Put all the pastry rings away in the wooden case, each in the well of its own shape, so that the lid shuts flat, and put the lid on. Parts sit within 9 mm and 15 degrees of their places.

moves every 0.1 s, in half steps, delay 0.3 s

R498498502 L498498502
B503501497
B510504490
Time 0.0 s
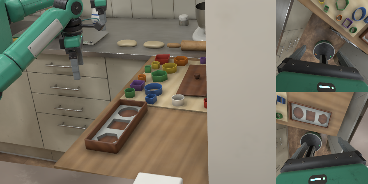C526 R437638571500600500504500400110e375622514 L447643708500600500504500400110e404616785

B519508481
B528512473
B537516465
B544518457
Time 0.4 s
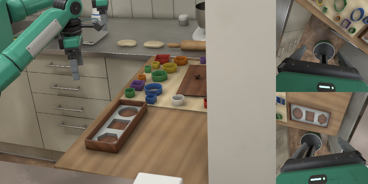C526 R437637568500600500501500400110e375622514 L452642705500600500501500400110e412616783

B549520452
B552521449
B553521447
B555521446
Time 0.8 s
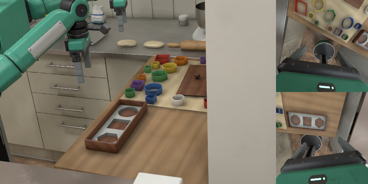C526 R444638561500600500488500401110e374622514 L476643695500600500488500401110e445616777

B552521449
B548520453
B543517458
B536514465
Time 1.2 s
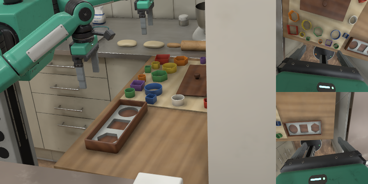C526 R449638550500600500472500404110e372622515 L502643676500600500472500404110e485616763

B527512473
B518508482
B509504491
hold
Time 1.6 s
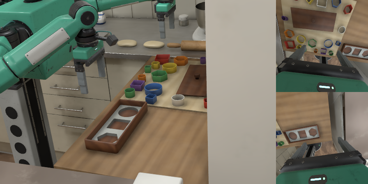C526 R452638542500600500463500407110e371622515 L517643663500600500463500407110e506616753

hold
hold
hold
hold
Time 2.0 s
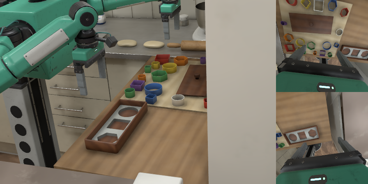C526 R452637541500600500460500408110e371622516 L520643660500600500461500408110e514616748

hold
hold
R492496501 L501502508500500500460
R486498498e490492498 L506506515500498500460e495490515
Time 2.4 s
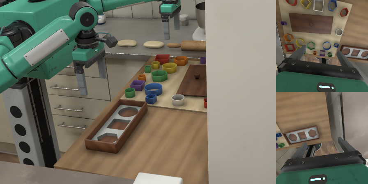C526 R452638541500600500460500408110e372622516 L520643660500600500461500408110e514616748

R484498497 L512514526500496500460e493484529
R481498495 L518518536498494500466e489480539
R479498492 L527526547500492500500e486486546
R477500492 L531532556500492500500
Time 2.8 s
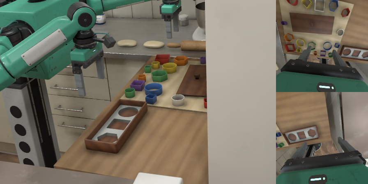C526 R450638540500600500460500408110e369621516 L522645662500600501462500408062e513614752

R475498490 L536536563500490500500
R473496489 L537542567500490500500
R469496489 L539544571500490500500
R467498488 L542548576500488498500
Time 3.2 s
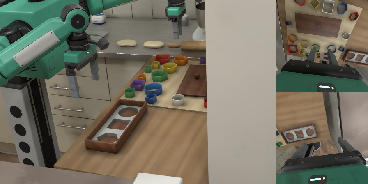C526 R446638538500600500460500408110e365621516 L528651672500600500467500406040e511613760

R467500488 L546552579498488498500e475520555
R467500488e469498503 L546554579500488500500
R468498486 L548550579500488500500
R470496485 L548548577500488498500
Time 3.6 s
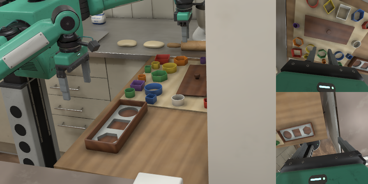C526 R439638535500600500460500408110e356622516 L539663689500600500476500403040e505620776

R470498487 L544550574500488500500
R469498489 L541548570500488500500
R470500487 L536546565500490498500
R468500486 L531546560500492498500
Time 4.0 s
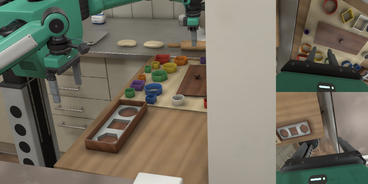C526 R432638531500600500460500408110e348621517 L549674706499600500485500401040e500624785

R470500487 L524544551500492500500
R472498487 L518542539500494500500
R471498489 L513536529500496498500
R473498491 L509532520
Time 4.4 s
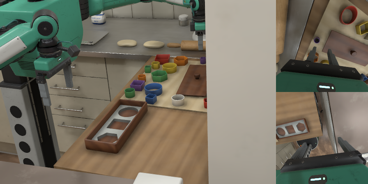C526 R426638528500600500460500408110e341621519 L557685719499600500492500400040e496628790

R477498492 L505526509500498500500
R479498492 L500522502500498500500
R483498495 L498514500
R485498495 L498508500
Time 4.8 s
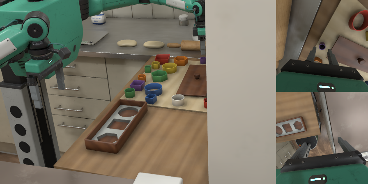C526 R420638526500600500460500408110e336621520 L559693723500600500494500400040e495630791

R490498498
hold
hold
hold
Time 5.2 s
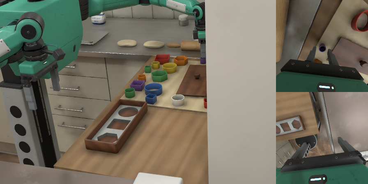C526 R417638525500600500460500408110e333621521 L559695723500600500495500400040e495631791

hold
R498496502
R496496501
L498498502
hold
L498498502
hold
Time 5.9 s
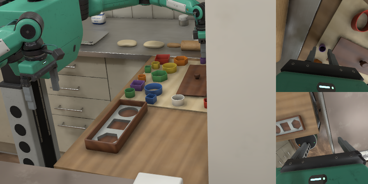C526 R417638525500600500460500408110e333621521 L559695723500600500495500400040e495631791

L498502502
L496508501
L496516499
L498520500
L500520500
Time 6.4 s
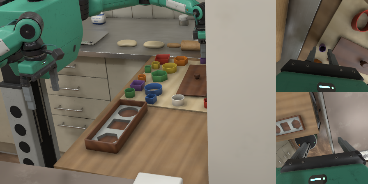C526 R417638525500600500460500408110e333621521 L559696723500600500495500400040e495631791

L498516500
L498510502
L498504502
hold
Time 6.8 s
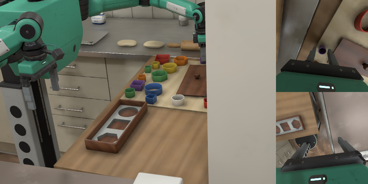C526 R417638525500600500460500408110e333621521 L559700723500600500495500400040e496632790

L498498502500500500481
hold
hold
hold
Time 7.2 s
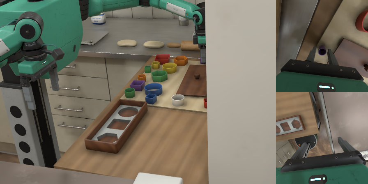C526 R417638525500600500460500408110e333621521 L559701723500600500495500400040e496633790

hold
L498498500500500500492
hold
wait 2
L498486502
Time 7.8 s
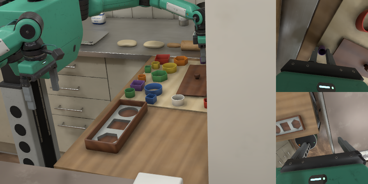C526 R417638525500600500460500408110e333621521 L559701723500600500495500400027e496633790

L498472502
L498456502
L496448497
L478454476500502500500
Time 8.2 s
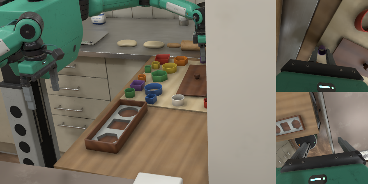C526 R417638525500600500460500408110e333621521 L559698723500600500495500400027e495632790

L458468450
L446482432500502500500
L442490425500504500500
L440492425
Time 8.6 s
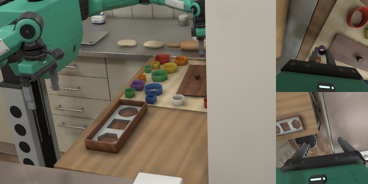C526 R417637525500600500460500408110e333621521 L555690719500600500494500400027e495630791

L440492425498504502500
L439494427498504502500
L439496427500504500500
L442496425500504500500e528500452
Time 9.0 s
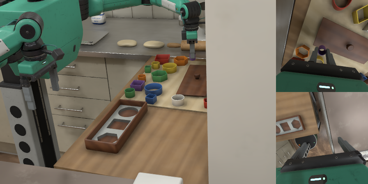C526 R417638525500600500460500408110e333621521 L541687701500600500491500400027e500630784

L442496425
L440496425500504500500
L438498425
L439500427498504500500
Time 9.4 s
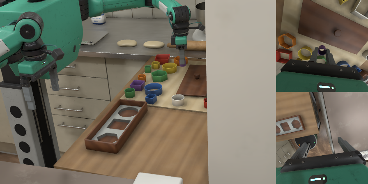C526 R417638525500600500460500408110e333622521 L528687684500600500489500401027e505631774

L443500430498504502500
L441500427498504502500
R499498504 L439500427500504500500e521500422
L438498425
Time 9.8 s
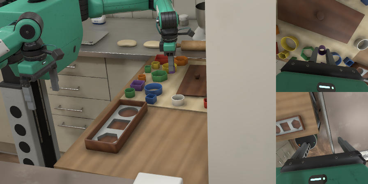C526 R417638525500600500460500408110e333622521 L515687667500600500486500401027e511633761

L438498425498504500500
L439498427
L441498429500504500500
L439500427500504500500
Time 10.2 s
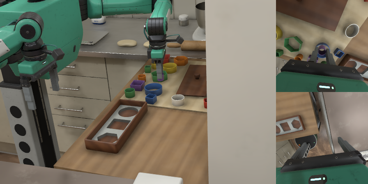C526 R417638525500600500460500408110e333622521 L503687653500600500484500401027e514633747

L438500423
L440500425498504500500
L443502432
L445504438498502502500
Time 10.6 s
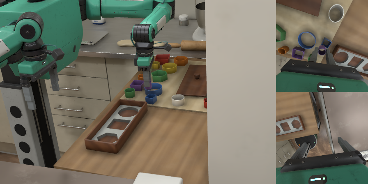C526 R417638525500600500460500408110e333622521 L488687634500600500481500402027e515634723

L452504445500502502500
L459506453500504500500
L466510460
L476516472
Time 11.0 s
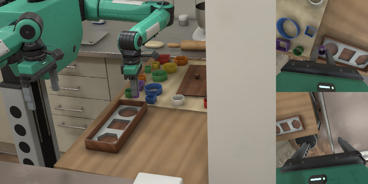C526 R417638525500600500460500408110e333622521 L477688621500600500479500402027e513635709

L484518485
L493518495
L500514502
hold
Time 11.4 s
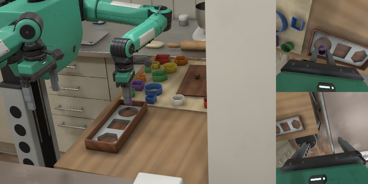C526 R417638525500600500460500408110e333622521 L471692612500600500477500403027e509638697

hold
L498498502
hold
hold
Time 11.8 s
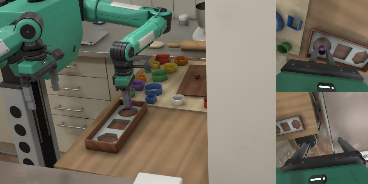C526 R417638525500600500460500408110e333622521 L471694612500600500477500403027e509639697

L497502504
L495506503
L495512503
L498516502
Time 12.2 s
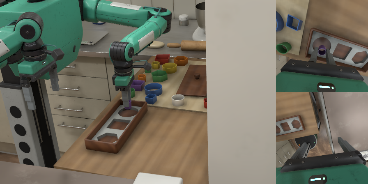C526 R417638525500600500460500408110e333622521 L470694612500600500477500403027e509639697

L500520502
L500520502
L500518502
L500514502
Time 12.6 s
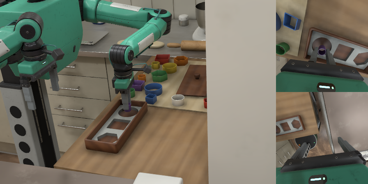C526 R417638525500600500460500408110e333622521 L470697612500600500477500403027e509640697

L500508502
hold
L500500502
L500500502498500500514
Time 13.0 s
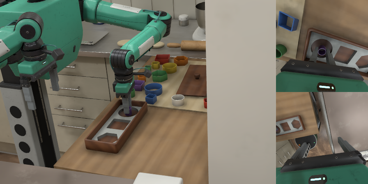C526 R417638525500600500460500408110e333622521 L470701612500600500477500403027e508642697

L497498504500500500508
L497498504500500500500
L500498502
hold
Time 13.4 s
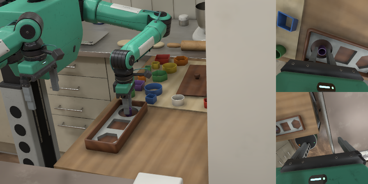C526 R417638525500600500460500408110e333622521 L470701612500600500477500403035e508643697

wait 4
L499498504
hold
hold
hold
L500486502
L501474504
L500460510
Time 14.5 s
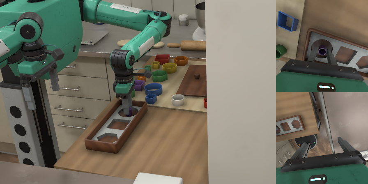C526 R417638525500600500460500408110e333622521 L470701612500600500477500403035e508643697

L501452520500500500513
L507458544500498500500
L513470569500496500500
L516478588500494500500
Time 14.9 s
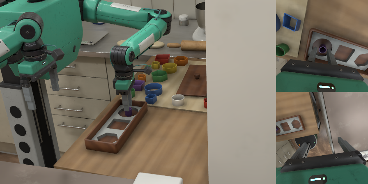C526 R417638525500600500460500408110e333622521 L471696613500600500477500403035e509640698

L516482598500494500500
L514488600500494500500
L514494600502492500500
L514498600502492500500
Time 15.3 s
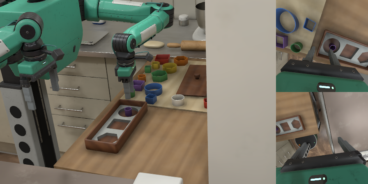C526 R417638525500600500460500408110e333622521 L474689628500600499481499402048e514636716

L515500602502494500500
L516500600500494500500
L516502598500494500500
L517506594502494500500
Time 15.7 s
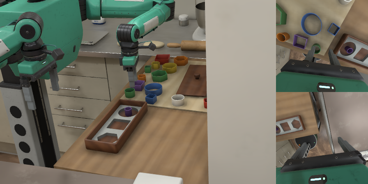C526 R417638525500600500460500408110e333622521 L477688647500600499485499401048e515635732

L517510590502494500500
L515514580500494500500
L510518571500494500500
L509526556e472500558
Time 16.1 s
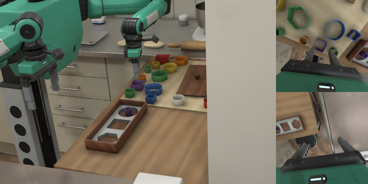C526 R417638525500600500460500408110e333622521 L482689671500600499491499400048e510635762

L506532539502498500500
L503534519
L499532506
L500524502
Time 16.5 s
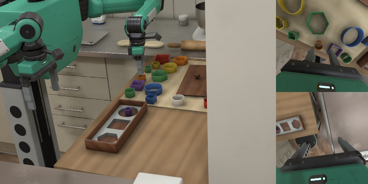C526 R417637525500600500460500408110e333622521 L484694684500600499494499400048e504636776

L498518502
L497508504
hold
hold
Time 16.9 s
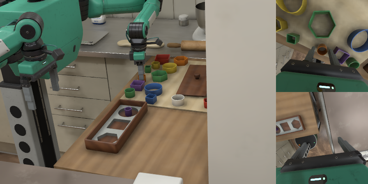C526 R417638525500600500460500408110e333622521 L485700686500600500494500400048e503638777

L500500502500500500482
hold
hold
L498498502
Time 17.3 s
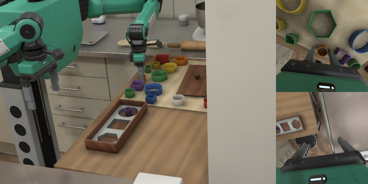C526 R417638525500600500460500408110e333622521 L484701686500600500494500400048e503639777

hold
L500498502498500500493
L500498502498500500504
L498500502500500500500
L498500502
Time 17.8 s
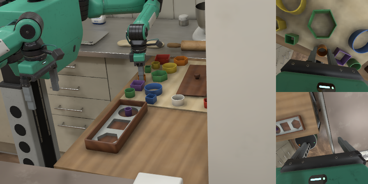C526 R417638525500600500460500408110e333622521 L485701686500600500494500400035e503639777

hold
hold
L499486504
L499472504
L499460504
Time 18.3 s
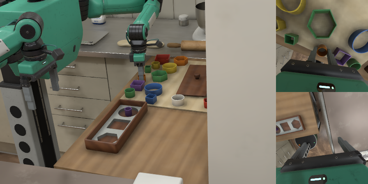C526 R417638525500600500460500408110e333622521 L484701686500600500494500400035e503639777

L498450498
L492454472500502500500
L489466443500504500500
L485478422500506500500e540492405
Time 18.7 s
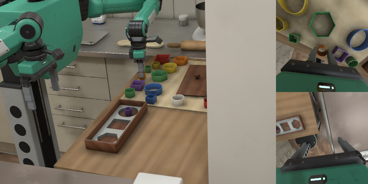C526 R417638525500600500460500408110e333622521 L485694686500600500494500400035e504635777

L482486412500506500500
L479490407500506500500
L477490407498506500500
L479490407498506500500
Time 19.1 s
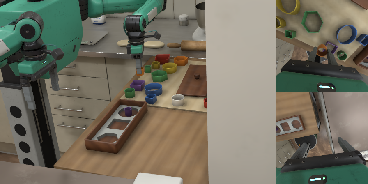C526 R417638525500600500460500408110e333621521 L482688672500600500491500400035e512634758

L483494408498506500500
L485496410498506500500
L485496410498506500500
L484498412498506500500
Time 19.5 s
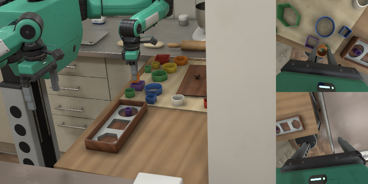C526 R417638525500600500460500408110e333621521 L478686651500600500486500401035e515635733

L484502414498506500500
L485504420498506500500
L488506429498506500500
L488510439
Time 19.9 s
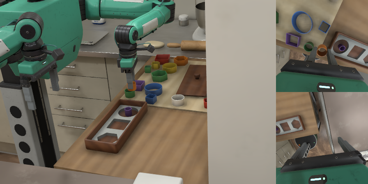C526 R417638525500600500460500408110e333621521 L475686633500600500482500402035e514635717

L488514453498504500500
L491520470
L496524485
L499520496
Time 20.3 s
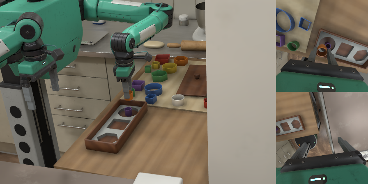C526 R417638525500600500460500408110e333621521 L471688615500600500478500402035e510636699

L498514500
L498508502
hold
hold
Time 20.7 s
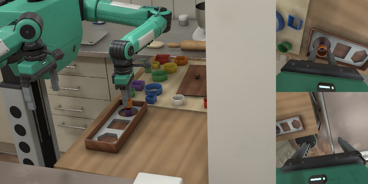C526 R417638525500600500460500408110e333621521 L470693612500600499477499403035e509638697

hold
L499500504
L499502504
L499506504
L497512506
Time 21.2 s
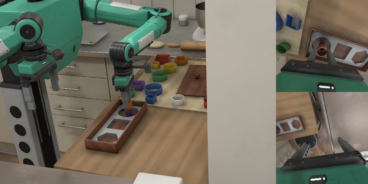C526 R417638525500600500460500408110e333621521 L470694611500600499477499403035e509639697

L497514506
L499514504
L499514504
L497516504
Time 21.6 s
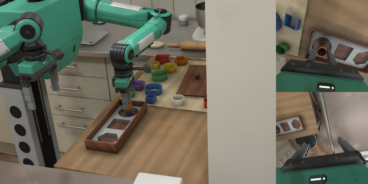C526 R417638525500600500460500408110e333621521 L470696612500600499477499403035e509640697

L498516502
L498514502
L500508502
L502504502
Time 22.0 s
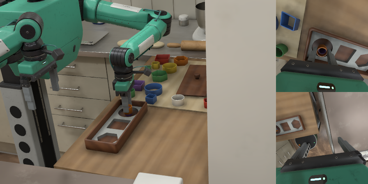C526 R417638525500600500460500408110e333621521 L470700612500600499477499403035e509642698

hold
L499500504
hold
hold
L499500504500500500514
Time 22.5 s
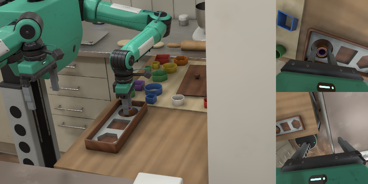C526 R417638525500600500460500408110e333621521 L470702612500600499477499403035e508643698

L499500504500500500507
hold
hold
hold
hold
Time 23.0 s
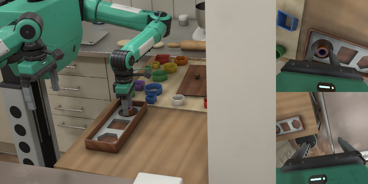C526 R417638525500600500460500408110e333621521 L470702612500600499477499403042e508643698

L500486502
L500472502
L499458504
L498450514500496500513
L497452540500486500500
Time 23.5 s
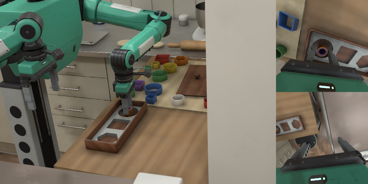C526 R417638525500600500460500408110e333621521 L470700612500600499477499403042e508643698

L499462569502476500500
L502474585502470500500
L503486592500466500500
L501498591500466500500
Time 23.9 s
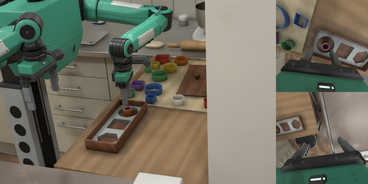C526 R417638524500600501460500408110e333621521 L470690620500600500487500401055e511637704

L499504589502466500500
L500512583502470500500
L502522573502474500500
L501534553502480500500
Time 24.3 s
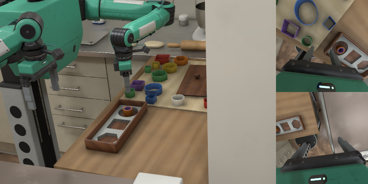C526 R417638525500600500460500408110e333621521 L471688639500600500513500401055e515637722

L501540533500486500500
L501540516
L501534506
L499526504
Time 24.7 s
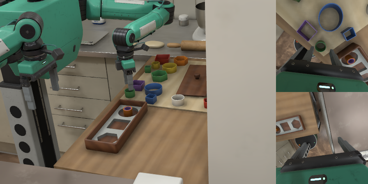C526 R417638525500600500460500408110e333621521 L472695651500600500528500404055e514642733

L498516502500500500500
L498508502
hold
hold
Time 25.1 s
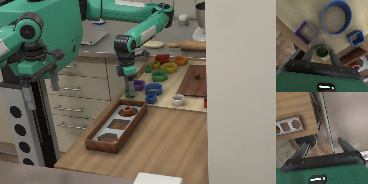C526 R417638525500600500460500408110e333621521 L472701652500600500529500404055e514645735

L499498504500500500482
hold
hold
hold
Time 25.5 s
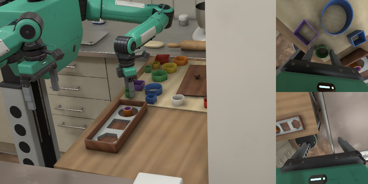C526 R417638525500600500460500408110e333621521 L472702651500600500529500404055e513645734

hold
L500498502500500500493
L500498502500500500504
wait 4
L498486502
L496472501
L496460501
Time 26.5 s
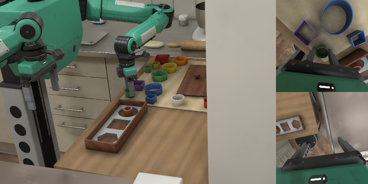C526 R417638525500600500460500408110e333621521 L472702652500600501529501404043e513645734

L496450497
L498448477500504500500e507466471
L498454453500510500500
L498466429500514500500
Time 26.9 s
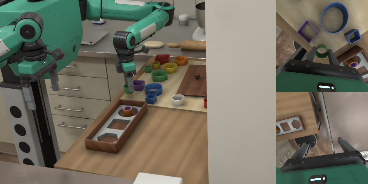C526 R417638525500600500460500408110e333621521 L471694651500600501529500404043e514641733

L498480416500516500500
L496490412498516500500
L498496416498516500500
L498504427498516500500
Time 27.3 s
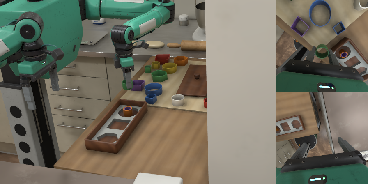C526 R417638525500600500460500408110e333621521 L471686636500600501520501402043e514636718

L497510435498514500500
L497514443498512500500
L497518455498508500500
L498524473498504500500
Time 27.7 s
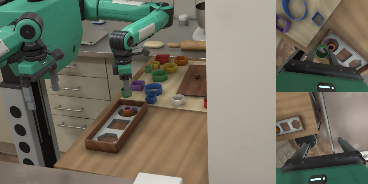C526 R417638525500600500460500408110e333621521 L470687621500600501509501400043e512635706

L500526490
L500520500
L499516504500502500500
hold
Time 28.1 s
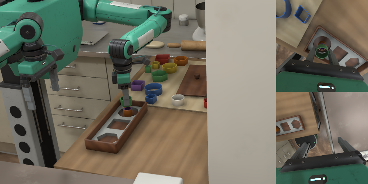C526 R417638525500600500460500408110e333621521 L470692612500600501504501400043e509637697

L498502502
hold
hold
L499498504
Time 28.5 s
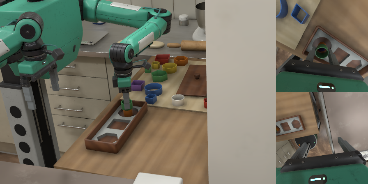C526 R417638525500600500460500408110e333621521 L470695612500600501503501400043e509639697

L501500504
L501504504
L500508502
L500512502
L500514502
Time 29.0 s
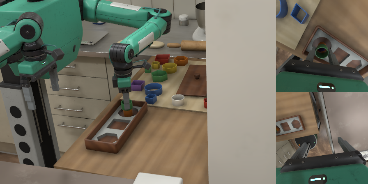C526 R417638525500600500460500408110e333621521 L470695612500600501503501400043e509639697

L499516504
L499518504
L499516504
L500512502
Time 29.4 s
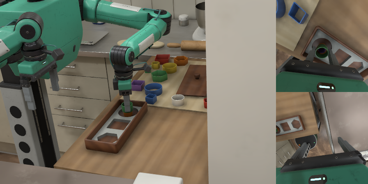C526 R417638525500600500460500408110e333621521 L470698612500600501503501400043e508641697

L500508502
L498504502
hold
hold
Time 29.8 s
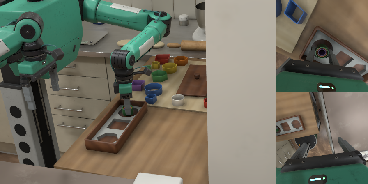C526 R417638525500600500460500408110e333621521 L471702612500600501503501400043e508643697

L499500504
L499502504500500500515
L499502504500500500507
hold
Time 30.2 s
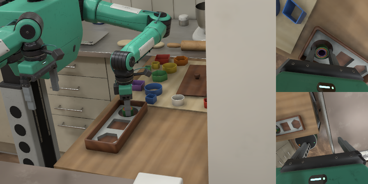C526 R417638525500600500460500408110e333621521 L470702612500600501503501400043e508643697

hold
hold
hold
L498486502
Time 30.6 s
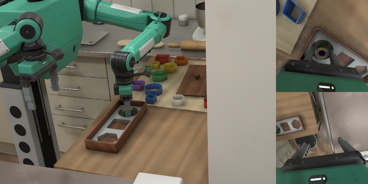C526 R417638525500600500460500408110e333621521 L470703612500600501503501400050e508644697

L500470502
L501454504
L505446507500500500513
L532448514
L561458520500502500500
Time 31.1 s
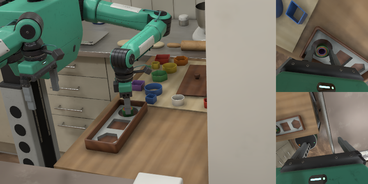C526 R417638525500600500460500408110e333621521 L471699612500600501503501400050e508642697

L581470526500504500500
L588482529500506500500
L592490532
L592496530500504500500
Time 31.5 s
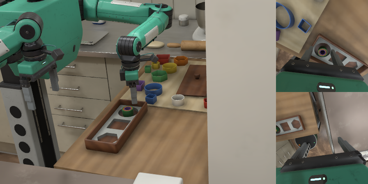C526 R417638525500600500460500408110e333621521 L482688615500600500501500400063e512635704

L591504527500506500500
L586510529
L581514528500504498500
L569518524498504498500
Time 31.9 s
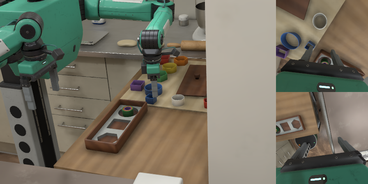C526 R417638525500600500460500408110e333621521 L500687621499600501498501400063e514633712

L550528516
L534538514
L519538507
L506534503500502500500
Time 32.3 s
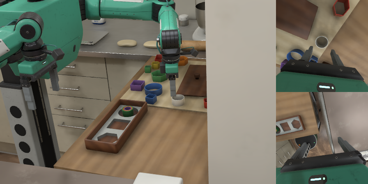C526 R417638525500600500460500408110e333621521 L518692626500600500495500400063e515635719

L498526500
L498518502
hold
hold
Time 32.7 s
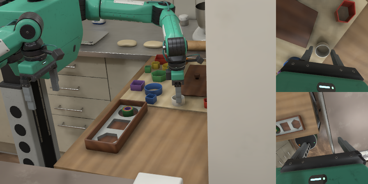C526 R417638525500600500460500408110e333621521 L521700626499600500494500400063e514638719

L498498502500500500482
hold
hold
hold
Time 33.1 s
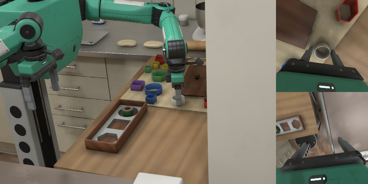C526 R417638525500600500460500408110e333621521 L521702626500600500494500400051e514639719

L500498502500500500494
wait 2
L497486504
L497472504
L499456504
L495448503
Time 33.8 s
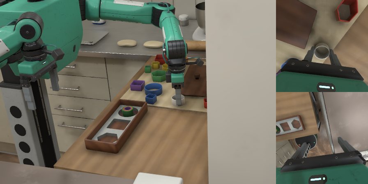C526 R417638525500600500460500408110e333621521 L521701626499600501494501400051e514639719

L472450495
L445460487
L422470481
L412478479
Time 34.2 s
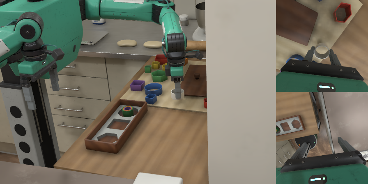C526 R417638525500600500460500408110e333621521 L520692626500600500494500400051e515634719

L408488479500500500500
L408494479
L411498477
L417500478
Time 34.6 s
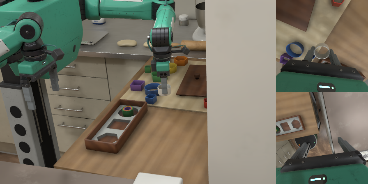C526 R417638525500600500460500408110e333621521 L503686621500600500494500400051e514632713

L420504481
L428508482
L440512484
L451516488
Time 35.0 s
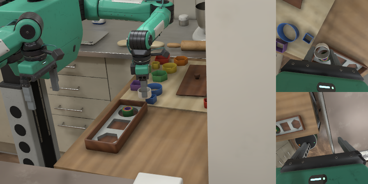C526 R417638525500600500460500408110e333621521 L486686617500600501494501400051e512633706

L467522492
L482526497
L494524501
L500516502
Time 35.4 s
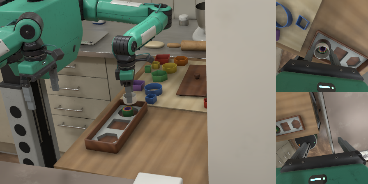C526 R417638525500600500460500408110e333621521 L473689613500600501494501400051e510635698

L500508502
hold
hold
hold
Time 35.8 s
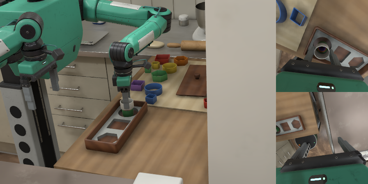C526 R417638525500600500460500408110e333621521 L470694612500600501494501400051e509638697

L500498502
L500500502
L498506502
L498510502
L500512502
L502514502
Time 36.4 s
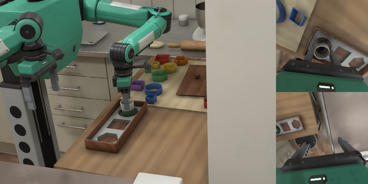C526 R417638525500600500460500408110e333621521 L470695612500600501494501400051e509639697

L501516504
L499516504
L498516502
L498514502
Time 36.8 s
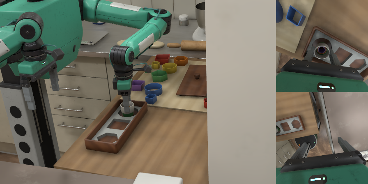C526 R417638525500600500460500408110e333621521 L471698612500600501494501400051e508641697

L499508504
L499504504
L499502504
hold
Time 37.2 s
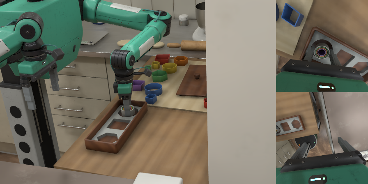C526 R417638525500600500460500408110e333621521 L470702612500600501494501400051e508642697

hold
L499502504500500500514
L499502504500500500507
hold
hold
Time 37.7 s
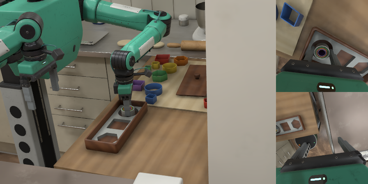C526 R417638525500600500460500408110e333621521 L471702612500600500494500400051e508642697

hold
hold
L500488502
L500474502
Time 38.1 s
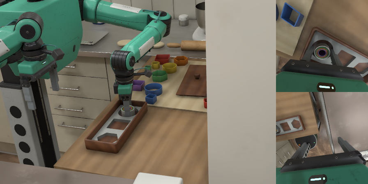C526 R417638525500600500460500408110e333621521 L471702612500600501494501400058e508642697

L503458507
L510452512500498500514
L532460528
L554472543500498500500
L570482552498496500500
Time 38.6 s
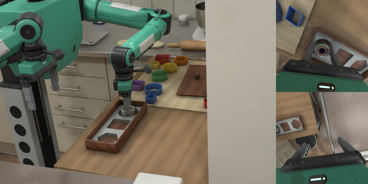C526 R417638525500600500460500408110e333621521 L471696613500600501494501400059e509638698

L576484555
L576486557500498500500
L575488559502496500500
L577492560
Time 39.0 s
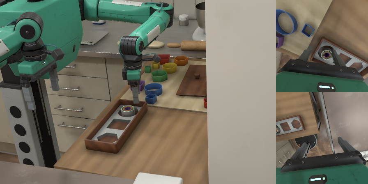C526 R417638525500600500460500408110e333621521 L484690622500600500497500400072e514635712

L577492560500496498500
L579494560
L577494560500496500500
L579496560500496500500
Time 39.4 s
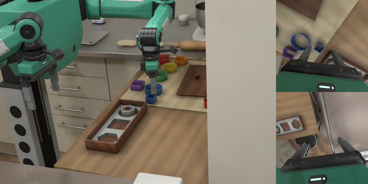C526 R417638525500600500460500408110e333621521 L501688634500600500499500400072e515633728

L580496558500496500500
L577498560500496500500
L577500562
L579500562500496498500
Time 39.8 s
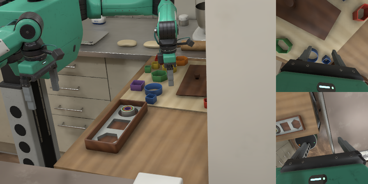C526 R417638525500600500460500408110e333621521 L519688646500600500502500400072e515632741

L579500560
L581500562500496500500
L581500562500496500500
L581500560500496498500
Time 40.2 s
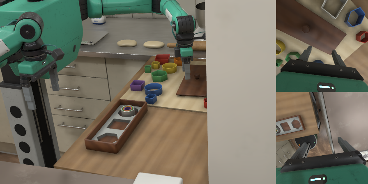C526 R417638525500600500460500408110e333621521 L535688657500600500504500400072e514632748

L579502560500496498500
L577504560
L577506560500496500500
L578508558
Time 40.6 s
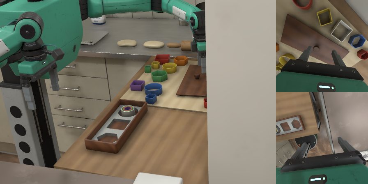C526 R417638525500600500460500408110e333621521 L555688672500600500507500400072e512631755

L574508553500496498500
L565508549
L557508546500498498500
L545518536500498498500
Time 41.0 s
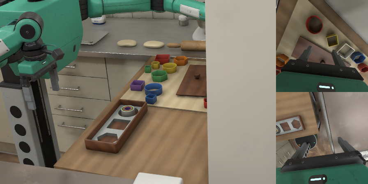C526 R417638525500600500460500408110e333621521 L573690684499600500510500400072e513632755

L530528525
L514532514
L503532505
L498524502
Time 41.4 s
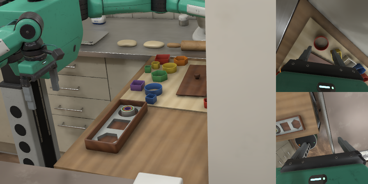C526 R417638525500600500460500408110e333621521 L585694692499600500512500401072e513633752

L498516502
L498508502
hold
hold
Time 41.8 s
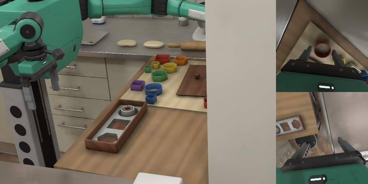C526 R417638525500600500460500408110e333621521 L586699694500600500512501401072e513635751

L498498502500500500482
hold
hold
hold
hold
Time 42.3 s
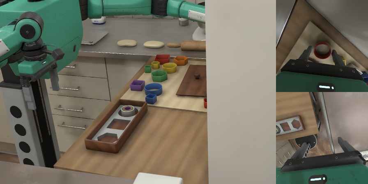C526 R417638525500600500460500408110e333621521 L586701694500600501512501401072e513636751

L498498502500500500494
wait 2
L500484502
L500470500
L498456502
L492450499
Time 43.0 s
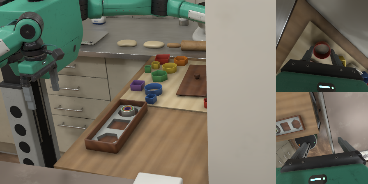C526 R417638525500600500460500408110e333621521 L586700694500600501512501401059e513635751

L470456483
L445470464
L429480452
L424486445498502502500
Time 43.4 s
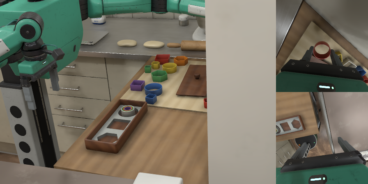C526 R417638525500600500460500408110e333621521 L585691693500600501512501401059e513632752

L420490444
L420492446500502500500
L419494448500502500500
L420496446500502502500e505496485
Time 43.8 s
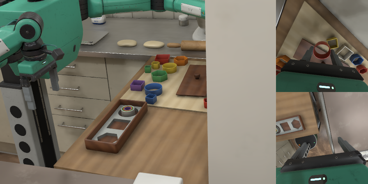C526 R417638525500600500460500408110e333621521 L567687680500600500511500401059e512631756

L422500446500502502500
L422500444
L420498446
L418496448500502500500
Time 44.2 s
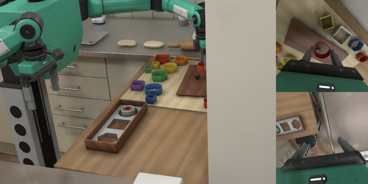C526 R417638525500600500460500408110e333622521 L550687668500600501509501400059e513631754

L419496448
L421498448500502502500
L422498446
L420500446498502500500
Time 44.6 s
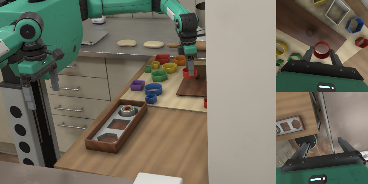C526 R417638525500600500460500408110e333622521 L534686657501600501508501400059e514631749

L420500446498502500500
L420498446500502502500
L420498444
L420498444500502500500
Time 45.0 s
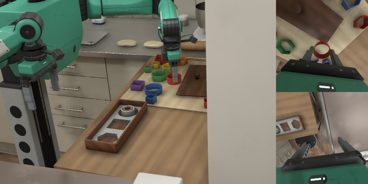C526 R417638525500600500460500408110e333622521 L517687645500600500507500400059e515632739

L424500447
L424500447498502500500
L421500448
L421502448500502500500
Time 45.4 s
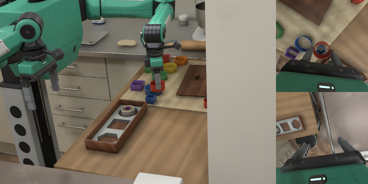C526 R417638525500600500460500408110e333622521 L497687631500600501506501400059e515634722

L431502454500502500500
L440504460
L449508467498502502500
L456512472
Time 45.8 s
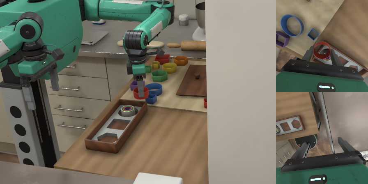C526 R417638525500600500460500408110e333622521 L481687619500600501504501400059e512635706

L469516481
L482522489
L490520496
L498514502
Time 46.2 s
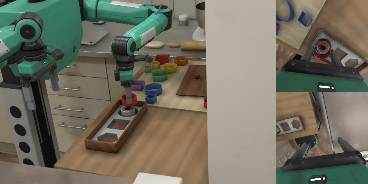C526 R417638525500600500460500408110e333622521 L472690613500600500504500400059e510636699

L499508504
hold
hold
hold
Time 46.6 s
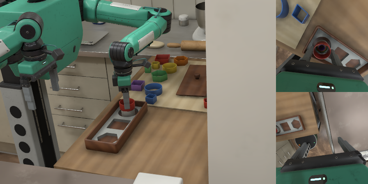C526 R417638525500600500460500408110e333622521 L470694612499600500504500400059e509639697

hold
L499500504
L499504504
L499508504
L499510504
L499512504
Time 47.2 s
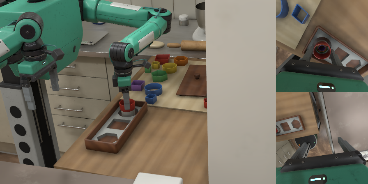C526 R417638525500600500460500408110e333622521 L470694612499600500504500400059e509639697

L499516504
L500518502
L500516502
L500512502
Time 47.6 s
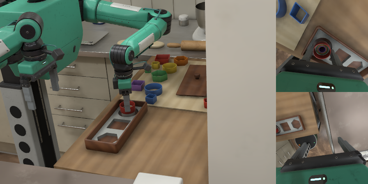C526 R417638525500600500460500408110e333622521 L470698612499600500504500400059e509641697

L497508504
L497506504
hold
hold
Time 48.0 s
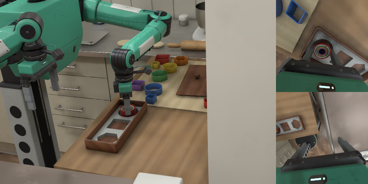C526 R417638525500600500460500408110e333622521 L470701612499600500504500400059e508643697

L500502502
L500504502500500500514
L498504502500500500508
hold
hold
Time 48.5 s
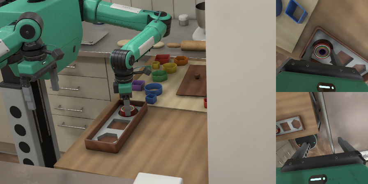C526 R417638525500600500460500408110e333622521 L470701612500600500504500400059e508643697

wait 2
L499486504
L501472504
L503458507
L506452515500500500512
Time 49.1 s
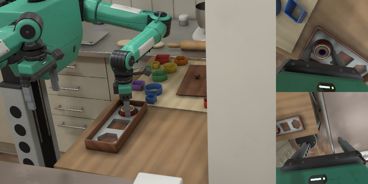C526 R417638525500600500460500408110e333622521 L470702612499600500504501400067e508643697

L518460539
L530472564500498500500
L537480581
L538484587500496500500
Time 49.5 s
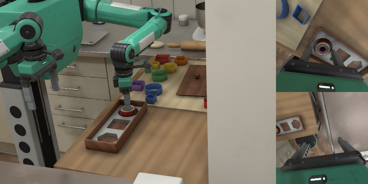C526 R417638525500600500460500408110e333622521 L471694614500600500504500400070e509639698

L538488589
L538492587500498500500
L540492590500496500500
L539492592502496500500
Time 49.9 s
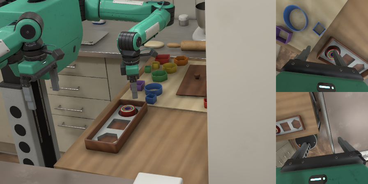C526 R417638525500600500460500408110e333622521 L479689629500600500506500400079e514636716

L539496592
L540500588500498500500e486488595
L540500588500496500500
L541498592
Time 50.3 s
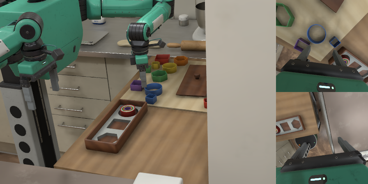C526 R417638525500600500460500408110e333622521 L489688651500600500508500400079e514634744

L541500592502496500500
L542500590
L542502588500496500500
L540506588
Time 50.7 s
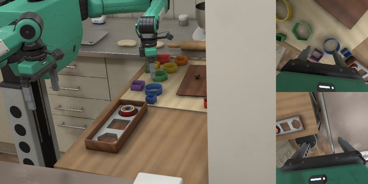C526 R417638525500600500460500408110e333622521 L497688668500600500510500400079e511633760

L540508588500496498500
L539510582
L538512575502498500500
L533514566502498500500
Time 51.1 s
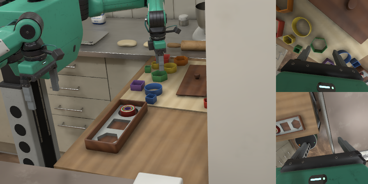C526 R417638525500600500460500408110e333622521 L508689690499600500513500401079e499632785

L524522551
L512530537500498500500
L505534521e492502509
L501532508
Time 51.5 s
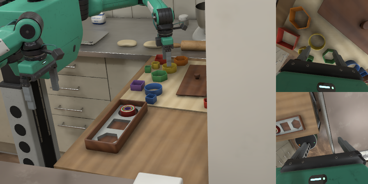C526 R417638525500600500460500408110e333622521 L516692704499600500514500401079e493631794

L500524502
L500516500
hold
L498500502
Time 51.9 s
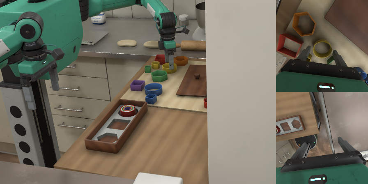C526 R417638525500600500460500408110e333622521 L518699709499600500515500401079e490632797

L498498502500500498483
hold
hold
hold
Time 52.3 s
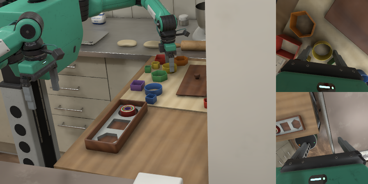C526 R417638525500600500460500408110e333622521 L518701709499600500515501401079e491633796

hold
L498498502500500500494
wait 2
L500486502
L500472502
L498458502
L494450497
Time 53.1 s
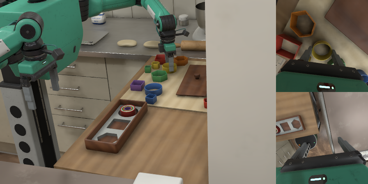C526 R417638525500600500460500408110e333622521 L518701709500600501515501401067e490633797

L484454473
L470466446
L464476427500498500500
L463482419e549498435
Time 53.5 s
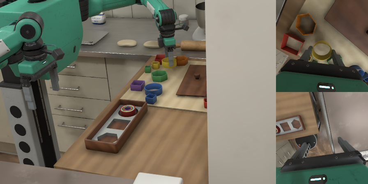C526 R417638525500600500460500408110e333622521 L517693708500600501515500401067e490631797

Re500494500 L459490418
L457496418
L457498416498498500500
L460498414
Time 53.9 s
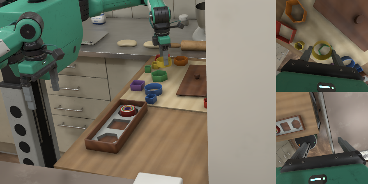C526 R417638525500600500460500408110e333622521 L509687691500600501516501401067e502630782

L458494414
L455494415500498502500
L457496416
L459498416
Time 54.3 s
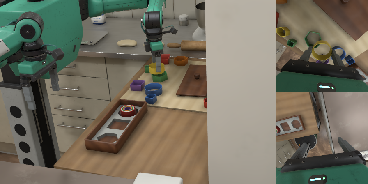C526 R417638525500600500460500408110e333622521 L501686675500600501517501402067e509631767

L457500416
L457500418498498500500
L457502418
L459504418
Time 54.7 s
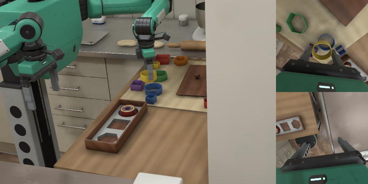C526 R417638525500600500460500408110e333622521 L491686653499600501518501402067e515633740

L459504420
L460504424498498500500
L463504431
L466506438
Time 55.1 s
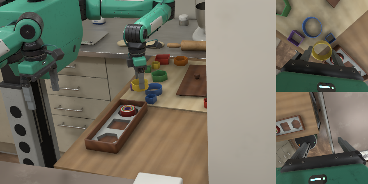C526 R417638525500600500460500408110e333622521 L483687637499600501519501402067e515634724

L470508446
L475510453
L483516469
L490520484
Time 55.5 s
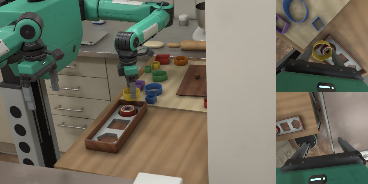C526 R417638525500600500460500408110e333622521 L474688621499600501520501402067e512636706

L497520495
L498516502
hold
hold
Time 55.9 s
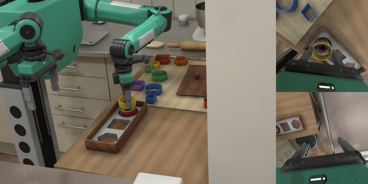C526 R417638525500600500460500408110e333622521 L470692613500600500520501402067e509638698

hold
L500500502
L500502502
L498510502
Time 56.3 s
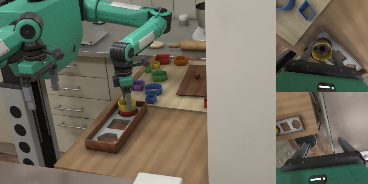C526 R417638525500600500460500408110e333622521 L470694613500600500520500402067e509639697

L497516504
L500516502
L502512500
L500514502
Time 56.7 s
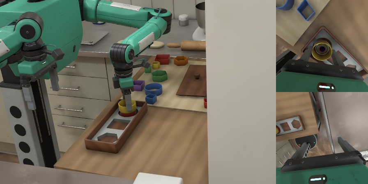C526 R417638525500600500460500408110e333622521 L470697612499600500520500402067e509640697

L500514502
L500514502
L500510502
L500506502
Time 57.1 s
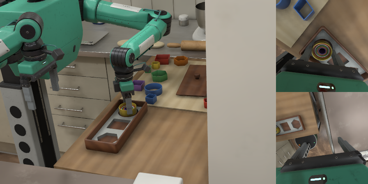C526 R417638525500600500460500408110e333622521 L471700612500600500520500402067e508642697

L500504502
hold
hold
L500504502500500500514
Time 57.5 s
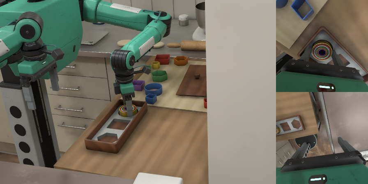C526 R417638525500600500460500408110e333622521 L471702612500600500520501402067e508643697

L500504502500500500507
hold
hold
hold
hold
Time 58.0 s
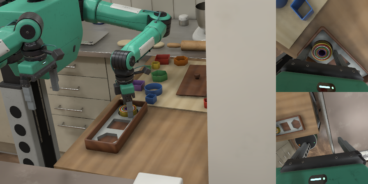C526 R417638525500600500460500408110e333622521 L471702612500600501520501402074e508643697

L497488504
L497474504
L499458506
L504450513500500500514
L519452532
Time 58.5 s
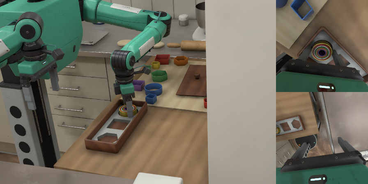C526 R417638525500600500460500408110e333622521 L471700612500600500520500402074e508642697

L532460554
L541470570
L546482579
L549492583
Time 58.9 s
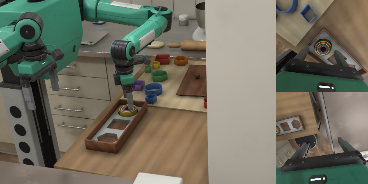C526 R417638524500600500460500408110e333622521 L473691617500600500520501402088e511636704

L549498583500502500500
L549504583
L548510579
L541514572
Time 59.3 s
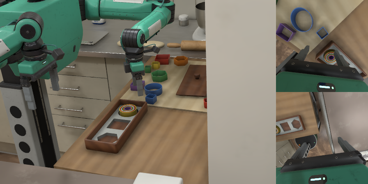C526 R417638525500600500460500408110e333622521 L483688631500600500520500402088e515635719

L534518561
L523526544
L511534528
L504536515
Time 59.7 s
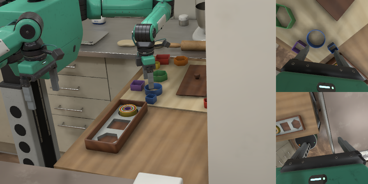C526 R417638525500600500460500408110e333622521 L493690648500600500519500402088e515635739

L499534506
L500524502
L500516502
hold
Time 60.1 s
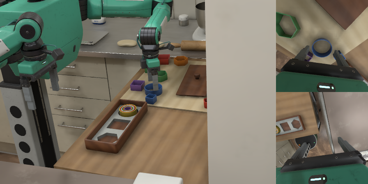C526 R417638525500600500460500408110e333622521 L497697654499600500519500402088e514638746

hold
L498498502500502500482
hold
hold
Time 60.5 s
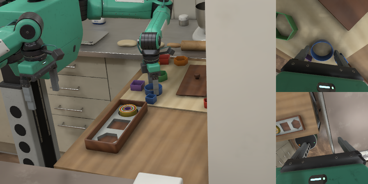C526 R417638525500600500460500408110e333622521 L497701654500600500519500402088e513640746

hold
hold
L500498502500500500494
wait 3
L499488504
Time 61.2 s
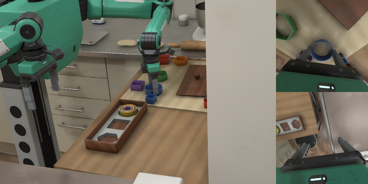C526 R417638525500600500460500408110e333622521 L497701654499600501518501402075e513640746

L499474504e504480501
L499460504
L498452500500498500500
L487452482500496500500
L472458459500496500500
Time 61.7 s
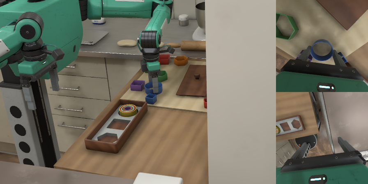C526 R417638525500600500460500408110e333622521 L497698654499600501518501402075e514638746

L462470439500494500500
L456482426500492500500
L452488423498492500500
L450490425498492500500
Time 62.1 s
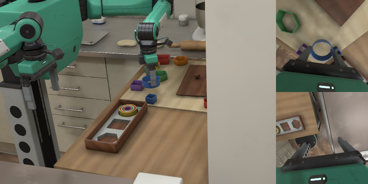C526 R417638525500600500460500408110e333622521 L493688648500600501521501402075e515633736

L449496429498492500500
L451500431498492500500
L456506436500494500500
L463510443500494500500
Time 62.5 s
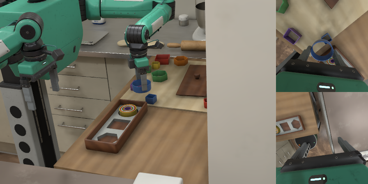C526 R417638525500600500460500408110e333622521 L482686631499600501527501404075e514634716

L469514452498494500500
L476516463498496500500
L484520477
L491524490
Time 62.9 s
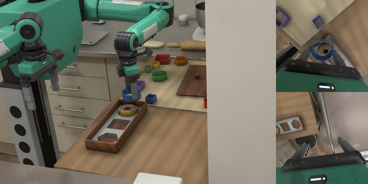C526 R417638525500600500460500408110e333622521 L474687618499600501532501405075e511635703

L496522499
L500516502
L499506504
hold
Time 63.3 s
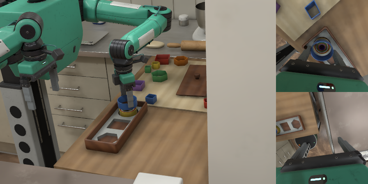C526 R417638525500600500460500408110e333622521 L470693612500600501534501406075e509638697

hold
L500498502
L500500502
L498508502
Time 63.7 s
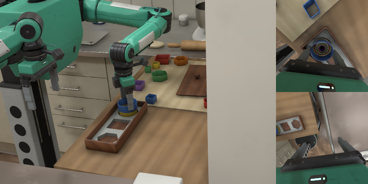C526 R417638525500600500460500408110e333622521 L470694612500600500534500406075e509639697

L497518504
L497518504
L500516502
L500516502
L500518502
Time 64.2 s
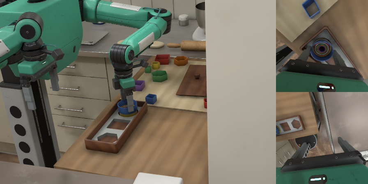C526 R417638525500600500460500408110e333622521 L470697612500600500533501406075e509640697

L498514502
L498508502
hold
hold
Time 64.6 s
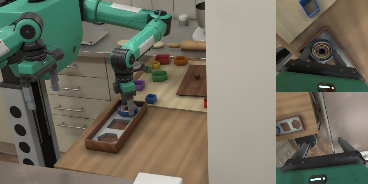C526 R417638525500600500460500408110e333622521 L470701612500600500534500406075e508642697

hold
L498504502500498500514
L498504502500498500507
hold
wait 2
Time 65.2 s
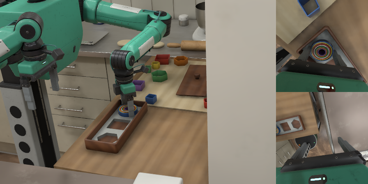C526 R417638525500600500460500408110e333622521 L470702612500600500534500406075e508642697

hold
hold
hold
L497488504
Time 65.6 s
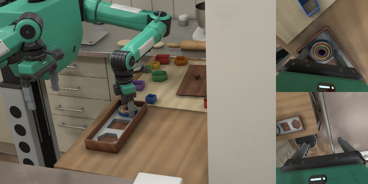C526 R417638525500600500460500408110e333622521 L470702612500600500534500406081e508643697

L497476504
L499460508500502500500
L502452514500502500460
L508456538500506500460
L514468563500510500460
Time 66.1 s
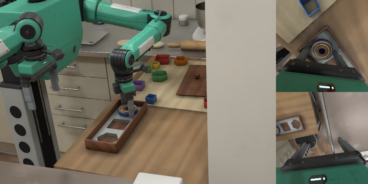C526 R417638525500600500460500408110e333622521 L470699612500600500534501406082e509640697

L519478582500512500500
L519484590500514500500
L517486592500514500500
L517488594500514500500
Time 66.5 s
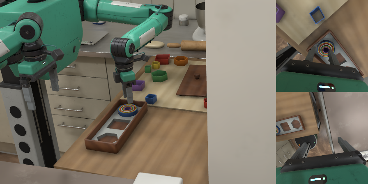C526 R417638525500600500460500408110e333622521 L473691622500600500529500404039e513636709

L517490592502514500500
L517492594502516500500
L518496596500516500500
L518498596500514500500
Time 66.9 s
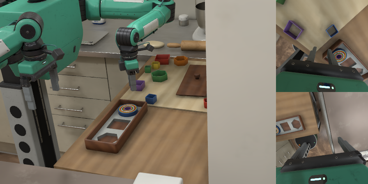C526 R417638525500600500460500408110e333622521 L476688639500600500520500402039e515635724

L517500594502514500500
L514500596502514500500
L515502594502514500500e469488600
L517502594500516500500
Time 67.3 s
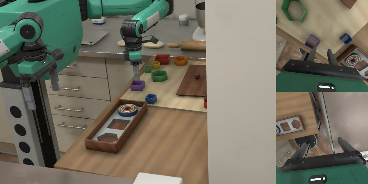C526 R417638525500600500460500408110e333622521 L481687660500600500508499400039e514633747

L517504592500516500500
L517508590502514500500
L518510586502512500500
L516512584500512500500
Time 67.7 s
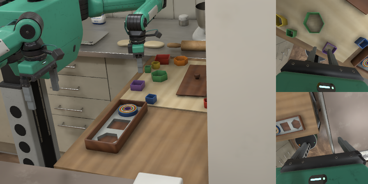C526 R417638525500600500460500408110e333621521 L485688683500600500495500400039e504631776

L513514577500512500500
L511516567500510500500
L510522550500508500500
L509530534502506500500
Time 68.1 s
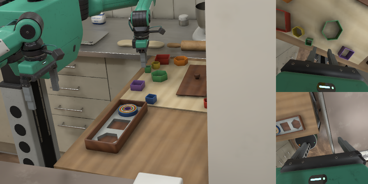C526 R417638525500600500460500408110e333621521 L489691701500600500485500401039e491630796

L506532515
L501530504
L500524502
L498516502
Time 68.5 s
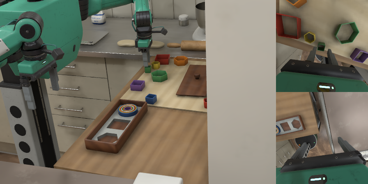C526 R417637525500600500460500408110e333621521 L492696711499600500479500402039e485631802

L498508502
hold
hold
L500498502500500500483
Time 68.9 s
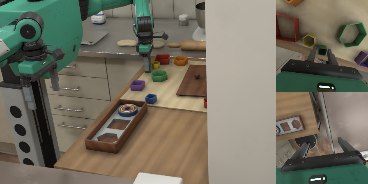C526 R417638525500600500460500408110e333621521 L492701711499600501479501402039e485633802

hold
hold
hold
hold
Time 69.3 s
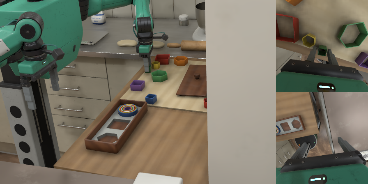C526 R417638525500600500460500408110e333621521 L492701711499600501479501402028e485633802

L498498502498500498494
hold
L498500502500500500500
hold
L500496500
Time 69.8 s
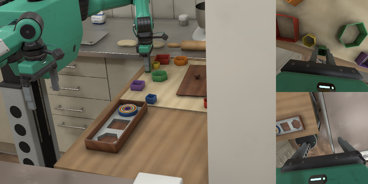C526 R417638525500600500460500408110e333621521 L492701711500600500479500402027e485633803

L500486500
L500472502
L498456502
L495446495e507480495
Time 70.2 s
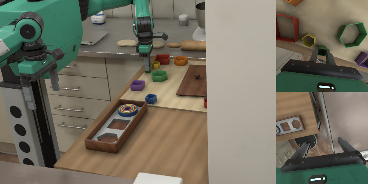C526 R417638525500600500460500408110e333621521 L492700710500600500479500402027e485632802

L489456468500502500500
L483472434
L478484413500502500500
L475488407500504500500
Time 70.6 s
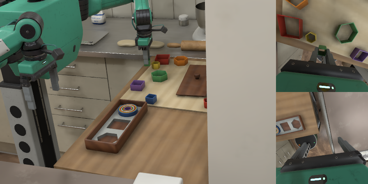C526 R417638525500600500460500408110e333622521 L491691709500600500480500402027e485630802

L475490405500504500500e571502392
L477490405498504500500
L475490407498504500500
L473490406500504500500
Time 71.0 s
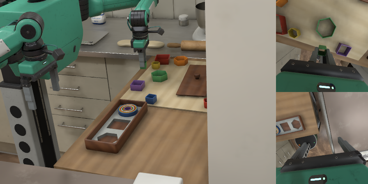C526 R417638525500600500460500408110e333622521 L486688687500600501477501403027e504631778

L475494405500504500500
L475496405498504500500
L477496409498504500500e518498393
L479496409498504500500
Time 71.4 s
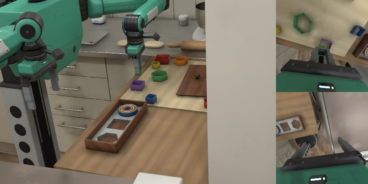C526 R417638525500600500460500408110e333622521 L481686666500600501474501404027e513632752

L477498407
L475500407498504500500
L473500406
L475500405498504500500
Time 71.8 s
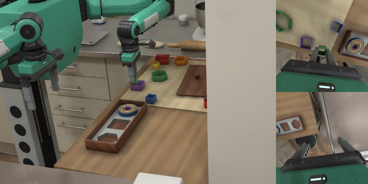C526 R417638525500600500460500408110e333623521 L476686645500600501471501404027e516632728

L477502407498504500500
L477502409498504500500
L474502411498504500500
L474502413498504500500
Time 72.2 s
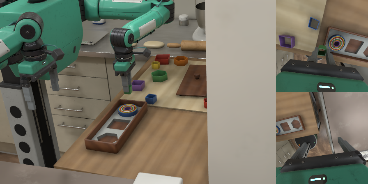C526 R417638525500600500460500408110e333622521 L471686626500600501469501405027e514632711

L479504421
L482508428498502500500
L486510437498504500500
L489512447
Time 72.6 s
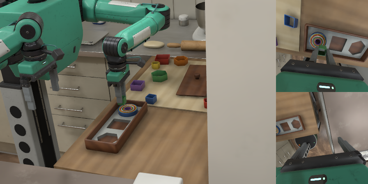C526 R417638525500600500460500408110e333622521 L464687604500600501466501406027e506633687

L492518464
L493524481
L497520493
L500514502
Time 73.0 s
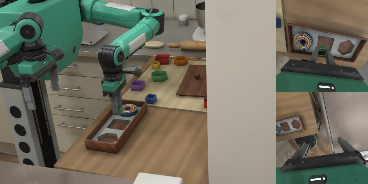C526 R417638525500600500460500408110e334622521 L462690592500600501465501407027e501634678

hold
L499502504
hold
hold
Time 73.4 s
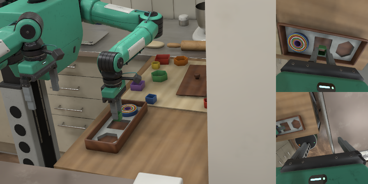C526 R417638525500600500460500408110e334622521 L462694590500600500465500406027e499636676

L498508502500502500500
L500518502
L499520504
L499518504
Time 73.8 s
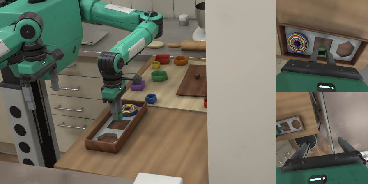C526 R417638525500600500460500408110e334622521 L461695590500600500464500407027e499637676

L500516502
L500514502
L500512502
L500508502
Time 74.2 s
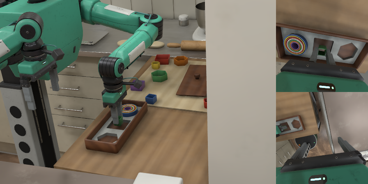C526 R417638525500600500460500408110e334622521 L462699590500600500464500407027e499638676

L500504502
L499502504
hold
hold
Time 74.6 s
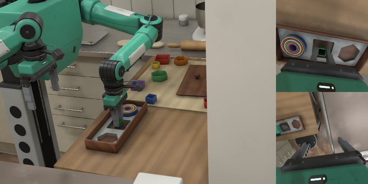C526 R417638525500600500460500408110e334622521 L462702590500600500464500407027e498640676

L499504504500500500515
L499504504500500500507
hold
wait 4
L498496502
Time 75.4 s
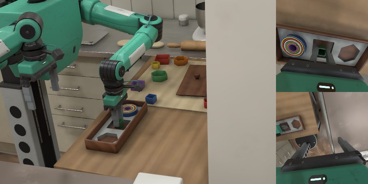C526 R417638525500600500460500408110e334622521 L462702590500600501464500407037e498640676

hold
hold
hold
L500486502
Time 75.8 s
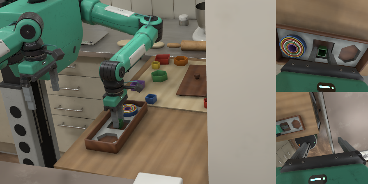C526 R417638525500600500460500408110e334623521 L462702590500600500464500407034e498640676

L499472504
L501458506
L506450511500502500514
L523452534500504500500
L539464557500504500500
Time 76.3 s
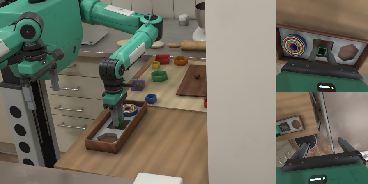C526 R417638525500600500460500408110e334622521 L462700590500600500464500407034e498639676

L551474571500506500500
L554480578500508500500
L556488580500506500500
L556494580500506500500
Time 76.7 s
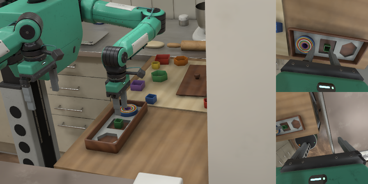C526 R417638524500600501460500408110e334622521 L467690597500600500462500408048e503633683

L556500580502506500500
L552506578502506500500
L547514573500506500500
L542520564500506500500
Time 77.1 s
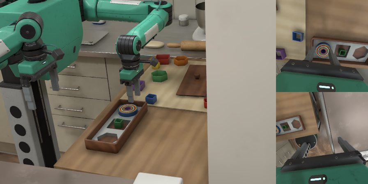C526 R417638525500600500460500408110e333622521 L481688616500600500456500410048e513632706

L533526548
L521534534500502500500
L511538520
L503534509
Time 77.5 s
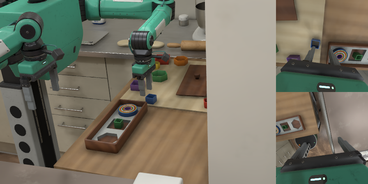C526 R417638525500600500460500408110e333622521 L491691630500600500452500412048e515634721

L499524504
L500516502
hold
hold
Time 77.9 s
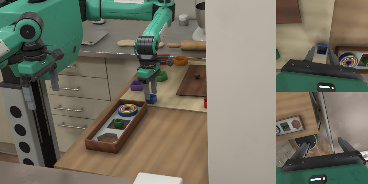C526 R417638525500600500460500408110e333622521 L494699633500600500452500412048e515637724

L498498502500500500482
hold
hold
hold
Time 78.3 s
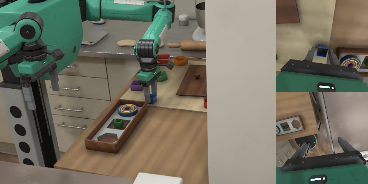C526 R417638525500600500460500408110e333622521 L494701633500600500452500412048e515638724

hold
L499498504500500500494
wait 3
L498488502
L498474502
L498458502
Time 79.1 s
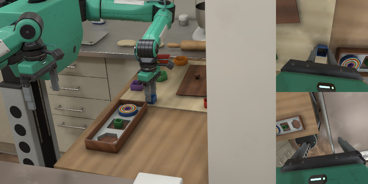C526 R417638525500600500460500408110e333622521 L494701633500600500452500412035e515638724

L494448499
L481452479500498500500
L467460454500496500500
L456472438500494500500
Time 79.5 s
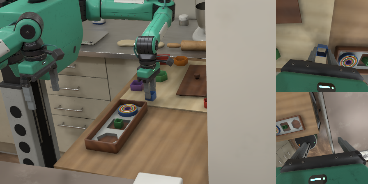C526 R417638525500600500460500408110e333622521 L493694633500600500452500412035e515634724

L449482429500494498500
L444488426500494500500
L442492425498494500500
L444498426498494500500
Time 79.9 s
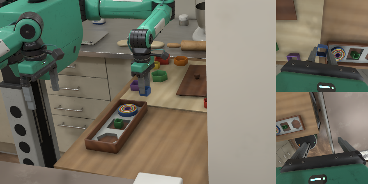C526 R417638525500600500460500408110e333622521 L487687624500600500454500411035e514631713

L445502428498494500500
L448506435498494500500
L455506444498494500500
L463508453500496500500
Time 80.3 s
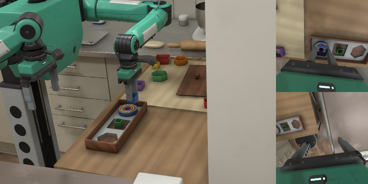C526 R417638525500600500460500408110e333622521 L473686605500600501459501409035e507631689

L472512463500496500500
L482520477
L490524488
L496522497
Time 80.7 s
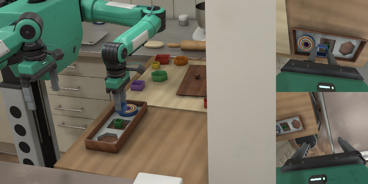C526 R417638525500600500460500408110e334622521 L465688594500600501462501407035e501632679

L498516502
L500508502
hold
hold
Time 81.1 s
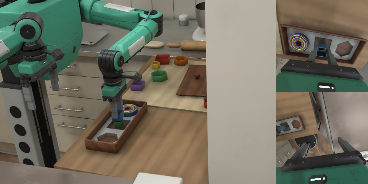C526 R417638525500600500460500408110e334622521 L462693590500600501463501407035e499635675

hold
L497510504
L497520504498498500500
L497522504
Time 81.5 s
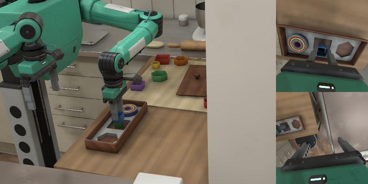C526 R417638525500600500460500408110e334622521 L462694590500600501463501407035e499635675

L498518502500498500500
L498514502
L498512502
L499510504
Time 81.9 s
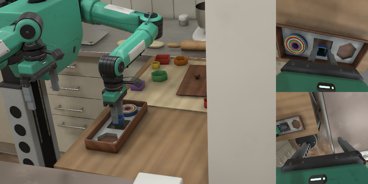C526 R417638525500600500460500408110e334622521 L462698590500600500464500407035e499637676

L499508504
L499504504
L497502504
hold
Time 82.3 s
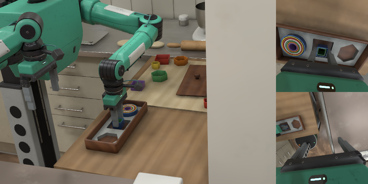C526 R417638525500600500460500408110e334622521 L462701590500600500465500406035e498639675

hold
L497502504500500500515
L497502504500500500507
hold
L500498502
hold
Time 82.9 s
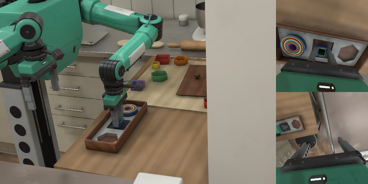C526 R417638525500600500460500408110e334622521 L462702590500600500465500406043e498639676

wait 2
L498486502
L500472502
L505460507
L514452514500498500514
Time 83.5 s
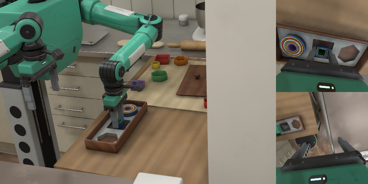C526 R417638525500600500460500408110e334622521 L462702590500600500465500406042e498639675

L534460528500492500500
L553474545500486500500
L569482558500482500500
L575486561500482500500
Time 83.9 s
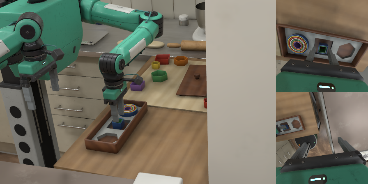C526 R417638525500600500460500408110e334622521 L463694591500600500465500406052e500635677

L579486560500482500500
L581488558500482500500
L581490560500482500500
L577492562500482500500
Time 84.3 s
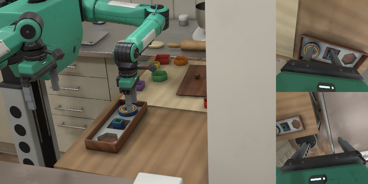C526 R417638525500600500460500408110e334622521 L478690602500600500477500403056e507633690

L577494562500482500500
L580494558502482500500
L580494556502482500500
L578494558500482498500
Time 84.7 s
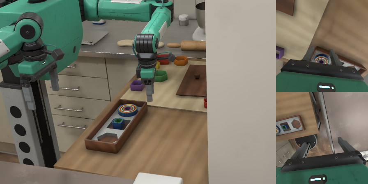C526 R417638525500600500460500408110e333622521 L496688614500600500491500400056e513631706

L575496561500482498500
L575498561500482500500
L575500561500482500500
L575502559500482500500
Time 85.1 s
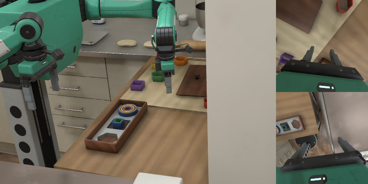C526 R417638525500600500460500408110e333622521 L516687628500600500506500400056e515630723

L575502561500482500500
L573502561500482498500
L577502562500482498500
L579502560500482500500
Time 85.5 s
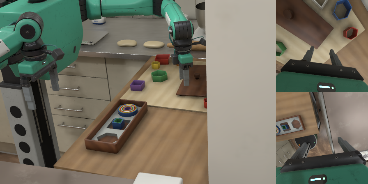C526 R417638525500600500460500408110e333622521 L531687639499600500518500402056e516630731

L581504562500482500500
L577506560500482498500
L575508559500482498500
L574508557500482500500
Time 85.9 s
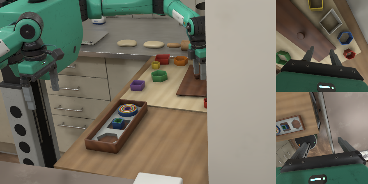C526 R417638525500600500460500408110e333622521 L550688654499600500534501406056e515631741

L566508552500484500500
L557510546500488498500
L544518538500490498500
L532526528500492498500
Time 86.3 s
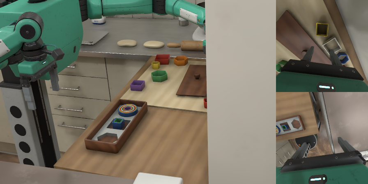C526 R417638525500600500460500408110e333622521 L567690666499600500546501411056e515631743

L516532515
L503534505
L498526500
L498516500
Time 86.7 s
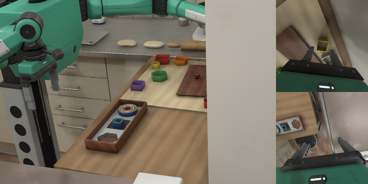C526 R417638525500600500460500408110e333622521 L576695673500600501552501415056e515634742

L498506502
hold
hold
L499498504500498500482
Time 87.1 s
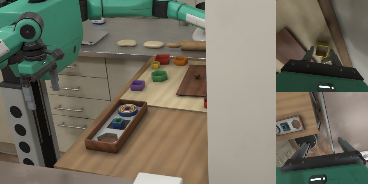C526 R417638525500600500460500408110e333622521 L577700672500600501552501415056e515636742

hold
L498498502
hold
hold
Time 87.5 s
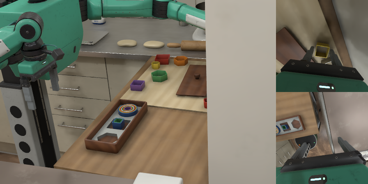C526 R417638525500600500460500408110e333622521 L577701673500600501553501415046e515636742

L500498502498502500494
hold
L497498504500500500500
hold
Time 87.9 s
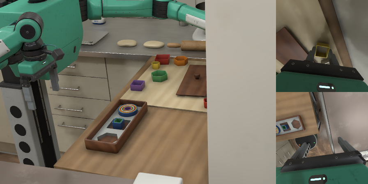C526 R417638525500600500460500408110e333622521 L577701672500600500552500415043e515636742

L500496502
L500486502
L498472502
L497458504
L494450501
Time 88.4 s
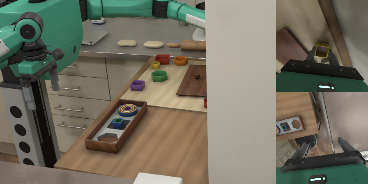C526 R417638525500600500460500408110e333622521 L577700672500600500552500415043e515635742

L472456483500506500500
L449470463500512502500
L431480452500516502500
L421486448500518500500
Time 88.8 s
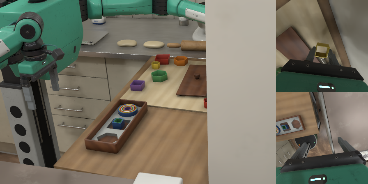C526 R417638525500600500460500408110e333622521 L576691672500600500552500414043e515632743

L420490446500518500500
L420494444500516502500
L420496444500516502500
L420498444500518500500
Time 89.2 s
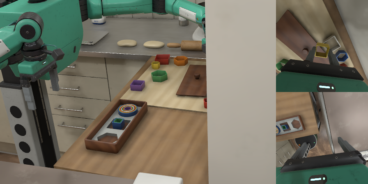C526 R417638525500600500460500408110e333622521 L558687659500600501539501408043e515630742

L422496446498518500500
L422496444498518502500
L426496447500518502500
L424496447500518500500e502494454
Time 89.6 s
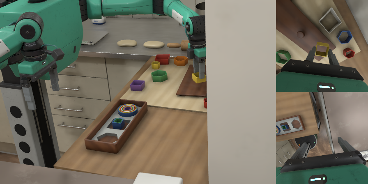C526 R417638525500600500460500408110e333622521 L543687648500600501528501404043e515631738

Re502494500 L422494446500518500500
L422494446500518500500
L420498446500518500500
L419500448500516502500
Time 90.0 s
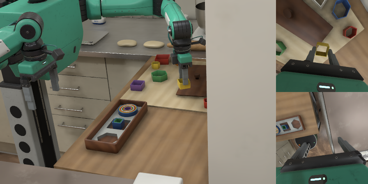C526 R417638525500600500460500408110e333623521 L526686636500600501515500401043e516630730

L421498448498516502500
L422498446498518500500
L420500446500518500500
L420500446500518500500
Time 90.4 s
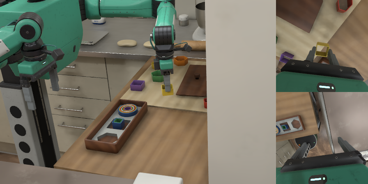C526 R417638525500600500460500408110e333622521 L506686622500600500500500400043e514630715

L422500446500518500500
L424502447498518500500
L427504449498518500500
L429506452500516502500
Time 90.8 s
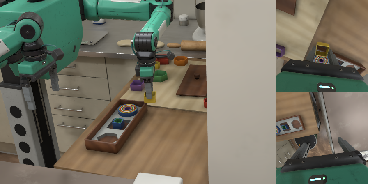C526 R417638525500600500460500408110e333622521 L489686610500600501486501401043e511630700

L435506455500514500500
L438506457498514500500
L445506464498512500500
L452508472500510500500
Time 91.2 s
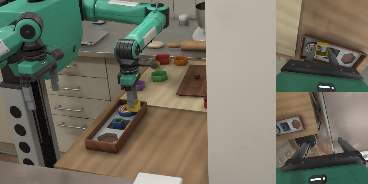C526 R417638525500600500460500408110e333622521 L473688598500600501474501403043e505631686

L465514480500508500500
L480520488
L490518498
L496514501
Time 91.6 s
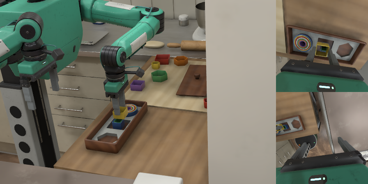C526 R417638525500600500460500408110e333622521 L463690592500600501467501406043e501632678

L497508504
L497508504500502500500
L499506504
hold
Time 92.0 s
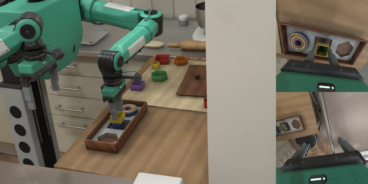C526 R417638525500600500460500408110e333622521 L462693590500600500466500406043e499634676

L499504506
hold
L499502506
L499498504
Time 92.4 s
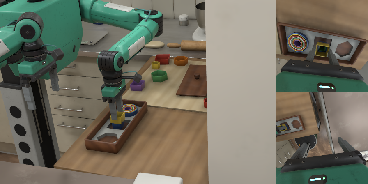C526 R417638525500600500460500408110e333622521 L462693590500600499465499406043e499635676

L499496504502502500500
hold
L498496502500502500500
hold
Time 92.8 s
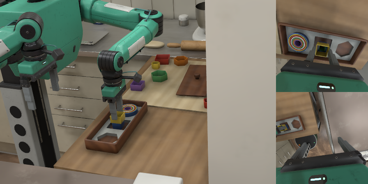C526 R417638525500600500460500408110e333622521 L462693590500600500465500406043e499634676

hold
hold
L499506504
L501516504
L502518502
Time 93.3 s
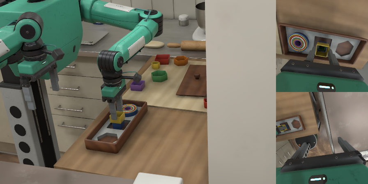C526 R417638525500600500460500408110e333622521 L461693590500600500464500407043e499634676

L500516502500502498500
L498516502
L498514500
L500510502
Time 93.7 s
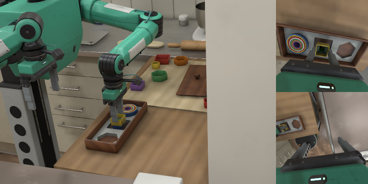C526 R417638525500600500460500408110e333622521 L462696590500600500464500407043e499636676

L500506502
L500504502
L499502504
L499502504
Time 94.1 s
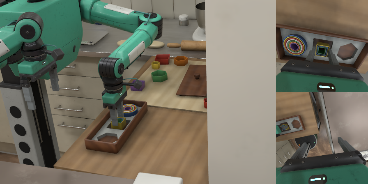C526 R417638525500600500460500408110e333622521 L462700590500600501463501407043e498637675

hold
hold
L499502504500500500514
L499502504500500500507
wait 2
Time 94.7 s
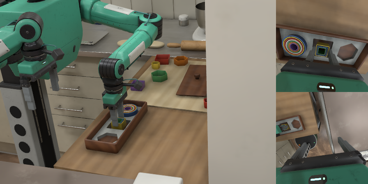C526 R417638525500600500460500408110e333622521 L462700590500600501463501407043e498637675

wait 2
L500486502
L499474504
L500464510
L504460523500500500514
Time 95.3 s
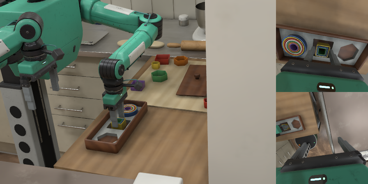C526 R417638525500600500460500408110e333622521 L462700590500600501463501407050e498637675

L509464544
L513472567498498500500e532496554
L515478582
L518482586
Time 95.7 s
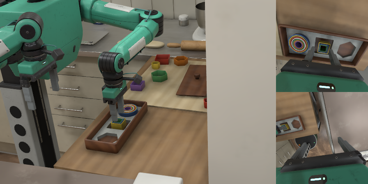C526 R417638525500600500460500408110e333622521 L463693593500600501463501407064e501633680

L517486590
L517492592502498500500
L517494592
L519496592
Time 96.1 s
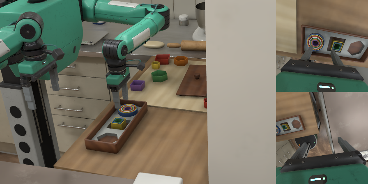C526 R417638525500600500460500408110e334622521 L466689608501600499464500407064e508632692

L519498592
L521500595502498502500
L521504595
L519506590
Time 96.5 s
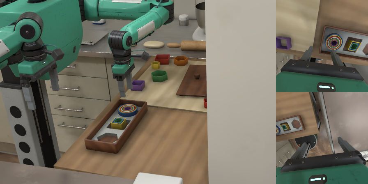C526 R417638525500600500460500408110e333622521 L471687630501600500465500406064e514632715

L518510586
L516514584500498500500
L514516575
L511518567
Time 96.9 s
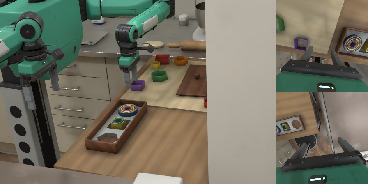C526 R417638525500600500460500408110e333622521 L475688648500600500465500406064e516632732

L508524548
L505532529
L502536514
L499532506
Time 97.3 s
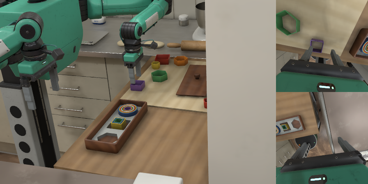C526 R417638525500600500460500408110e333622521 L479693665500600500466499406064e513635753

L497524504
L499514504
L500506502
hold
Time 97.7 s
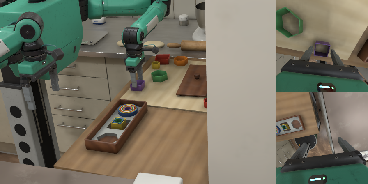C526 R417638525500600500460500408110e333622521 L480700668499600500466500406064e512638755

hold
L498498502500498498482
hold
L499498504500500500500
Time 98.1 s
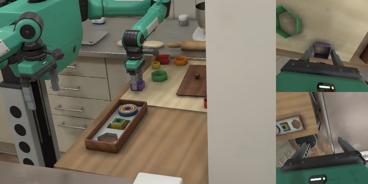C526 R417638525500600500460500408110e333622521 L480702668500600500466500406064e512639755

hold
hold
L498500502500500500494
hold
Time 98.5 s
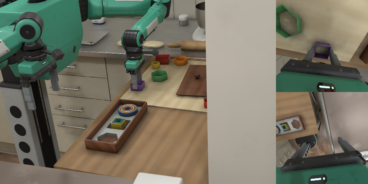C526 R417638525500600500460500408110e333622521 L480701668500600500467500406051e512639755

hold
hold
L499486504e502486500
L499472504
L498456502
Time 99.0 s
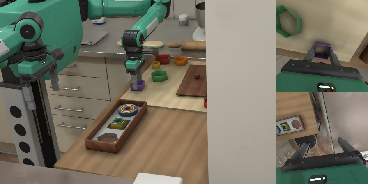C526 R417638525500600500460500408110e333622521 L480701668500600500467500406051e512639755

L495446495
L491452468
L486466439500502500500
L482478416
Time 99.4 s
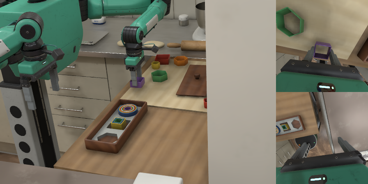C526 R417638525500600500460500408110e333622521 L479694668500600500467500406051e513634754

L479486407
L477488405
L477488407498502500500
L477492407
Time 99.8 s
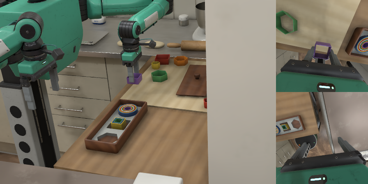C526 R417638525500600500460500408110e333622521 L477688656500600501466501406051e515632740

L477496405498502500500e487492398
L479498405
L479498407
L479502409498502500500
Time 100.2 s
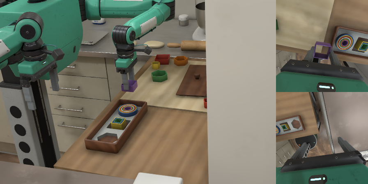C526 R417638525500600500460500408110e333622521 L471686632500600501465501406051e514631711

L478504411
L481506418
L482508424
L486510437
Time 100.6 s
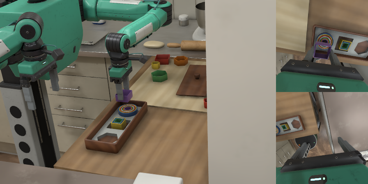C526 R417638525500600500460500408110e333622521 L467686613500600501464501407051e509631695

L489512447498502500500
L492518464
L493522481
L497520493
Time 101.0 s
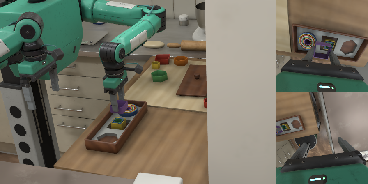C526 R417638525500600500460500408110e333622521 L463688596500600501464501407051e502632680

L498516502
hold
hold
L499498504
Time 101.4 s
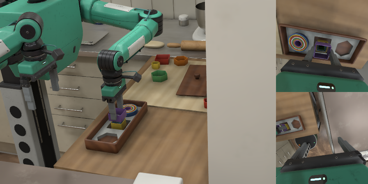C526 R417638525500600500460500408110e334622521 L462693590500600500463500407051e499635675

hold
L500500502
L498510502
L498520502
L499520504
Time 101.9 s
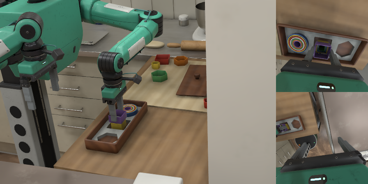C526 R417638525500600500460500408110e333622521 L462694590500600500463500407051e499635676

L499518504
L499516504
L499514504
L499510504
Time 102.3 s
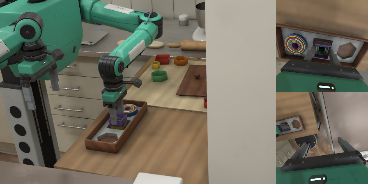C526 R417638525500600500460500408110e333622521 L462698590500600500463500407051e499637675

L500508502
L500504502
hold
L498500502
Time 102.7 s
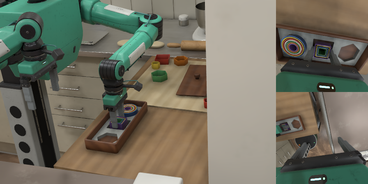C526 R417638525500600500460500408110e333622521 L462702590500600500463500407051e498639676

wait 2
L498500502500500500514
L498500502500500500507
hold
L500500502
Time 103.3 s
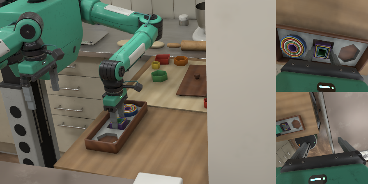C526 R417638525500600500460500408110e333622521 L462702590500600500463500407054e498639675

hold
hold
L499488504
L499476504
L501460504
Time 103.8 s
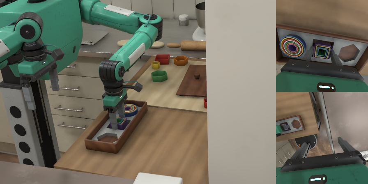C526 R417638525500600500460500408110e333622521 L462702590500600500463500407058e498639675

L511452510500500500514
L533458524
L557468538500498500500
L571478548
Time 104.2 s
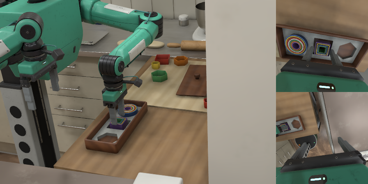C526 R417638525500600500460500408110e333622521 L462696590500600500463500407058e499636676

L579484552
L580486554
L579488552
L577490549
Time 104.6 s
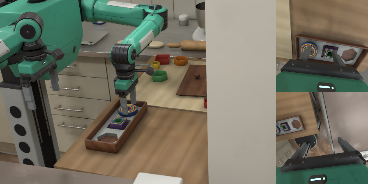C526 R417638525500600500460500408110e334622521 L478690600500600500464500407072e506631688

L579492552500498500500
L579494552
L579494552
L579496552
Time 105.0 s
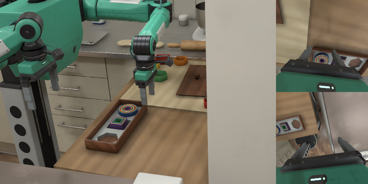C526 R417638525500600500460500408110e333622521 L493688609500600500464500407072e511630699

L579500552
L581498552
L581496552500498498500
L581498552
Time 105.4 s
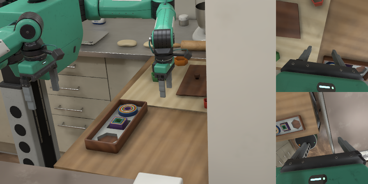C526 R417638525500600500460500408110e333622521 L513687621500600500465500406072e514629715

L579502550500498500500
L579504550
L581506552
L579506552
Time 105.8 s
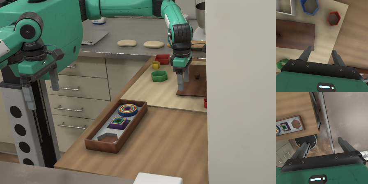C526 R417638525500600500460500408110e333622521 L531687632500600500466500406072e515629724

L577504549
L575504549
L571508546500498498500
L566512543
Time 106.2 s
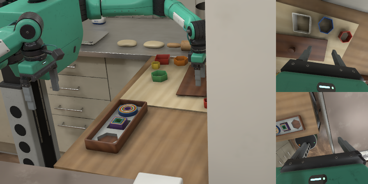C526 R417638525500600500460500408110e333622521 L547689641499600500466500406072e516630728

L558516540
L545522532
L533530524
L516532513
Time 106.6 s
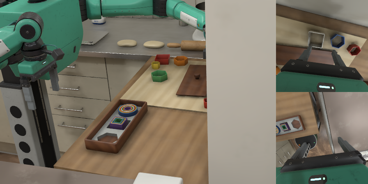C526 R417638525500600500460500408110e333622521 L564692651500600500467500406072e516631731

L503532507
L497524504
L498514502
L498506502
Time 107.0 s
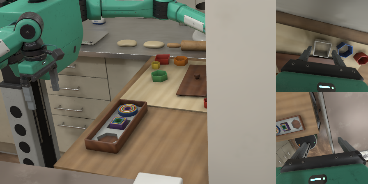C526 R417638525500600500460500408110e333622521 L569699654500600501467500406072e515634730

hold
hold
L500498502500500500482
hold
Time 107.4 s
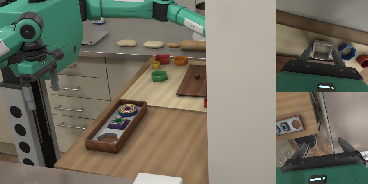C526 R417638525500600500460500408110e333622521 L569701654500600501467501406072e515635730

hold
hold
hold
L497498504500500500494
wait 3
L500486502
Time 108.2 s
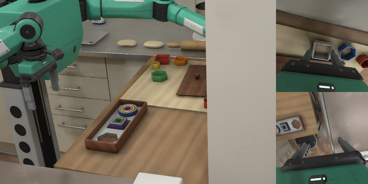C526 R417638525500600500460500408110e333622521 L569701654500600501467501406059e515635730

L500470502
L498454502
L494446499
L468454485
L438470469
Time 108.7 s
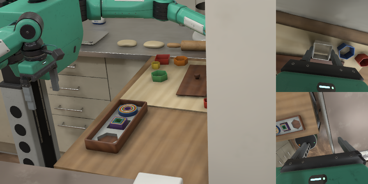C526 R417638525500600500460500408110e333622521 L569698654500600501467501406059e515634730

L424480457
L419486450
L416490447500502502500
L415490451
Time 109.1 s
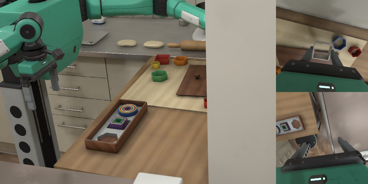C526 R417638525500600500460500408110e333622521 L562689650501600501467501406059e516630731

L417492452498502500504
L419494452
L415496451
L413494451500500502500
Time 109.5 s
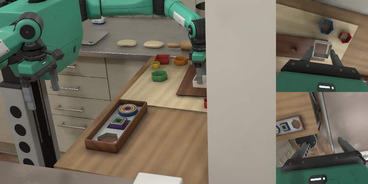C526 R417638525500600500460500408110e333622521 L544687639500600501466501406059e516629727

L411496451500500502504
L411498451
L409498452500502500500
L411498453
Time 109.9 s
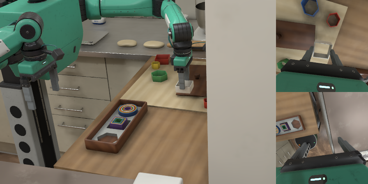C526 R417638525500600500460500408110e333622521 L523686626500600500466500406059e515629718

L411498451
L411500451
L413500451
L417500452
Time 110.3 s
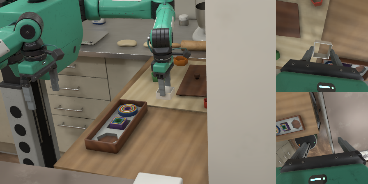C526 R417638525500600500460500408110e333622521 L506686616501600501465501406059e513630709

L419500452
L422502455500502500500
L428504458
L432508460
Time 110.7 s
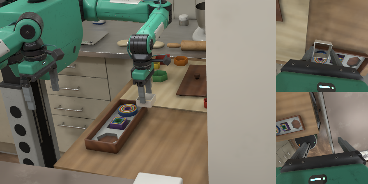C526 R417638525500600500460500408110e333622521 L484686604500600501465501406059e508630692

L441508466
L450510471
L466514482498502502500
L479518490
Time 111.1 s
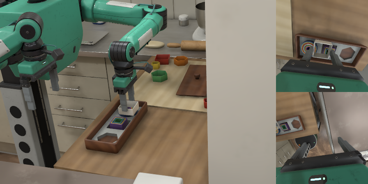C526 R417638525500600500460500408110e333622521 L469688594500600501464501407059e502632679

L490520498
L495518503
hold
hold
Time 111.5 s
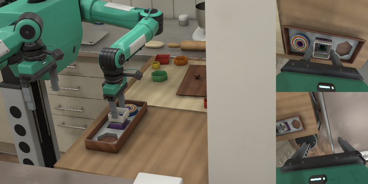C526 R417638525500600500460500408110e333622521 L463691590500600501463500407059e499633676

hold
L498504502
L498510502
L498516502
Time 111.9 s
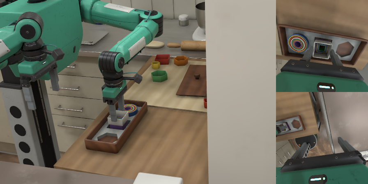C526 R417638525500600500460500408110e333622521 L462694590500600500463500407059e499635676

L498518502
L498516502
L497512504
L497508504
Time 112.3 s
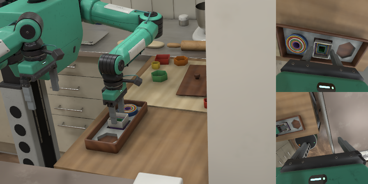C526 R417638525500600500460500408110e333622521 L462697590500600500463500407059e499636676

L499504504
L499502504
hold
hold
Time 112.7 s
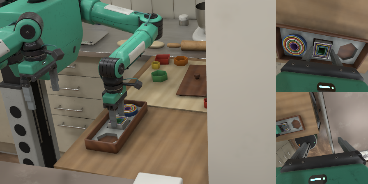C526 R417638525500600500460500408110e333622521 L462700590500600500463500407059e498638676

L500498502500498500514
L500498502500498500507
hold
hold
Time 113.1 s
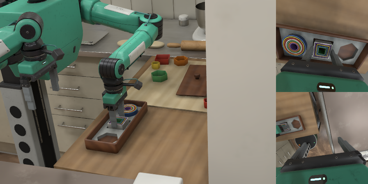C526 R417638525500600500460500408110e333622521 L462700590500600500464500407062e498638676

hold
hold
L498486502
L499474504
L504466515
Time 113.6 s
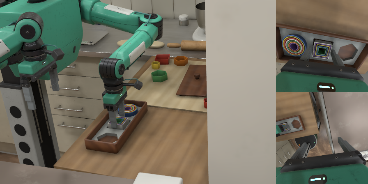C526 R417638525500600500460500408110e333622521 L462700590500600500464500407066e498638676

L509464530500500500513
L515468555
L522478577500498500500
L526484587500496500500
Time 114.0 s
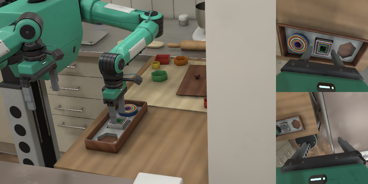C526 R417638525500600500460500408110e333622521 L462695592500600500464500407066e499636677

L529486594500496500500
L529488594500496500500
L529490594
L529494596502496500500
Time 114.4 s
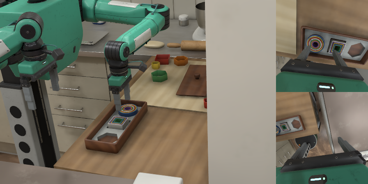C526 R417638525500600500460500408110e333622521 L469690611500600500466500406079e509632695

L529496596
L531496596502496500500
L533496595
L532496597500498500500
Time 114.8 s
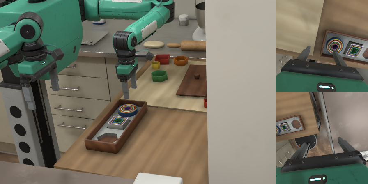C526 R417638525500600500460500408110e333622521 L475688631500600500469500405079e515631716

L531496596500496500500
L530496598
L528496598502496500500
L527498596
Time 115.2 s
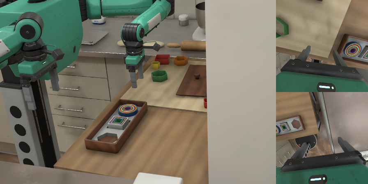C526 R417638525500600500460500408110e333622521 L483688652500600500471500404079e515631739

L527500594500498500500e469490602
L527500594500496500500
L529500596
L527502594502498500500
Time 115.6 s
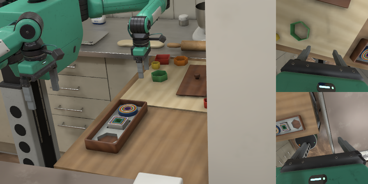C526 R417638525500600500460500408110e333622521 L489688672500600500473500404079e510630763

L527502594502496500500
L529502596
L531502596500496500500
L527504596
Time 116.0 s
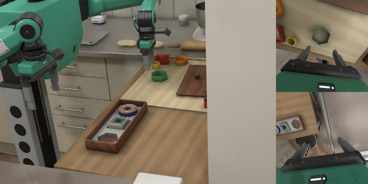C526 R417638525500600500460500408110e333622521 L496688693500600500476500403079e499629786

L527506596500496500500
L527508594
L528508590502498498500
L525510581502496498500
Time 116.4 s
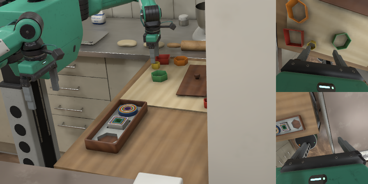C526 R417638525500600500460500408110e333622521 L503689714499600500478500402079e483628805

L523514571
L517520558500498500500
L511526540
L507532521
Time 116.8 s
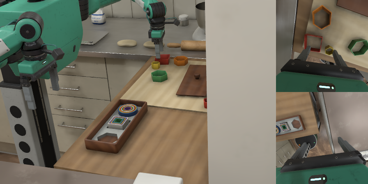C526 R417638525500600500460500408110e333622521 L509692732500600500480500402079e469626815

L499534506
L498526502
L500516502
L498508502
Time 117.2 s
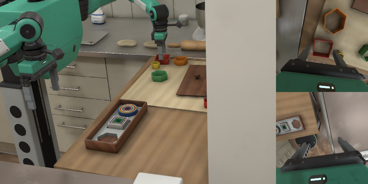C526 R417638525500600500460500408110e333622521 L511699737500600500480500402079e466627817

hold
hold
L500498500500500500483
hold
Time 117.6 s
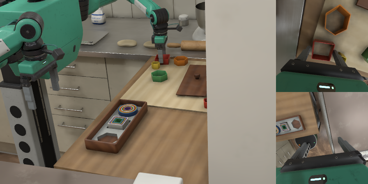C526 R417638525500600500460500408110e333622521 L511701737500600500480500402079e466627817

hold
hold
hold
L498498502500500500494
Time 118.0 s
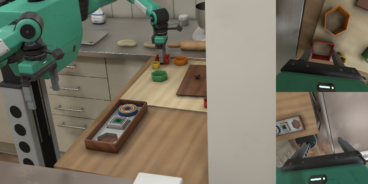C526 R417638525500600500460500408110e333622521 L511701737500600500480500402067e467627817

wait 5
L498500500
hold
hold
hold
L498486500
L498472500
L498456500
L496446497
L487452471
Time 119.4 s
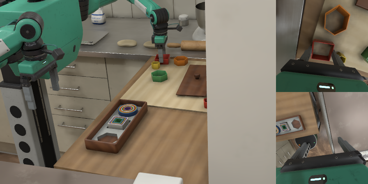C526 R417638525500600500460500408110e333622521 L511699737500600500480500402067e466627817

L477466441500502500500e545498475
L475480421
L472488410500504500500
L469492408e577504440
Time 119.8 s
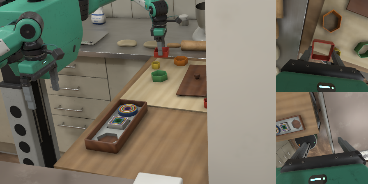C526 R417637525500600500460500408110e333622521 L509690734500600500480500402067e467626816

L467492407498504500500
L467492407
L467496409500502500500e575502417
L469494410500504500500
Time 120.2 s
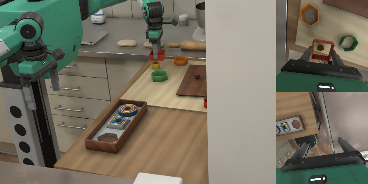C526 R417638525500600500460500408110e333621521 L503687713500600501478501402067e486627801

L470492410
L470494412498504500500
L467494409
L467494407500504500500e549500391
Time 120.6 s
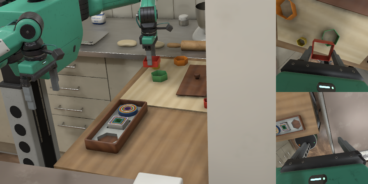C526 R417638525500600500460500408110e333622521 L496686692500600501475501403067e501628782

L465496407
L467498407498504500500
L467500407
L469502410498504502500e516502391
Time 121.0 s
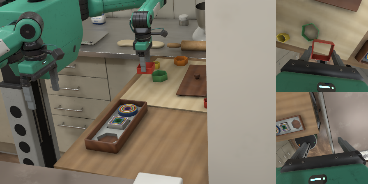C526 R417637525500600500460500408110e333621521 L489685672500600501473501404067e512628758

L470502410
L470502410498502500500
L468500412498504500500
L468500412
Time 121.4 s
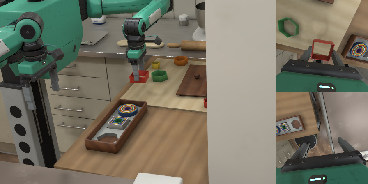C526 R417638525500600500460500408110e333622521 L482685653500600501471501404067e515629740

L467500409500504500500
L470500410
L472500410498504500500
L472502414
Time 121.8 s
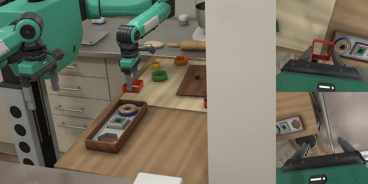C526 R417638525500600500460500408110e333622521 L475686630500600501468501405067e514630711

L473502416498502500500
L474502425498504498500
L473502431
L478504439498502500500
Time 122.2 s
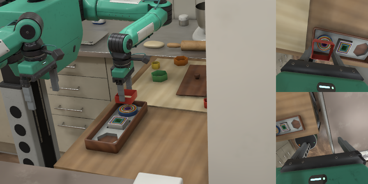C526 R417638525500600500460500408110e333622521 L468687610499600501466501406067e508631691

L480508448
L488514465
L493518479
L498518489
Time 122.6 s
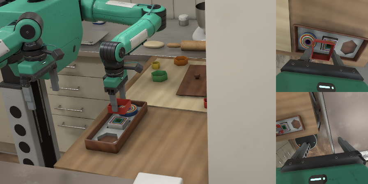C526 R417638525500600500460500408110e333622521 L463688595500600501464501407067e501631678

L498514498
L500508502
L499502504500502500500
hold
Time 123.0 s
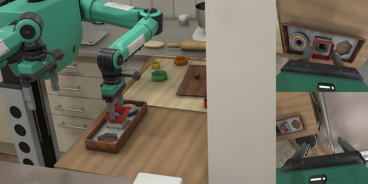C526 R417638525500600500460500408110e333622521 L461691590500600501464501407067e499633675

hold
hold
hold
hold
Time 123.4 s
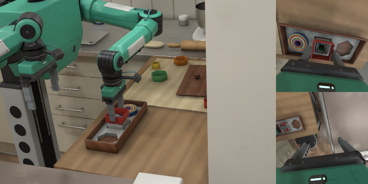C526 R417638525500600500460500408110e333622521 L461693590500600501463501407067e499633675

L499496504
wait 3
L499502504
L499506504
L499512504
L499516504
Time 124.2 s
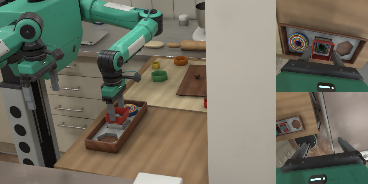C526 R417638525500600500460500408110e333622521 L462693590500600501463501407067e499633675

L500518502
L500518502498498500500
L498518502
L498516502500500500500
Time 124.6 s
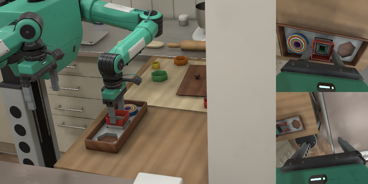C526 R417638525500600500460500408110e333622521 L462696590500600501463501407067e499635676

L498512502
L500508502
L499504504
L499502504
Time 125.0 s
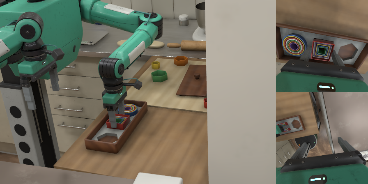C526 R417638525500600500460500408110e333622521 L462700590500600500464500407067e498637676

hold
hold
hold
L498498502500500500514
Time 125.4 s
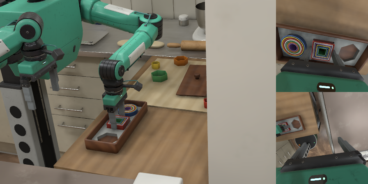C526 R417638525500600500460500408110e333622521 L462701590500600500464500407067e498638676

L498498502500500500507
L499498504
hold
hold
hold
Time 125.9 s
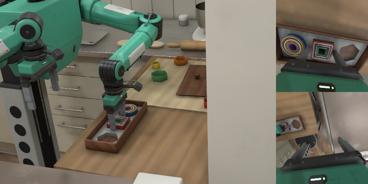C526 R417638525500600500460500408110e333622521 L462701590500600501464500407074e498638676

L500486502
L500474502
L501460508
L503454519500498500474
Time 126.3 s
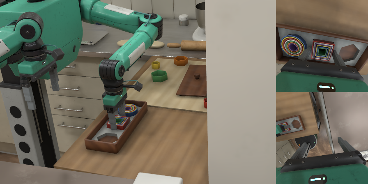C526 R417638525500600500460500408110e333622521 L462701590500600501464500407074e498638676

L511462542500496500500
L519472568500494500500
L523480583500494500500
L526486589500494500500
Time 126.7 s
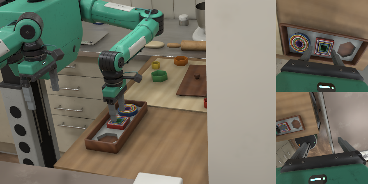C526 R417638525500600500460500408110e333622521 L462693593500600500465500406055e500634677

L527492594500494500500
L525494595502492500500
L525494595502492500500
L525494593500492500500
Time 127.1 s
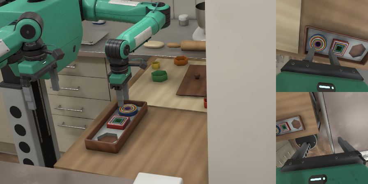C526 R417638525500600500460500408110e333622521 L469689613500600500470500405048e510631697

L525494595500492500500
L525496595502494500500
L525498593502494500500
L525498593502492500500
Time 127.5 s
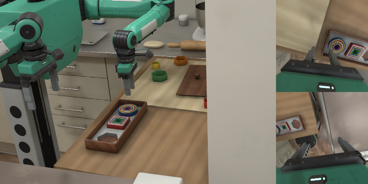C526 R417638525500600500460500408110e333622521 L474688631500600499475499403048e514631712

L525498593502492500500
L525498593500494500500
L527498592500494500500
L527496592502492500500
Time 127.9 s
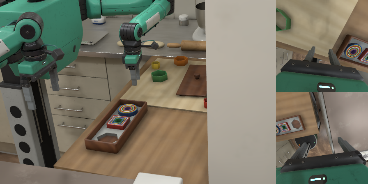C526 R417638525500600500460500408110e333622521 L480688651500600500480500402048e516630734

L529500594502492500500
L527504592500494500500
L527504592500492500500e455492600
L527504592500492500500
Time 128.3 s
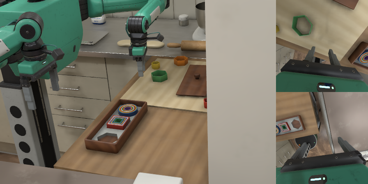C526 R417638525500600500460500408110e333622521 L487688674500600500486500401048e510630764

L526504589500494500500
L525504591502494500500
L525504591502492500500
L524508587500492500500
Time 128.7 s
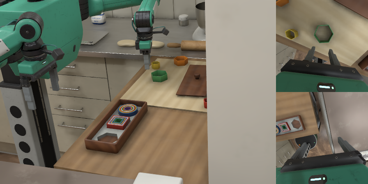C526 R417638525500600500460500408110e333621521 L494689694500600500492500400048e498628787

L521512579500494498500
L519514568500494498500
L511524553
L508532538502498500500
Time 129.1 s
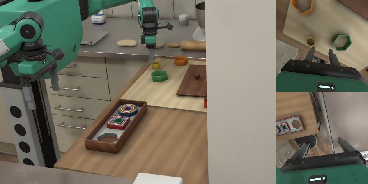C526 R417638525500600500460500408110e333621521 L499690710500600500496500400048e487628800

L503534519
L499532506
L498524500
L498514500
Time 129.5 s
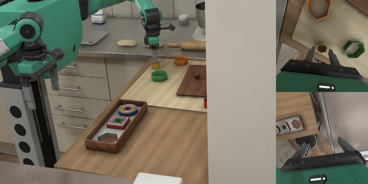C526 R417638525500600500460500408110e333621521 L502697721500600500499500400048e478628809

L498506500
hold
hold
L500498502500500500482
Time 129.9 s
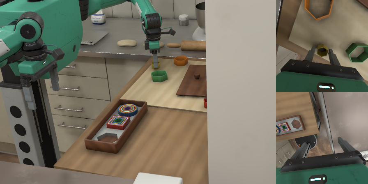C526 R417638525500600500460500408110e333621521 L502701720500600501499501400048e478629809

hold
hold
hold
hold
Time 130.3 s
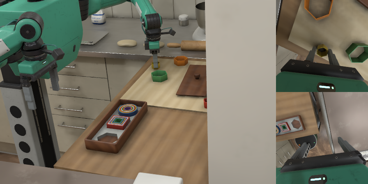C526 R417638525500600500460500408110e333621521 L502701720500600501499501400035e478629808

L498500502500500500494
hold
R498498502
hold
hold
hold
L498500500
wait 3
L498488502
L498474502
L498458502
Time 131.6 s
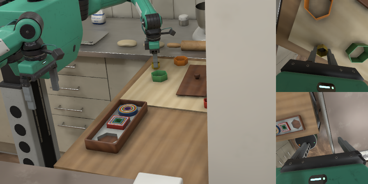C526 R417638525500600500460500408110e333621521 L502701720500600501499501400035e478630808

L497450495
L488456474e523488484
L481464446500504500500
L476476425500506500500
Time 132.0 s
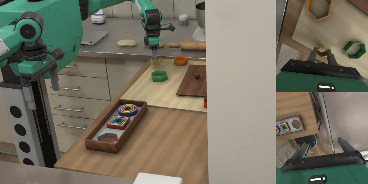C526 R417638525500600500460500408110e333621521 L501695720500600501499501400035e478628809

L474484411500506500500
L473488406498506500500e577498414
Re504504499 L471490408498506500500
L469490410500506500500e567502404
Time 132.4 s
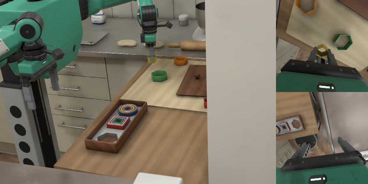C526 R417638525500600500460500408110e333621521 L497688707500600501496501400035e486627801

Re500492500 L469492410500506500500
L470496410498506502500
L472496410498506500500
L468498412498506500500
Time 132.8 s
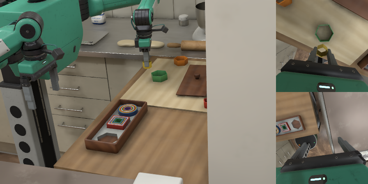C526 R417638525500600500460500408110e333622521 L491686687500600501491501400035e502627781

L470494412498506500500
L470496412500506500500
L470498414500506500500
L470498414498506500500
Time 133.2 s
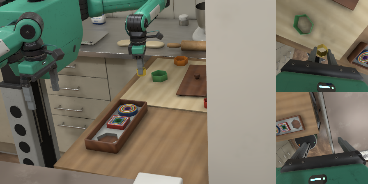C526 R417638525500600500460500408110e333622521 L484685664500600501486501401035e514628751

L470498414498508500500
L469498416498508500500
L471498416498506500500e493494406
L472498414498506500500
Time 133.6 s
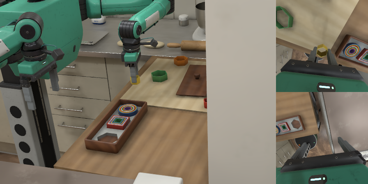C526 R417638525500600500460500408110e333622521 L477685644500600501481501402035e516629728

L472498414498506500500
L472498412498506500500
L473500408498506500500
L473500408498506500500
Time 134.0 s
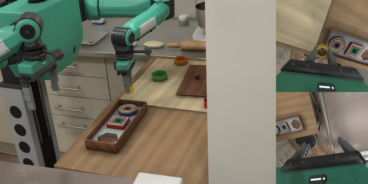C526 R417638524500600500460500408110e333622521 L470685624500600501477501403035e513628707

L472502410498506500500
L474504411498506500500
L474506411498506500500
L474504411498506500500
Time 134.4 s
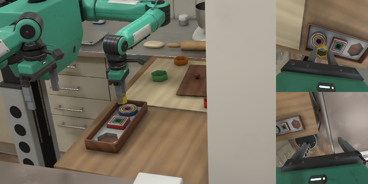C526 R417638525500600500460500408110e333622521 L464686604500600501472501404035e506629687

L472502412498506500500
L473502418498506500500
L477506431498506498500
L483508444
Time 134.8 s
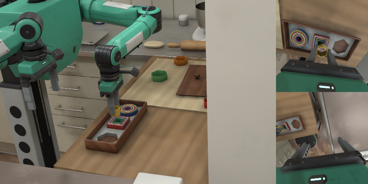C526 R417638525500600500460500408110e333622521 L459687586499600501468501405035e498630673

L486508453498504500500
L489514468
L491520480
L495520493
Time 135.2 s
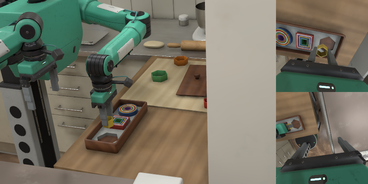C526 R417638525500600500460500408110e334622521 L454689569500600501465501406035e484630658

L498514502
L497506504
hold
hold
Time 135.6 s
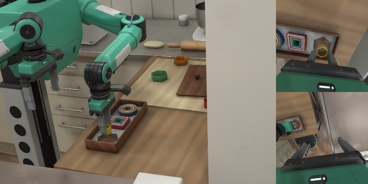C526 R417638525500600500460500408110e334622521 L453693566500600501464501407035e481632655

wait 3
L499496504
hold
hold
L499498504
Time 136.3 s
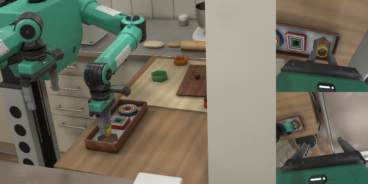C526 R417638525500600500460500408110e334622521 L452694567500600500464500407035e481633655

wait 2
L499500504
L499506504500502500500
L499514504
L500516502
L499516504
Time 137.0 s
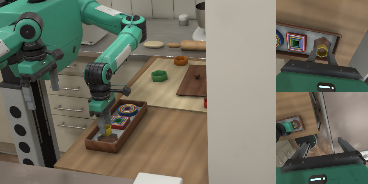C526 R417638525500600500460500408110e334622521 L453694567500600501464500407035e482633655

L501516504
L501516504
L499514504
L499510504
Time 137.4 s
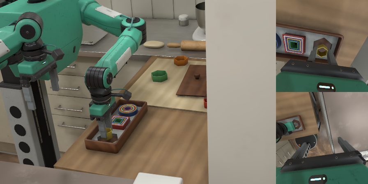C526 R417638525500600500460500408110e334622521 L453698567500600501463501407035e481635655

L500506502
L500504502
hold
hold
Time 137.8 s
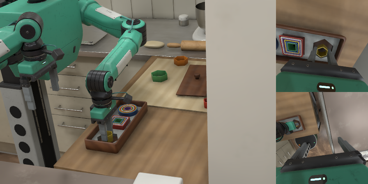C526 R417638525500600500460500408110e334622521 L453701567500600501463500407035e481637656

hold
L499498504500500500514
L499498504500500500507
hold
hold
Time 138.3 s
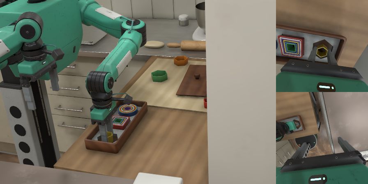C526 R417638525500600500460500408110e334622521 L453702567500600501463500407035e481637656

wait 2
L498484502
L497472504
L503460507
L514454513498500500514
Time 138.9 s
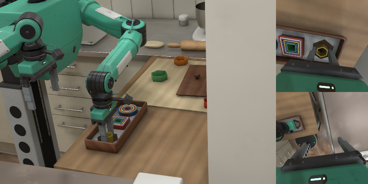C526 R417638525500600500460500408110e334622521 L453701567500600501463501407042e481636656

L540460525500502500500
L563472537500504500500
L578478541500504500500
L582484544500504500500
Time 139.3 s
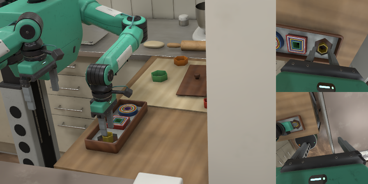C526 R417638525500600500460500408110e334622521 L455693569500600500463500407054e485632659

L585490547500504500500
L583492546500504500500
L585492547500504500500
L585494547500504500500
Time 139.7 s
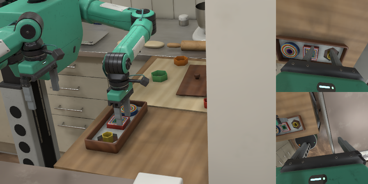C526 R417638525500600500460500408110e333622521 L473689577500600500460500408056e495629670

L585496547500504500500
L586496545500504500500
L585496547500504498500
L583496546500504498500
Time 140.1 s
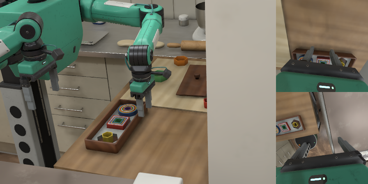C526 R417638525500600500460500408110e333622521 L490688586500600500458500409056e501629679

L587500547500504500500
L587504547500504500500
L585506549500504500500
L583504548500504500500
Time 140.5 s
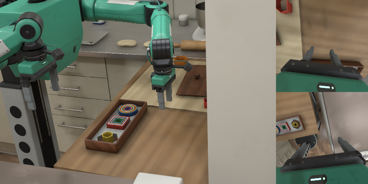C526 R417638525500600500460500408110e333622521 L509688595500600500455500411056e507628689

L583504546500504498500
L582508542500504498500
L576512541500504500500
L565516537500504500500
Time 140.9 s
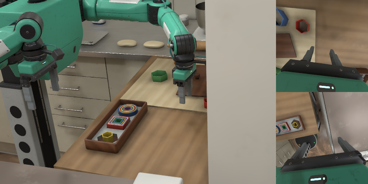C526 R417638525500600500460500408110e333622521 L529689605499600500452500412056e510629697

L550522529
L535528520500502498500
L516532511
L501530504
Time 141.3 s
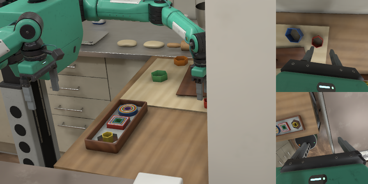C526 R417638525500600500460500408110e333622521 L547693614499600500449500414056e511631700

L496522501
L498514502
L498506502
hold
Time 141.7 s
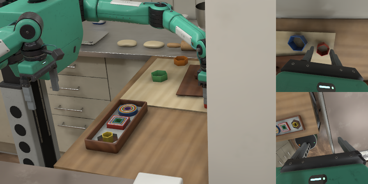C526 R417638525500600500460500408110e333622521 L550700615500600500448500415056e510634699

hold
L499498504500500500482
hold
hold
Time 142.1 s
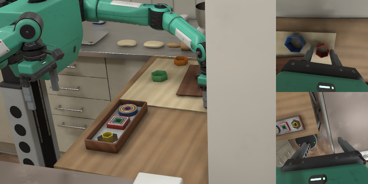C526 R417638525500600500460500408110e333622521 L550701615500600500448500414056e510635699

L498498502
hold
L500498502500500500494
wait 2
L497498504
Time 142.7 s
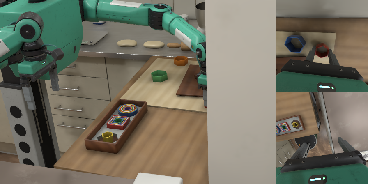C526 R417638525500600500460500408110e333622521 L550701615500600501448501414043e510635699

hold
L497496504
L498486502
L498472502
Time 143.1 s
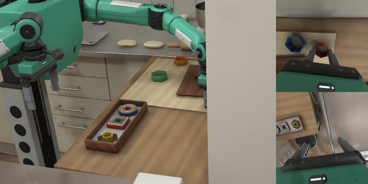C526 R417638525500600500460500408110e333622521 L550701615500600501448501415043e510635699

L498456502
L494448501
L473452489500498500500
L449462479
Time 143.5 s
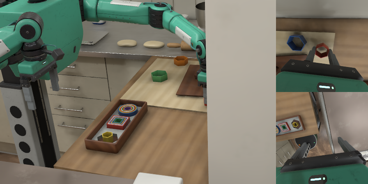C526 R417638525500600500460500408110e333622521 L550697615500600501448501415043e510633699

L428472470500498500500
L417480462500496500500
L414488459500496502500
L412492459500496502500
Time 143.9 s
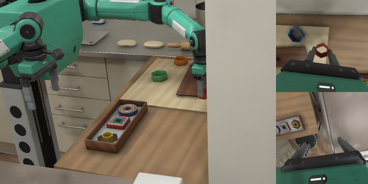C526 R417638525500600500460500408110e333622521 L543688611500600501449501414043e511628699

L413492461500494500500
L413492461
L412492459500496500500
L412494457498496502500
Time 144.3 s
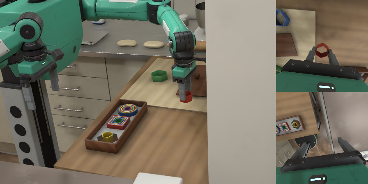C526 R417638525500600500460500408110e333622521 L521686601500600501453501412043e509627693

L412494459498496502500
L411496461500496500500
L411498461500496500500
L413502461500496500500
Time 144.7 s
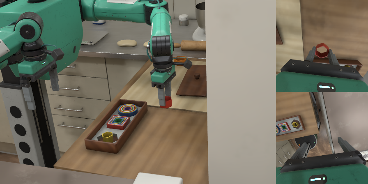C526 R417638525500600500460500408110e333622521 L505685593500600500455500411043e506626687

L414504459500496500500
L412506457498496500500
L414504459498496500500
L413502463500496500500
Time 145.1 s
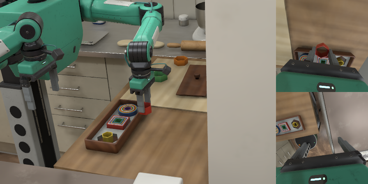C526 R417638525500600500460500408110e333622521 L483685582500600501458501409043e498627674

L420502466500496502500
L432506470
L443508474498498500500
L455508480e467514466
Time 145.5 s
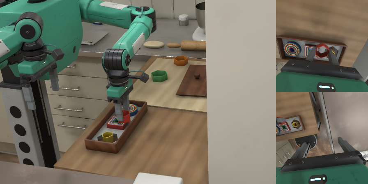C526 R417638525500600500460500408110e333622521 L464686573500600501461501408043e490628663

L468512486500498500500
L481518493
L492520499
L498514502
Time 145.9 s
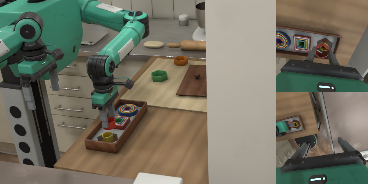C526 R417638525500600500460500408110e333622521 L455688568500600500462500407043e484629658

L500506502
hold
hold
L498504502
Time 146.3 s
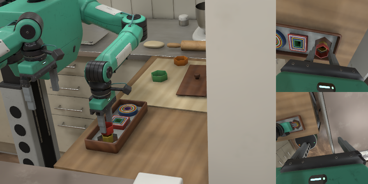C526 R417638525500600500460500408110e333622521 L453693568500600501463501407043e482632656

L498508500500498500500
hold
hold
L497498504
hold
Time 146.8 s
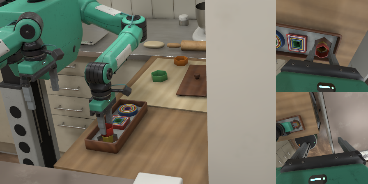C526 R417638525500600500460500408110e333622521 L453694567500600501463501407043e482633656

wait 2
L499500504
L499502504
L499506504
L500512502
L500516502
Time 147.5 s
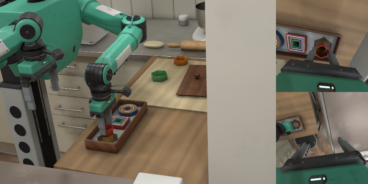C526 R417638525500600500460500408110e333622521 L453694567500600501463501407043e482633656

L498516502
L498516502
L498516502
L498512502
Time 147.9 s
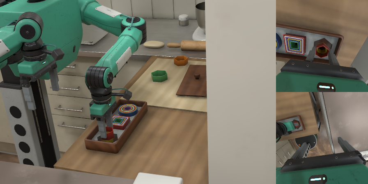C526 R417638525500600500460500408110e333622521 L453698567500600501463501407043e481635655

L500508502
L500504502
L497500504
hold
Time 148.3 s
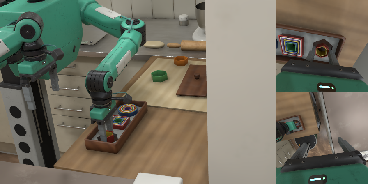C526 R417638525500600500460500408110e333622521 L453701567500600501463501407043e481636655

hold
hold
L500498502500500500514
L500498502500500500507
L497498504
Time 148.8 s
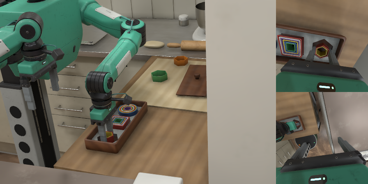C526 R417638525500600500460500408110e333622521 L453702567500600501463501407043e481637655

hold
hold
hold
L500486502
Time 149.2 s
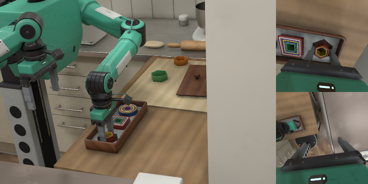C526 R417638525500600500460500408110e333622521 L453702567500600501463501407050e481637655

L502472502
L505460507
L512456512498498500514
L536460524498494500500
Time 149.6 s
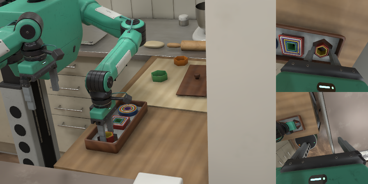C526 R417638525500600500460500408110e333622521 L453700567500600501463501407050e481636655

L560472539500492500500
L575480547500492500500
L579484552500492500500
L580488554500490500500
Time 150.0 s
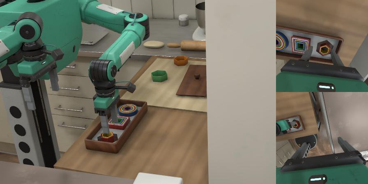C526 R417638525500600500460500408110e333622521 L459692570500600500466500406064e485631658

L580492554500490500500
L581494552502492500500
L581494552502492500500
L580492554500490500500
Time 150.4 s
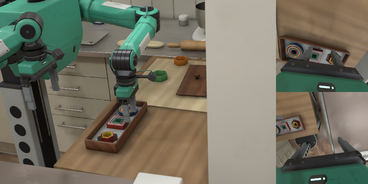C526 R417638525500600500460500408110e333622521 L477689581500600500473500404064e496629671

L580490554500490500500
L582492554500490500500
L582498552500490500500
L582500552500490500500
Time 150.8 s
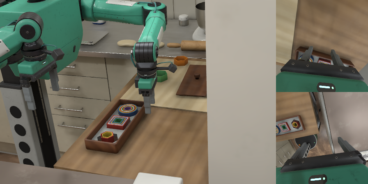C526 R417638525500600500460500408110e333622521 L497687593500600500480500402064e505628686

L582500554500490498500
L580500554500492498500
L581500552500492500500
L579500552500490500500
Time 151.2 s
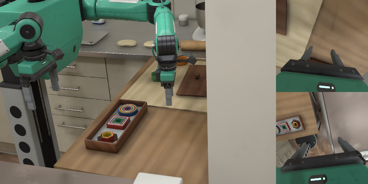C526 R417638525500600500460500408110e333622521 L513687603499600500487500401064e509628695

L578502554500490500500
L580506556500490500500
L580508554500490498500
L581508552500492498500
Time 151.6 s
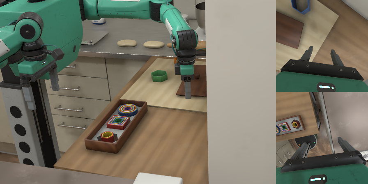C526 R417638525500600500460500408110e333622521 L534688615499600500495500400064e513628706

L579508552500492500500
L571510548500492500500
L562514541500492498500
L547524532500494498500
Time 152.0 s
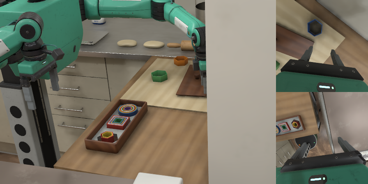C526 R417638525500600500460500408110e333622521 L552690626499600500502500400064e514629711

L533530524500496500500
L516532513
L506532503
L498526502
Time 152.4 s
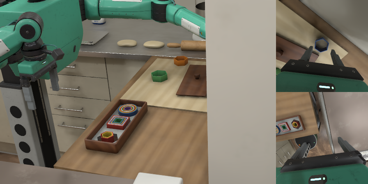C526 R417638525500600500460500408110e333622521 L563696633499600501506501400064e514632711

L498514502
hold
hold
L498498502500500498482
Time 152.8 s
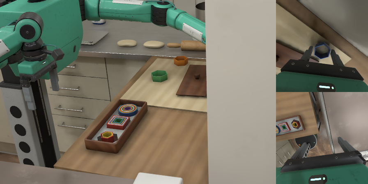C526 R417638525500600500460500408110e333622521 L564701633499600501506501400064e513635711

hold
hold
hold
L499498504498500500494
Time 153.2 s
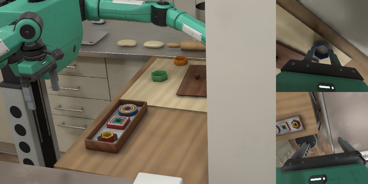C526 R417638525500600500460500408110e333622521 L564702633500600501506501400051e513635710

hold
hold
hold
L497484504
L497470504
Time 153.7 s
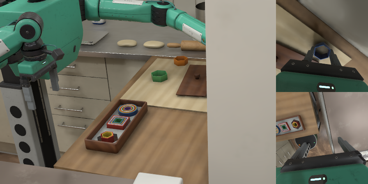C526 R417638525500600500460500408110e333622521 L564702633500600500506500400051e513635711

L500454502
L494448499
L473450489500502502500
L449460475500506502500
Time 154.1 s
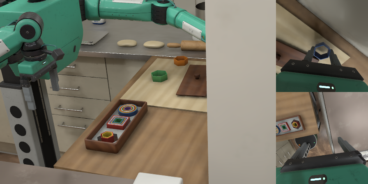C526 R417638525500600500460500408110e333622521 L564696633500600500506500400051e514632712

L431472462502508500500
L422480455500508500500
L417488454500510500500
L414492455500510500500
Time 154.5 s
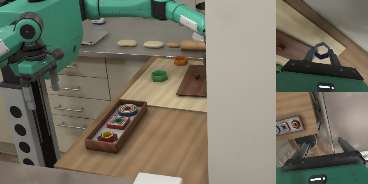C526 R417638525500600500460500408110e333622521 L557688629500600500503500400051e514628712

L415496453500510502500
L415498451500510502500
L415496449500508500500
L417494452500508500500
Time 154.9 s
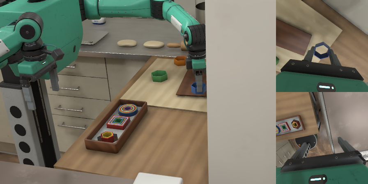C526 R417638525500600500460500408110e333622521 L536686617500600501495501400051e513627707

L417496452500510502500
L419498452498510502500
L421498452498510500500
L418496454500510500500
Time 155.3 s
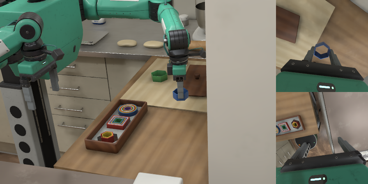C526 R417638525500600500460500408110e333622521 L518685605500600501488501401051e510627698

L415496453500510500500
L415496451500508500500
L417496454498508500500
L414498455498510500500
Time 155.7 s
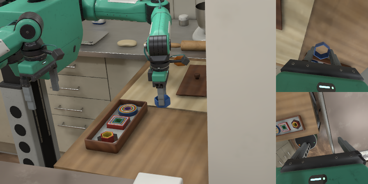C526 R417638525500600500460500408110e333622521 L502685596500600501482501402051e507627690

L416502456500510500500
L417504454500510502500
L419506452500508502500
L420508454498508500500
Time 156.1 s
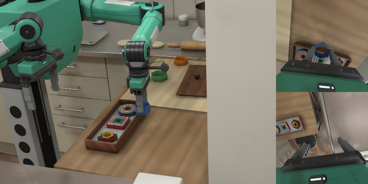C526 R417638525500600500460500408110e333622521 L481685584500600501474501403051e499627675

L428508460498508500500
L435506465500508500500
L444506470500506500500
L456508474498506500500
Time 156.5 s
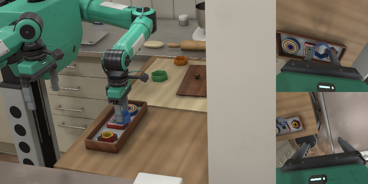C526 R417638525500600500460500408110e333622521 L464687573500600500468500405051e490628663

L468514483
L479518490
L490518496
L498514502
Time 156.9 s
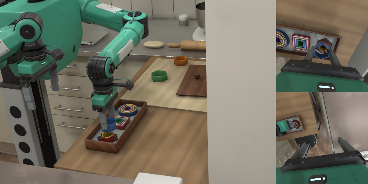C526 R417638525500600500460500408110e333622521 L454690567500600500464500407051e483630656

L499508504
hold
hold
hold
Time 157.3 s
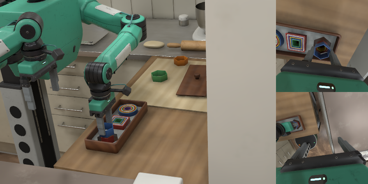C526 R417638525500600500460500408110e333622521 L453693567500600500464500407051e482631655

hold
L499500504
L499504504
L500510502
L500514502
L499516504500502500500
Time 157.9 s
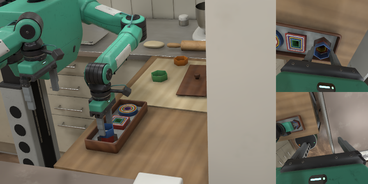C526 R417638525500600500460500408110e333622521 L453694567500600500464500407051e482632655

L499516504
L499516504
L499516504
L499514504
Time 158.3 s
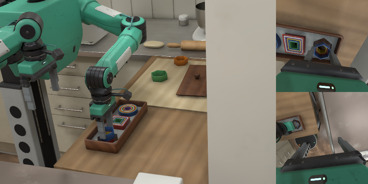C526 R417638525500600500460500408110e333622521 L453698567500600500463500407051e481634655

L500508502
L500504502
hold
hold
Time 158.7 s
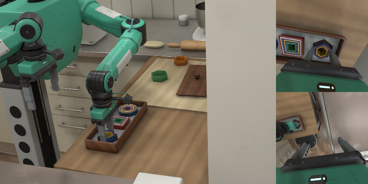C526 R417638525500600500460500408110e333622521 L453701567500600500463500407051e481636656

hold
L500502502500500498514
L500502502500500498507
hold
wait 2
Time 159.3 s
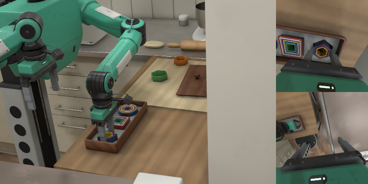C526 R417638525500600500460500408110e333622521 L453702567500600501463501407064e481636655

hold
L500486502
L500472502
L503460509
L507456519500500500514
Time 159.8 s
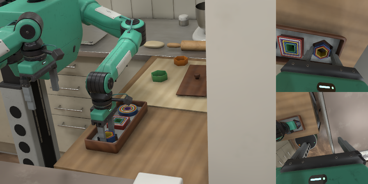C526 R417638525500600500460500408110e333622521 L453701567500600501463501407058e481635655

L515462541500498500500
L524472563500496500500e548496551
L533480579500496500500
L538486586500496502500
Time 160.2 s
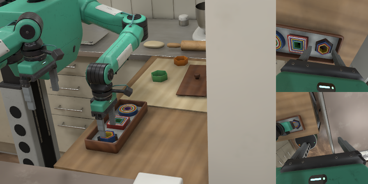C526 R417638525500600500460500408110e333622521 L455693571500600500464501407072e485631659

L538488587500496502500
L538490587502494500500
L540494588502494500500
L542496588500496500500
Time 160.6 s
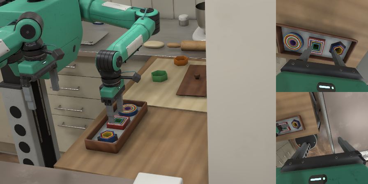C526 R417638525500600500460500408110e333621521 L463690588500600500467500406072e499630675

L544496590500496500500
L541496592502494500500
L540496590502494500500
L540496588502496500500
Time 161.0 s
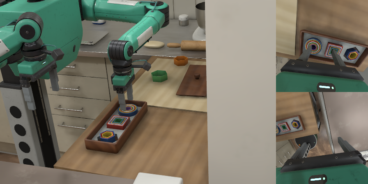C526 R417638525500600500460500408110e333621521 L473689607500600499470499404072e509629694

L540496588502496500500
L542496588500496500500
L544496590500494500500
L542496590
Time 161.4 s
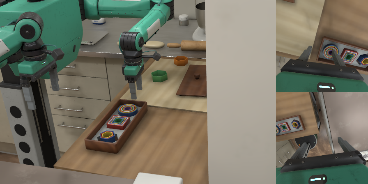C526 R417638525500600500460500408110e333621521 L482688626500600500474500403072e514628714

L542496588502496500500
L544496587502494500500
L544498588500494500500
L540500588500496500500
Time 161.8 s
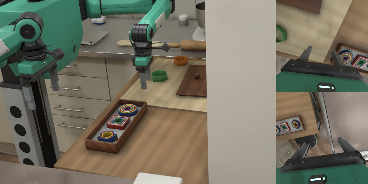C526 R417638525500600500460500408110e333621521 L492687645500600500477500403072e516628735

L538500589500496500500
L538500587500494500500
L540502588502494500500e472492584
L540502586502496500500
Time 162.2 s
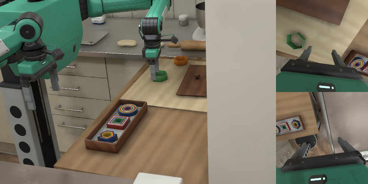C526 R417638525500600500460500408110e333621521 L501687662500600500481500402072e513628752

L538502587500496500500
L537502591500494500500
L537504591
L536506587500496498500
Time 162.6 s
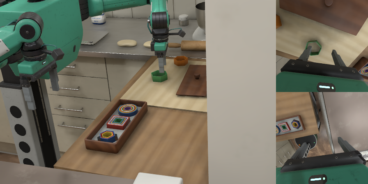C526 R417638525500600500460500408110e333622521 L510688680500600500484500401072e507627771

L538506587500494498500
L540506586502494500500
L539506584502496500500e460494548
L537508581500496500500
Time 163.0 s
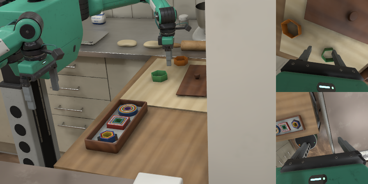C526 R417638525500600500460500408110e333622521 L520689702500600500489500401072e495627792

L532510574500494500500
L527512567
L522518550500498498500
L517526533500498498500
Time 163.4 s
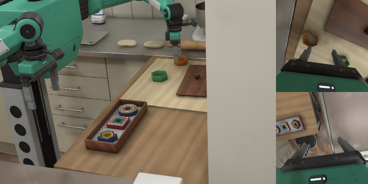C526 R417638525500600500460500408110e333621521 L527691718499600500492500400072e488626800

L509530518
L501530506
L498526502
L498518502
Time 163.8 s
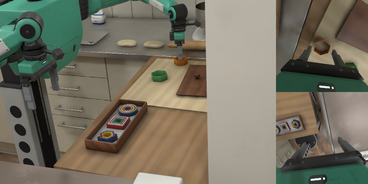C526 R417637525500600500460500408110e333621521 L532696727500600500494500400072e483627805

hold
hold
L498498500500500500482
hold
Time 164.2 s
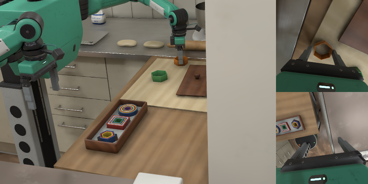C526 R417638525500600500460500408110e333621521 L532701728500600500494500400072e483629805

hold
hold
L498500502500500500494
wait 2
L500486502
L500470502
L499452504
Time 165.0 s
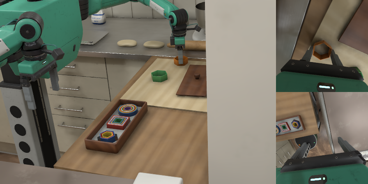C526 R417638525500600500460500408110e333621521 L532701728500600500494500400059e483629805

L494444499
L481454470500502500500
L467470440e533490471
L461482418500504500500
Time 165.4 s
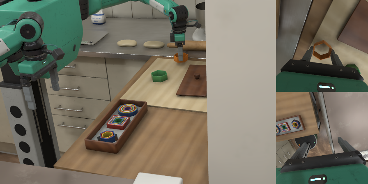C526 R417638525500600500460500408110e333621521 L532694728500600500494500400059e482627806

L456486410500506500500
L454488409500506500500
L453488415500504500500
L454492413498504502500e549496435
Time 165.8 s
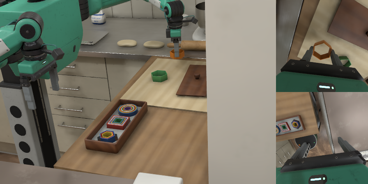C526 R417638525500600500460500408110e333622521 L527688717500600500492500400059e487626801

L458496414498506502500
L458496412500506500500
L458496414500504500500
L456494413498504500500
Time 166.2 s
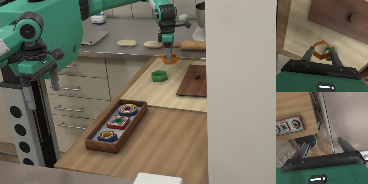C526 R417637525500600500460500408110e333621521 L515686694500600501488501401059e501625784

Re504502499 L454494413498506500500e537498413
L454494413500506500500
L456496413500506500500
L458500414
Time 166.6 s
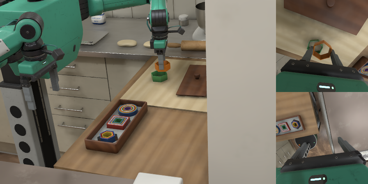C526 R417638525500600500460500408110e333621521 L506685675500600501484501401059e510626765

L457502416498504500500
L455500415498506500500e513500401
L453500415498506500500
L453500415498506500500
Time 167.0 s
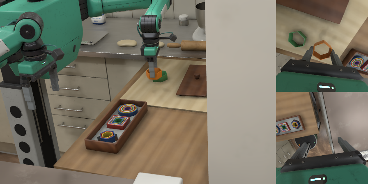C526 R417638525500600500460500408110e333621521 L497685657500600501481501402059e514626748

L456502413
L456500413500504500500
L456498413500506500500
L458498414498506500500
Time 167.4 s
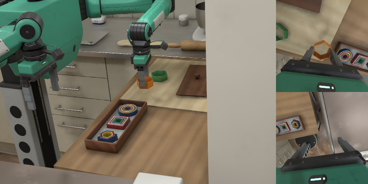C526 R417638525500600500460500408110e333621521 L486686636500600501476501403059e515627721

L460498414498506500500
L460500414
L458500414498504500500
L457502416498506500500
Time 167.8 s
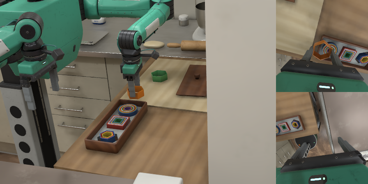C526 R417638525500600500460500408110e333621521 L476686616500600501472501404059e511628699

L457502418498506500500
L457502418498504500500
L459502418498504500500
L460504424498504500500
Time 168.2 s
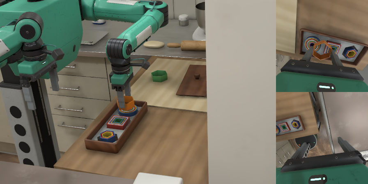C526 R417638525500600500460500408110e333621521 L467687596500600501469501405059e502628679

L463506433498504500500
L469506440498504500500
L476508451498504500500
L482512464
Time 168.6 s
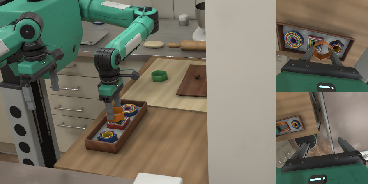C526 R417638525500600500460500408110e333621521 L458688578500600501466501406059e490629663

L488516478
L495516491
L498514500
hold
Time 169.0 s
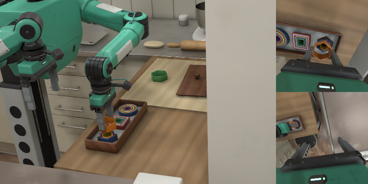C526 R417638525500600500460500408110e333621521 L453690569500600501464501407059e483630657

hold
L499498504
hold
hold
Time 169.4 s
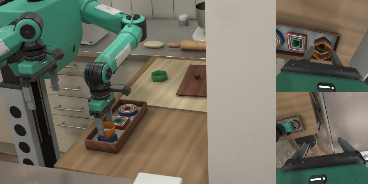C526 R417638525500600500460500408110e333621521 L453693567500600500464500407059e482632656

L497500504500502500500
L497504504
L498512502
L498516502
L498516502
L498516502
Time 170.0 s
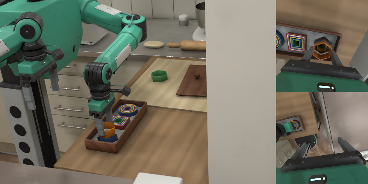C526 R417638525500600500460500408110e333621521 L452694567500600501463500407059e482633656

L500516502
L500516502
L499512504
L497508504
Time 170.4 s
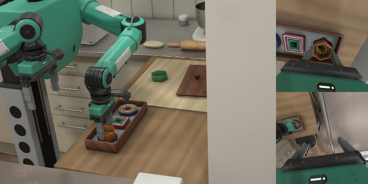C526 R417638525500600500460500408110e333621521 L452698567500600501463501407059e481634655

L498504502
hold
L499498504
L499498504
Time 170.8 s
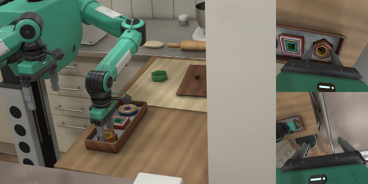C526 R417638525500600500460500408110e333621521 L452701567500600501463500407059e481636655

hold
hold
L498498502500498500514
L498498502500498500507
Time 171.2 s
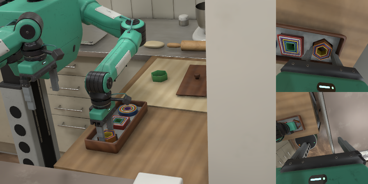C526 R417638525500600500460500408110e333621521 L452702567500600501463500407059e481636655

L499498504
hold
hold
hold
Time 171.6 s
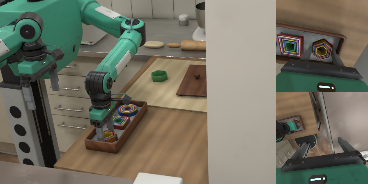C526 R417638525500600500460500408110e333621521 L452702567500600501464501407066e481636655

L498486502
L499472504
L502460511
L507454521500500500514
L517460545
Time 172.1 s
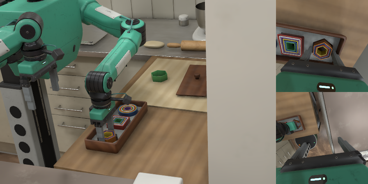C526 R417638525500600500460500408110e333621521 L452700567500600501464500407066e481635655

L525472569
L534480585
L537484593500500500500
L537490595
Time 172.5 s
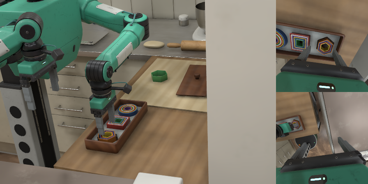C526 R417638524500600501460500408110e333621521 L455692574500600500464500407080e489630663

L535492595
L537492595
L537494593
L537494591
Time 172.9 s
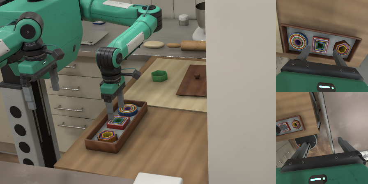C526 R417638525500600500460500408110e333621521 L463689593500600500464500407080e503628681

L535496591
L535496593
L535498593
L537498595
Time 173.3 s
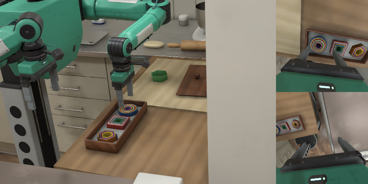C526 R417638525500600500460500408110e333621521 L472687613500600500464500407080e511627700

L537500595
L537502595
L535502593
L537502593
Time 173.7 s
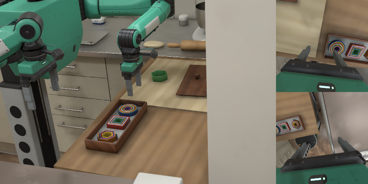C526 R417638525500600500460500408110e333621521 L480687633500600500464500407080e515627722

L539504594
L539506594
L537508593500502500500
L534510589
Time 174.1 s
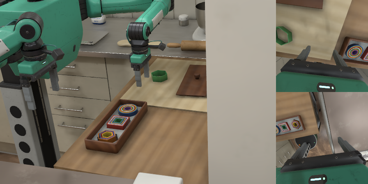C526 R417638525500600500460500408110e333621521 L488688651500600500464500407080e515627740

L532512586
L531512580
L529514570
L521520554
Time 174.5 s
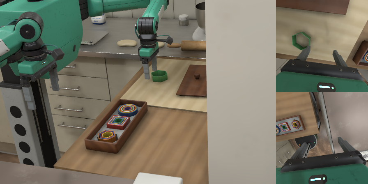C526 R417638525500600500460500408110e333621521 L496690670500600500463500407080e510628762

L515526541
L508530524e491504515
L503532509
L500524502
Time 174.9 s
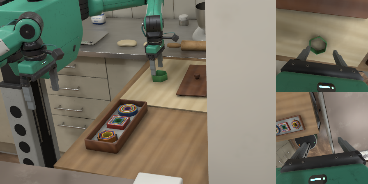C526 R417638525500600500460500408110e333621521 L503694685500600500463500407080e504629778

L498516502
L498508502
hold
hold
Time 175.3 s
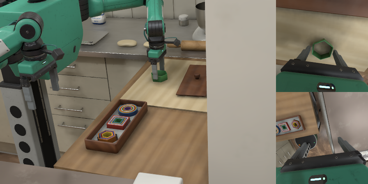C526 R417638525500600500460500408110e333622521 L504700688500600500463500407080e502631780

L500498502500500500482
hold
hold
hold
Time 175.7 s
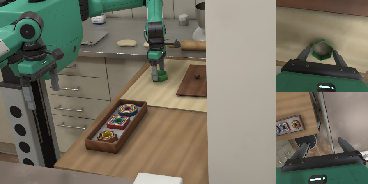C526 R417638525500600500460500408110e333622521 L504701688500600500463500407075e502631780

hold
L500500502500500500494
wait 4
L498500502
hold
hold
L500488502
L500474502
L500456502
L496446497
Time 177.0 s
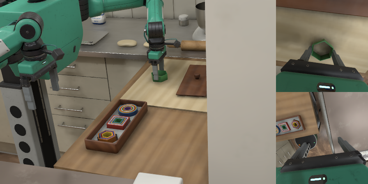C526 R417638525500600500460500408110e333622521 L504701688500600500463500407067e502631780

L486450473
L474464447
L468476426
L464484415e540492407
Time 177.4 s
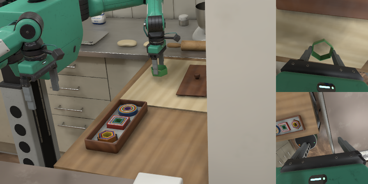C526 R417637525500600500460500408110e333622521 L504691687500600500463500407067e504627778

L462488414
L462490414
L460494414
L462496414
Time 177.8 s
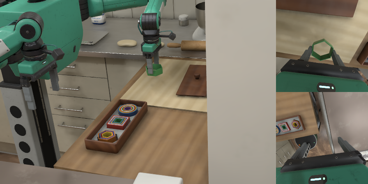C526 R417638525500600500460500408110e333621521 L497687670500600501463501407067e512625759

L462496413e513498399
L462496413
L462496413
L462498413
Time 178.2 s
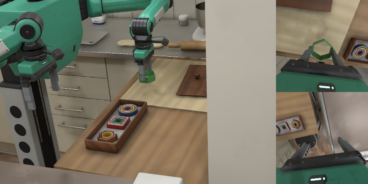C526 R417638525500600500460500408110e333621521 L488686651499600501463501407067e516626736

L462498411
L462498411
L462498413
L460500414
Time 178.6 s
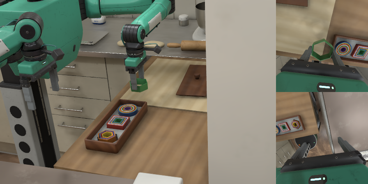C526 R417638525500600500460500408110e333621521 L481685633500600501463501407067e515626719

L459502416
L459502416
L462502414
L462504413
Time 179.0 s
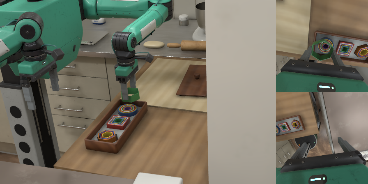C526 R417638525500600500460500408110e333621521 L471686611499600501463501407067e508627693

L464504415
L464504415498498498500
L468504424
L471504432498500500500
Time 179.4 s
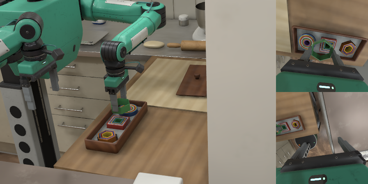C526 R417638525500600500460500408110e333621521 L463687594499600501463501407067e501628679

L477504443
L481506454
L485514469
L489520482
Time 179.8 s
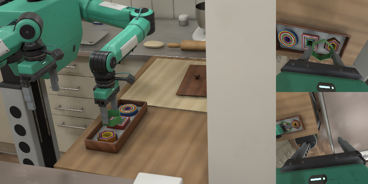C526 R417638525500600500460500408110e333621521 L455688574500600501464501407067e487629660

L495518493
L498514500
hold
hold
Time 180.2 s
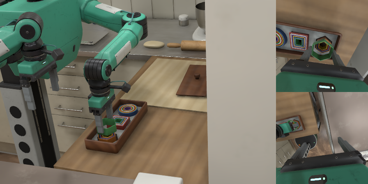C526 R417638525500600500460500408110e333621521 L452691568500600501464501407067e482630656

hold
hold
hold
hold
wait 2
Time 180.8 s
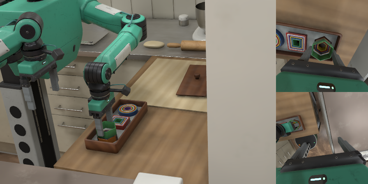C526 R417638525500600500460500408110e333621521 L452693567500600500464500407067e482631656

L499496504
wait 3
L498502502
L498506502
L498504502
hold
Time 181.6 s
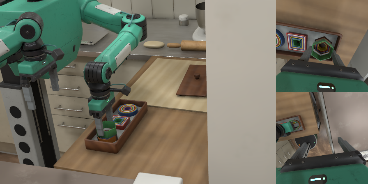C526 R417638525500600500460500408110e333621521 L452693567500600500464500407067e482631656

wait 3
L498498502
L498500500
L498504500
L498508502
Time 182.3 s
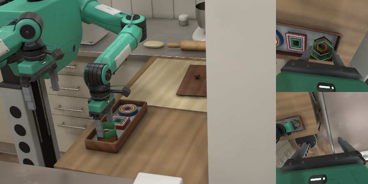C526 R417638525500600500460500408110e333621521 L452694567500600500464500407067e482632656

L497510504
L500508502
L500504502
hold
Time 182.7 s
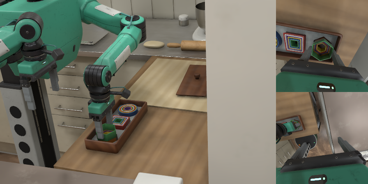C526 R417638525500600500460500408110e333621521 L452696567500600500464500407067e481632655

hold
hold
L501500504500498500500
L501502504
L502506502
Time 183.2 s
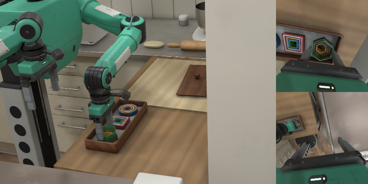C526 R417638525500600500460500408110e333621521 L452697567500600500464500407067e481633655

L500510502
L500512502
L500512502
L500510502
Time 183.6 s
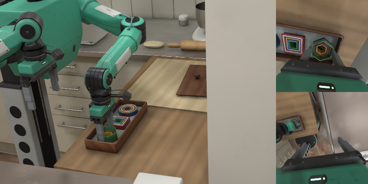C526 R417638525500600500460500408110e333621521 L452698567500600500464500407067e481634655

L497506504
L497502504
L500500502
hold
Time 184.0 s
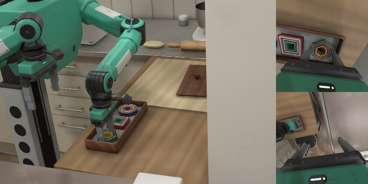C526 R417638525500600500460500408110e333621521 L453701567500600501464500407067e480635655

hold
L499500504500500500514
L499500504500500500506
hold
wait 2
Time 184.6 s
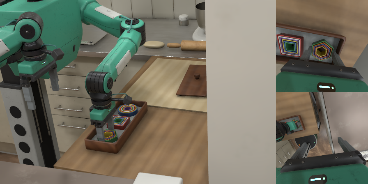C526 R417638525500600500460500408110e333621521 L452702567500600500464500407075e480636655

hold
L498484502
L499470504
L503458509
L510452516500500500479
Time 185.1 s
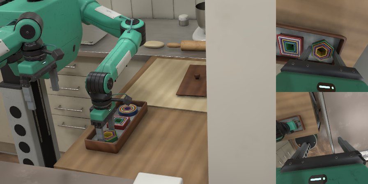C526 R417638525500600500460500408110e333621521 L452702567500600501464500407073e481635655

L528458537
L547470557500498500500
L559480571
L562482577
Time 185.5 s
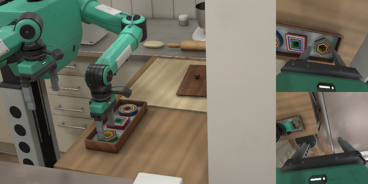C526 R417638525500600500460500408110e333621521 L453694568500600500464500407065e483631656

L562486579500498500500
L562490579
L564490578
L562490575
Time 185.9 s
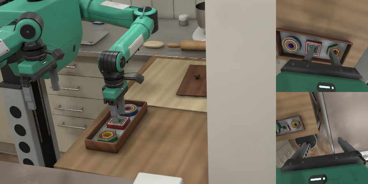C526 R417638525500600500460500408110e333621521 L467689584500600500465500406052e499628675

L564492580502498500500
L562494579
L560494579
L560494579500498500500
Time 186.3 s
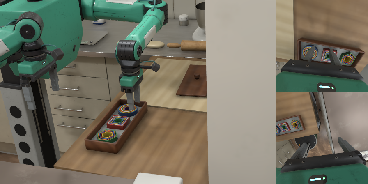C526 R417638525500600500460500408110e333621521 L482687600500600500466500406052e508626693

L562496577
L562498577
L562498577
L562498575502498500500
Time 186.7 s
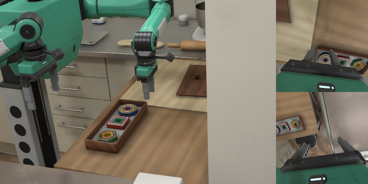C526 R417638525500600500460500408110e333621521 L496686617500600500467500405052e514626711

L562500575
L562500577500498500500
L560500577
L560502577
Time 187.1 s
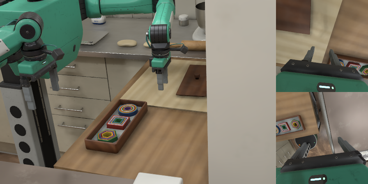C526 R417638525500600500460500408110e333621521 L508686631500600500468500405052e516625724

L562504579
L559506581500498498500
L562510579
L559512573500498500500
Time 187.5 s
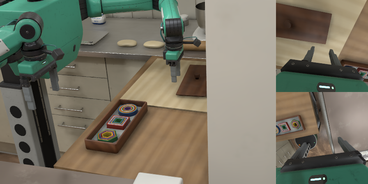C526 R417638525500600500460500408110e332621521 L524687650500600500469500405052e515626744

L554512566
L549516559
L537526545
L525534531
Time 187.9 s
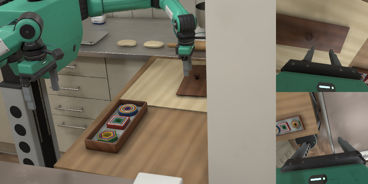C526 R417638525500600500460500408110e332621521 L538689666500600500470500405052e512627757

L512538514
L503536505
L498528502
L498514502
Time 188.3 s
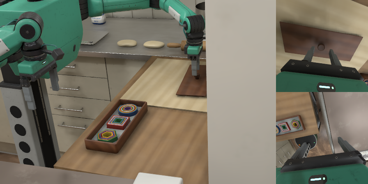C526 R417638525500600500460500408110e332621521 L545696674500600500470500405052e511630760

L498506502
hold
hold
L500498502500498500463
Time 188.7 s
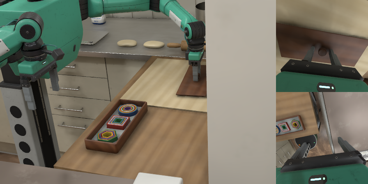C526 R417638525500600500460500408110e332621521 L545701674500600500470500405052e511632760

hold
L498498502500500500500
hold
hold
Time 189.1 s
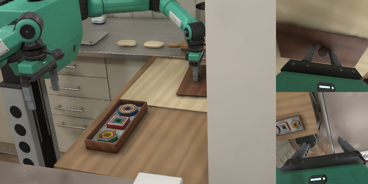C526 R417638525500600500460500408110e332621521 L546701674500600500471500404038e511632760

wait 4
L498500502
hold
hold
L498486502
L496472499
L495456495
L488450490e506474489
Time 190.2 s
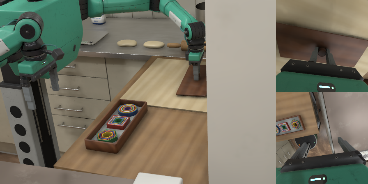C526 R417638525500600500460500408110e332621521 L545701674500600500471500404027e511632760

L470454471
L453464454500502500500
L444474444
L441482443
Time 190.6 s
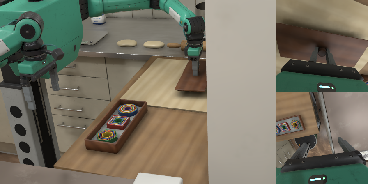C526 R417638525500600500460500408110e333622521 L544694673500600500471500404027e511629760

L442482446500502500500
L442482446
L443484444
L441484439498502500500
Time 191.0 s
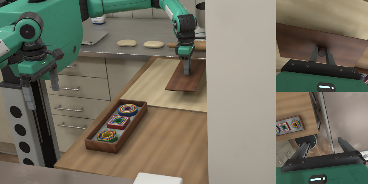C526 R417638525500600500460500408110e333622521 L531688659500600501470501405027e514626749

L441484441
L441486441
L443490444500502500500e503492436
L441494443
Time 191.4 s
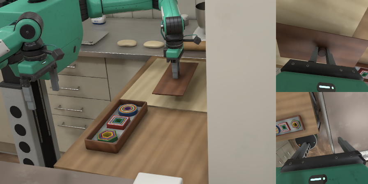C526 R417638525500600500460500408110e333622521 L520685648500600501469501405027e515626741

L441496443
L439496443500502502500
L441494441
L441496441498502500500
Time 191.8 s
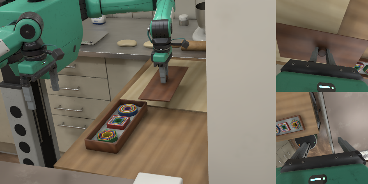C526 R417638525500600500460500408110e333622521 L507683635500600501468501405027e516624727

L441496443
L440496445
L440496445500502500500
L441498443
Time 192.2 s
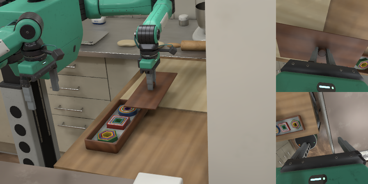C526 R417638525500600500460500408110e333622521 L492683620500600500467500406027e513625708

L441500443
L439502443498502500500
L442504448
L447506451
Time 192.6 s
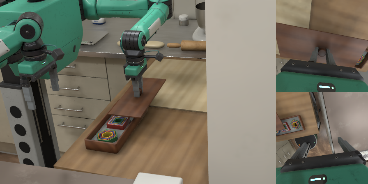C526 R417638525500600500460500408110e333622521 L479683607500600501466501406027e508625693

L453508456500502500500
L460510463
L470516475
L480520485
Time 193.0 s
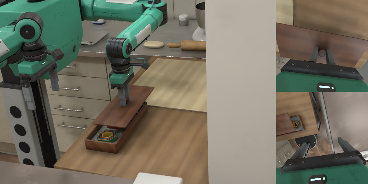C526 R417638525500600500460500408110e333622521 L467685595500600501465501406027e502626679

L491518494
L498512500
L500506502
L499500504
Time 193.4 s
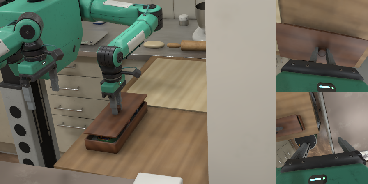C526 R417638525500600500460500408110e333622521 L461690589500600501464501407027e498629674

hold
hold
hold
hold
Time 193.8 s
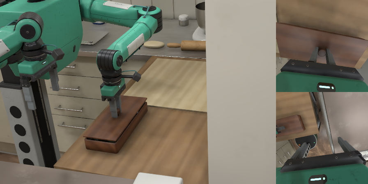C526 R417638525500600500460500408110e333622521 L461691589500600501464501407027e498630674

hold
L499496504
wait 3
L500498502
L500502502
L498504502
L498502502
L498502502
L497502504
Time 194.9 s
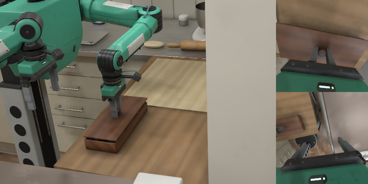C526 R417638525500600500460500408110e333622521 L462692589500600501465501407027e498630674

L497502504
L500502502
L500502502
hold
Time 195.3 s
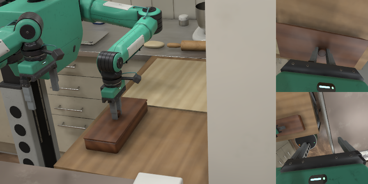C526 R417638525500600500460500408110e333622521 L461693589500600501464501407027e498631674

L497500504
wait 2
L500502502
L500504502
hold
L499506504
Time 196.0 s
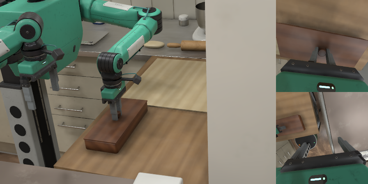C526 R417638525500600500460500408110e333622521 L461694589500600500465500407027e498631674

hold
L499508504
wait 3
L499504504
L497500504
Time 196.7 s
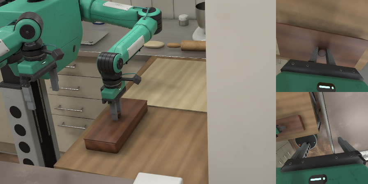C526 R417638525500600500460500408110e333622521 L461694589500600500465500407027e498631674

L499498504
L500498502500500500529
hold
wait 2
L497496504500500500540
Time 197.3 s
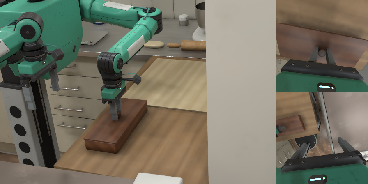C526 R417638525500600500460500408110e333622521 L461694589500600500465500406043e498631674

L497484504500500500540
L499472504500500500533
L501462508
L500456514
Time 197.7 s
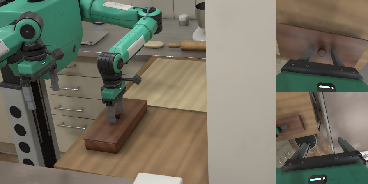C526 R417638525500600500460500408110e333622521 L461694589500600501465501407087e498630674

L500448522
L499444528
L500446538
L500448549
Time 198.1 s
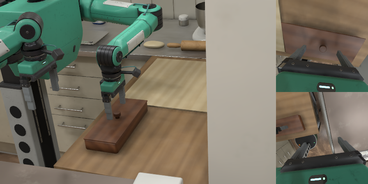C526 R417638525500600500460500408110e333622521 L462685591500600501465501407110e500625676

L500450561
L501452567
L502460575
L501466577
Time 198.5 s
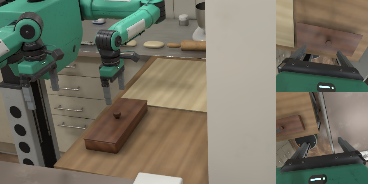C526 R417638525500600500460500408110e333622521 L462675598500600500465500407110e503621682

L499470579
L500474575
L499482565
L500490549
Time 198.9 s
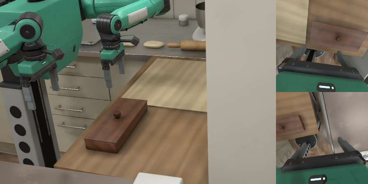C526 R417638525500600500460500408110e333622521 L462666613500600500464500407110e509616694

L499496528
L498498510
hold
hold
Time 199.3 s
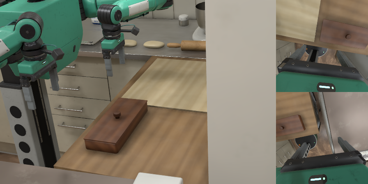C526 R417638525500600500460500408110e333622521 L463662627500600500465500406110e512614705

hold
hold
hold
hold
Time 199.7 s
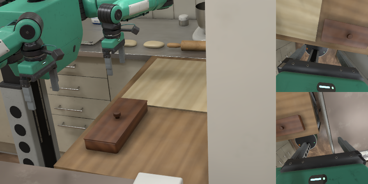C526 R417638524500600500460500408110e333622521 L463662628500600501465501407110e512614706

hold
hold
hold
hold
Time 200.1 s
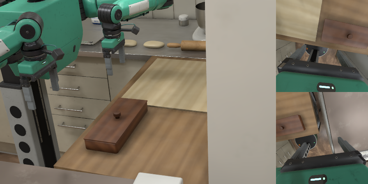C526 R417638525500600500460500408110e333622521 L463662628500600501465501406110e512614706

hold
hold
hold
hold
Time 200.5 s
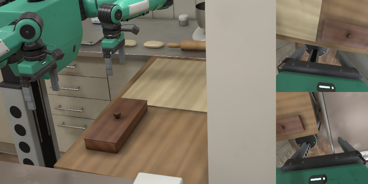C526 R417638525500600500460500408110e333622521 L463662628500600501465501406110e512614706

done
